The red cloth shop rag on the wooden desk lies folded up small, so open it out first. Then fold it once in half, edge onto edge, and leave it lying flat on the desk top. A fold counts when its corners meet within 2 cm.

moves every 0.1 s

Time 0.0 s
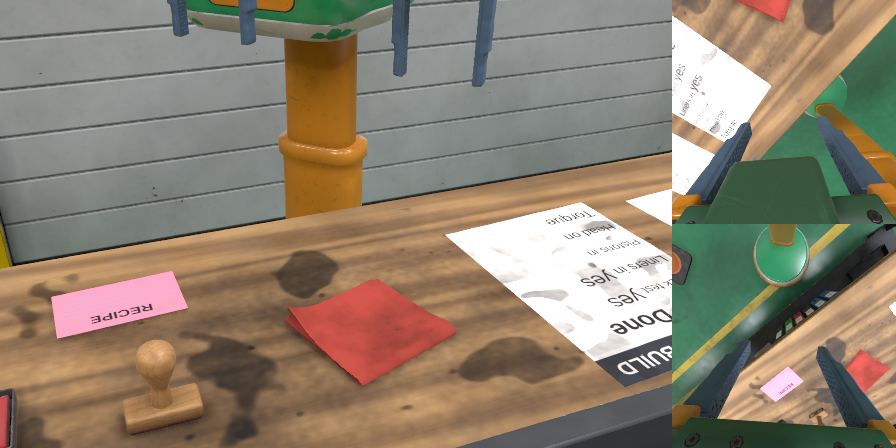C529 R465552454500600500591500458080e420500478 L529561444501600500409500541080e562493482

R499500502 L499500501
R499503502 L499502501
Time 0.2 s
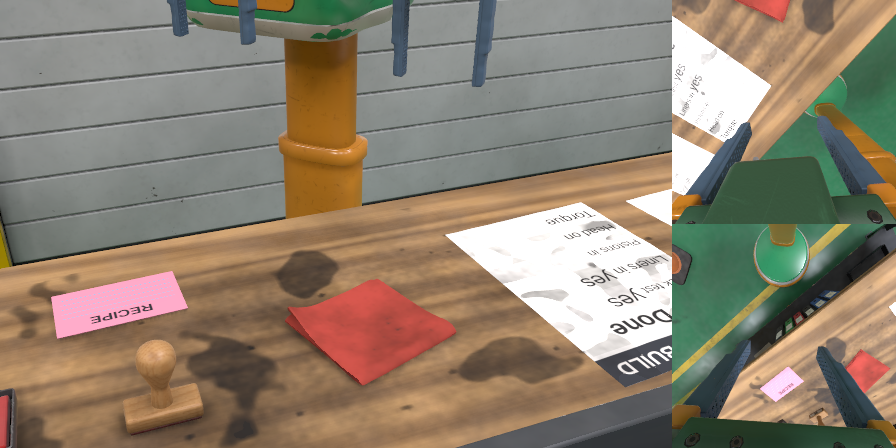C529 R464553454500600500591500458080e420500478 L529561444501600500409500541080e562493482

R500510501e501510499 L500509501e500509500
R500518501e501518500 L500518502e500518500
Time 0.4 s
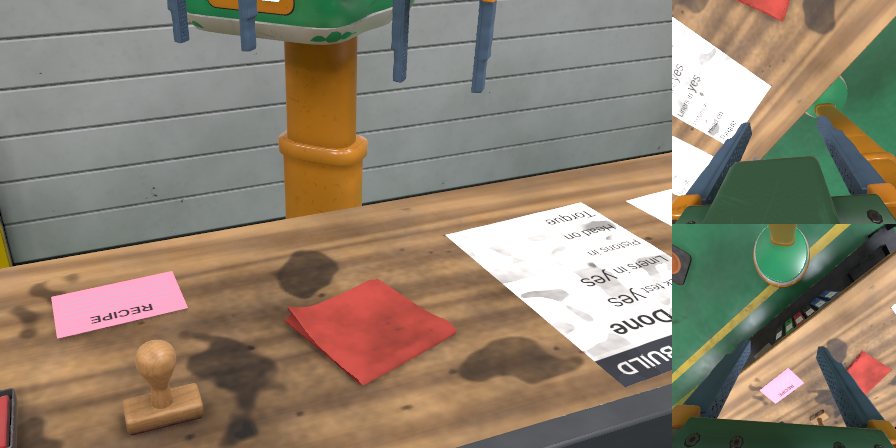C529 R465555454500600500591500458080e420501478 L529564444500600500409500541080e562494482

R499522502e501522500 L499523502e500523500
R499522502e500522500 L499522501e500523500
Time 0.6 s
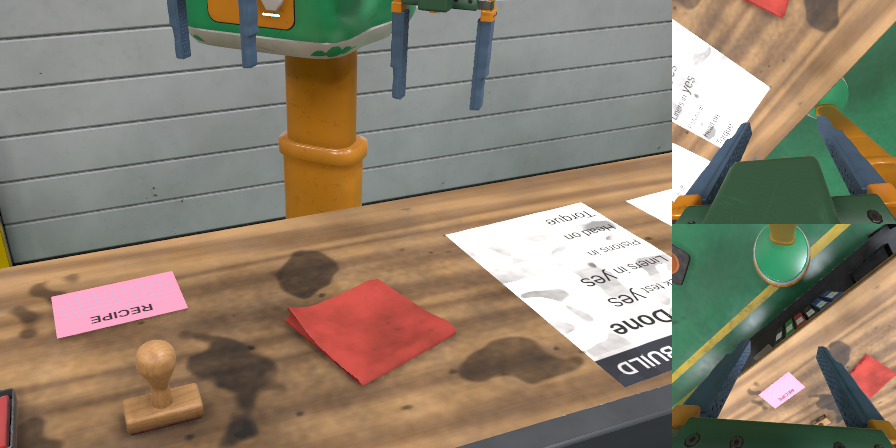C529 R465560454500600500591500458080e420506478 L529569444500600500409500541080e562499482

R499517501e501520500 L499517501e500520501
R500509501 L500509502e500512501
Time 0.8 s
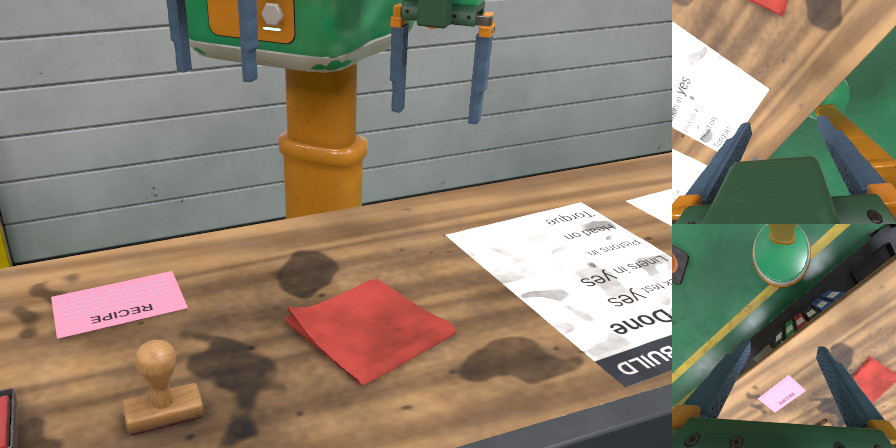C529 R464564454500600500591500458080e420510478 L529572444500600500409500541080e562503482

R500502502 L500502502
hold
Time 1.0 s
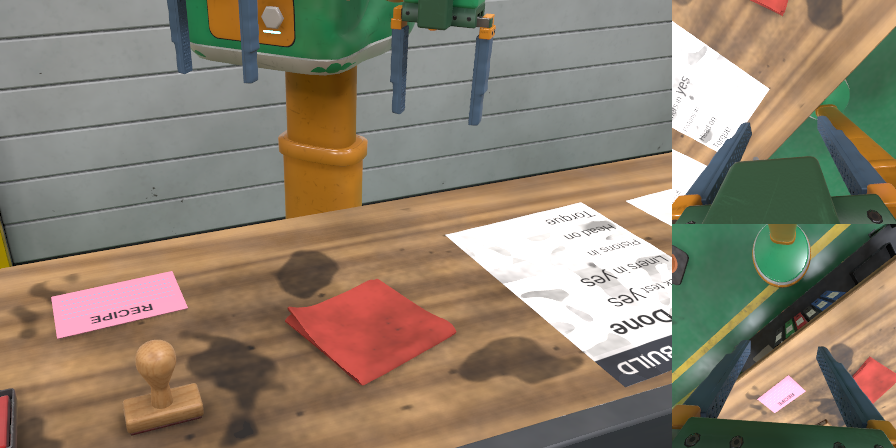C529 R465564454500600500591500458080e420511478 L529572444501600500409500541080e562504482

hold
L499500501
hold
L499500500499500501500
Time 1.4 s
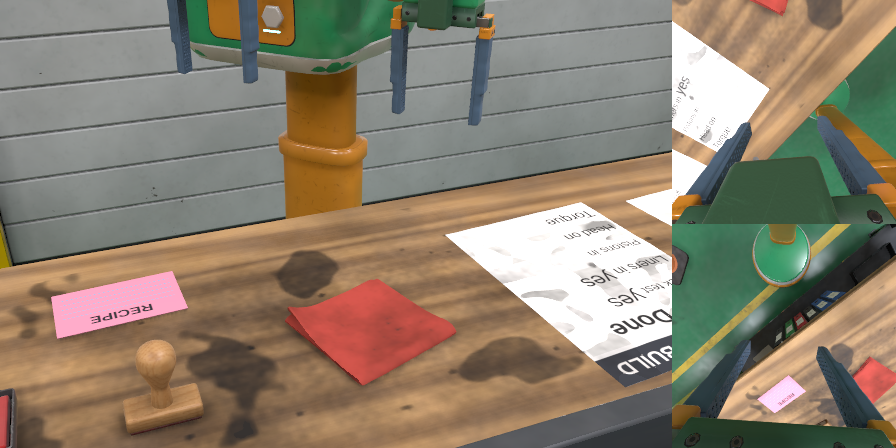C529 R465564454500600500591500458080e420511478 L529572444501600500409500541080e562504482

L498500496499499503500
L498501489498499507500e508514495
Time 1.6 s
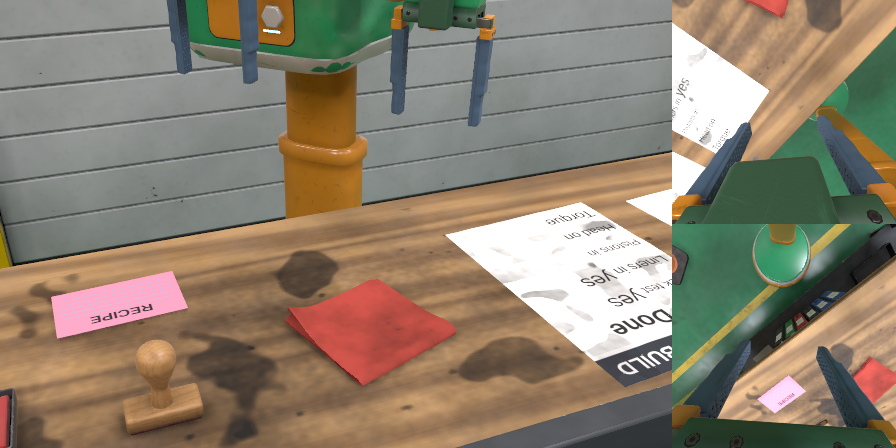C529 R465564454500600500591500458080e420511478 L529573443499600500408499540080e562504482

L497502482498499511500e513523492
L496505476497499514500e515530489
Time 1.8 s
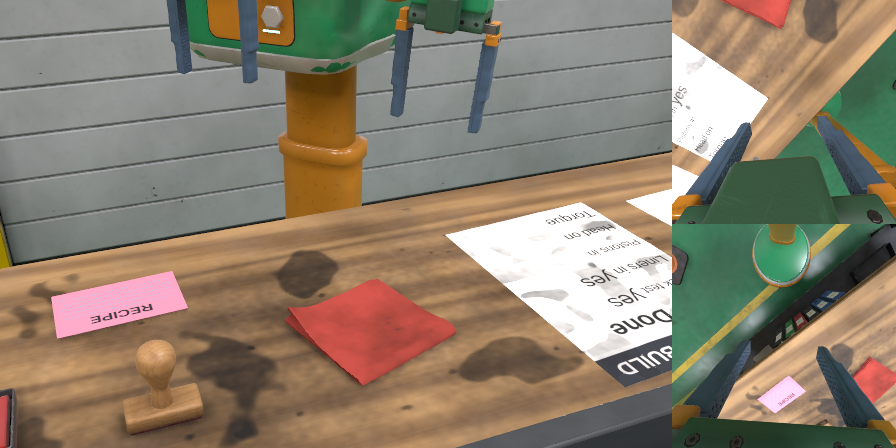C529 R465564454500600500591500458080e420511478 L528573440491600499409492540080e565509480

L495509472498499515500e514535484
L493513469498500515500e511540479
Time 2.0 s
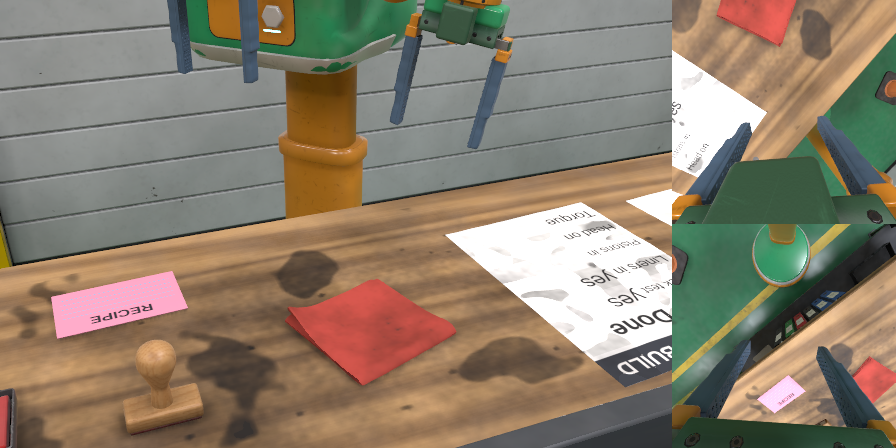C529 R465564454500600500591500458080e420511478 L527575434480598498410482539080e568516477

L490519467499503514500e505542472
L485524466500506511500e498540465
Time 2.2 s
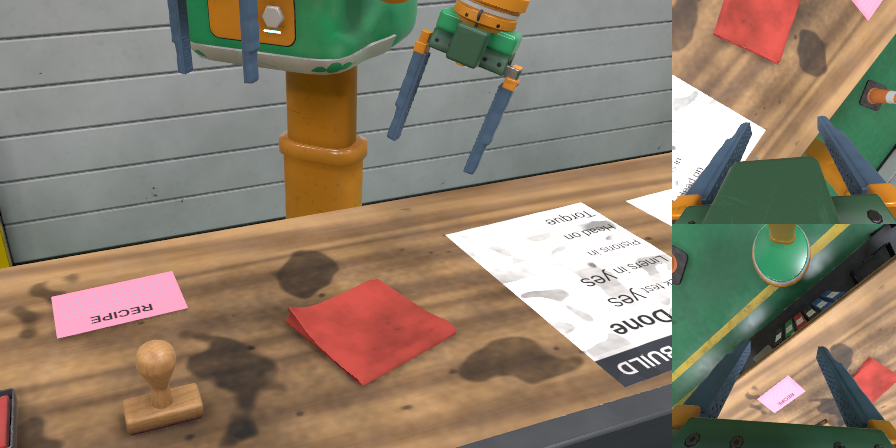C529 R465564454500600500591500458080e420511478 L526579427469595499413472541080e569525472

L481528467501508507500e491535461
L478529469501511502500e482530458
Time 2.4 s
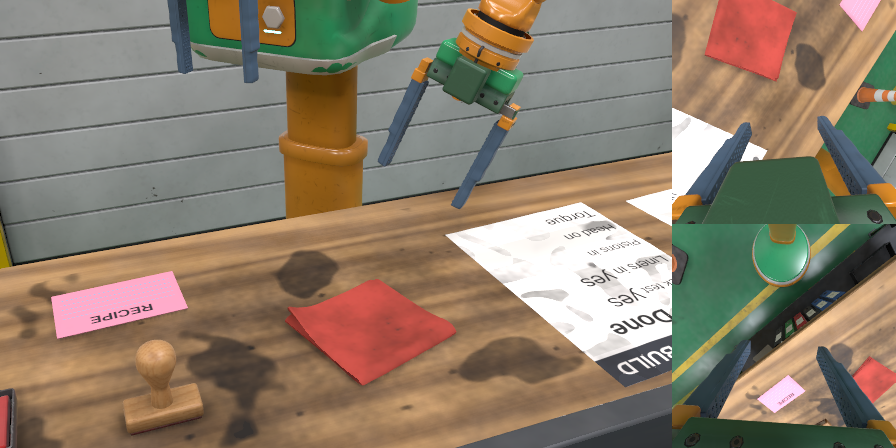C529 R465564454500600500591500458080e420511478 L522585420464593503417466545080e567533463

Re501499500 L476528471500514498500e475521458
L477524471498515493500e470511459
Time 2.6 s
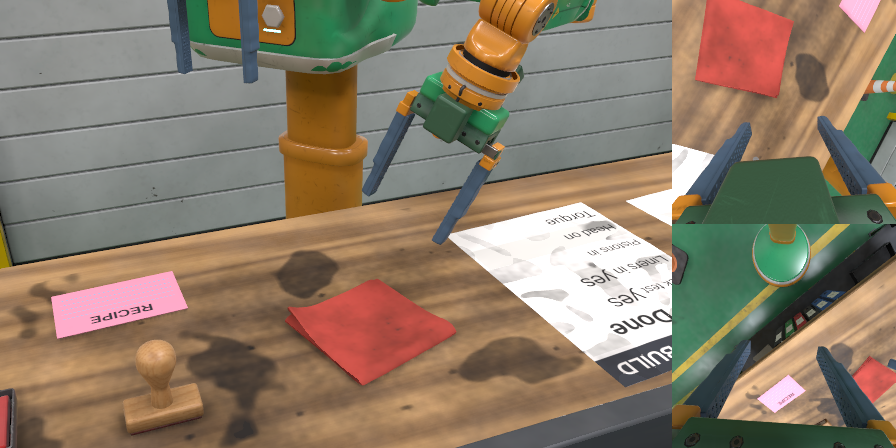C529 R465564454500600500591500458080e420510478 L517591414464593508422466553080e562538454

L482516470495516488500e466499461
L488509472494515485500e466494468
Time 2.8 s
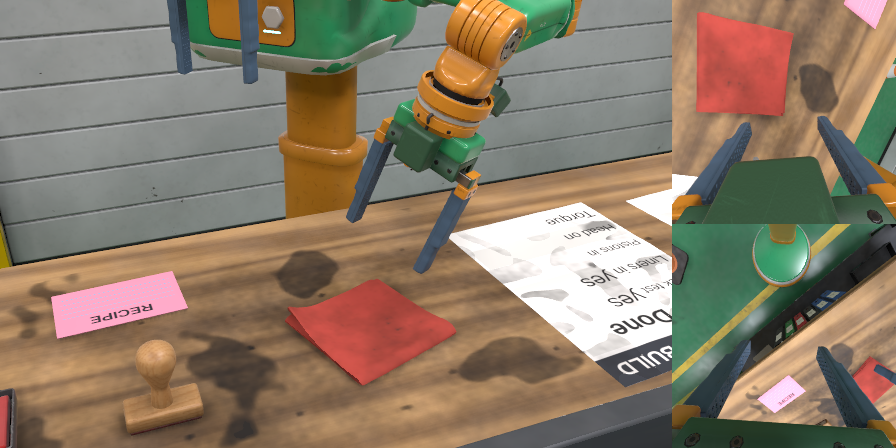C529 R465564454500600500591500458080e420510479 L513595407473596510427473562080e555538446

L494502474492513485500e469491475
Re501499500 L498496476492510485500e472489482
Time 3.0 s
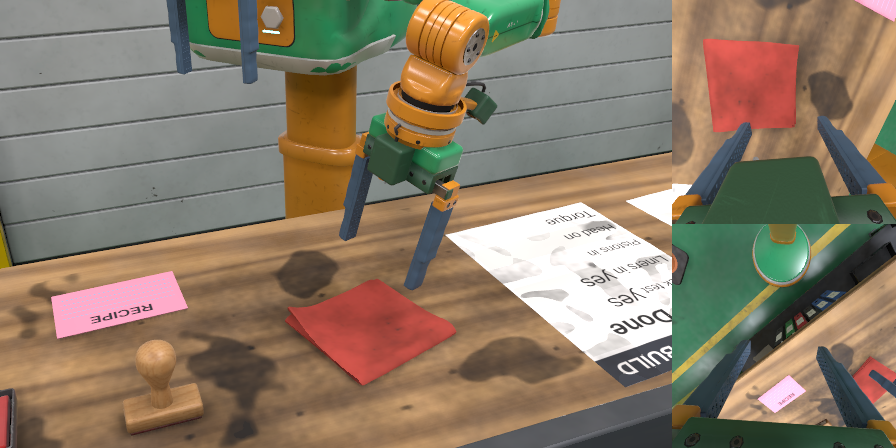C529 R464564454500600500591500458080e420510478 L511596401485598508431483571080e548537441

L501493479492508487500e477488487
L502492484494505490500e482491491
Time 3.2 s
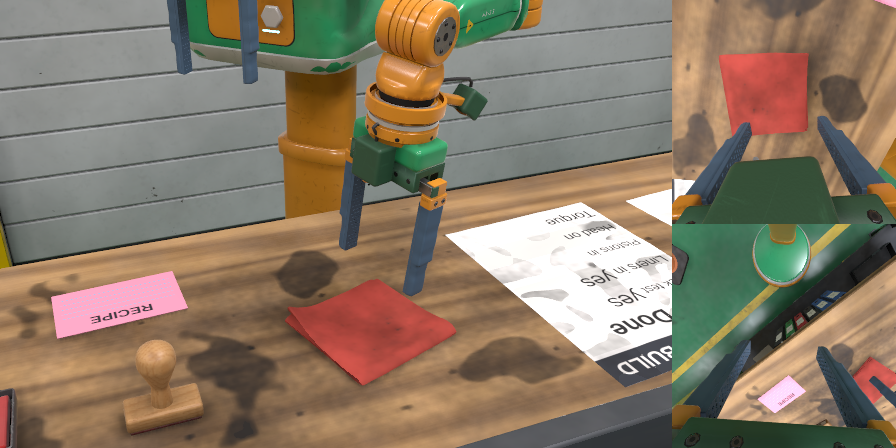C529 R465564454500600500591500458080e420510479 L512594396495600504435494575080e543534438

L501494491496503494500e490495496
Le496496499
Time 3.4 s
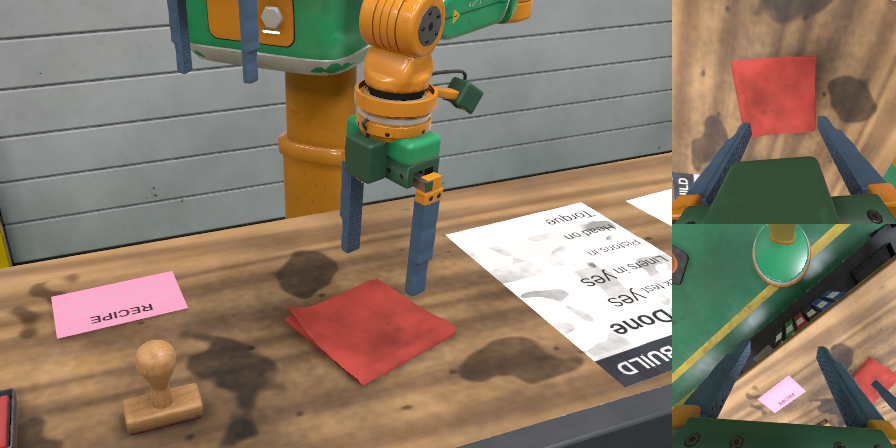C529 R465564454500600500591500458080e420510479 L512593394500600501436499577080e540533437

hold
hold
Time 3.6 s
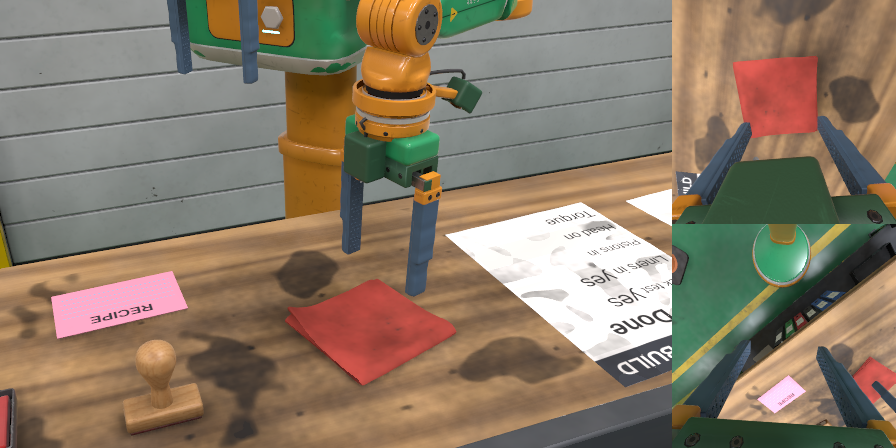C529 R465564454500600500591500458080e420510479 L512593394500600500437500577080e540532437

hold
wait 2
L499499503
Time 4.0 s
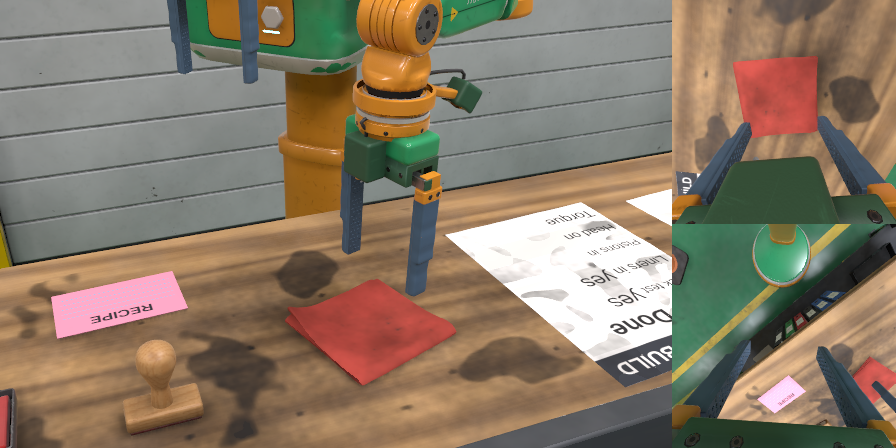C529 R465564454500600500591500458080e420510479 L512593394500600500436500577080e540532437

hold
hold
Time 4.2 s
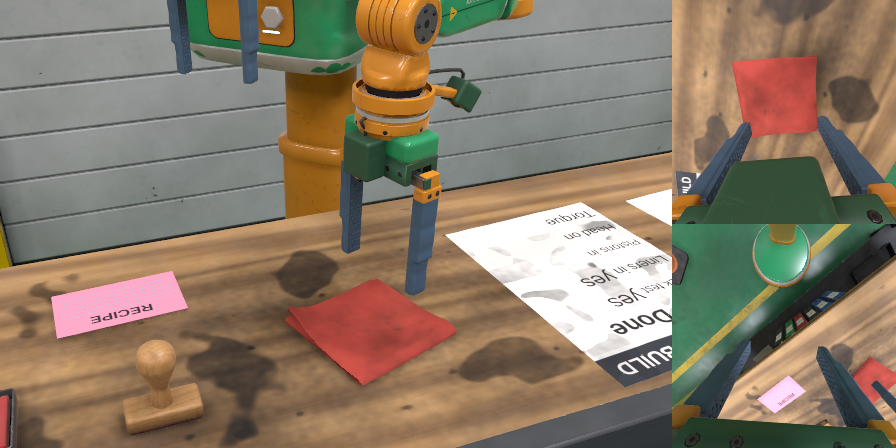C529 R465564454500600500591500458080e420510479 L512593394500600500436500577080e541532437

hold
R489501501500507500500 L500503501500500500494
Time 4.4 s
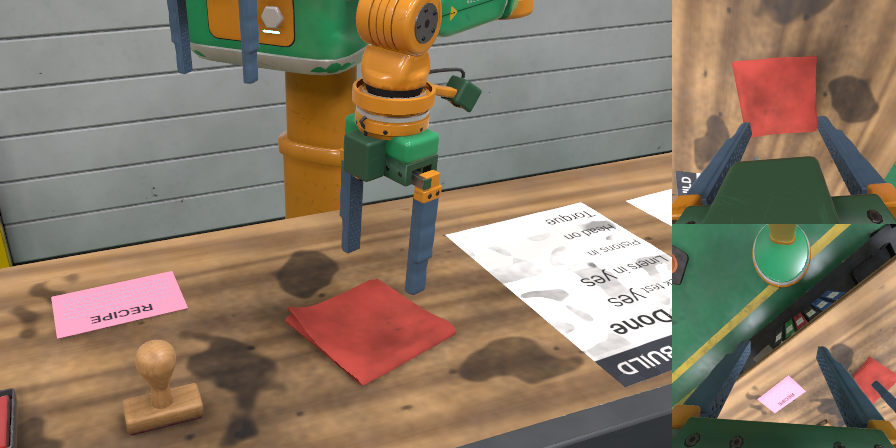C529 R464564454500600500591500458080e420510479 L512593394500600500436500577080e541532437

R478501500500515500500 L500506501500500500485
R467501499500522500500 L499509501
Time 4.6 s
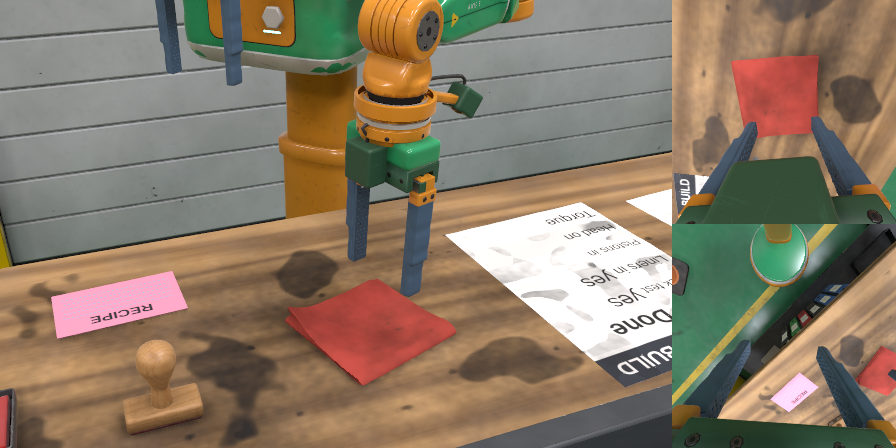C529 R459564454500600500584500446080e416510480 L512594394500600501436499577065e540533437

R461501499500526500500 L499511500499500500490
R458501499499528500500 L500512500
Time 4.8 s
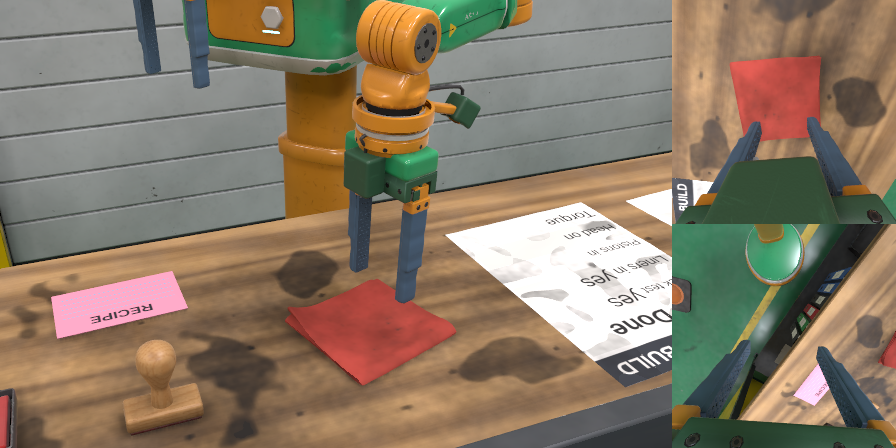C529 R450564453501600500572500431080e410511483 L512597394500600500437500577055e540534437

R458501499500528501500 L501512500499500500491
R458501498500528501500 L501512499
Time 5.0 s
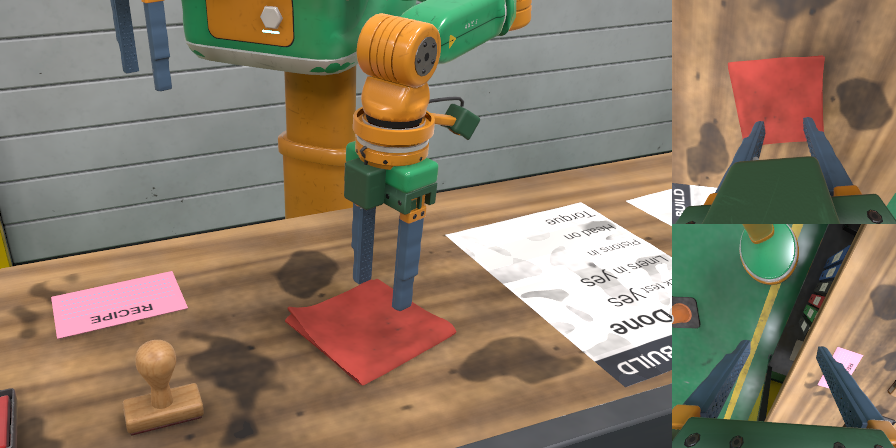C529 R442564453501600500557500418080e404511486 L512600393500600500437500577046e540535437

R459501498500528501500 L501512499500500500494
R464501499500525501500 L501510500
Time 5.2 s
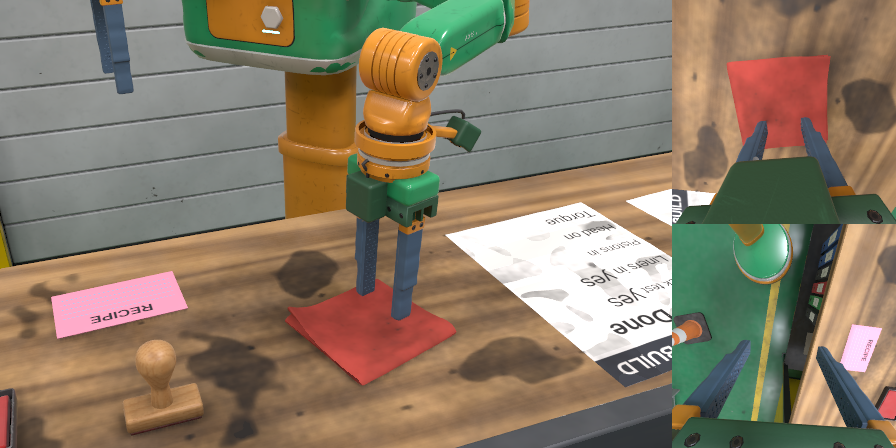C529 R433565452501600500539500408080e400512490 L513602393500600500437500577040e540536436

R472500500500519501500 L500507500
R484500501500511501500 L500504501
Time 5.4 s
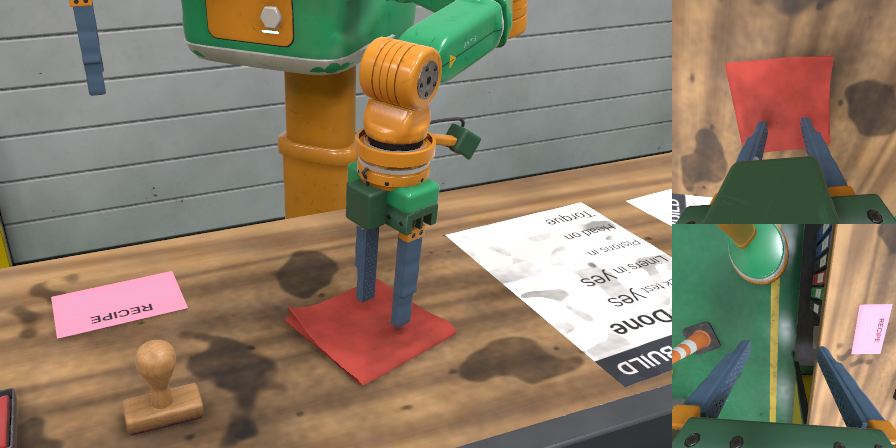C529 R428565452501600500528500404080e397513492 L513604392500600500437500578040e539537436

hold
hold
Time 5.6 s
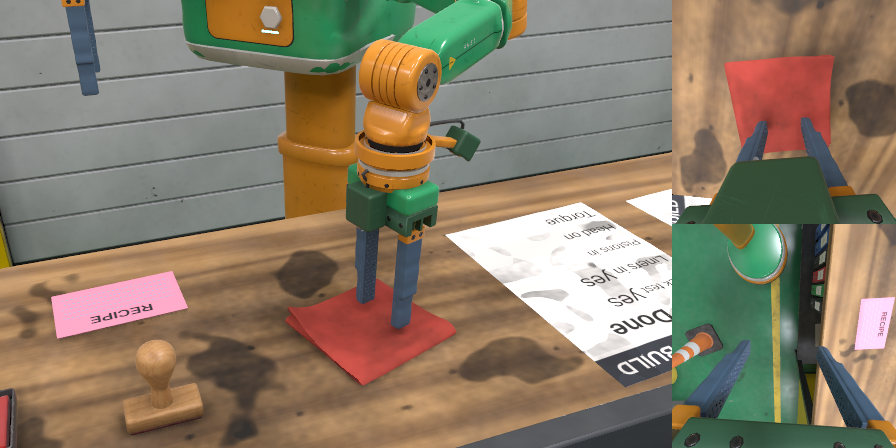C529 R428565452500600500526500404080e397513493 L513604393500600500437500578040e539537436

hold
hold
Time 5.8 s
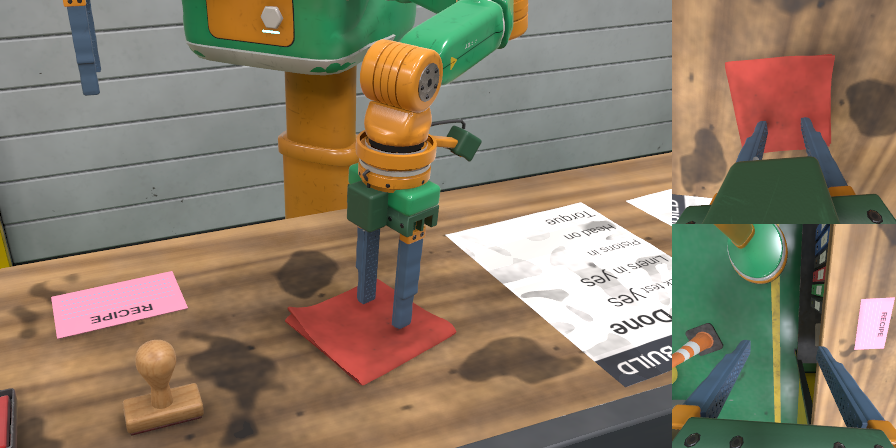C529 R428565452500600500527500404080e397513493 L513604392500600500437500578040e540537436

hold
hold
R499500502
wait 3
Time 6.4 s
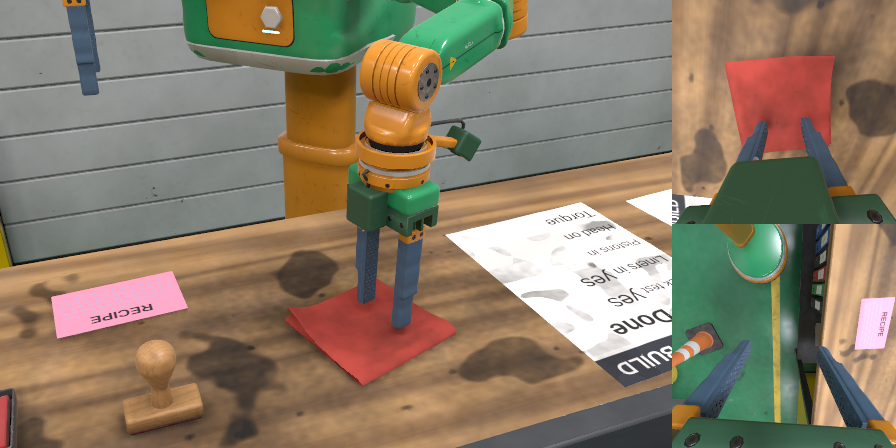C529 R428565452500600500527500404080e397513493 L513604393500600500437500578040e539537436

L500501501
L500504501
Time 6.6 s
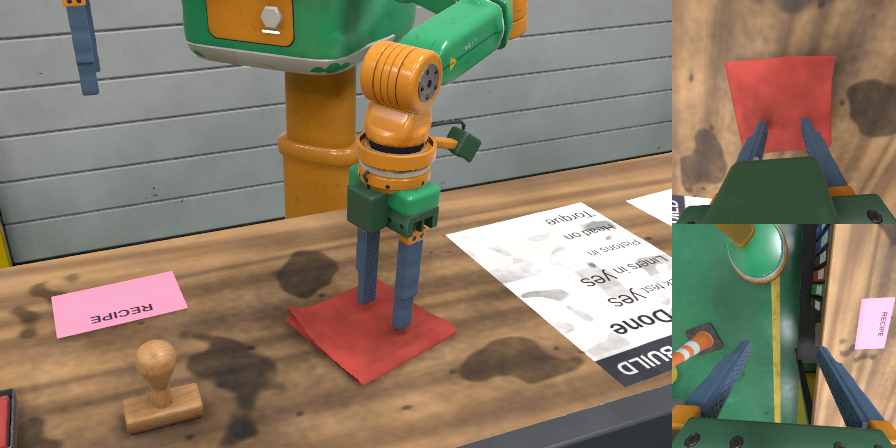C529 R428565452500600500527500404080e397513493 L513604392500600500437500578040e539537436

L499505502
L499505502
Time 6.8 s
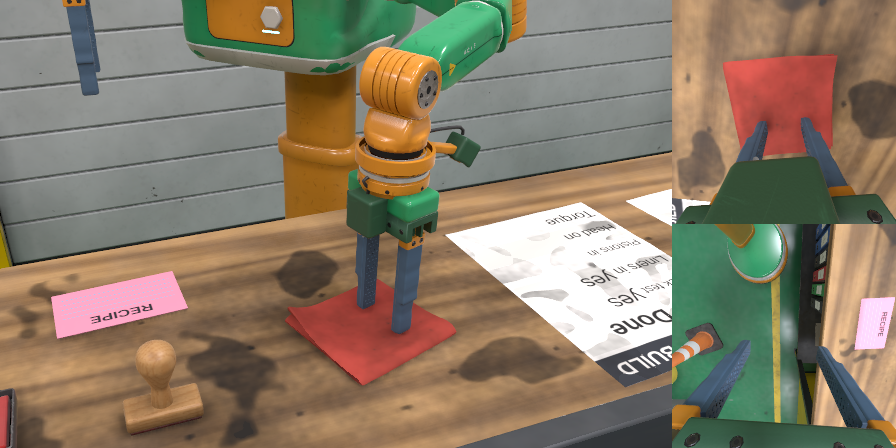C529 R428565452500600500527500404080e397513493 L513606393500600500437500578040e539538436

L500505502
L500505501
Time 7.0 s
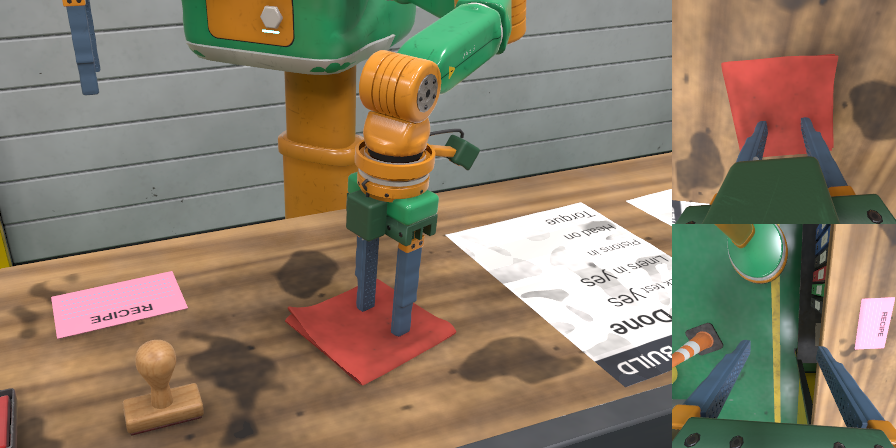C529 R428565453500600500527500404080e397513493 L513606393500600500437500578040e539538436

L500499502
hold
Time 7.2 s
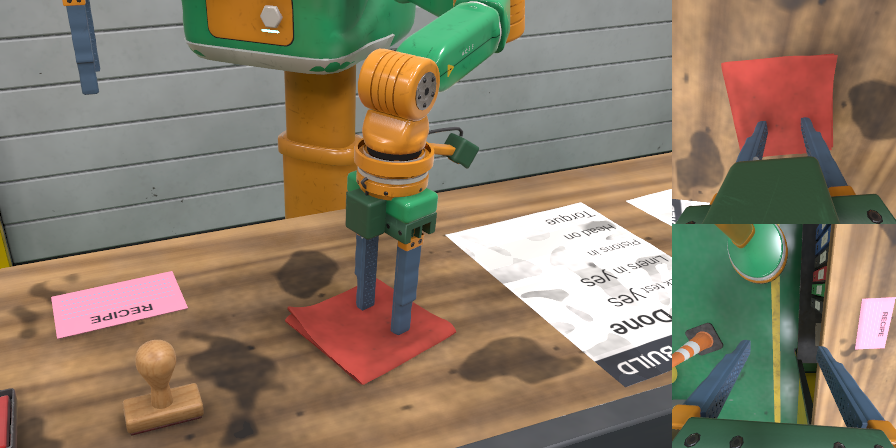C529 R428565453500600500527500404080e397513493 L513606393500600500437500578040e539538436

hold
L500500501
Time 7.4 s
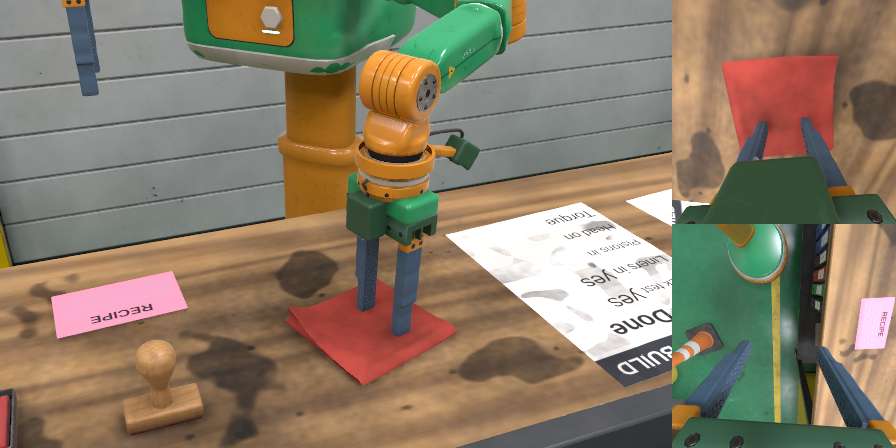C529 R428565452500600500527500404080e397513493 L513606392500600500437500578040e539538436

hold
hold
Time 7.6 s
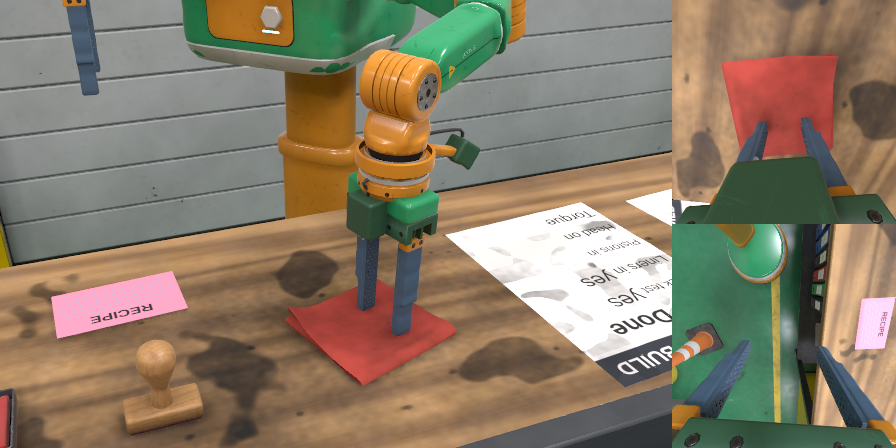C529 R428565452500600500527500404080e397513493 L513606393500600500437500578040e539538436

L499500503
L497500507500496500500
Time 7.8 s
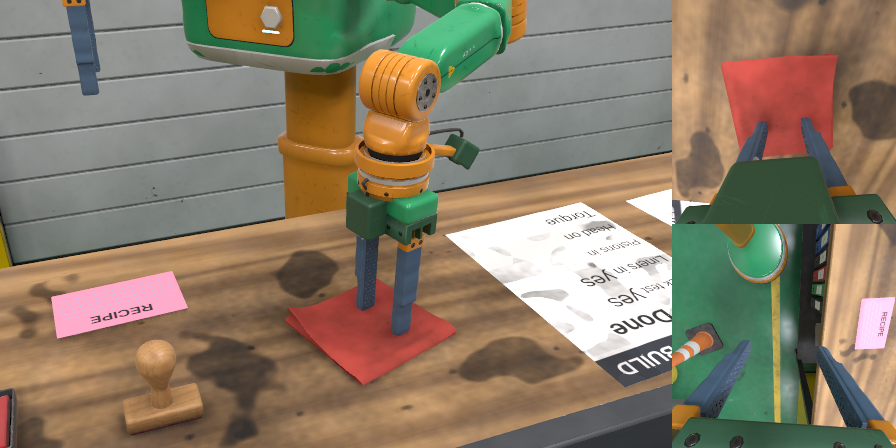C529 R428565452500600500527500404080e397513493 L513606393500600500436500577040e539538436

L494500512500491499500
L490500517500486499500
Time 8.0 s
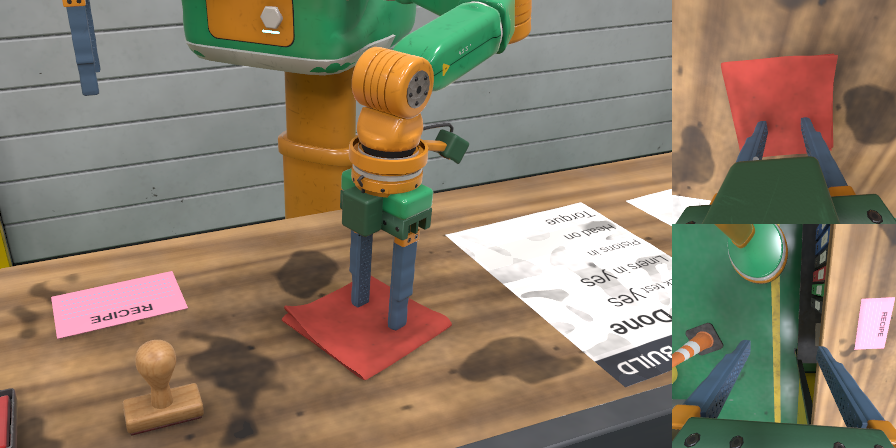C529 R428565452500600500527500404080e397513493 L511606395501600499430501572040e541538437

L488500520501484500500
L488500521501483500500
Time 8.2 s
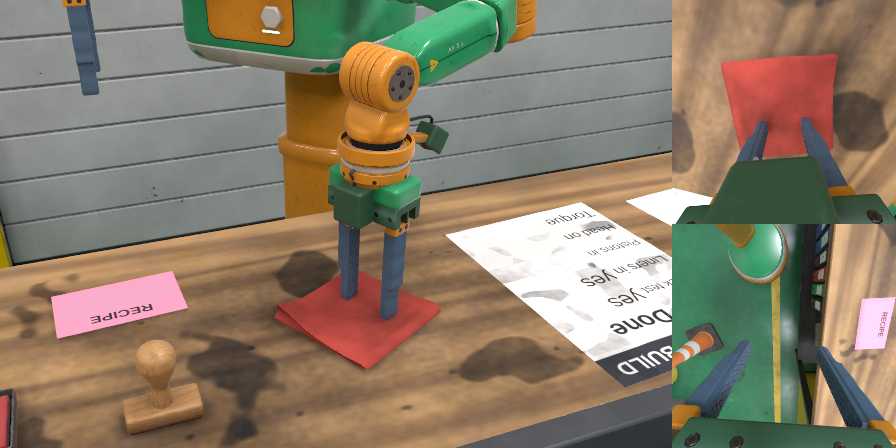C529 R428565452500600500527500404080e397513493 L509606399501600499422501563040e542537437

L488500521501483500500
L489501521501483500500
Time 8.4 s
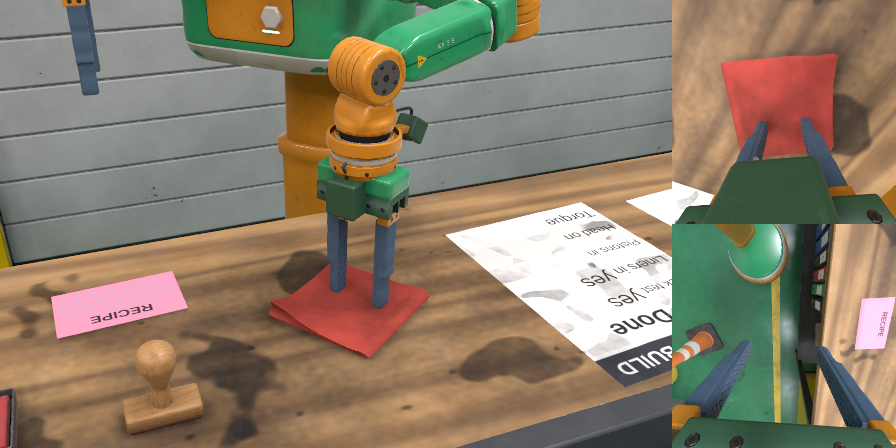C529 R428565452500600500527500404080e397513493 L506606403501600499415501553040e543537438

L488501522502483500500
L488500522502483500500
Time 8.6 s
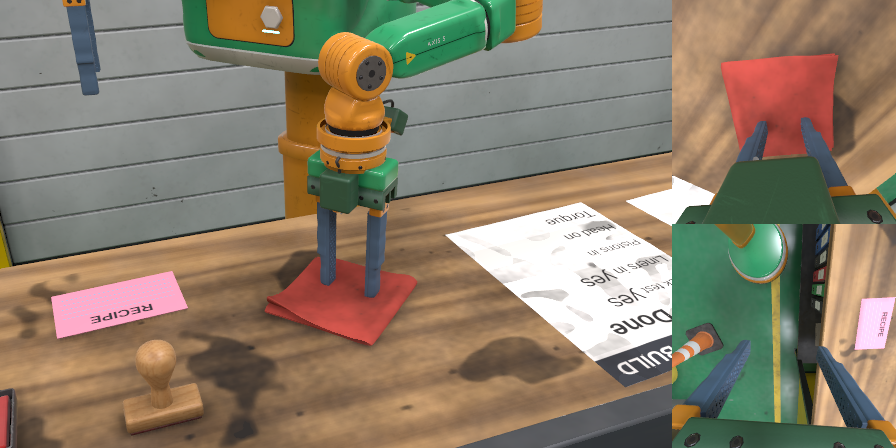C529 R428565452500600500527500404080e397513493 L504606408501600499409501542040e544537438

L488500521501482500500
L489501521501482501500
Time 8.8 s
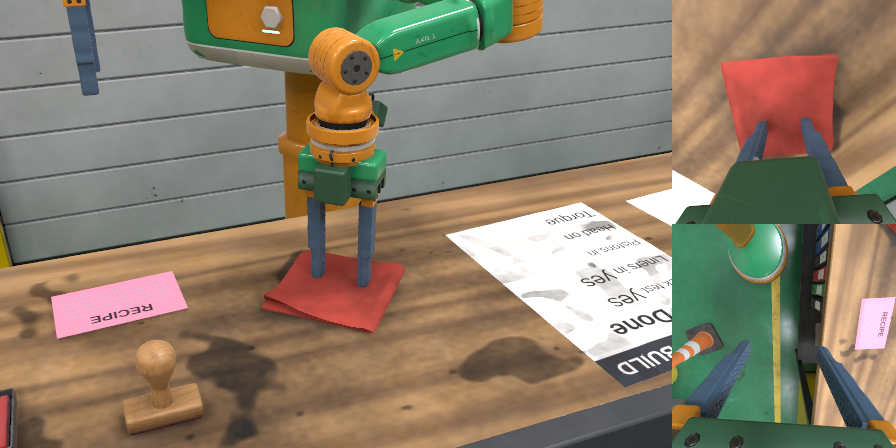C529 R428565452500600500527500404080e397513493 L502606412501600499404502529040e544537438

L488501521502483501500
L488501522502483500500
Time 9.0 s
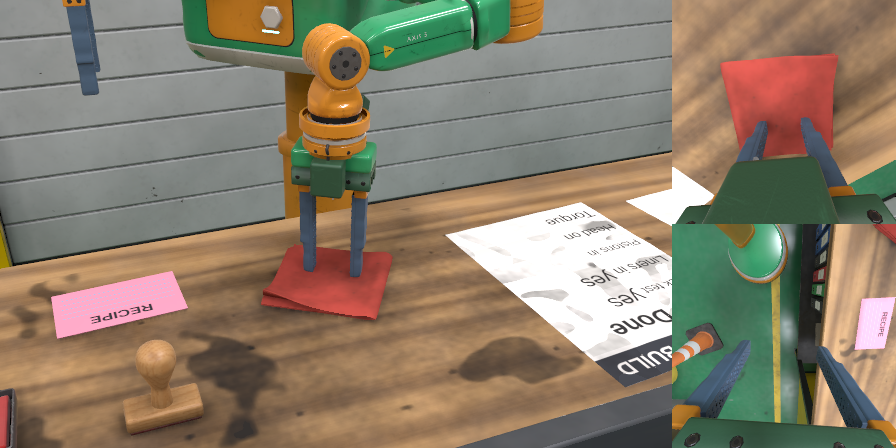C529 R428565452500600500527500404080e397513493 L499606416501600500402501518040e544538439

L488501522501483500500
L488501521501483500500
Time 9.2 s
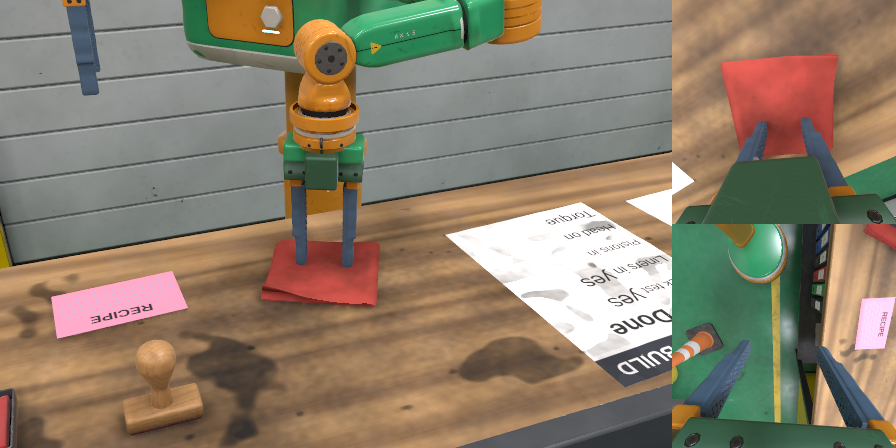C529 R428565452500600500527500404080e397513493 L497606420501600499400501505040e544538438

L488501521501483501500
L488501521501483501500
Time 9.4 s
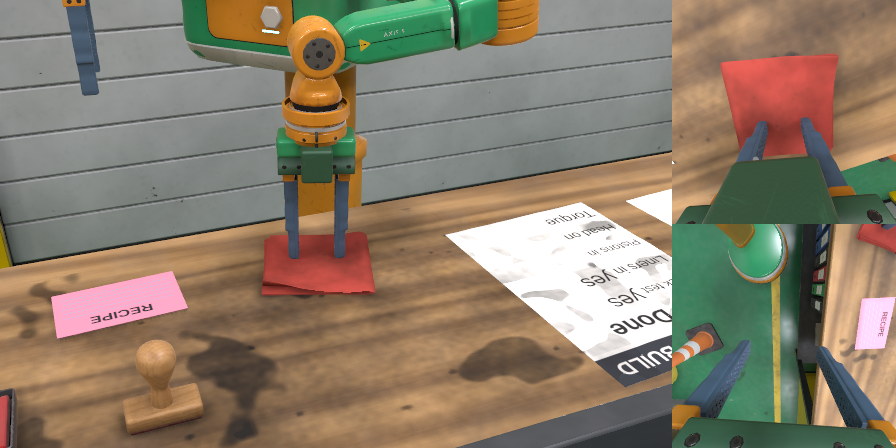C529 R428565452500600500527500404080e397513493 L494606424501600499400500493040e543538438

L488501521501483500500
L490501518501486500500
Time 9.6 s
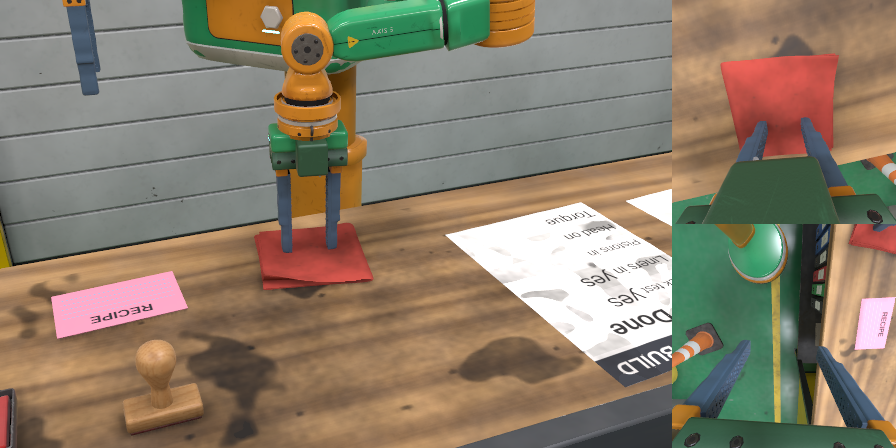C529 R428565452500600500527500404080e397513493 L492606428501600499402501481040e542538437

L492501514501489500500
hold
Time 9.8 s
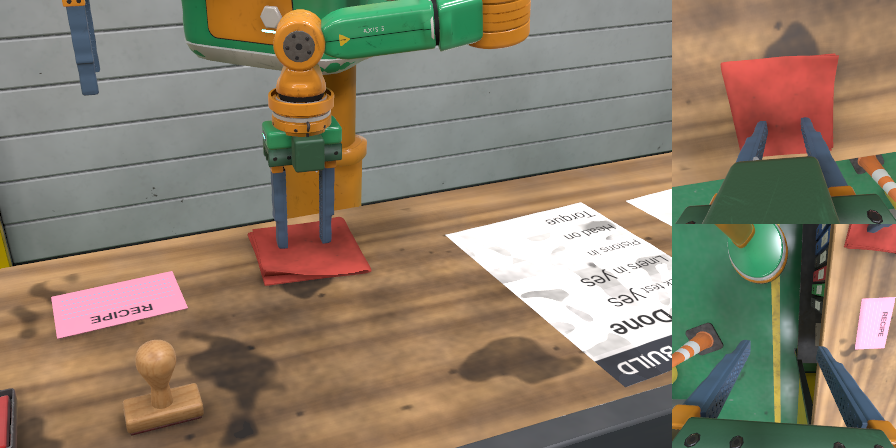C529 R428565452500600500527500404080e397513493 L491606430501600499403501474040e541538437

hold
L500501502501500501500
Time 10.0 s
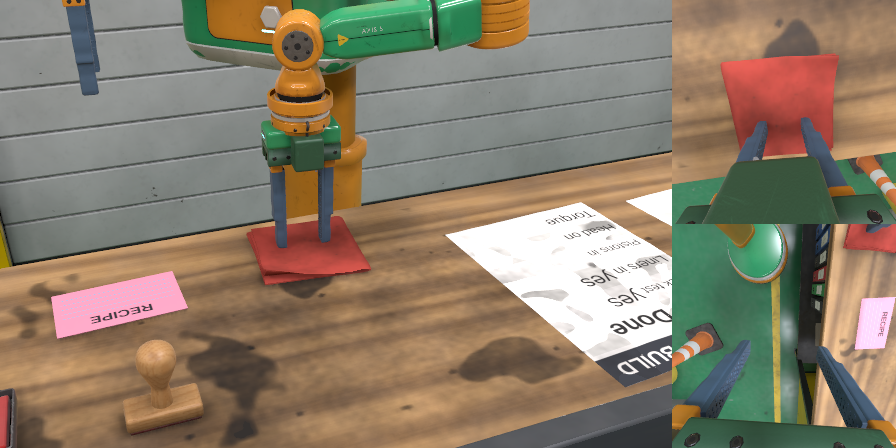C529 R428565452500600500527500404080e397513493 L491606430501600500404501474040e540539437

hold
hold
hold
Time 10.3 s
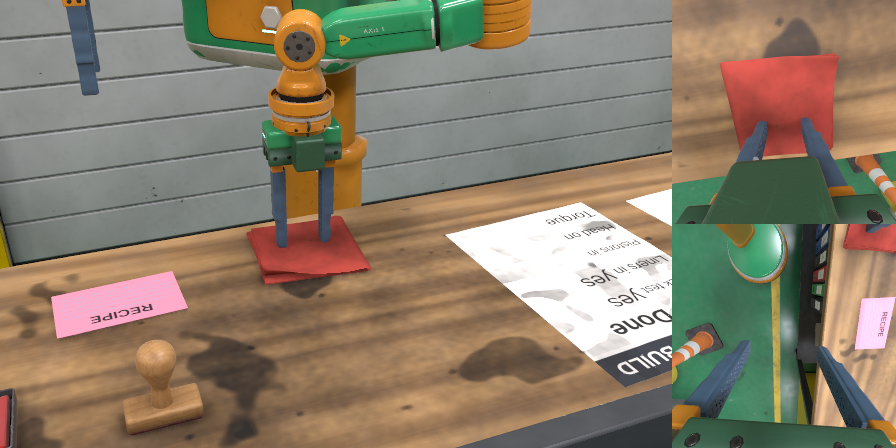C529 R428565452500600500527500404080e397513493 L491606431500600500404500473040e541539437

R501504497500512500500 L498498501
R502509493500524500500 L496494502
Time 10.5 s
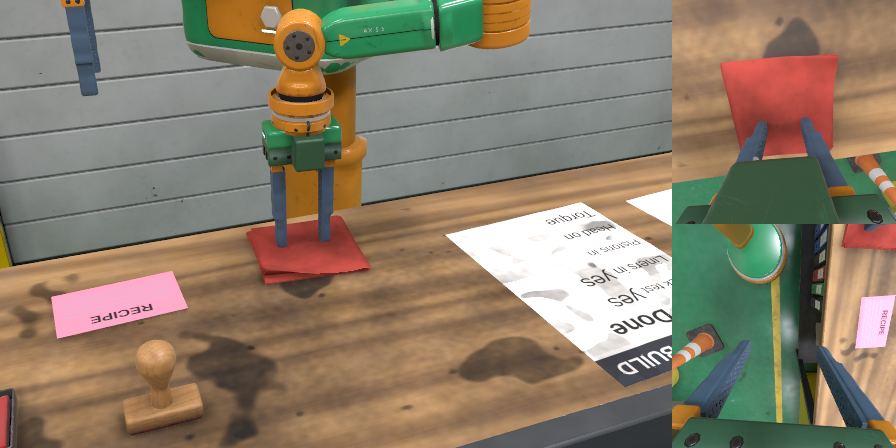C529 R428565452500600500521500402080e397513492 L491606431500600500404500474040e541538437

R503512490500532500500 L494493503
R503512489500535500500 L491493504500500500497
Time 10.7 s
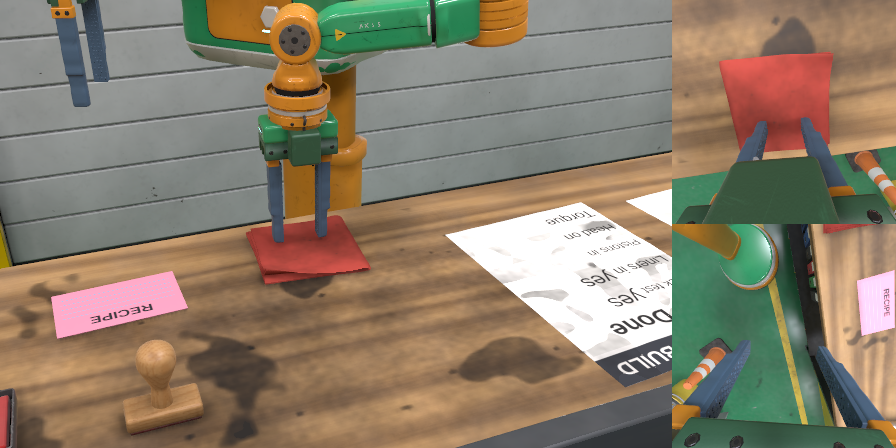C529 R428568450500600501498501400080e398513491 L489605431500600500404500474040e540538436

R503512489499536500500 L488494505
R502512489499536500500 L486496506
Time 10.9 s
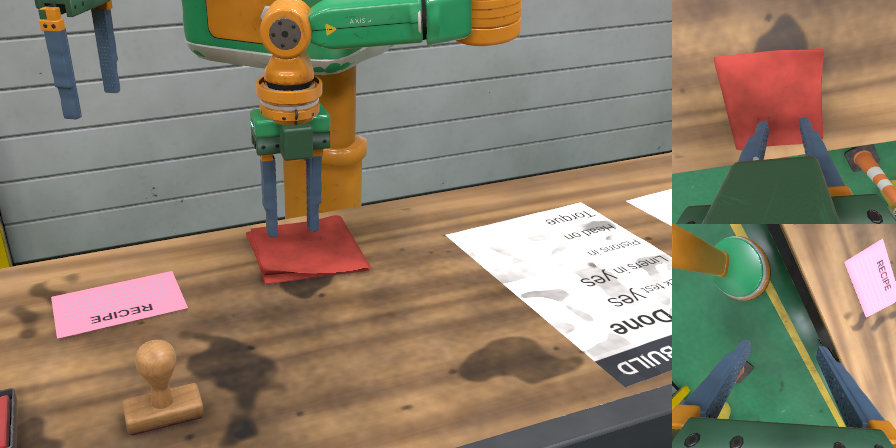C529 R429571447499600501472501404080e400514489 L487603432501600500404501473037e537537435

R502512488499536499500 L483497508
R503513489499536499500 L480498508500500501497
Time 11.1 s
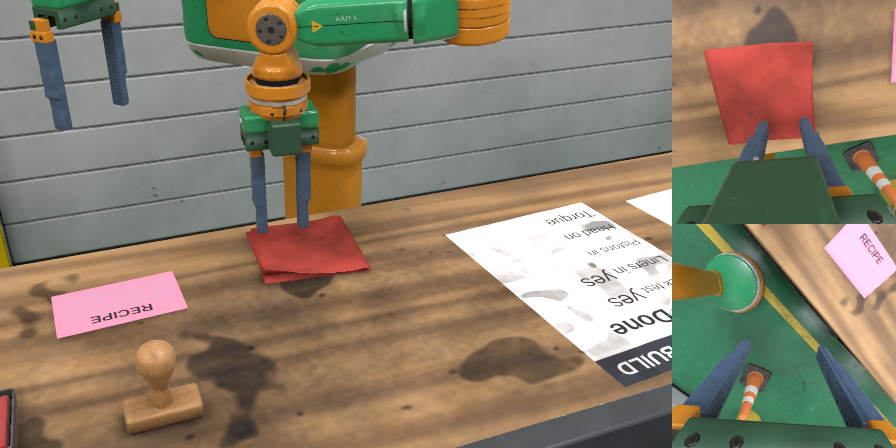C529 R429573444500600501448501415080e401515487 L484603433501600500404501473037e534537434

R503512490499533500500 L479498508
R502510491499529500500 L481499508
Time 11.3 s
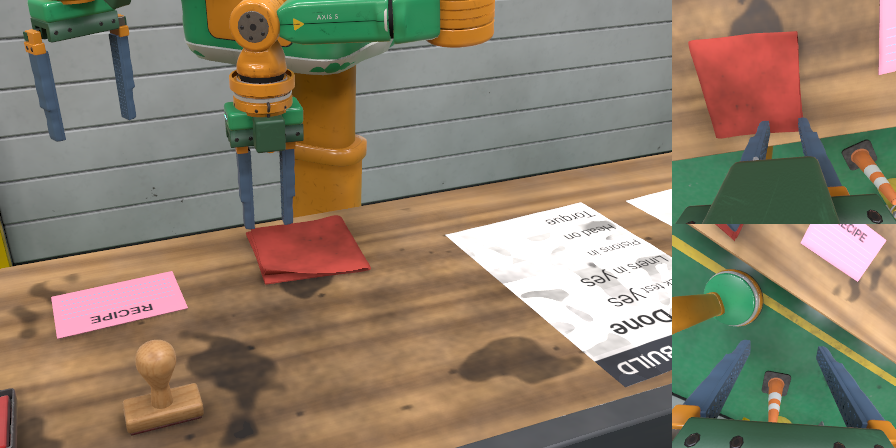C529 R430576442500600501429500430080e403515485 L479602435500600500404500473034e530537433

R502505495499518500500e505500496 L488499506
R501502499e503498499
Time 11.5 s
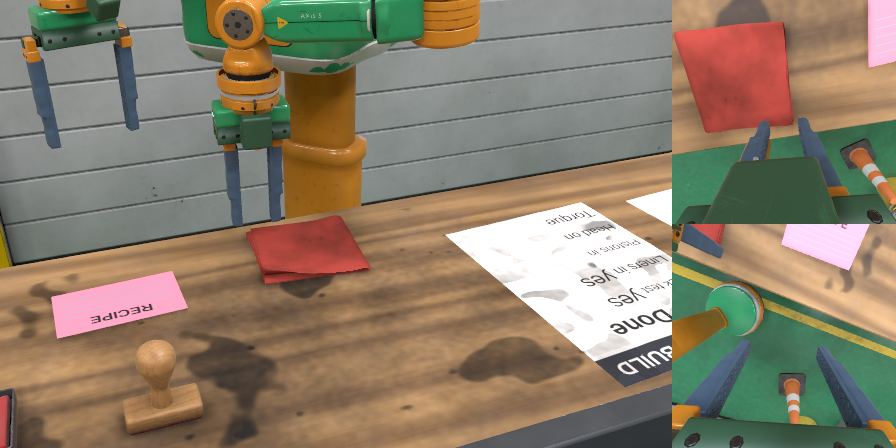C529 R430577440500600501419500442080e404515484 L476602436500600500404500473034e527538433

hold
L500500502
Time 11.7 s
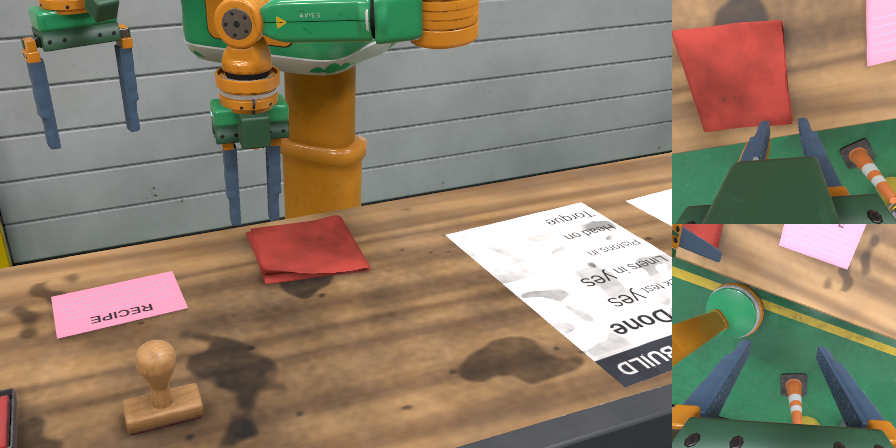C529 R430577440500600500418500442080e404515485 L476602436500600500404500473034e527538433

hold
L500501501500500500482
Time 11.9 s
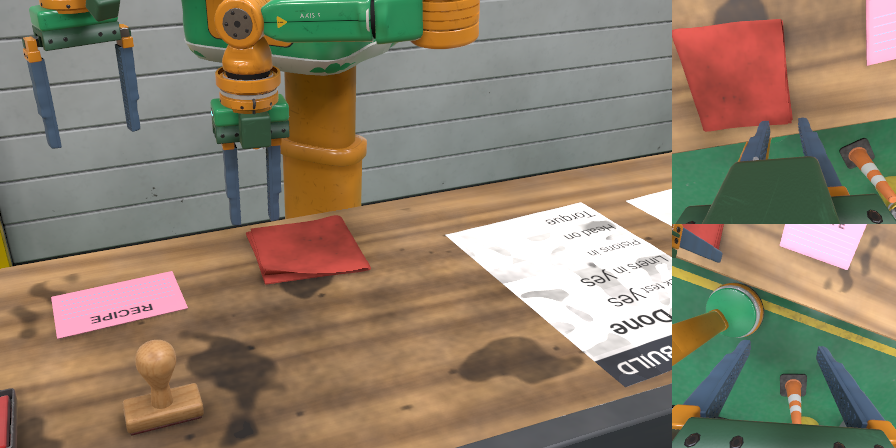C529 R430577440500600500418500442080e404515485 L476602436500600500404500473034e527538433

L500502500500500499500
L501504500501500498500
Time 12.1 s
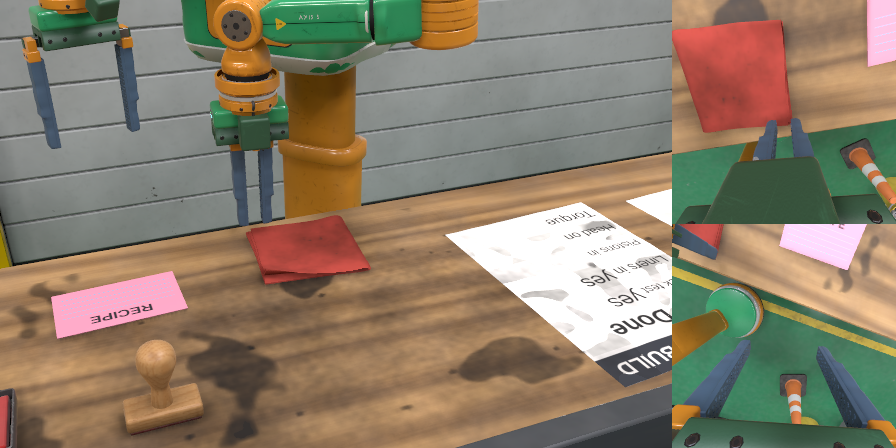C529 R430577440500600500418500442080e404515485 L476603436501600500404501473016e527538433

L501505500501500497500
L501506500
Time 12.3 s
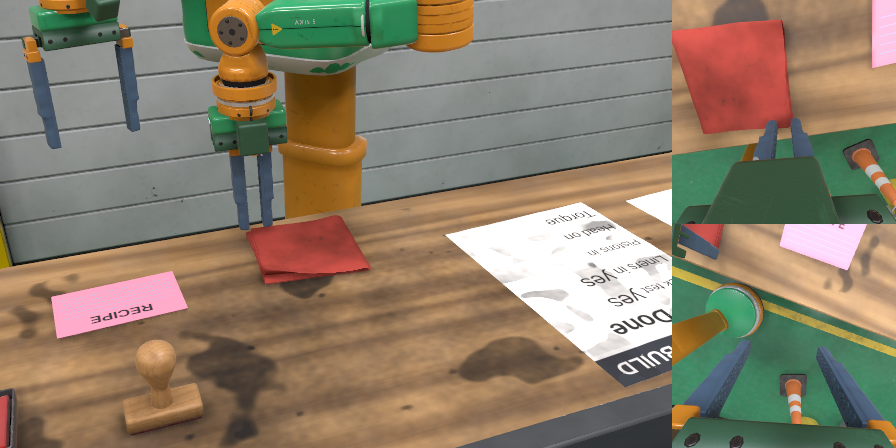C529 R430577440500600500419500442080e404515485 L476604435503600501404503473016e526538432

L500505500500499499500
L500504500
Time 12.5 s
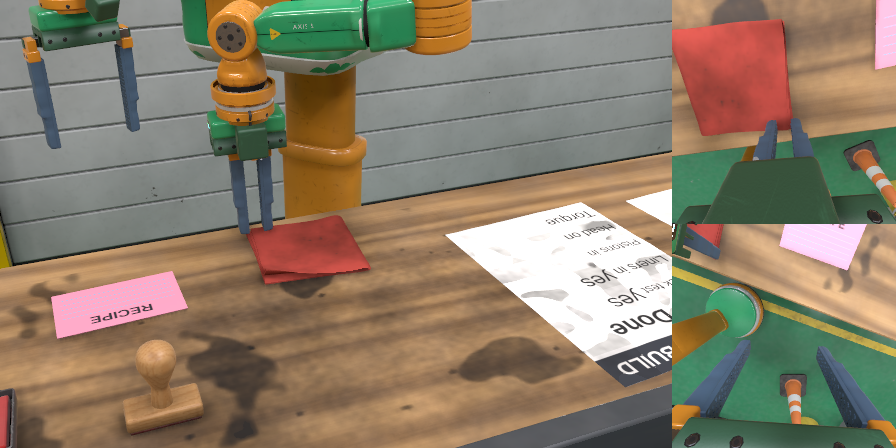C529 R430577440500600500419500442080e404515485 L476605435503600501404504473016e525539432

L500503501
L500503501
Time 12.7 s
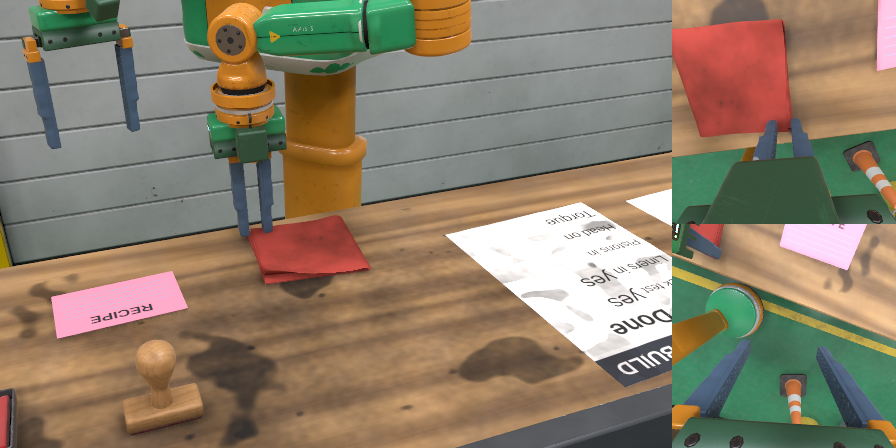C529 R430577440500600500419500442080e404515485 L476606435503600501404504473016e525539432

L500504501
L500504501
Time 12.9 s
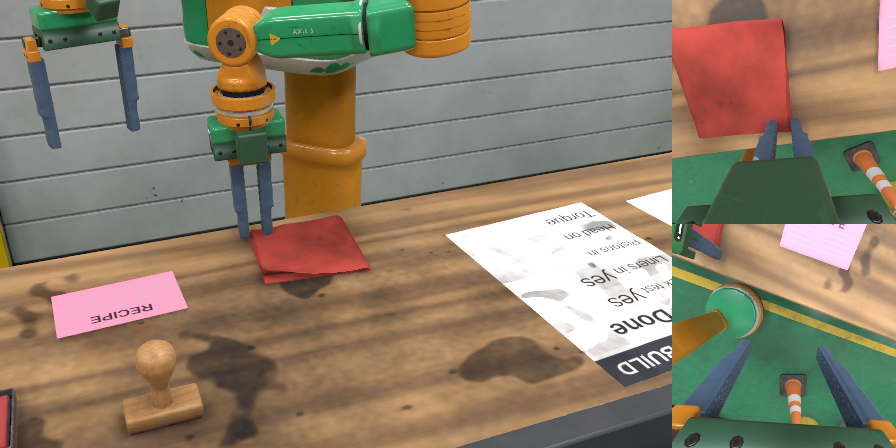C529 R430577440500600500419500442080e404515485 L476606435503600501404504473016e525540432

L500500501
hold
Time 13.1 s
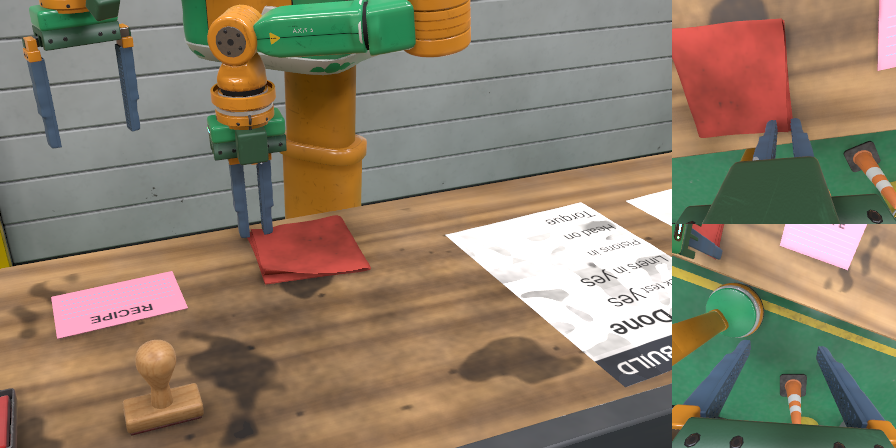C529 R430577440500600500419500442080e404515485 L476606435503600501404504473016e525540432

hold
hold
hold
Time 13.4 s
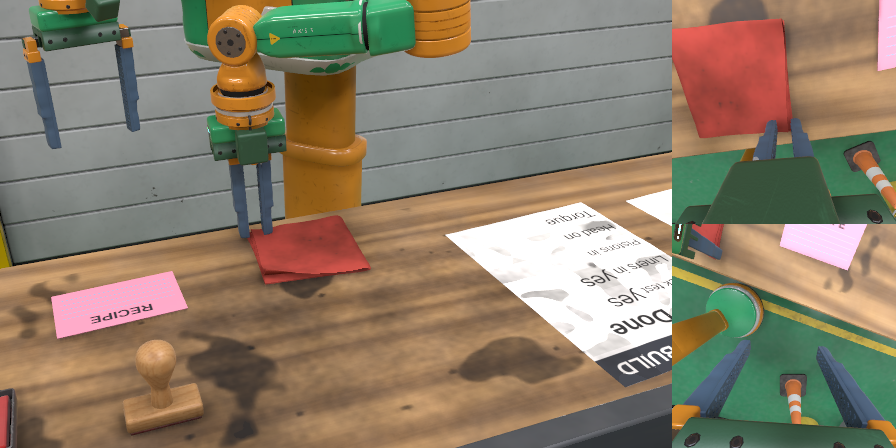C529 R430577440500600500419500442080e404515485 L476606435503600501404504473016e525540432

hold
L501500502
L502500502500500500495
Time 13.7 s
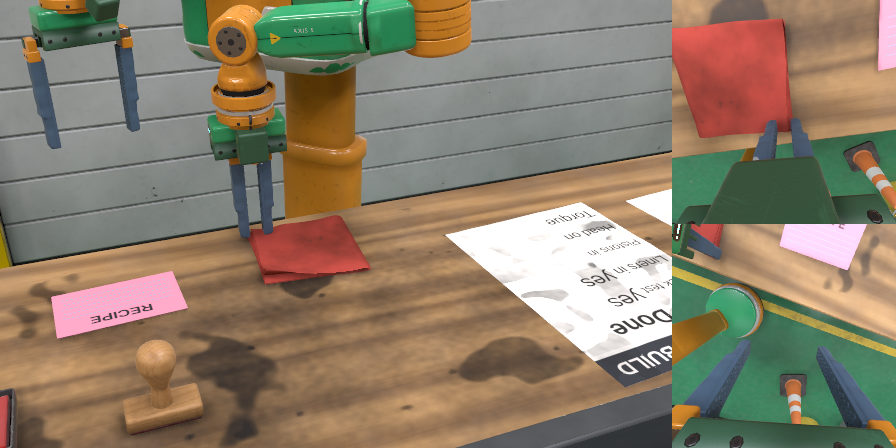C529 R430577440500600500419500442080e404515485 L476606435503600501404504473016e525540432

L503501502
L504501502500500500493
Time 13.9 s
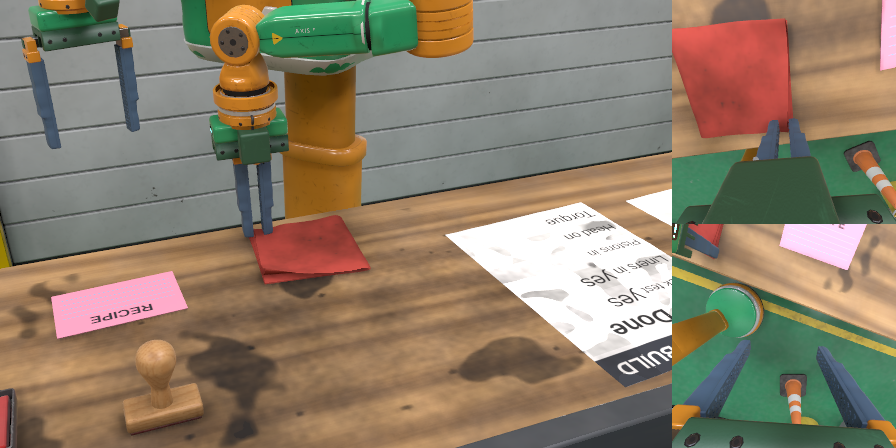C529 R430577440500600500419500442080e404515485 L477606435503600501404503473005e526540432

L504500502500500500494
hold
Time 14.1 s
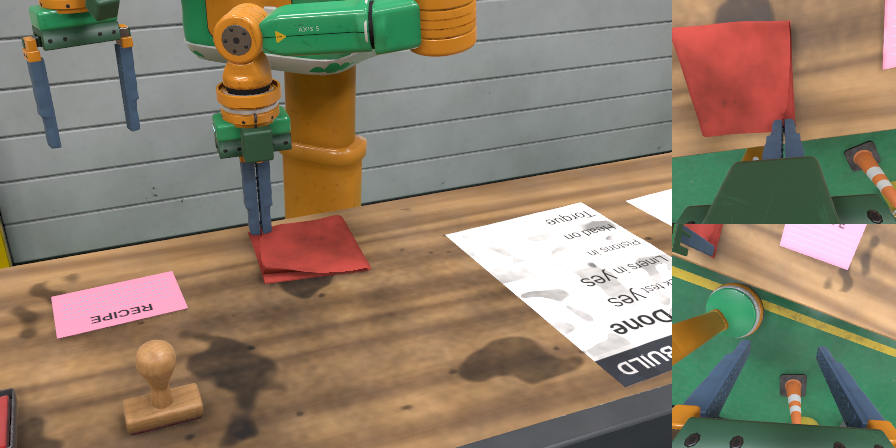C529 R430577440500600500419500442080e404515485 L478606436503600501404503473002e526539433

L502502501
L502501501
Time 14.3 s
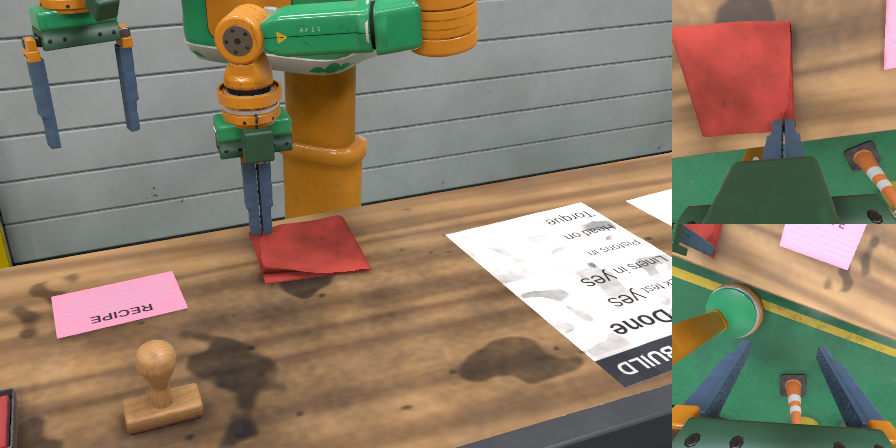C529 R430577440500600500419500442080e404515485 L478606436503600501404503473002e527540433

hold
L502500502
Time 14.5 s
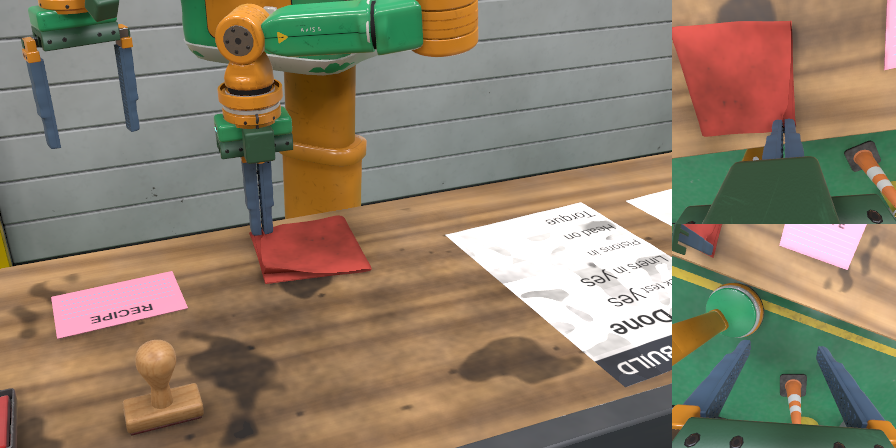C529 R430577440500600500419500442080e404515485 L478606436503600501404503473002e527540433

L503496502
L504492502
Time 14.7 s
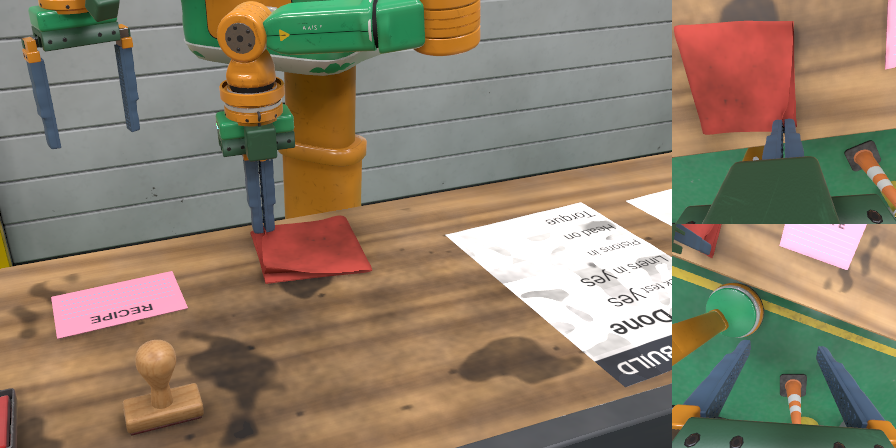C529 R430577440500600500419500442080e404515485 L479605436503600501404503473002e527539433

L503493502
hold
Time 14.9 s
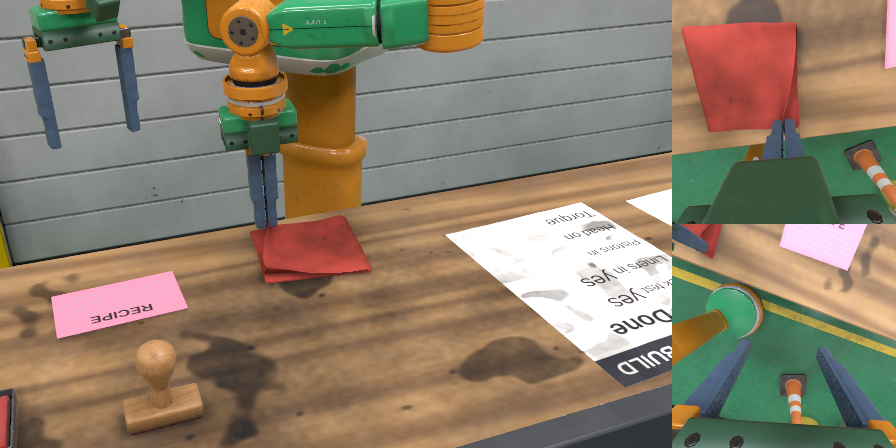C529 R430577440500600500419500442080e404515485 L479604436503600501404503473002e528538433

hold
hold
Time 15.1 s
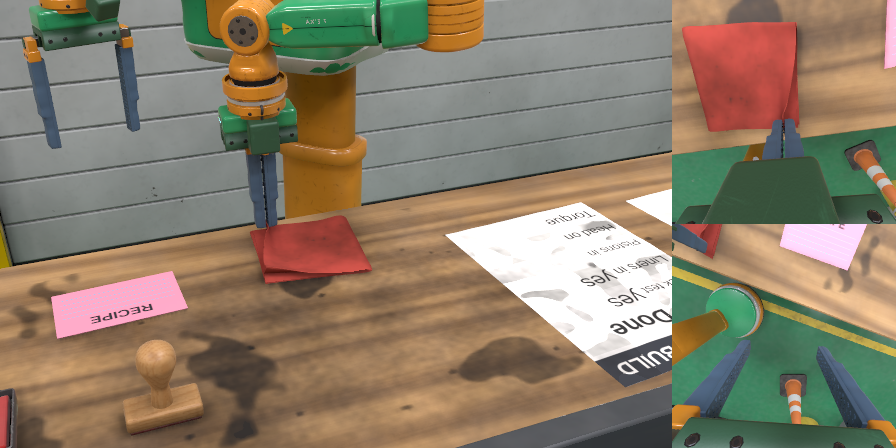C529 R430577440500600500419500442080e404515485 L479604436503600501404504473002e528538433

R509501492500501500496 L505494499499503500500
R520502482500502500489 L512487497499506501500
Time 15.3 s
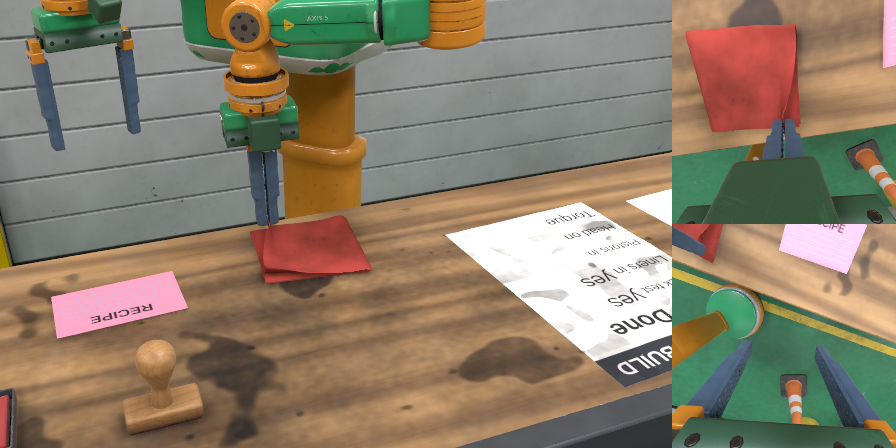C529 R432578438500600500418500443069e406515483 L480602436503600500403503475002e529538433

R532505475500503500500 L519481496499509501500
R540508471499504500491 L525479495500512501500
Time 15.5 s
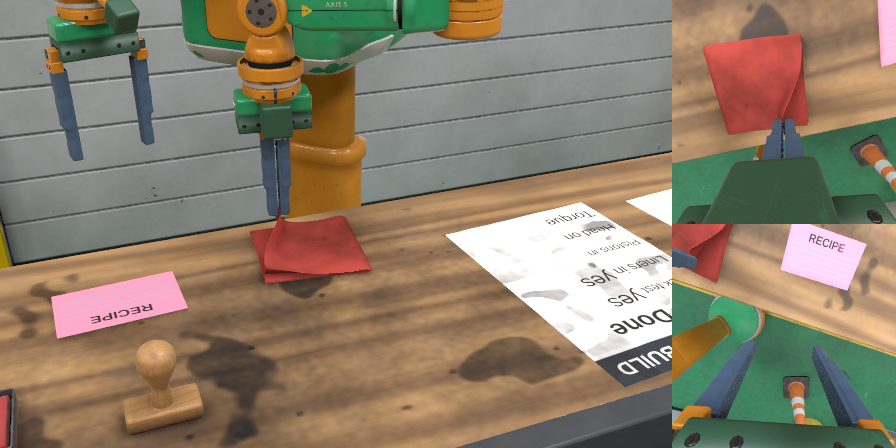C529 R439579432500600501417500445061e413517478 L485598435502600500402502482002e533536434

R543511473499505500500 L529480495499515502500
R542514478498506499490 L531482495499517502500
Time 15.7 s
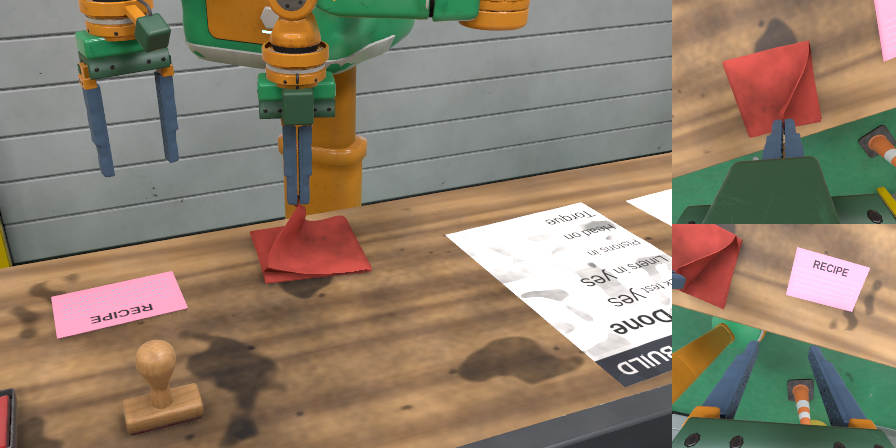C529 R448581426499600501415500448051e424520473 L491594433500600499400500493002e540535437

R535516490495508498500 L531487495498518503500
R529518501492511497490 L531492496497518504500
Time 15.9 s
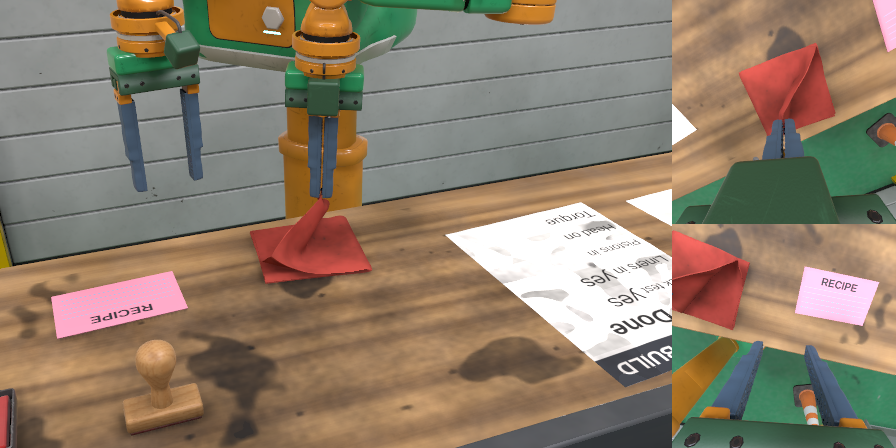C529 R456585424500600498412499453041e431523471 L498591432496600499400496506002e548534441

R525521513491513497500 L529495498496518505500
R526523521492514496494 L526496499496517505500
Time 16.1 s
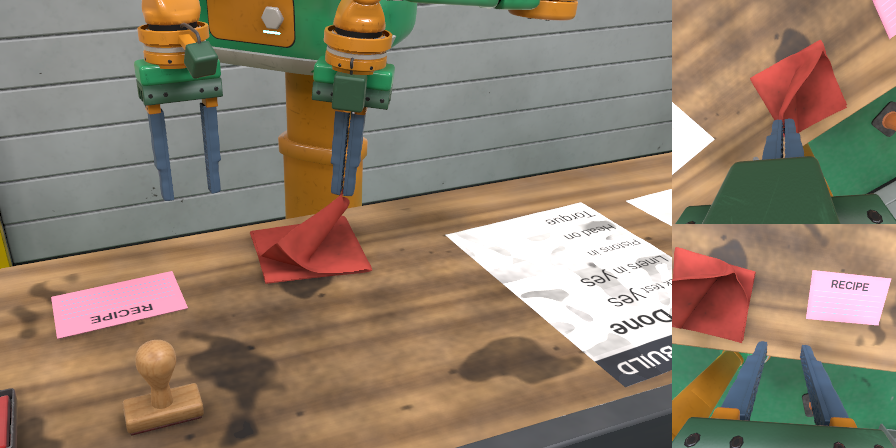C529 R461590427501600491407498462034e428523472 L503590431491600497402492519002e555535447

R530526523494512496500 L518498499497515504500
R532527522495509497500 L510499499497512503500
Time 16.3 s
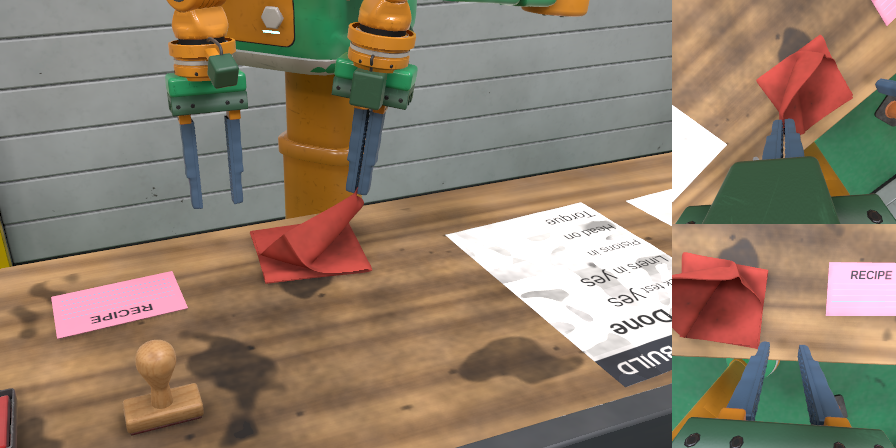C529 R468595431503599487405499470034e427522472 L507590431488599496405489529002e560535452

R530525517497505498500 L504500500498507502500
R524520512
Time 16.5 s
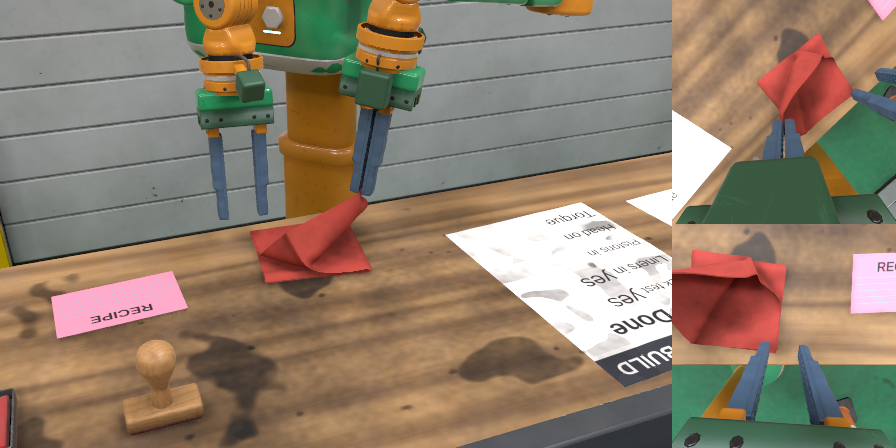C529 R474600434503599484404499473034e431523471 L508590431486599496406488533002e562535454

R514512507
L499500501500500499500
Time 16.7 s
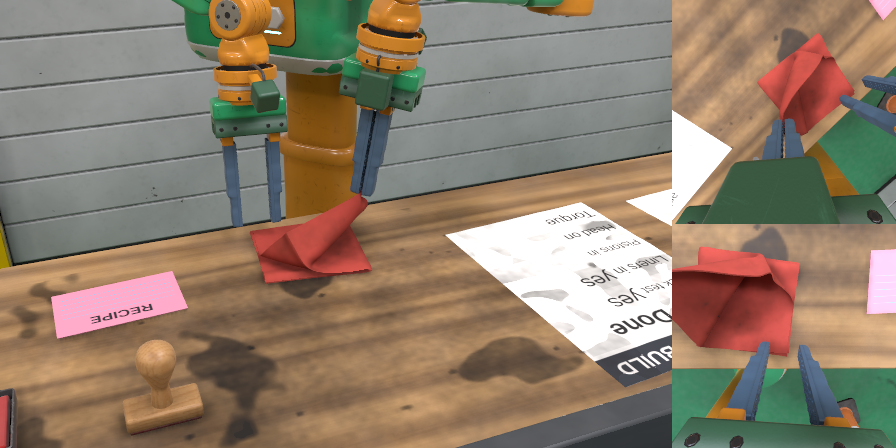C529 R476602435503599485404499473034e433525471 L508590430486599496406488533002e562535454

R499500502500500499500
hold
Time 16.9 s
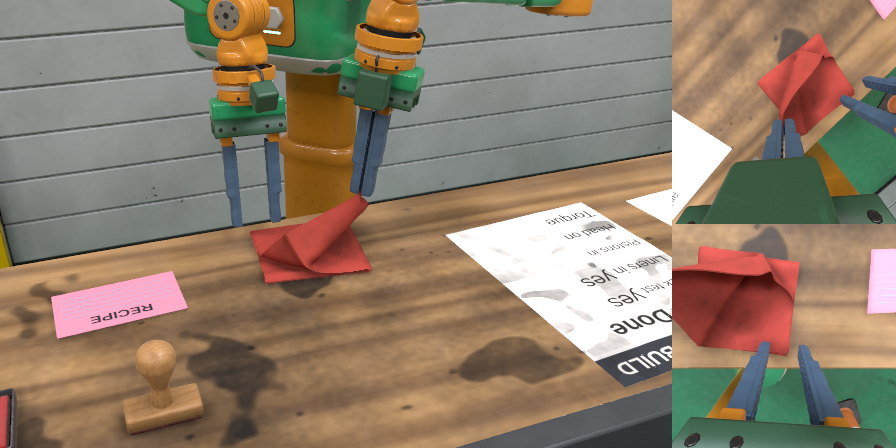C529 R476602435504599485404500473034e433525471 L507590430487599496406489533002e562535454

R500500502500500499482
R501502501
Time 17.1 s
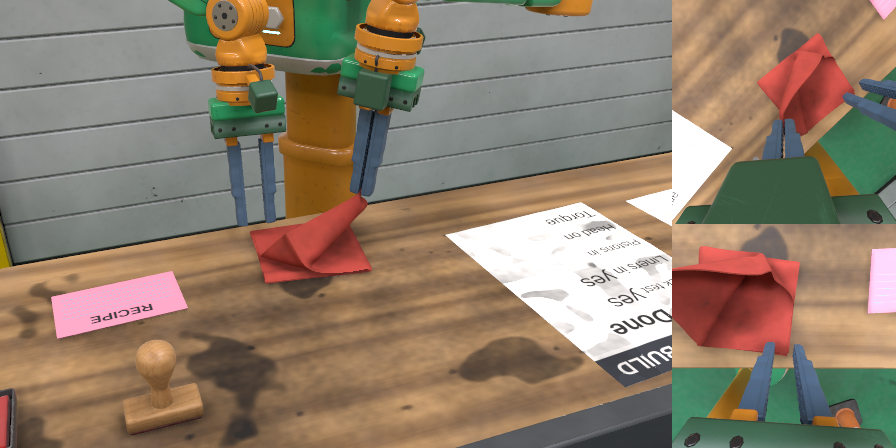C529 R476602435505599485404500473016e433525471 L507590430487599496406489533002e562535454

R500504501501501498500
R500506500501501497500
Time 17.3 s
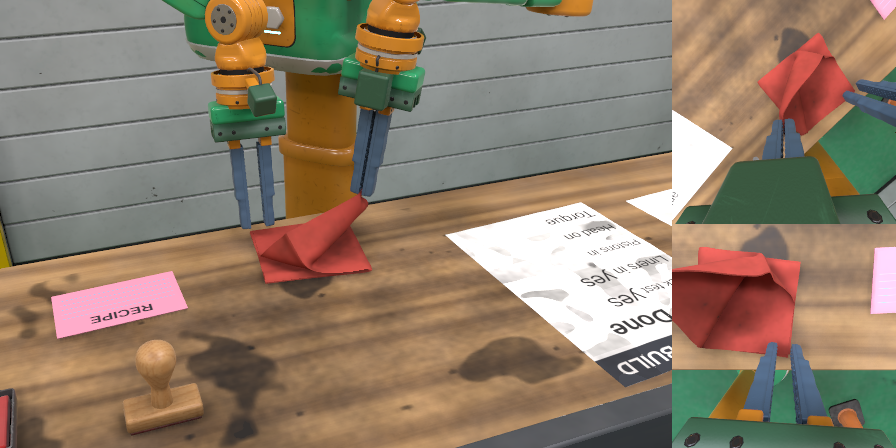C529 R476603435506599486404502474016e433526471 L508590430487599496406489533002e562535454

R499506501501500497500
R499504501
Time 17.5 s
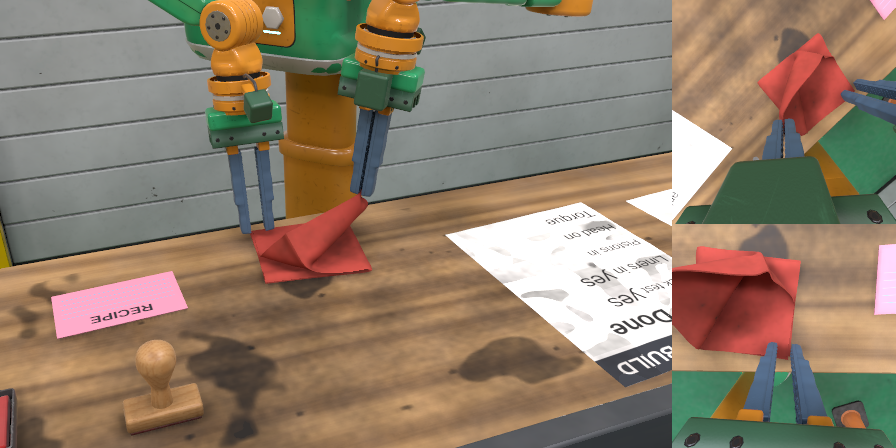C529 R476605435508599486404504473016e432527470 L507590430487599496406489533002e562535454

R500503501
R500504501
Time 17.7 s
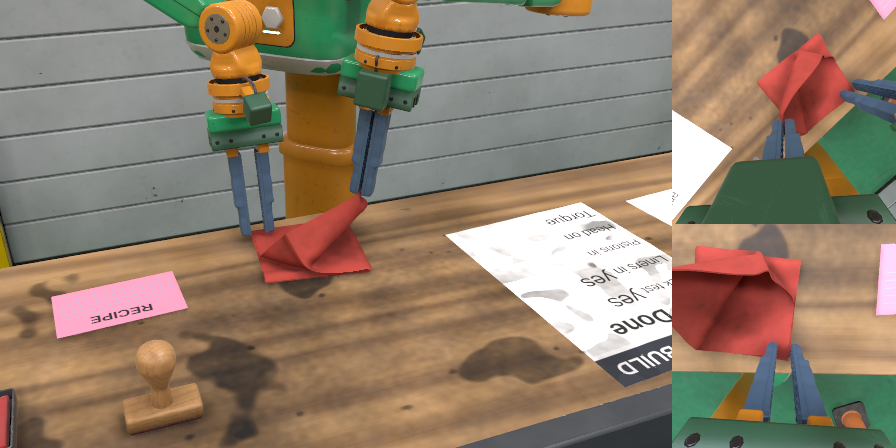C529 R476605435508599486404504473016e432527470 L507590430487599496406489533002e562535454

R500504502
R499503502
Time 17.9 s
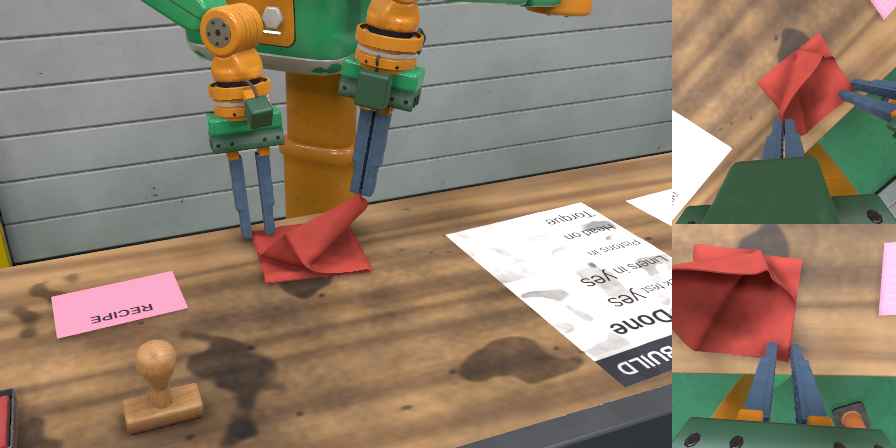C529 R476606435508599486404504473016e432528470 L508590430487599496406489533002e562535454

R499503502
R499500502
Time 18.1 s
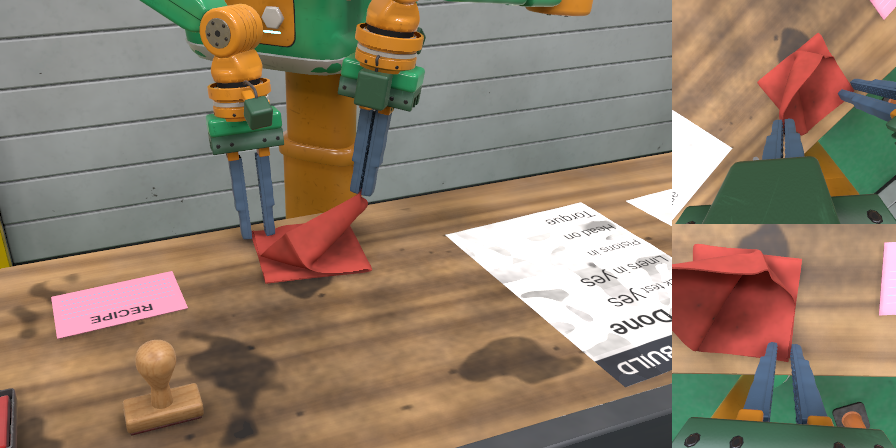C529 R476606435508599486404504473016e432528470 L508590431487599496406489533002e562535454

hold
R499500501
hold
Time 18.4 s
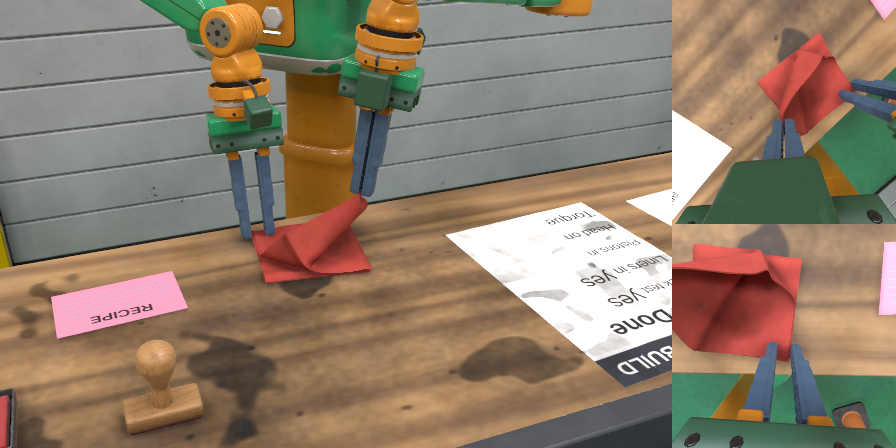C529 R476606435508599486404504473016e432528470 L508590430487599496406489533002e562535454

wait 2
R500500502
R501500502500500500495
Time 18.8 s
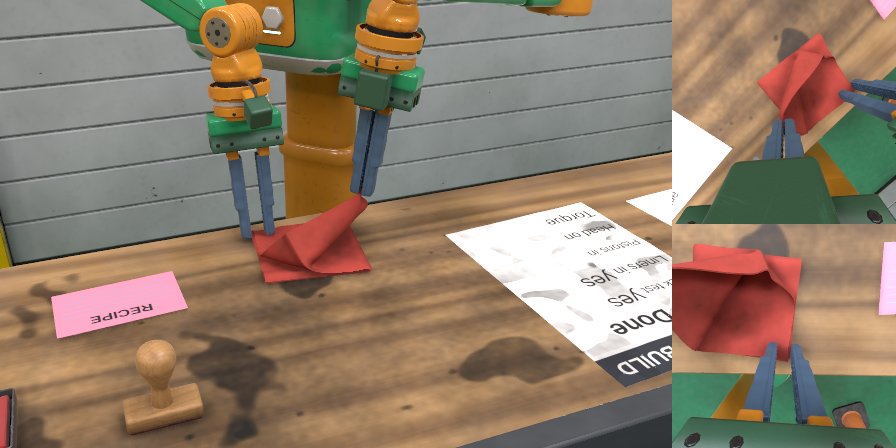C529 R476606435508599486404504473016e432528470 L507590430487599496406489533002e562535454

R502500502
R503500502500500500492
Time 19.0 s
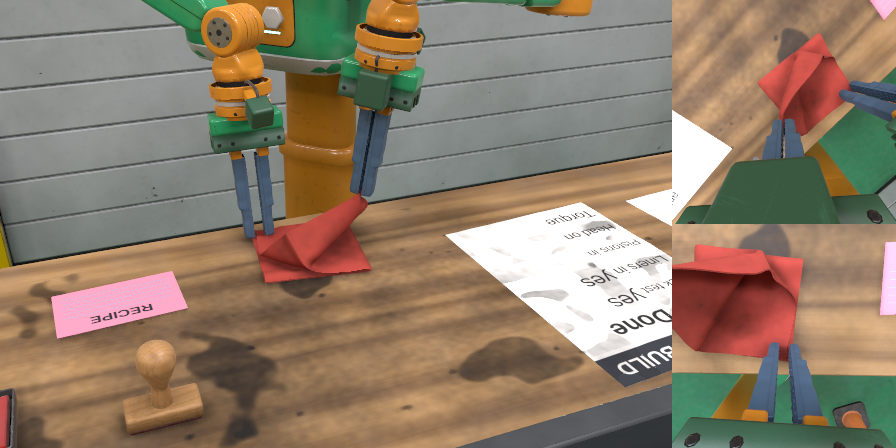C529 R477606435508599487404504473011e432528470 L507590430487599496406489533002e562535454

R503500502499500500494
R502501502
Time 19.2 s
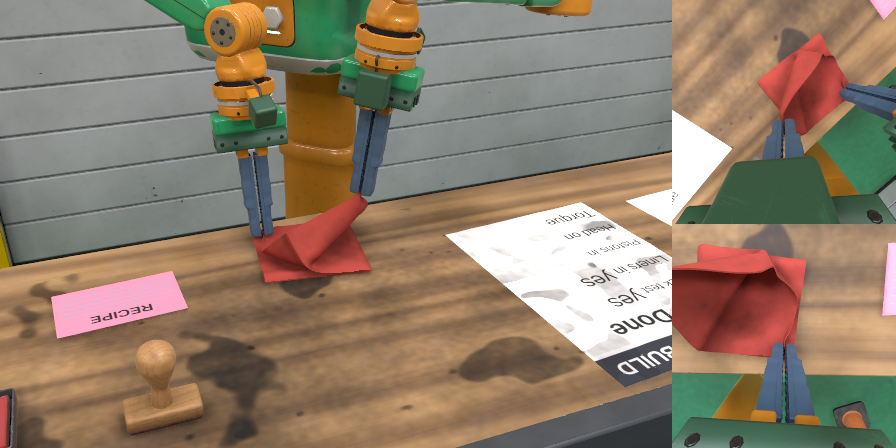C529 R478606435508599486404504473002e433528470 L507590431487599496406489533002e562535454

R501501502
R501501502
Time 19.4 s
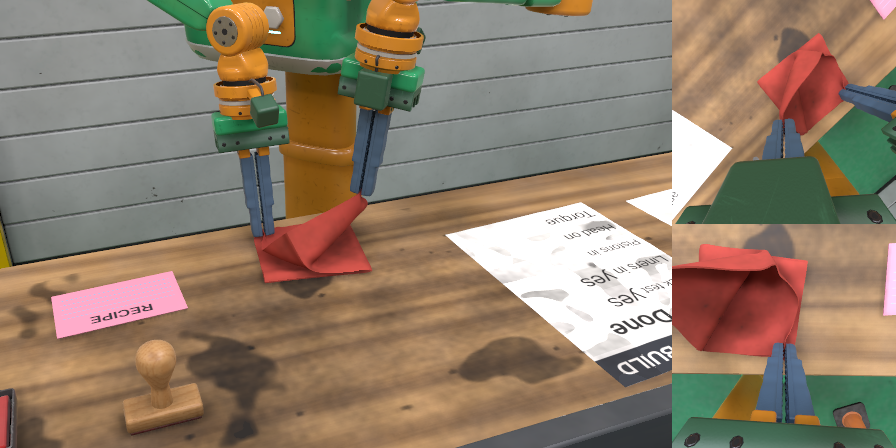C529 R478606435508599486404504473002e433528470 L507590431487599496406489533002e562535454

R501500502
R501499502
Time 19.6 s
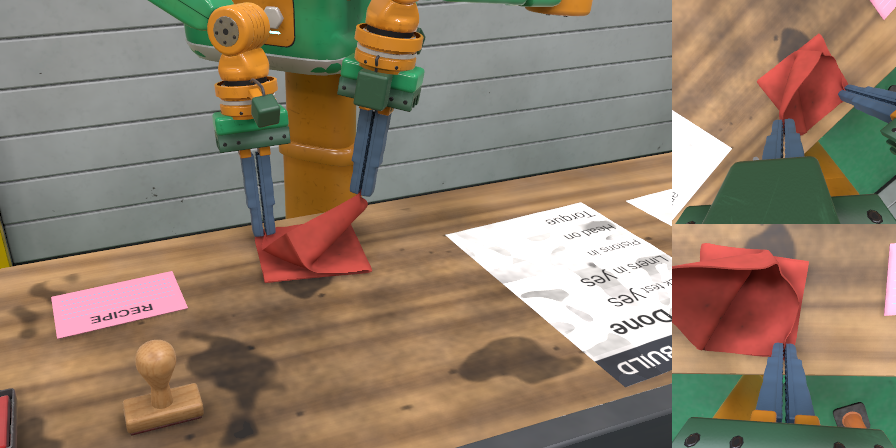C529 R478606435508599486404504473002e434528470 L507590430487599496406489533002e562535454

R502495502
R502492502
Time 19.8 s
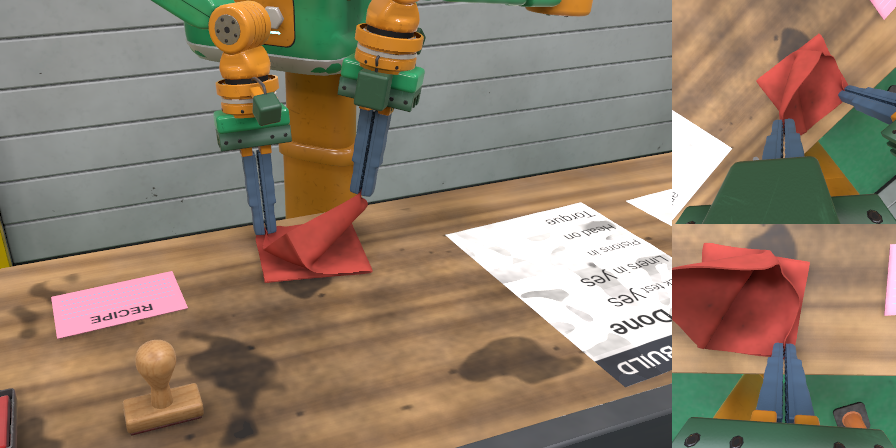C529 R479605435508599486404504473002e434527470 L508590430487599496406489533002e562535454

R502494502
R500497502
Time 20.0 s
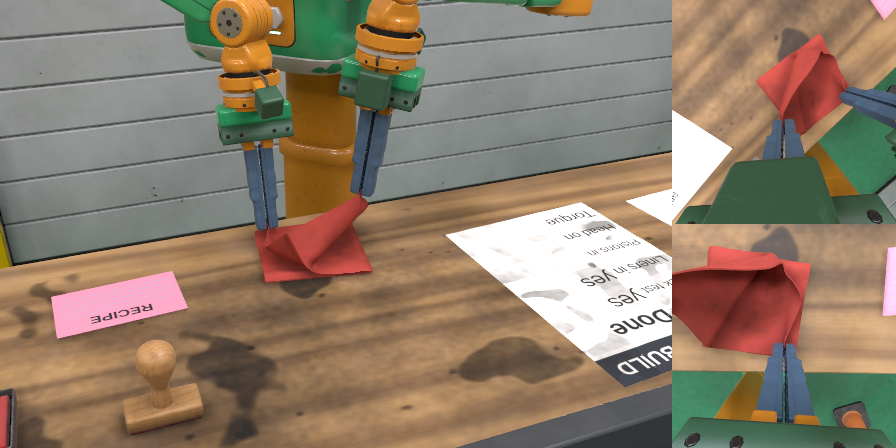C529 R479604436508599486404504473002e434527470 L508590430487599496406489533002e562535454

hold
hold
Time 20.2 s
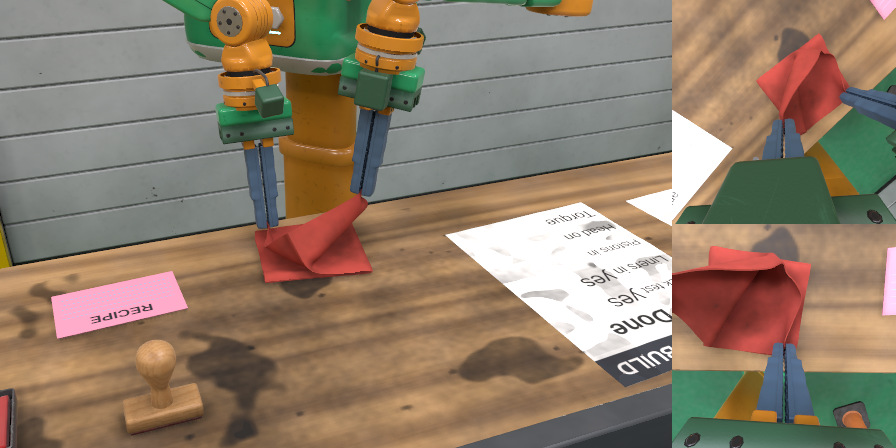C529 R479604436508599486404504473002e434526471 L507590430487599496406489533002e562535454

hold
hold
R500496499500497500500 L503497496498504499500
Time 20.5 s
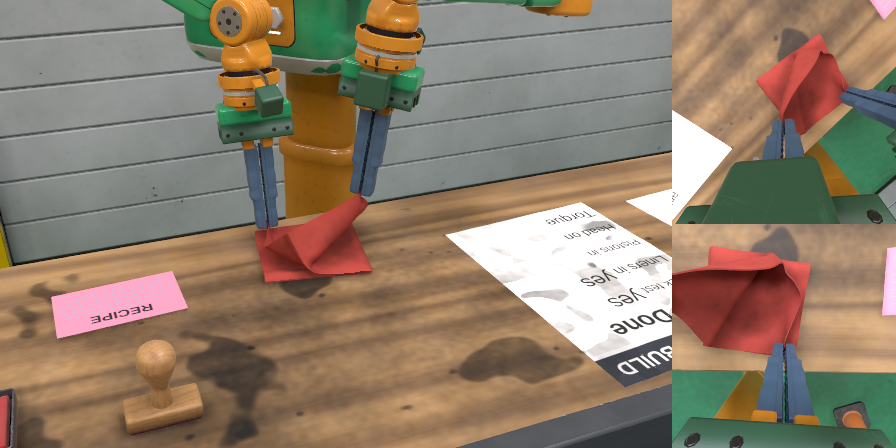C529 R479604436508599486404504473002e434526470 L507590430487599496406489533002e562535454

R499491497500494500500 L507494491497509499500
R499486495499492500500 L511491487496514499500
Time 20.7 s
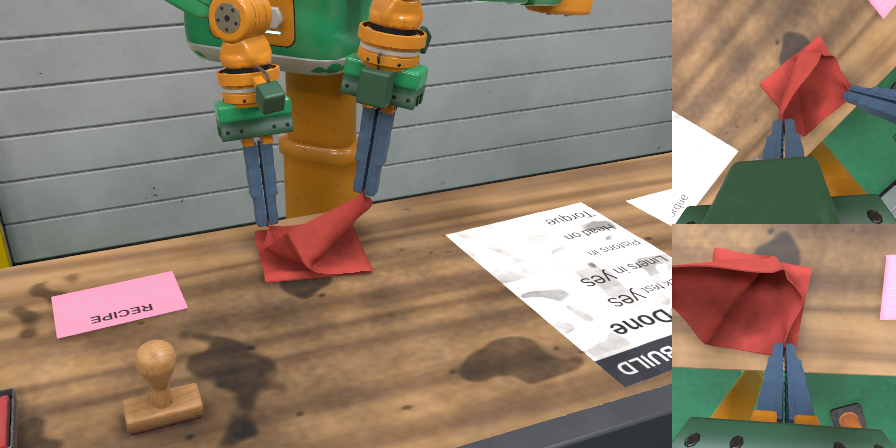C529 R479602435508599486405504469002e434526471 L509589428487599495408490539002e562535454

R499483495499491500500 L514490485494516498500
R499481496499490501500 L515488486493517497500
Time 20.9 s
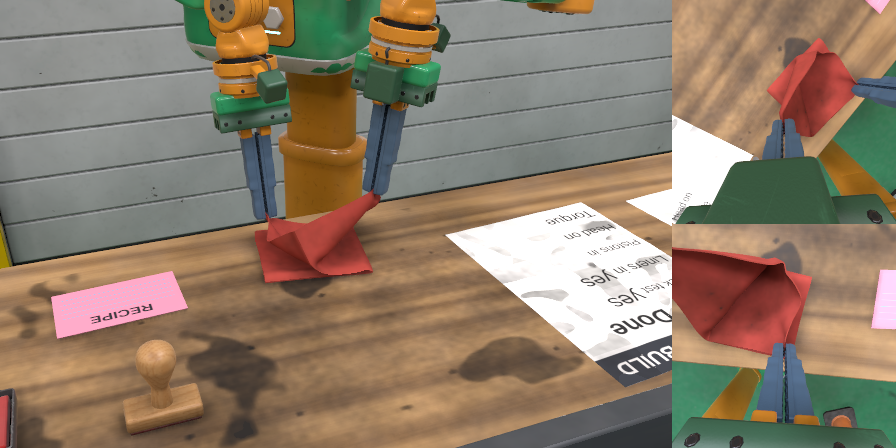C529 R479598433509599486407503463002e433525471 L512587425487599493414492550002e563535455

R500481497499489501500 L514487487493518497500
R500481498499489500500 L513486488494517498500
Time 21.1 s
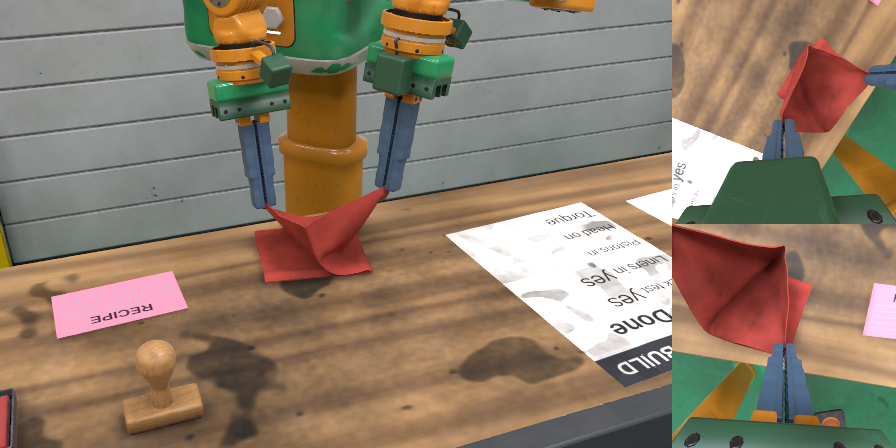C529 R479594432509599486410502456002e433524471 L515584422488599490421496561002e563535456

R499480498499489500500 L513486490494517498500
R500480499499489500500 L513486492494517497500
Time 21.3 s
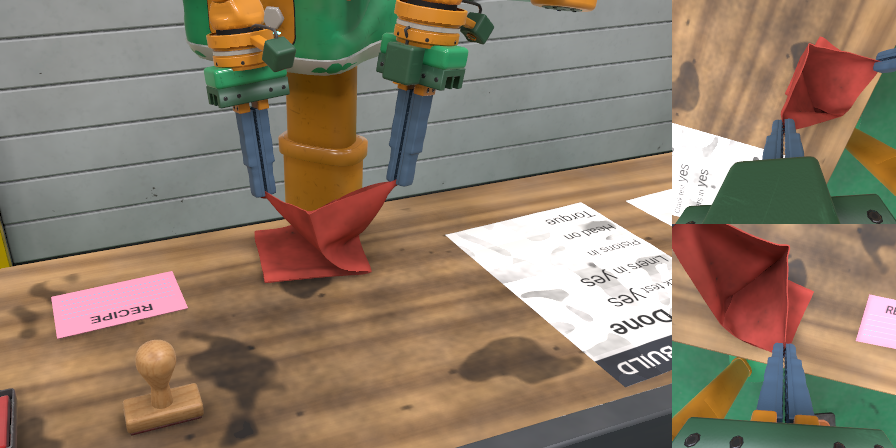C529 R479590431511599487414502449002e433522471 L518581419487598488429499570002e564535457

R500479500499489501500 L512485492493517497500
R500479501499490501500 L511484493493517497500
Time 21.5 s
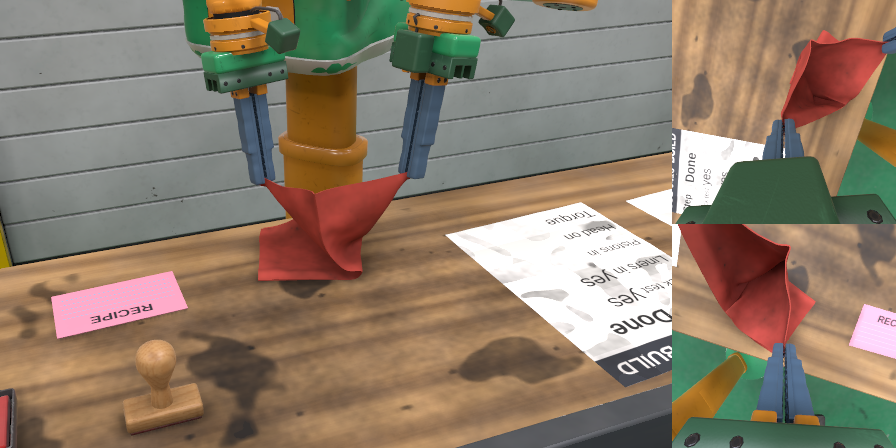C529 R479586431511599487418502442002e433521472 L520578417487598485438504579002e565534458

R500478501499490501500 L510483495493518497500
R500478501500489500500 L509483496494518498500
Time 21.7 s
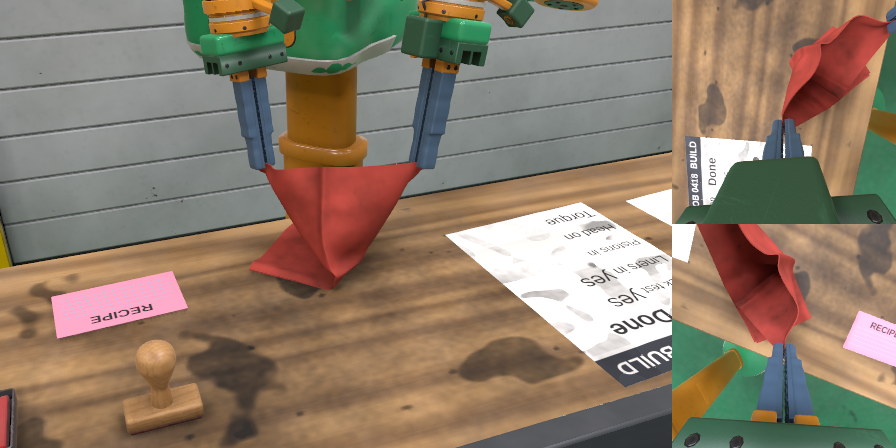C529 R479581431511599487423501436002e433519472 L523575416487598482449509586002e565534459

R500478502499489500500 L508483497494517498500
R500478502498490500500 L507482497493516497500
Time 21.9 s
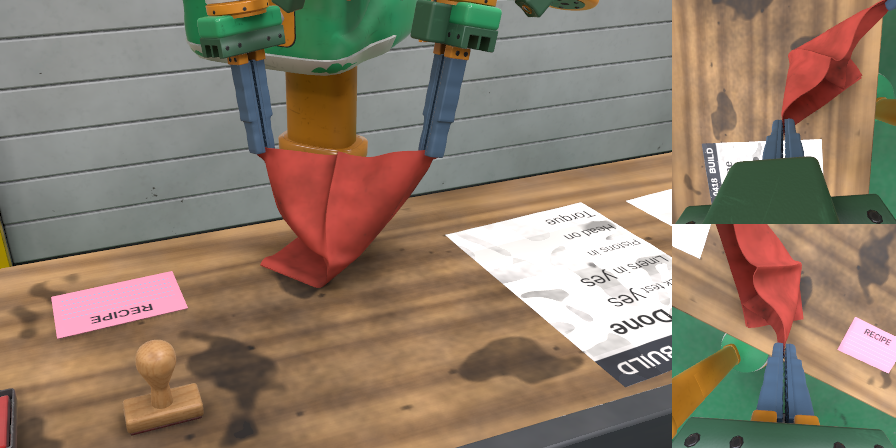C529 R479576431513598488428501430002e433518473 L525571415485597481460512591002e566534460

R501477503496490500500 L507482499492516497500
R502476505495490499500 L507481502491516497500
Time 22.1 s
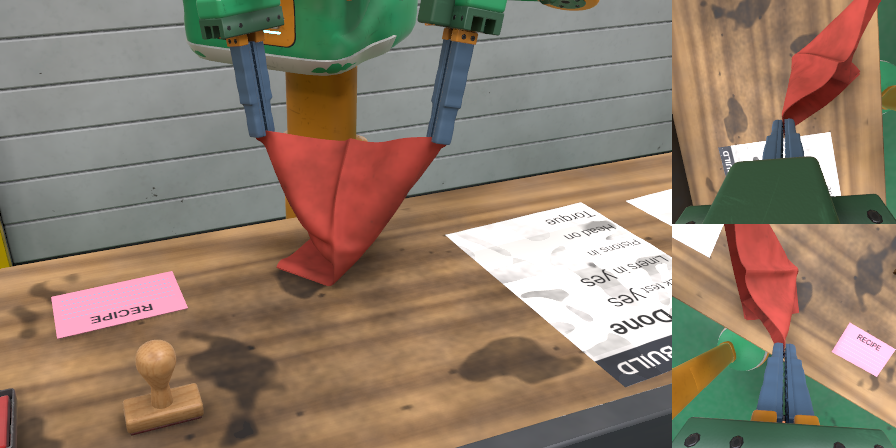C529 R480571431513598486434499425002e433516474 L526567414485596477472518594002e566534461

R502475507495489499500 L508479504491516498500
R503475509495489499500 L508479506491516498500
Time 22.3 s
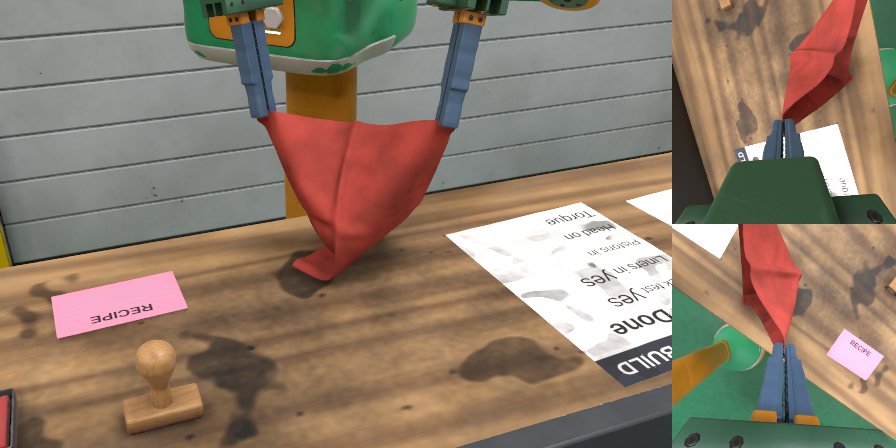C529 R480566432515597484440496420002e432513475 L528563415483595473483525596002e567534462

R504475510495490499500 L508479507491516498500
R504474511495490499500 L509477509491516497500
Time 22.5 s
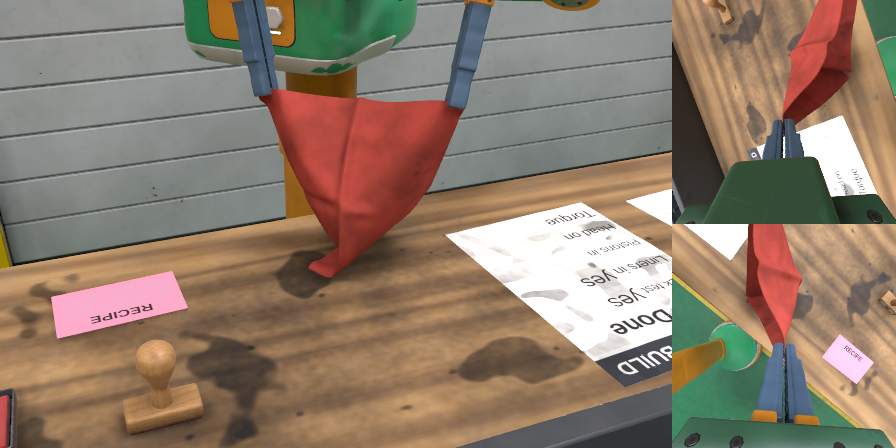C529 R481561434517597481446493416002e431510476 L530558416481593469495531595002e568534464

R505473512496489499500 L509476511492516497500
R505473514496489498500 L508475514492516498500
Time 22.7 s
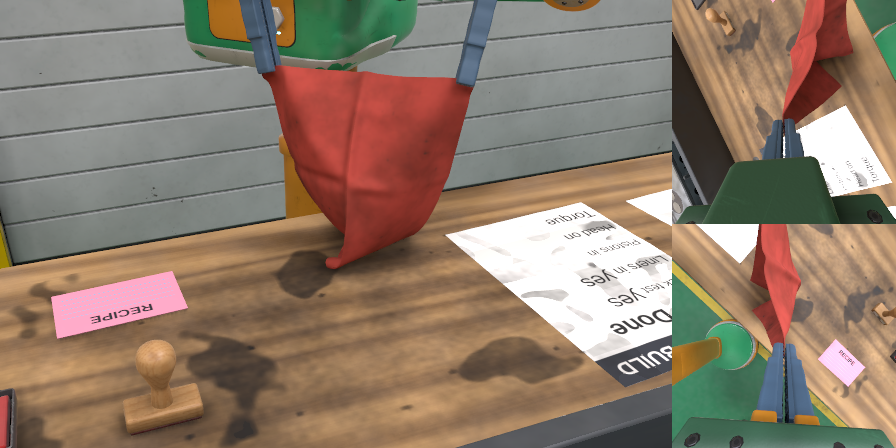C529 R482555436519596479452491413002e430508478 L532553418479591466507536593002e568534466

R506473514495490498500 L507476515492516498500
R505477513496491499500 L505479513493514498500
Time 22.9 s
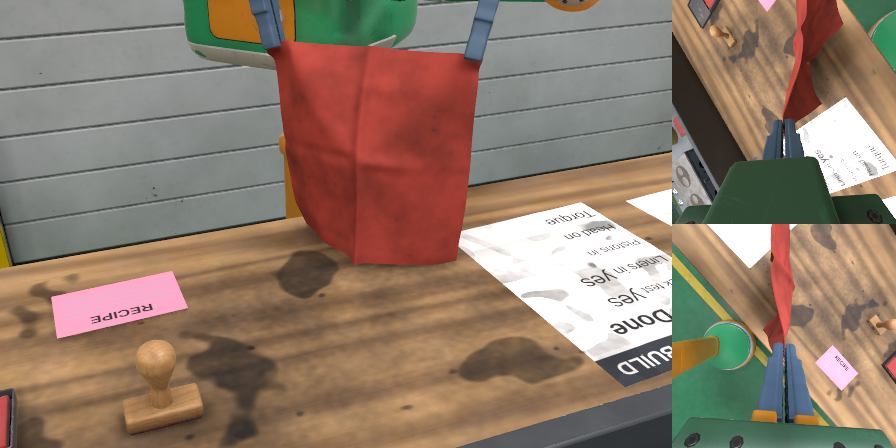C529 R484549438522595477459488410002e429505480 L534548420475589463518542589002e569534467

R504482511497493499500 L504483511494511498500
R502490507 L502491507
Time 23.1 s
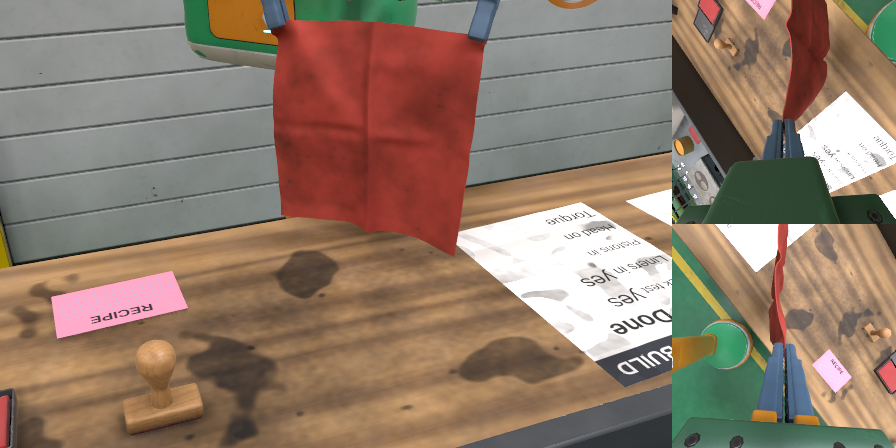C529 R485545440524594476464486408002e429504481 L535544423473588461525546585002e569533468

R500497503 L500497503499502499500
hold
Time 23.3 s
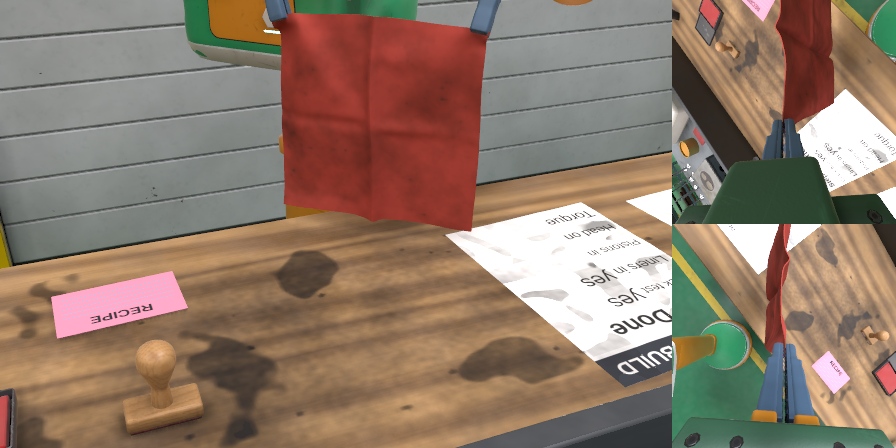C529 R485544441525594476464486408002e429503481 L535543423473588461527546584002e569533468

hold
hold
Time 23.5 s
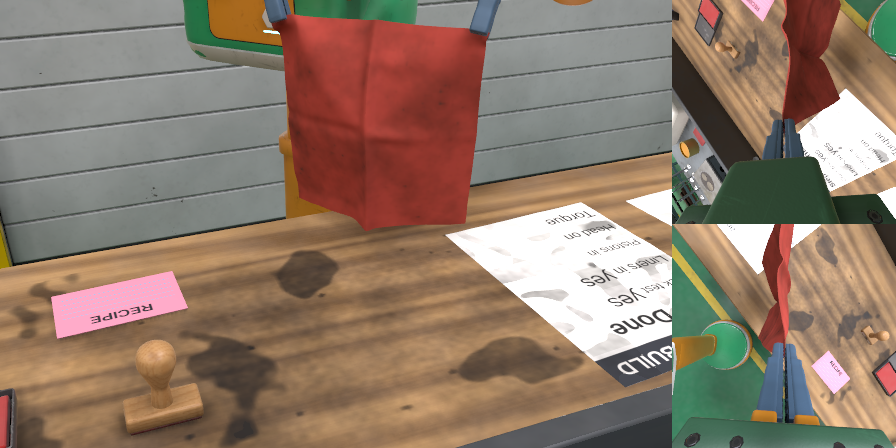C529 R485544440525594476464486408002e429504481 L535544423473588461527546584002e569533468

L499499502
hold
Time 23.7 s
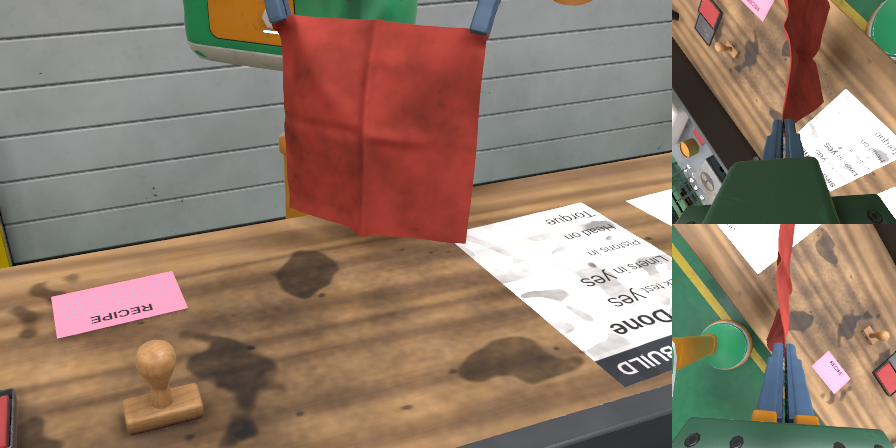C529 R485544441525594476464486408002e429504481 L535544423473588461527546584002e569533468

hold
hold
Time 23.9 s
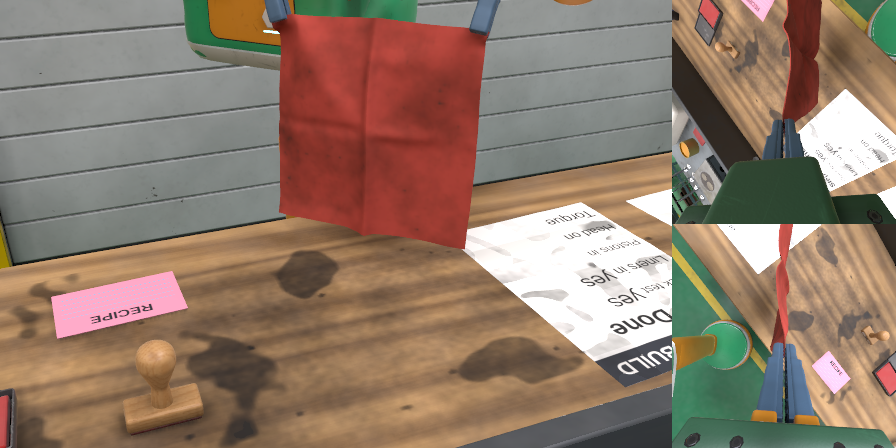C529 R485544441525594476464486408002e429504481 L535543423473588461527546584002e569533468

hold
hold
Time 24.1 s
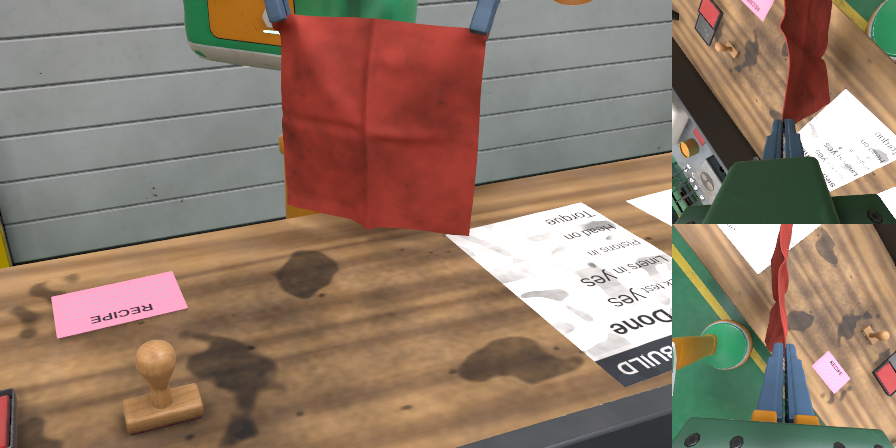C529 R485544441525594476464486408002e429504481 L535544423473588461527546584002e569533468

hold
hold
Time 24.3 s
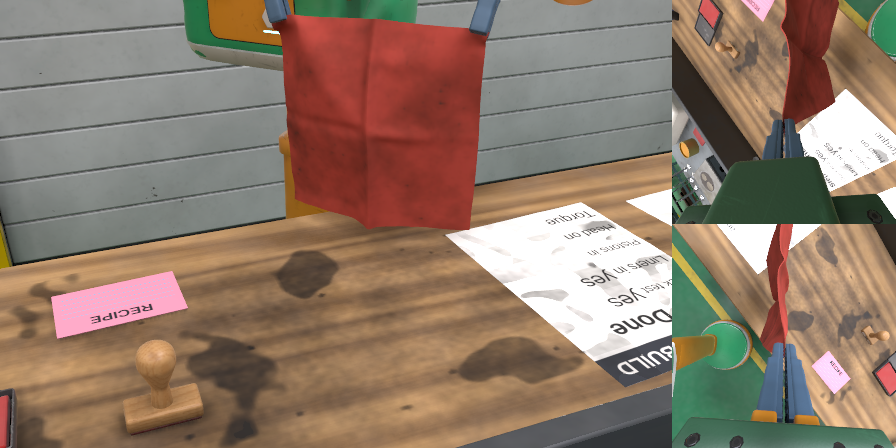C529 R485544441525594476464486408002e429504481 L535544423473588461527546584002e569533468

hold
hold
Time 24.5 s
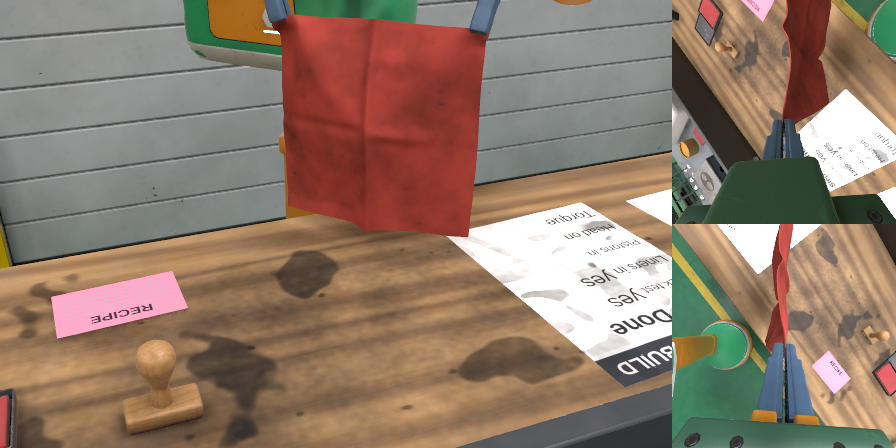C529 R485544441525594476464486408002e429504481 L535544423473588461527546584002e569533468

hold
hold
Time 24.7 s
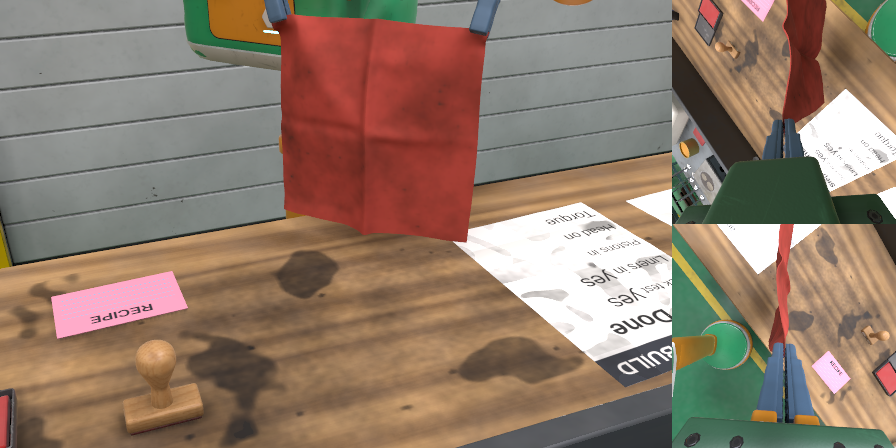C529 R485544441525594476464486408002e429504481 L535544423473588461527546584002e569533468

hold
hold
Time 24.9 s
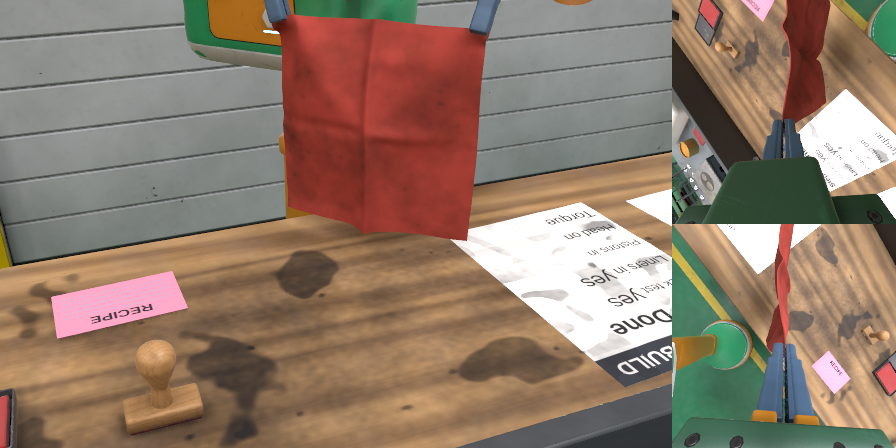C529 R485544441525594476464486408002e429504481 L535544423473588461527546584002e569533468

hold
hold
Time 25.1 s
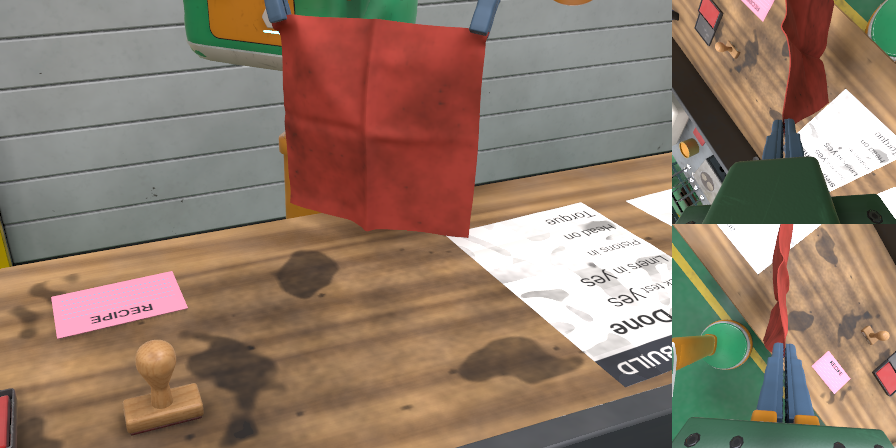C529 R485544441525594476464486408002e429504481 L535544423473588461527546584002e569533468

hold
hold
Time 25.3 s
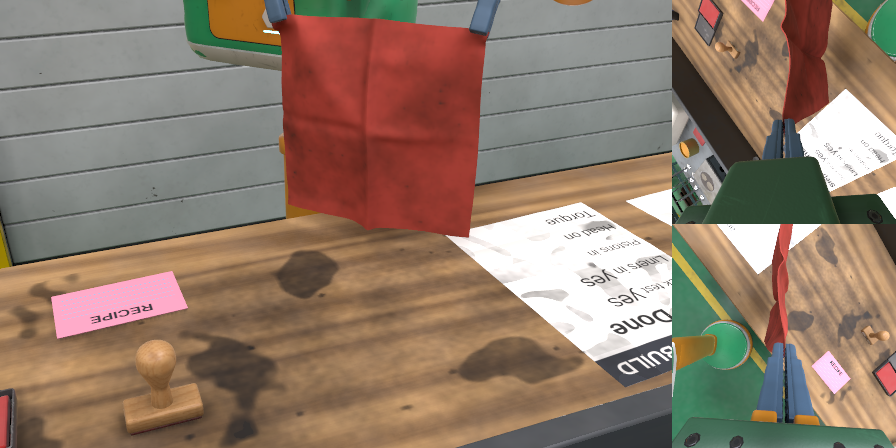C529 R485544441525594476464486408002e429504481 L535544423473588461527546584002e569533468

hold
hold
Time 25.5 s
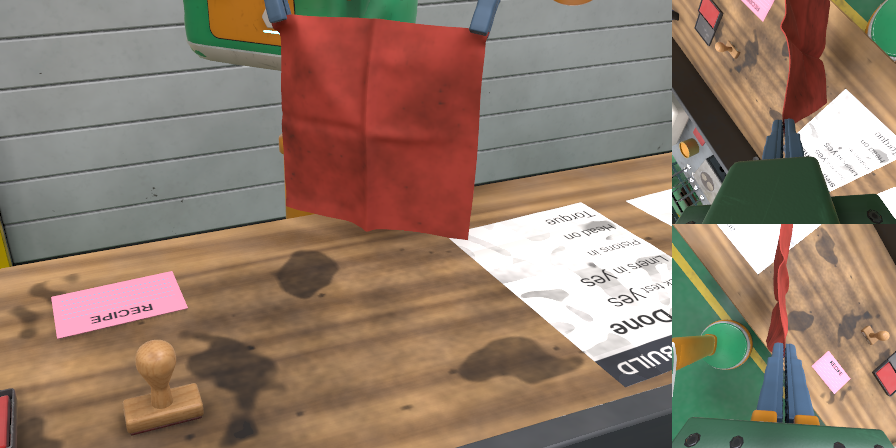C529 R485544441525594476464486408002e429504481 L535544423473588461527546584002e569533468

hold
hold
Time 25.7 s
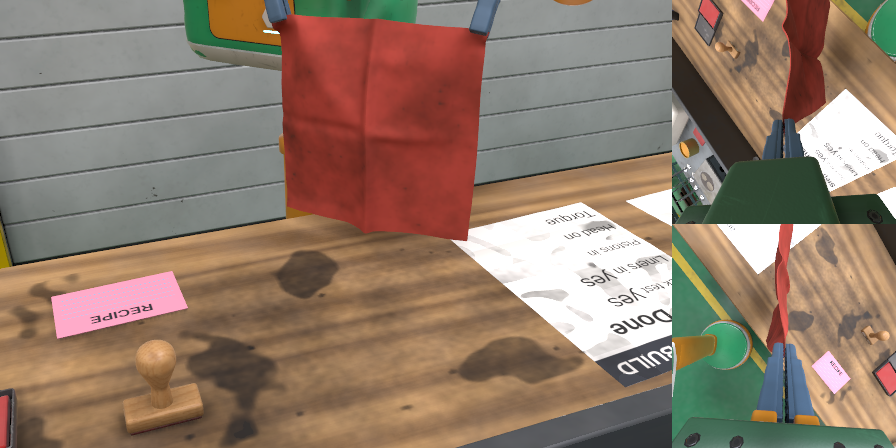C529 R485544441525594476464486408002e429504481 L535544423473588461527546584002e569533468

hold
hold
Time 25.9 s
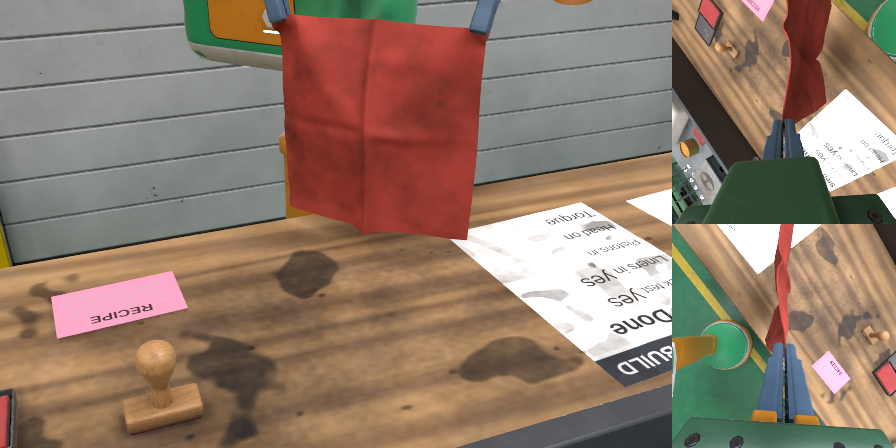C529 R485544441525594476464486408002e429504481 L535544423473588461527546584002e569533468

hold
hold
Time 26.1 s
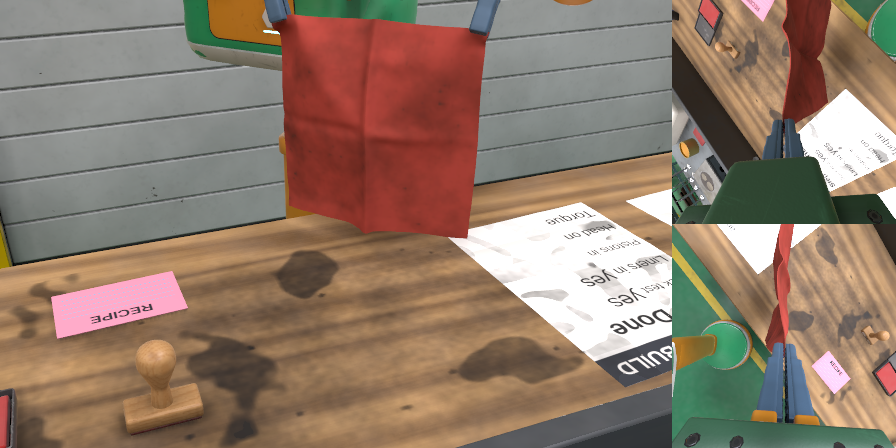C529 R485544441525594476464486408002e429504481 L535544423473588461527546584002e569533468

hold
hold
hold
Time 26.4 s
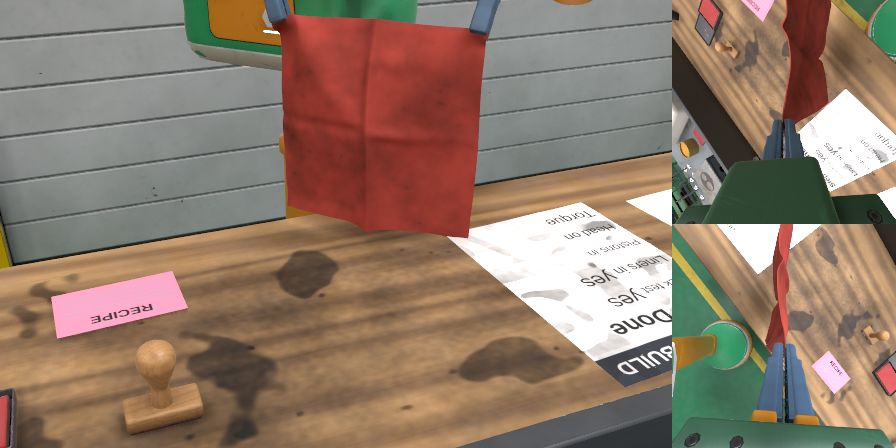C529 R485544441525594476464486408002e429504481 L535544423473588461527546584002e569533468

hold
hold
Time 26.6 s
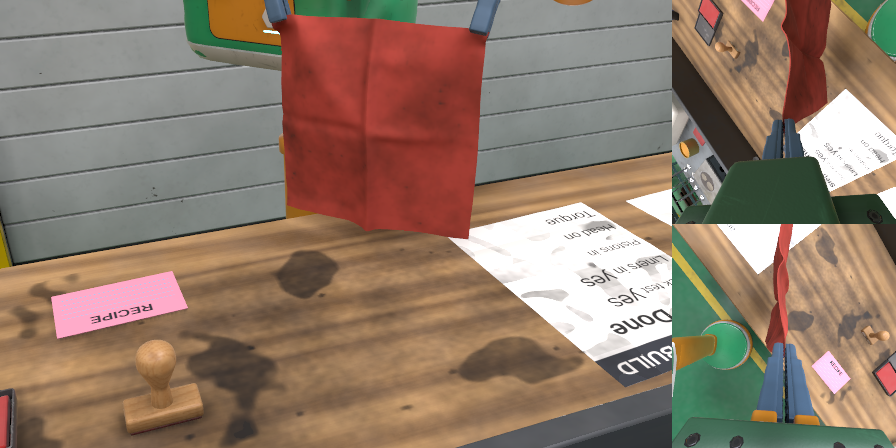C529 R485544441525594476464486408002e429504481 L535544423473588461527546584002e569533468

hold
hold
hold
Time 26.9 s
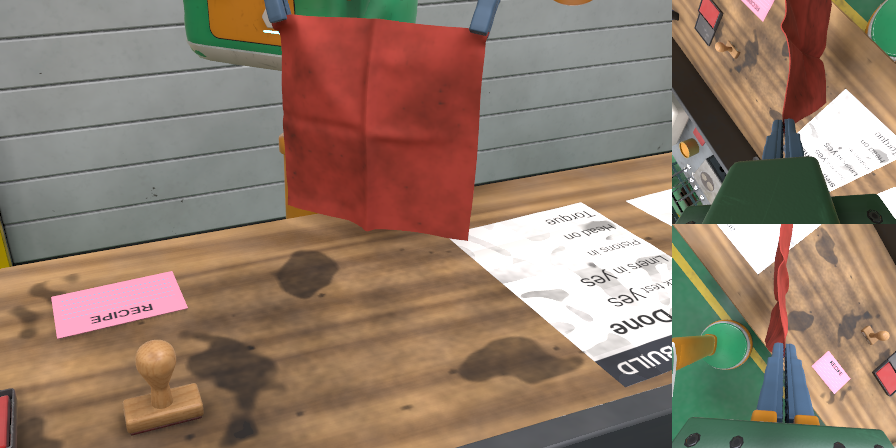C529 R485544441525594476464486408002e429504481 L535544423473588461527546584002e569533468

R497508495498500500500 L497508495500500499500e501498506
R494517487496500499500 L494517487501499498500
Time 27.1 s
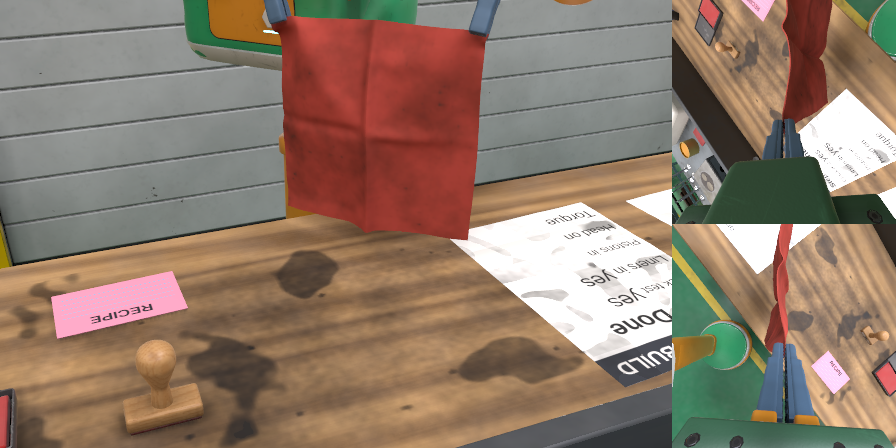C529 R485545440524594475464485408002e428504481 L534545422473588461528546584002e570533469

R492525480494500499500 L492526479501499497500
R490529475492501498500 L490530474500499496500
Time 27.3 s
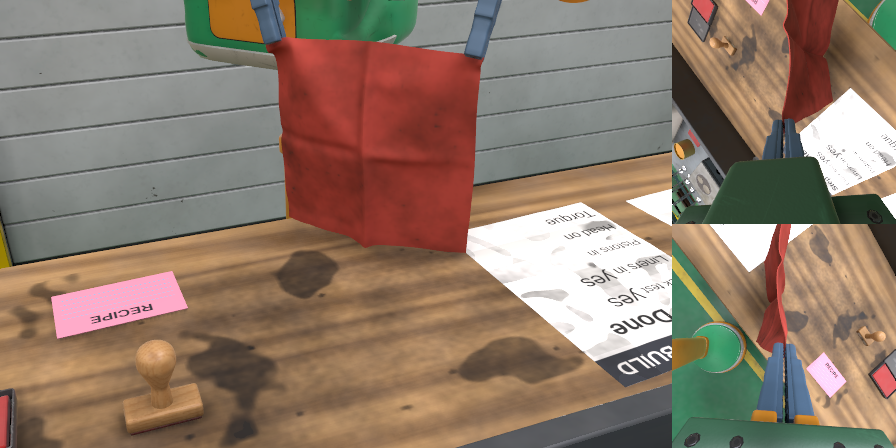C529 R483551435525593472464482408002e426507479 L533550418475589462528544585002e570532469

R490531473491501498500 L490533472499499496500
R490532473491501498500 L490533473499498496500
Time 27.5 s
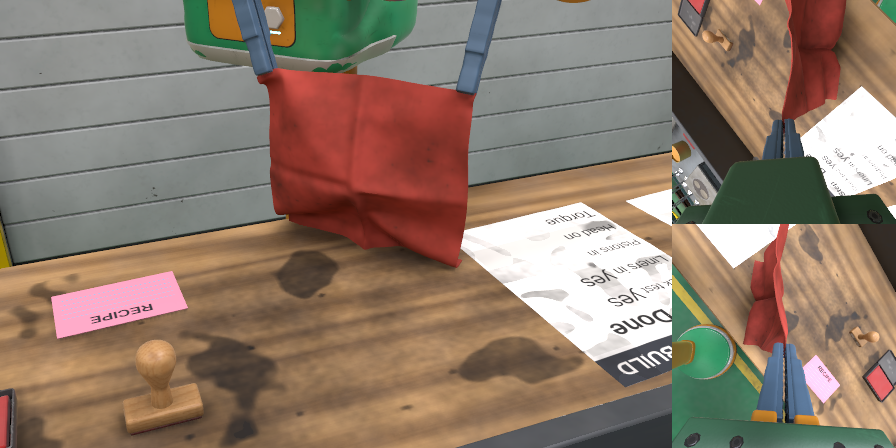C529 R481557429526590466463477410002e423510478 L531557411478590462529543585002e569533467

R489531473491501499500 L490532473499498496500
R489531472491501499500 L490532473500499496500
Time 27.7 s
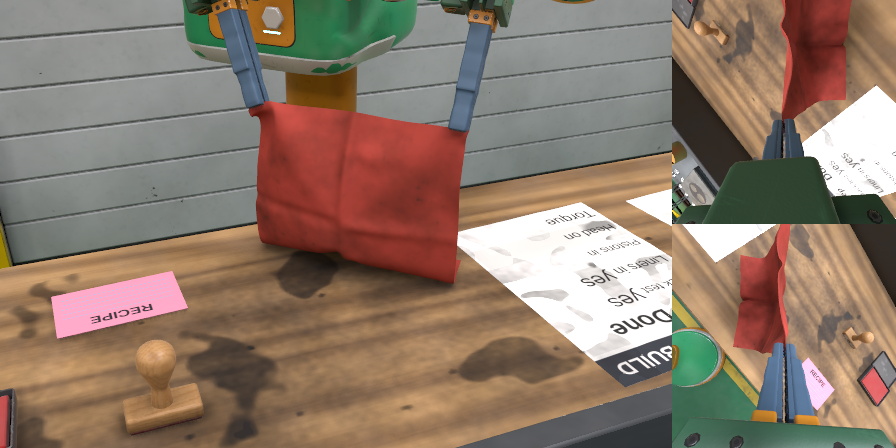C529 R479564424527588461463472412002e420514476 L529564406482591462529542586002e568533464

R489531472491501498500 L490532472500499496500
R489531472492502498500 L490533471499499497500
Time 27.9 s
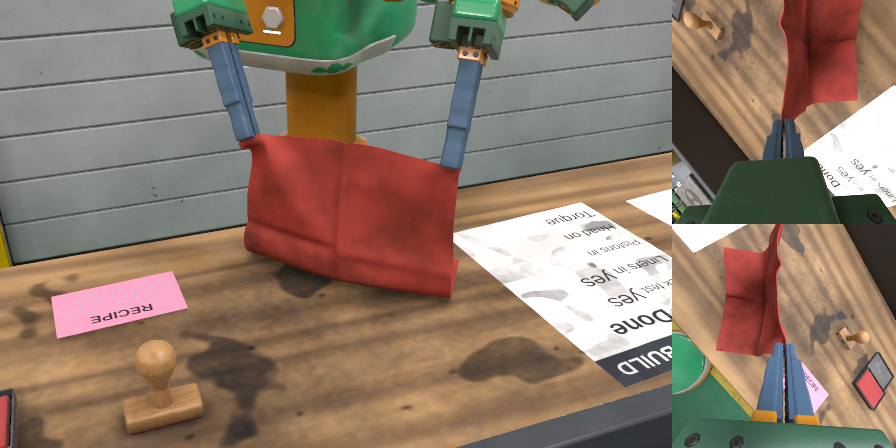C529 R477571417528585456462467413002e419519475 L527571400484591463530540586002e566534460

R489531472492502498500 L489533472
R489532472491501498500e499521495 L489533472
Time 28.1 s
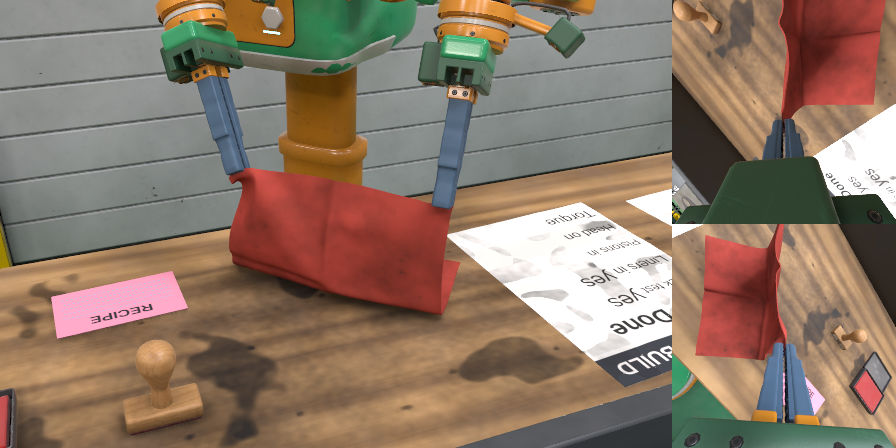C529 R475578411528583451461463416002e418523474 L524578394486592463531540586002e563536456

R489532471491501498500 L490532472
R489531471491501498500 L490532472
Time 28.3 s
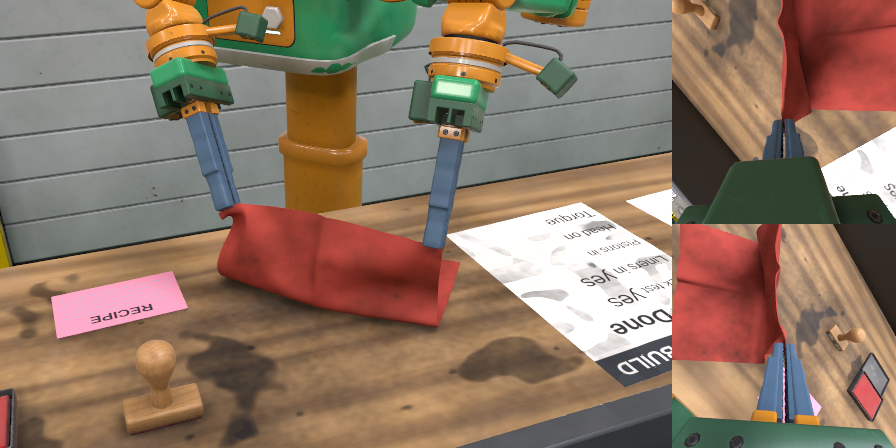C529 R473585405529579446460459418002e418528473 L522585388486592463531540586002e560538452

R489531471491501498500 L490532471499499500500
R488530470491501498500 L489532470
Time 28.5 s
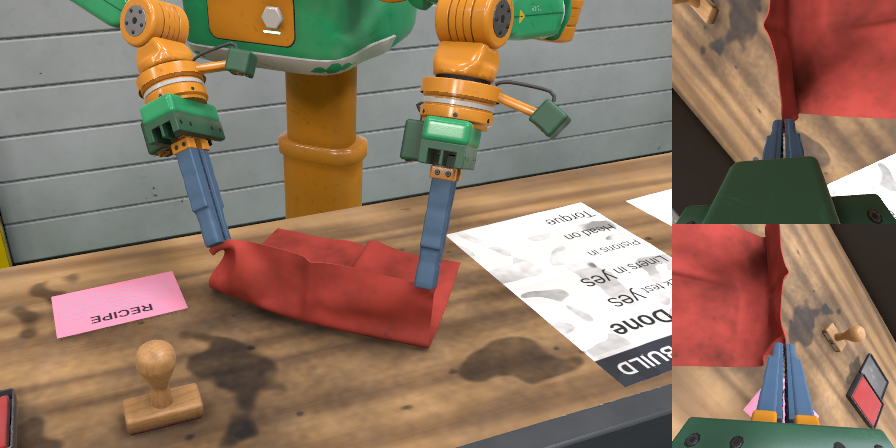C529 R470592399530575442459455421002e419534472 L520592381486592463531540586002e556541447

R488527469491502498500 L489530469
R488524469491502498500 L489528469
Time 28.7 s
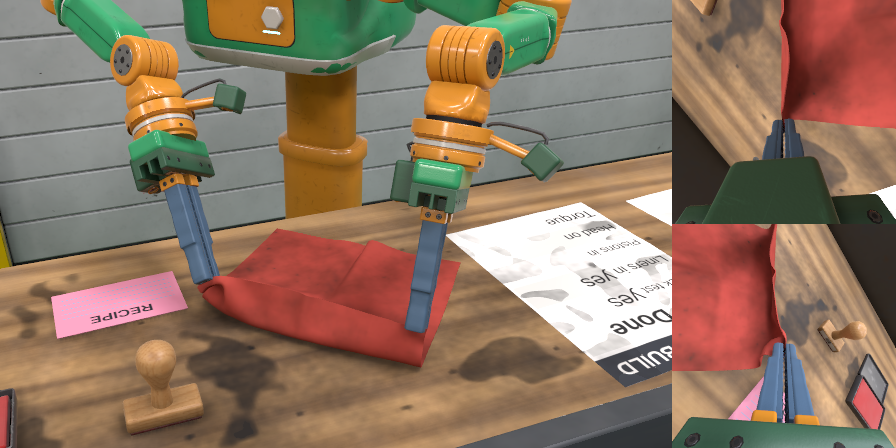C529 R468598392531571437458451424002e422540471 L518599375486592463531540586002e550544443

R490518475492502499500 L491522475498499500500
R492511482494502500500 L493514483
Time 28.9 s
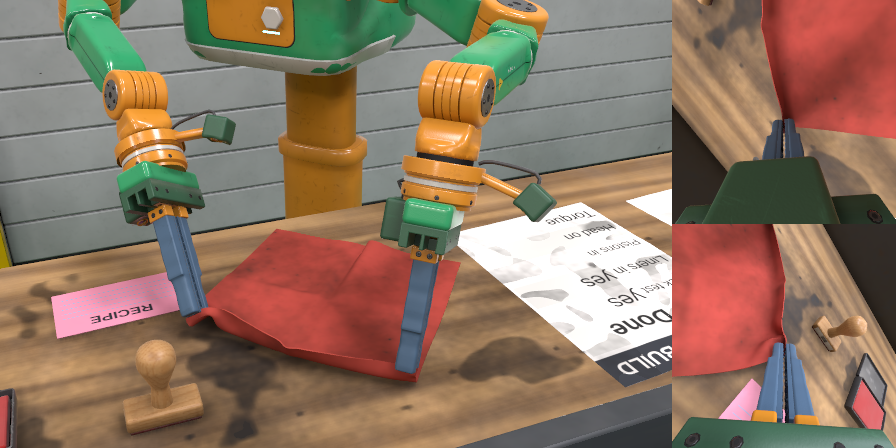C529 R466602387531568433457448426002e426546471 L515604369486592463531540586002e543547439

R495504492 L497506493
R497500499 L499501499499500500500
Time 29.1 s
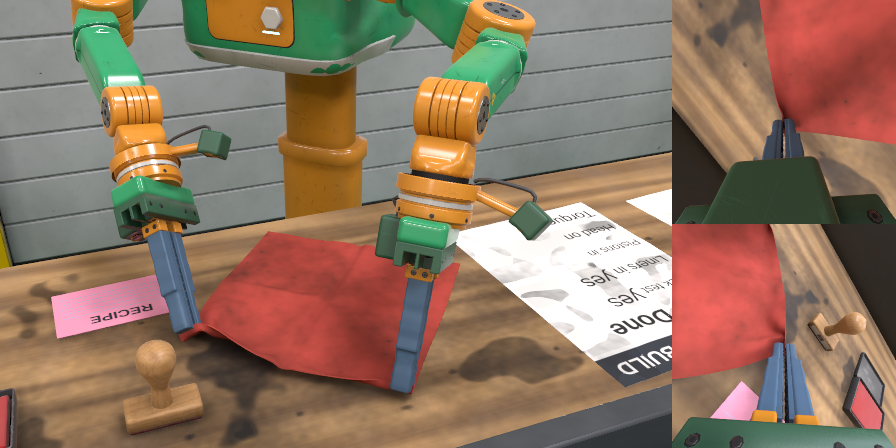C529 R465604384531566432457446428002e429549471 L515605366486591462531540586002e541548438

hold
hold
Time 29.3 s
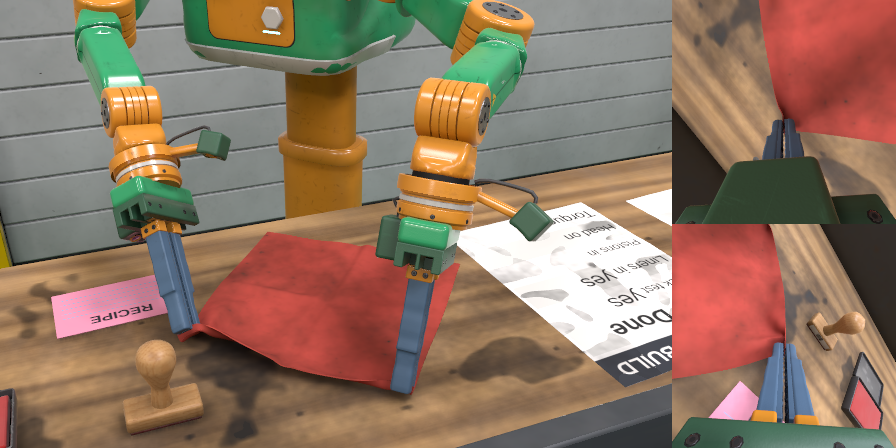C529 R465603384530566431457445428002e429549471 L515605366486591462531541586002e541548438

hold
R500499503499500500500
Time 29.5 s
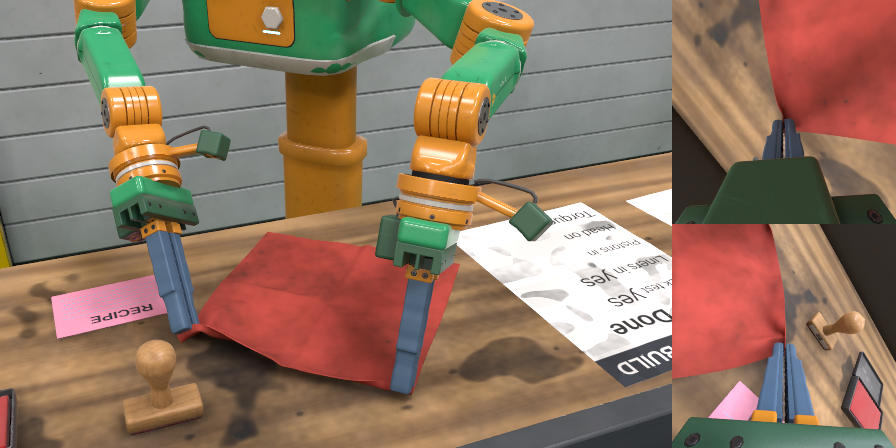C529 R465604384530566431456445428002e429549471 L515605366486591462531541586002e540548438

R500499503
hold
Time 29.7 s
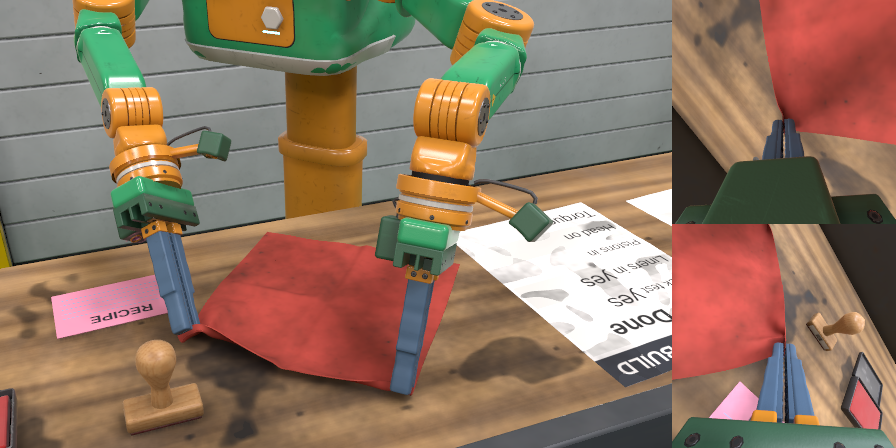C529 R465604384530566431457445429002e429549471 L515605366486591462531541586002e541548438

hold
hold
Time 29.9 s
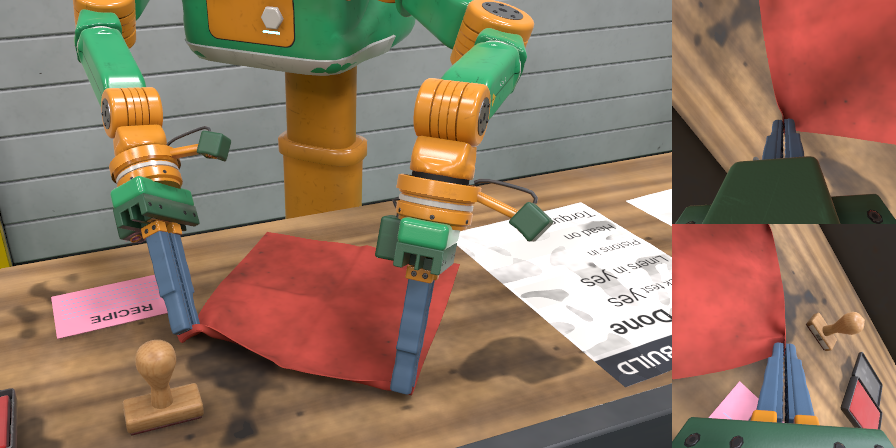C529 R465604384530566431457445429002e429549471 L515605366486591462531541586002e541548438

R501490508501500500500 L501490507501500499500
R504480515503500500500 L503480513503500499500
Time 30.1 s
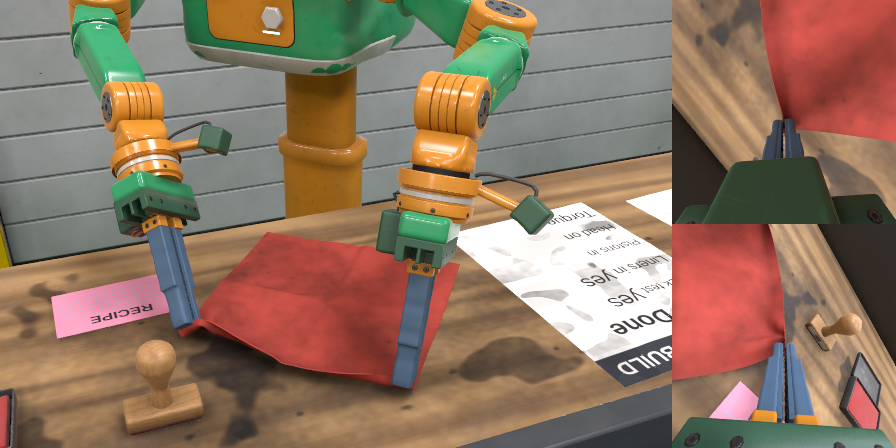C529 R465601385530567432457446428002e428547471 L515603367487592463531540586002e541547438

R506473523504499501500 L505471521504500499500
R508470529505499501500 L507467527505501498500
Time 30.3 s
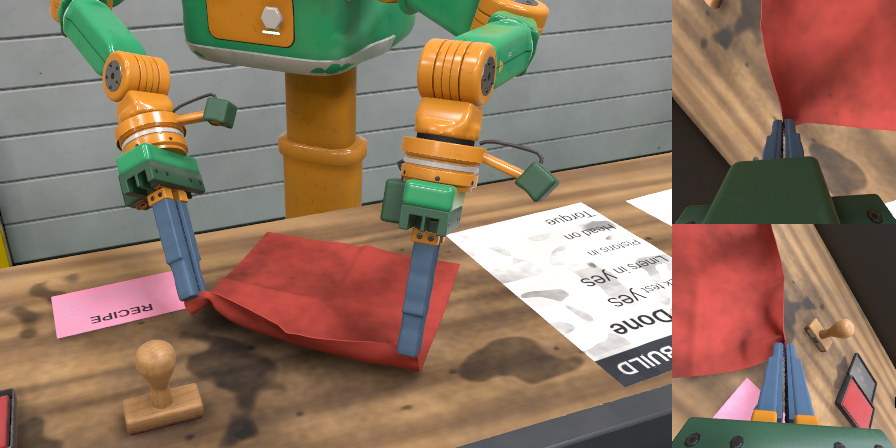C529 R467595389530569434457448426002e423542471 L517597372487593465531537588002e544545439

R509469533506499501500 L509468531506501498500
R511471535508499501500 L510471534507501498500
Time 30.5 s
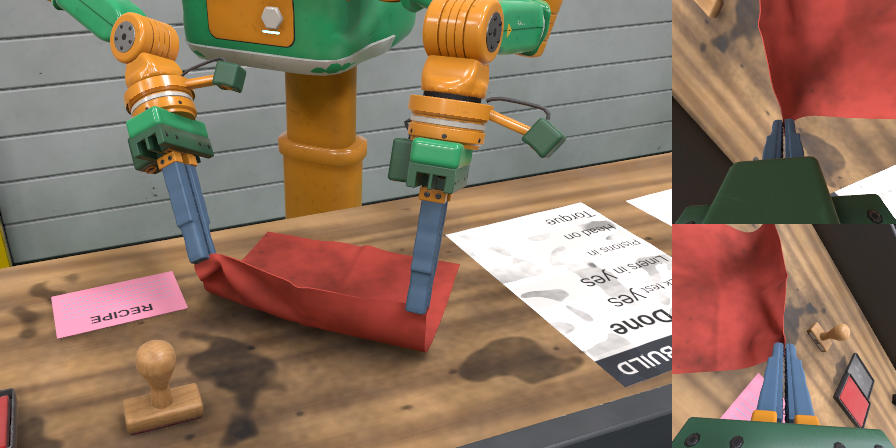C529 R469589396529572437458451424002e419535472 L519590378489594469532533589002e548542441

R512475536509498501500 L511474536506500498500
R512479538510498501500 L512477537506500498500
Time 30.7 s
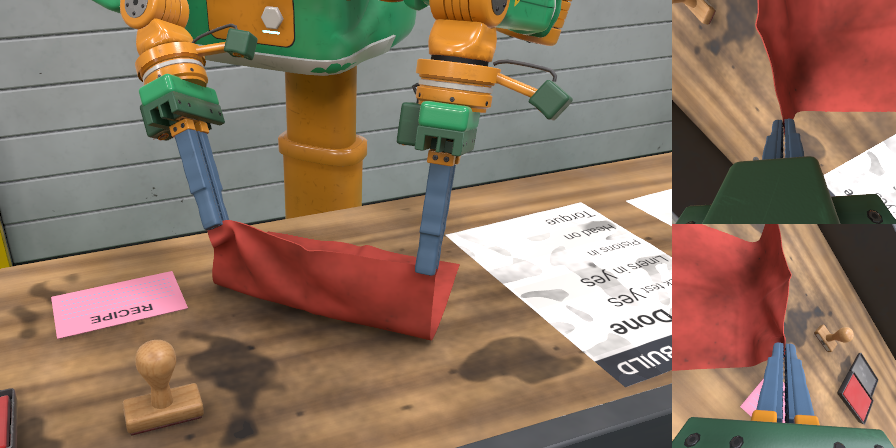C529 R471584403530576442459455421002e418530473 L521585385490595472532530590002e552540444

R512486540510498502500e500479504 L513485540506501498500
R513495542510499502500e503482503 L513494542506501498500
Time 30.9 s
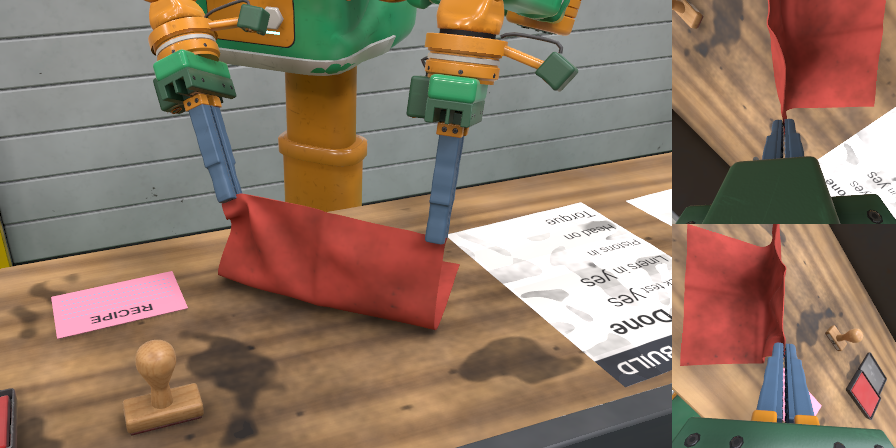C529 R474581410529580447460460418002e417525474 L524583393491596475532526591002e556538448

R513508541508499502500 L513507541506500498500
R512517538506499502500 L511517538506500498500
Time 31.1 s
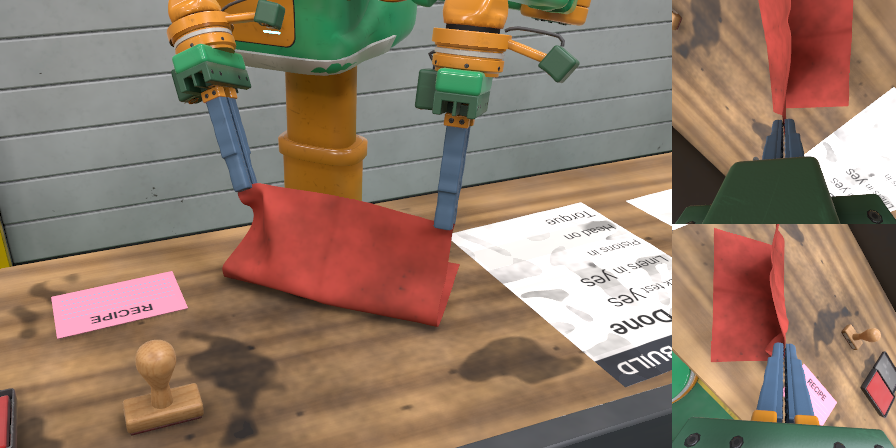C529 R477584419528583451461463416002e417522474 L527585401492597478532523592002e561537453

R509521531504500502500 L509521530506500498500
R507520522503500501500 L506518521
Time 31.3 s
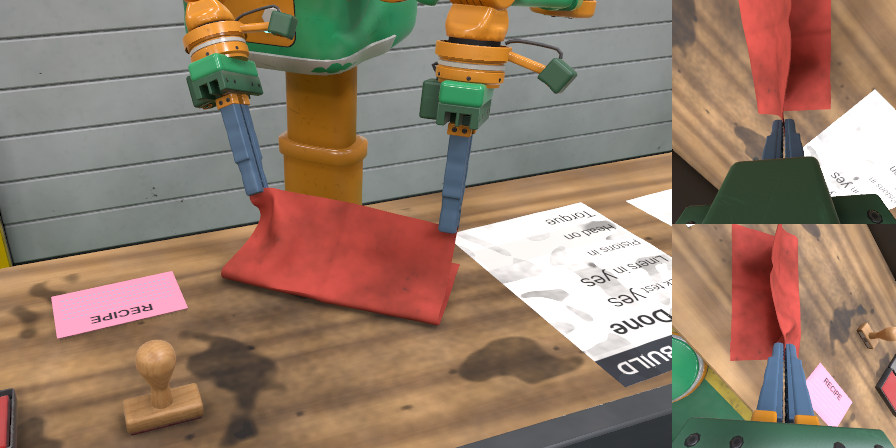C529 R479588424527584453461465415002e418522474 L529589406493598482533520592002e564536457

R504513513 L503511512
hold
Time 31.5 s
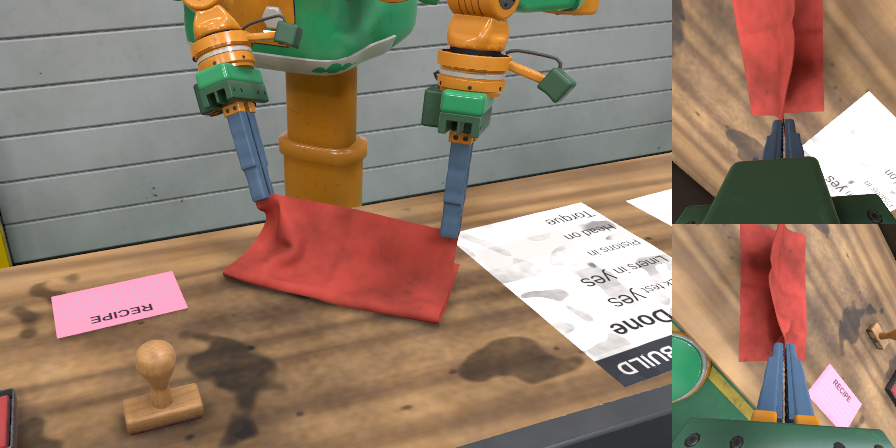C529 R480590426527584454461465415002e419523474 L530591408493598482533519593002e565536459

R499500502501500500500
L499500502501500500500
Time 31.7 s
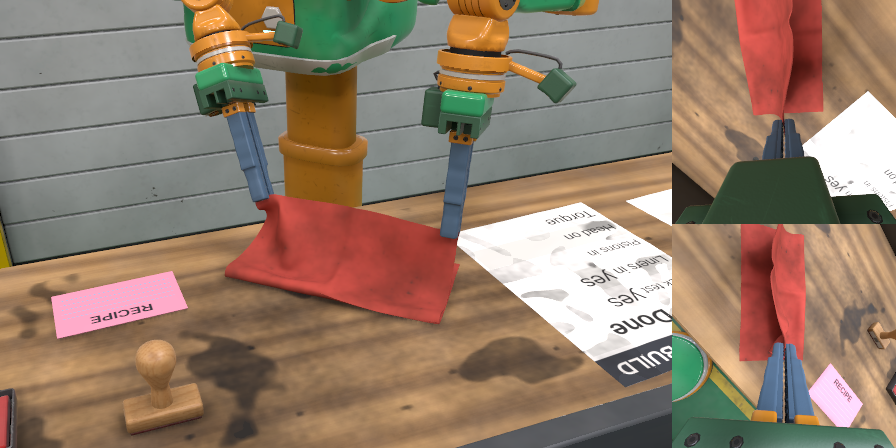C529 R480590426527585454461466414002e419523474 L530591408493598483533518593002e565536459

hold
hold
hold
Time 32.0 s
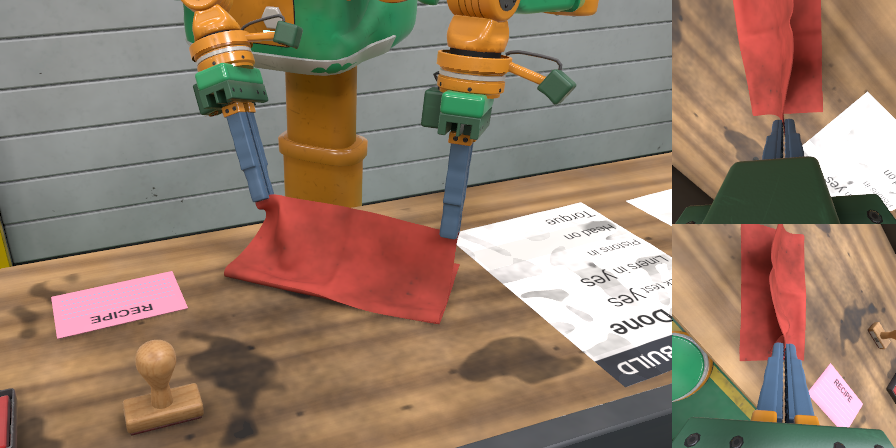C529 R480590426527585454461466414002e419523474 L530591408493598483533518593002e565536458

R499510511505498498500 L502509511503500499500
R499521520510496496500 L504520521505499498500
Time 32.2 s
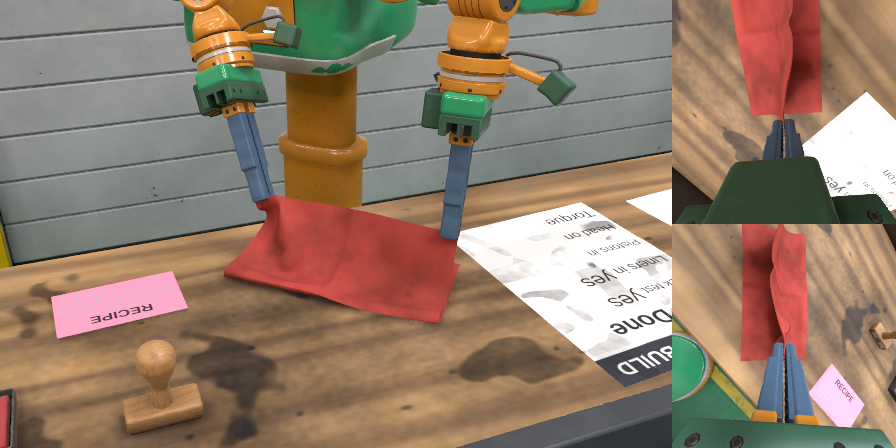C529 R480591427528586457462469413002e418524474 L530593409494599485533516593002e565536459

R500528523512495496500 L505527524505498498500
R502528521511496496500 L505527521505498498500
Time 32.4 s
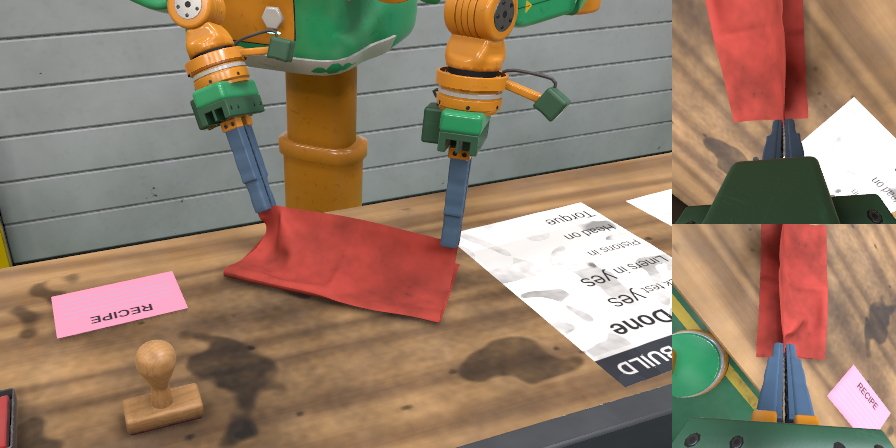C529 R480597432532588465464477409002e416528474 L531598414496599488532512594002e566536461

R503524516507498498500 L504523516
R502518510 L502517510
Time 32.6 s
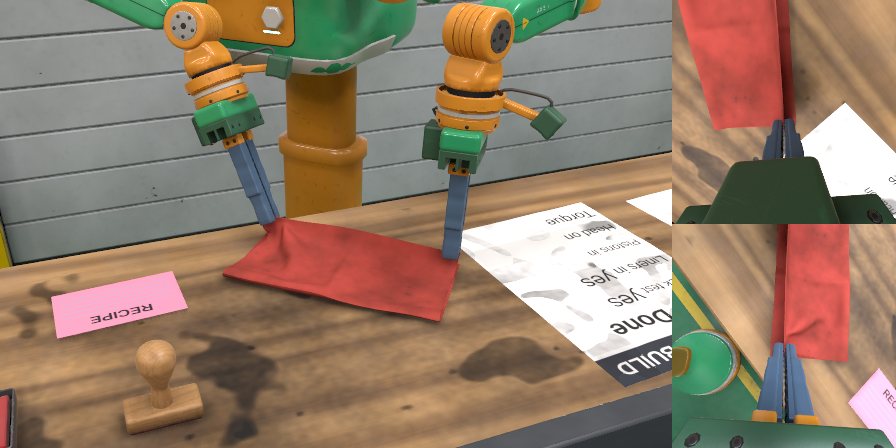C529 R481603435535589471465483408002e416532473 L532604418497600491531510595002e567535462

R501509506 L501509505
hold
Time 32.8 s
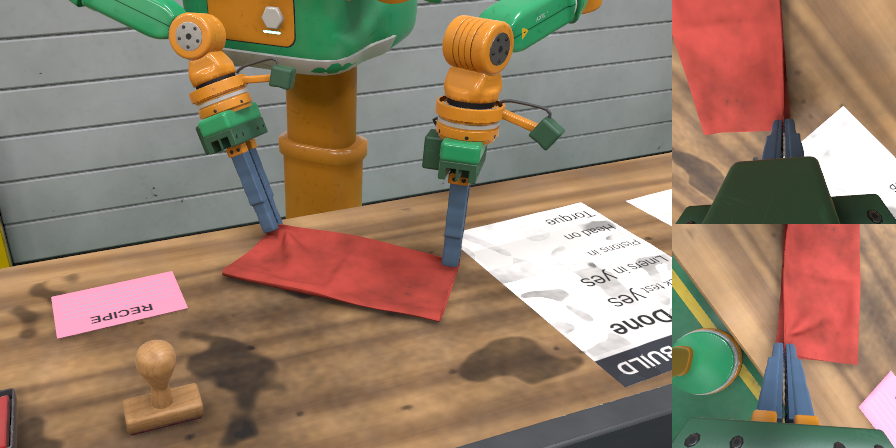C529 R481605436535589471465484408002e416533473 L532606419496600491531509595002e567535462

hold
R499500501
hold
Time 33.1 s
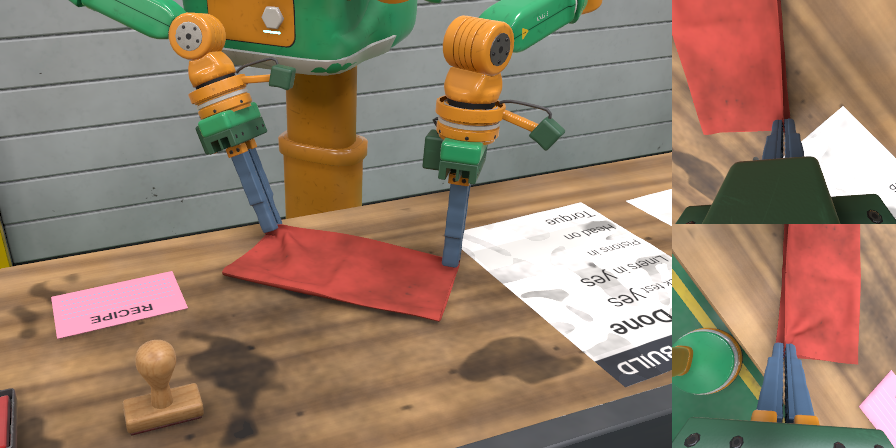C529 R481605436535589471465484408002e416533473 L532606419496600491531509595002e567535462

hold
hold
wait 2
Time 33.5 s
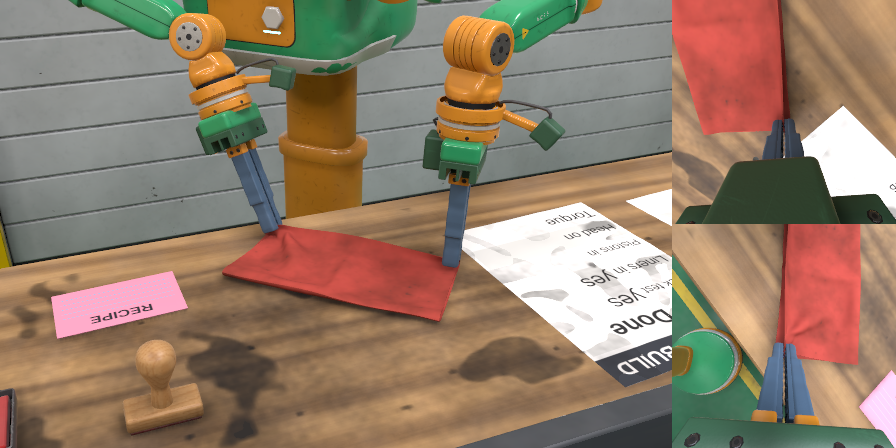C529 R481605436534589471465484408002e416533473 L532606419496600491531509595002e567535462

R499499502500500499511 L500499501500500500511
R499499503 L500499502
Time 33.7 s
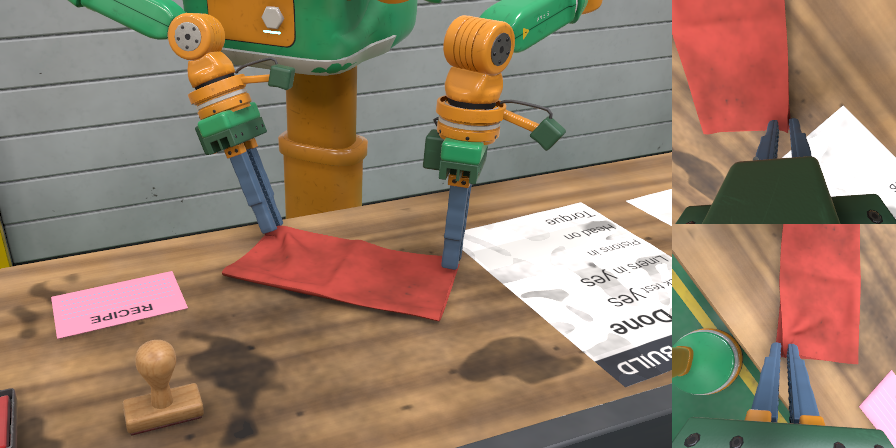C529 R481605436535589471465484408013e416533473 L533606419496600491531509595013e567535462

R500499505 L500499504
R501500507 L501500507501500499500
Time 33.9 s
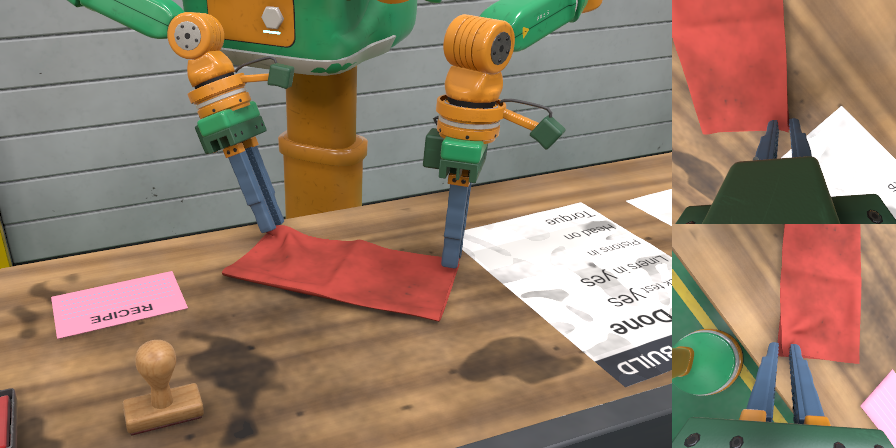C529 R481605437535589471465484408013e416533473 L533606419496600492531509595013e567535463

R503500509 L502501510505500498500
R503498511 L502500511508500498500
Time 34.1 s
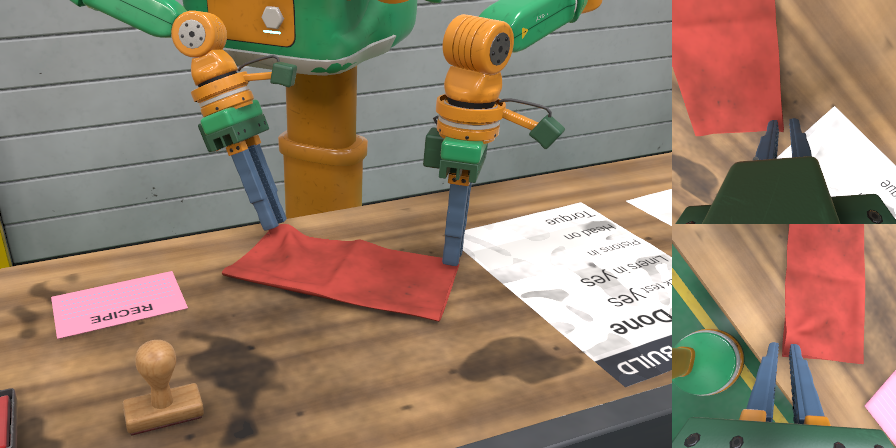C529 R482605439535589471465484408013e416533473 L533606421498600496531504595013e567535462

R502491510 L502492509506500498500
R501482505500500500518 L501482506503501499518
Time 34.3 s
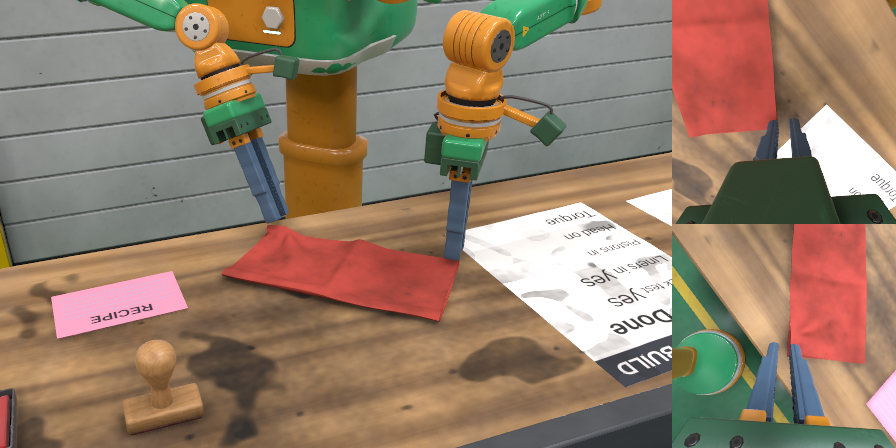C529 R482602440535589471465484408013e416532473 L534604423499600499531501595014e567536462

R499472499 L499472499
R497465493500499500535 L497466493500500500526
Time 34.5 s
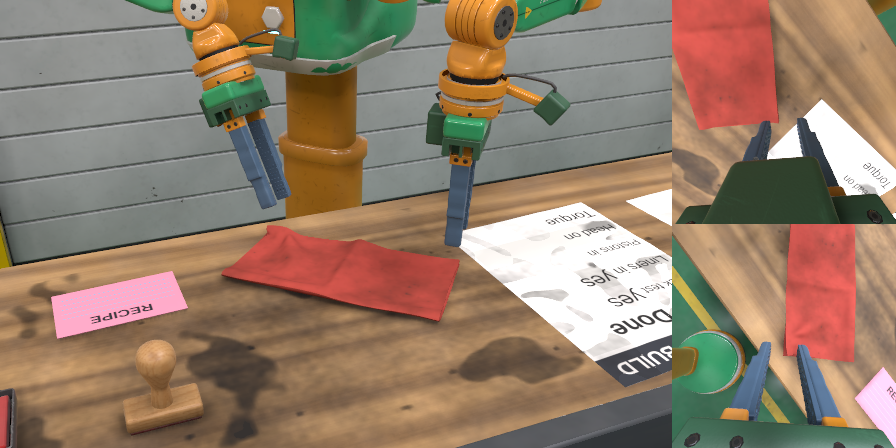C529 R482596439535589471465484408041e415528474 L534597422499600500532500595041e567535462

R496462490 L495463490
R496462489500500500511 L495464490500500500511
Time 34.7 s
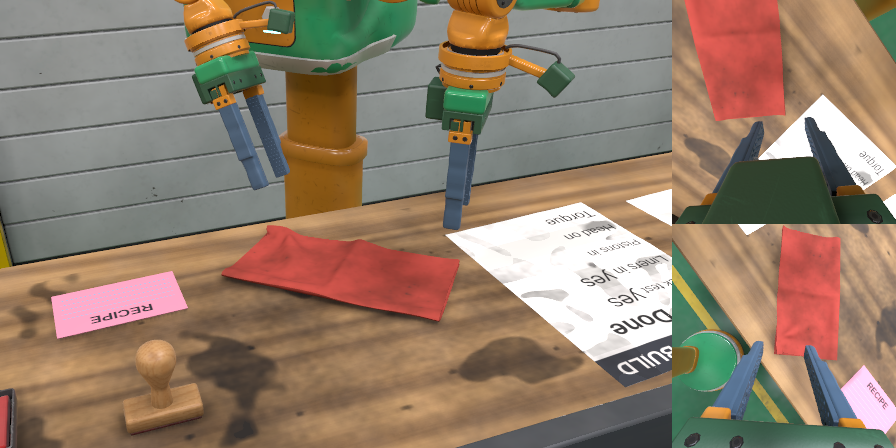C529 R481588437535589472466484407058e414525475 L533590419499600500531500595058e566536460

R497467491e502484504 L496469491
R497474494 L497475494
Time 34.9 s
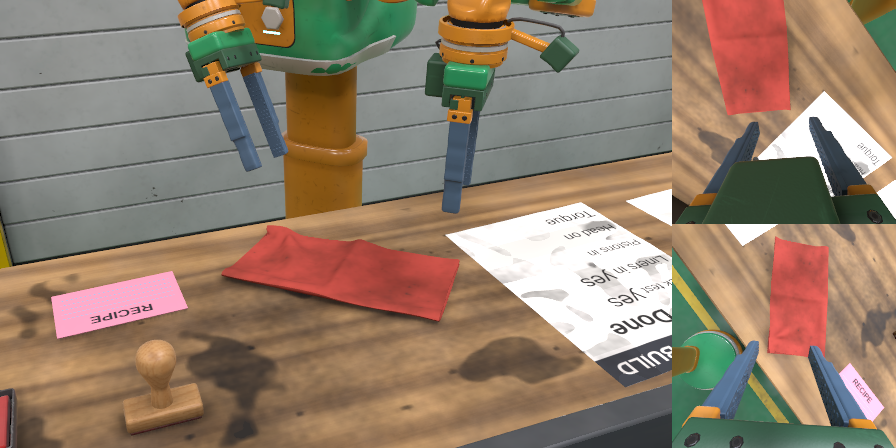C529 R480581435535589472465484408060e415521476 L532584417499600500531500595060e564536457

R499485497 L498486497
hold
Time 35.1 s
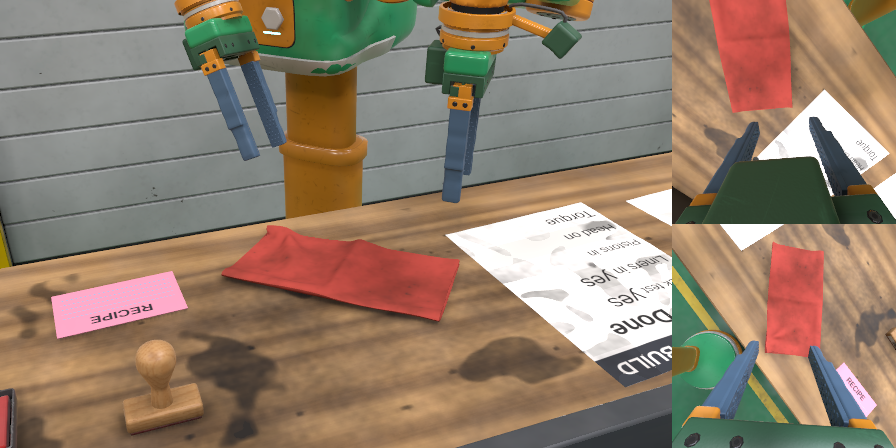C529 R480579434535589472465484408060e415520476 L532581416500600500531500595060e563536455

R500499501 L499499501
hold
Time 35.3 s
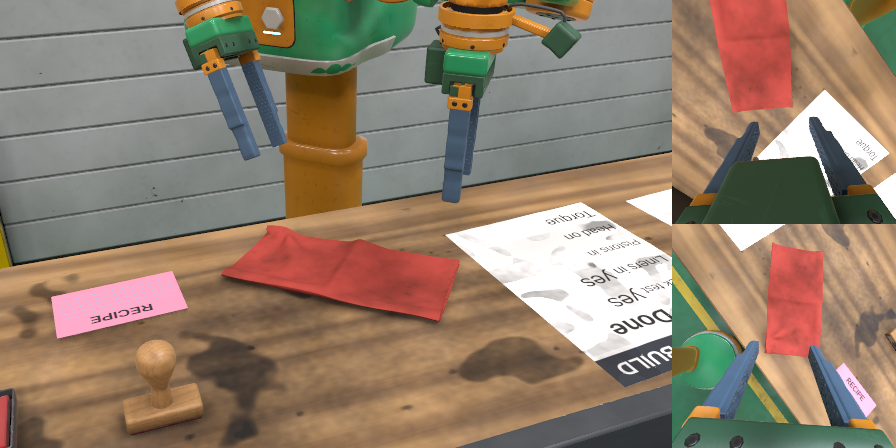C529 R480579434535589471465484408060e415520476 L532581416500600500531500595060e563536455

hold
hold
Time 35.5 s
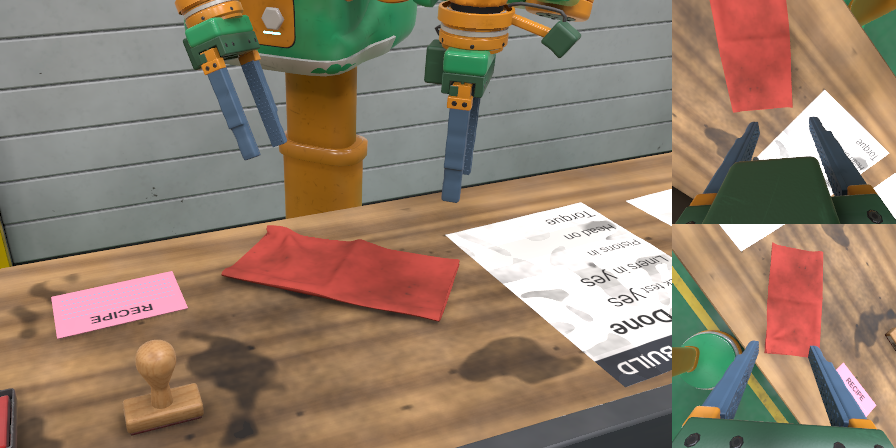C529 R480579434535589471465484408060e415520476 L532581416500600500531500595060e563536455

hold
hold
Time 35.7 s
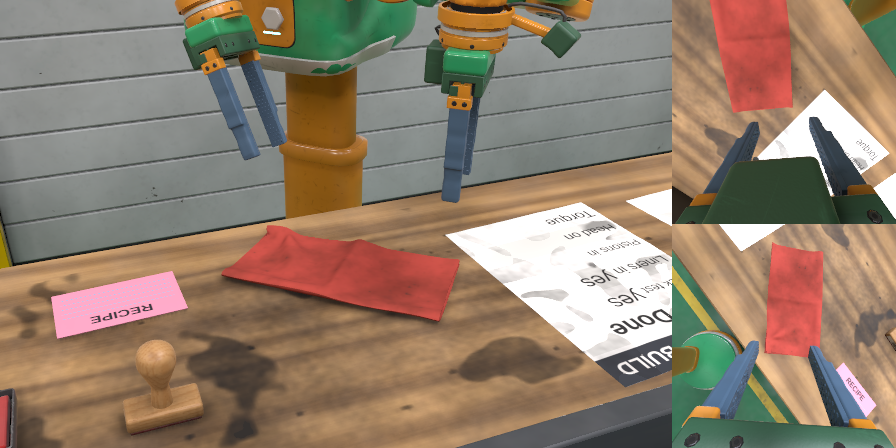C529 R480579434535589471465484408060e415520476 L532581416500600500531500595060e563536455

hold
hold
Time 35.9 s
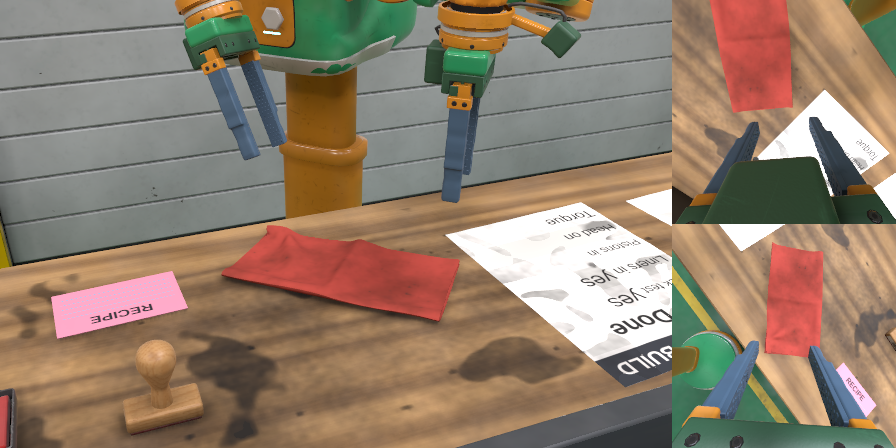C529 R480579434535589471465484408060e415520476 L532581416500600500531500595060e563536455

done
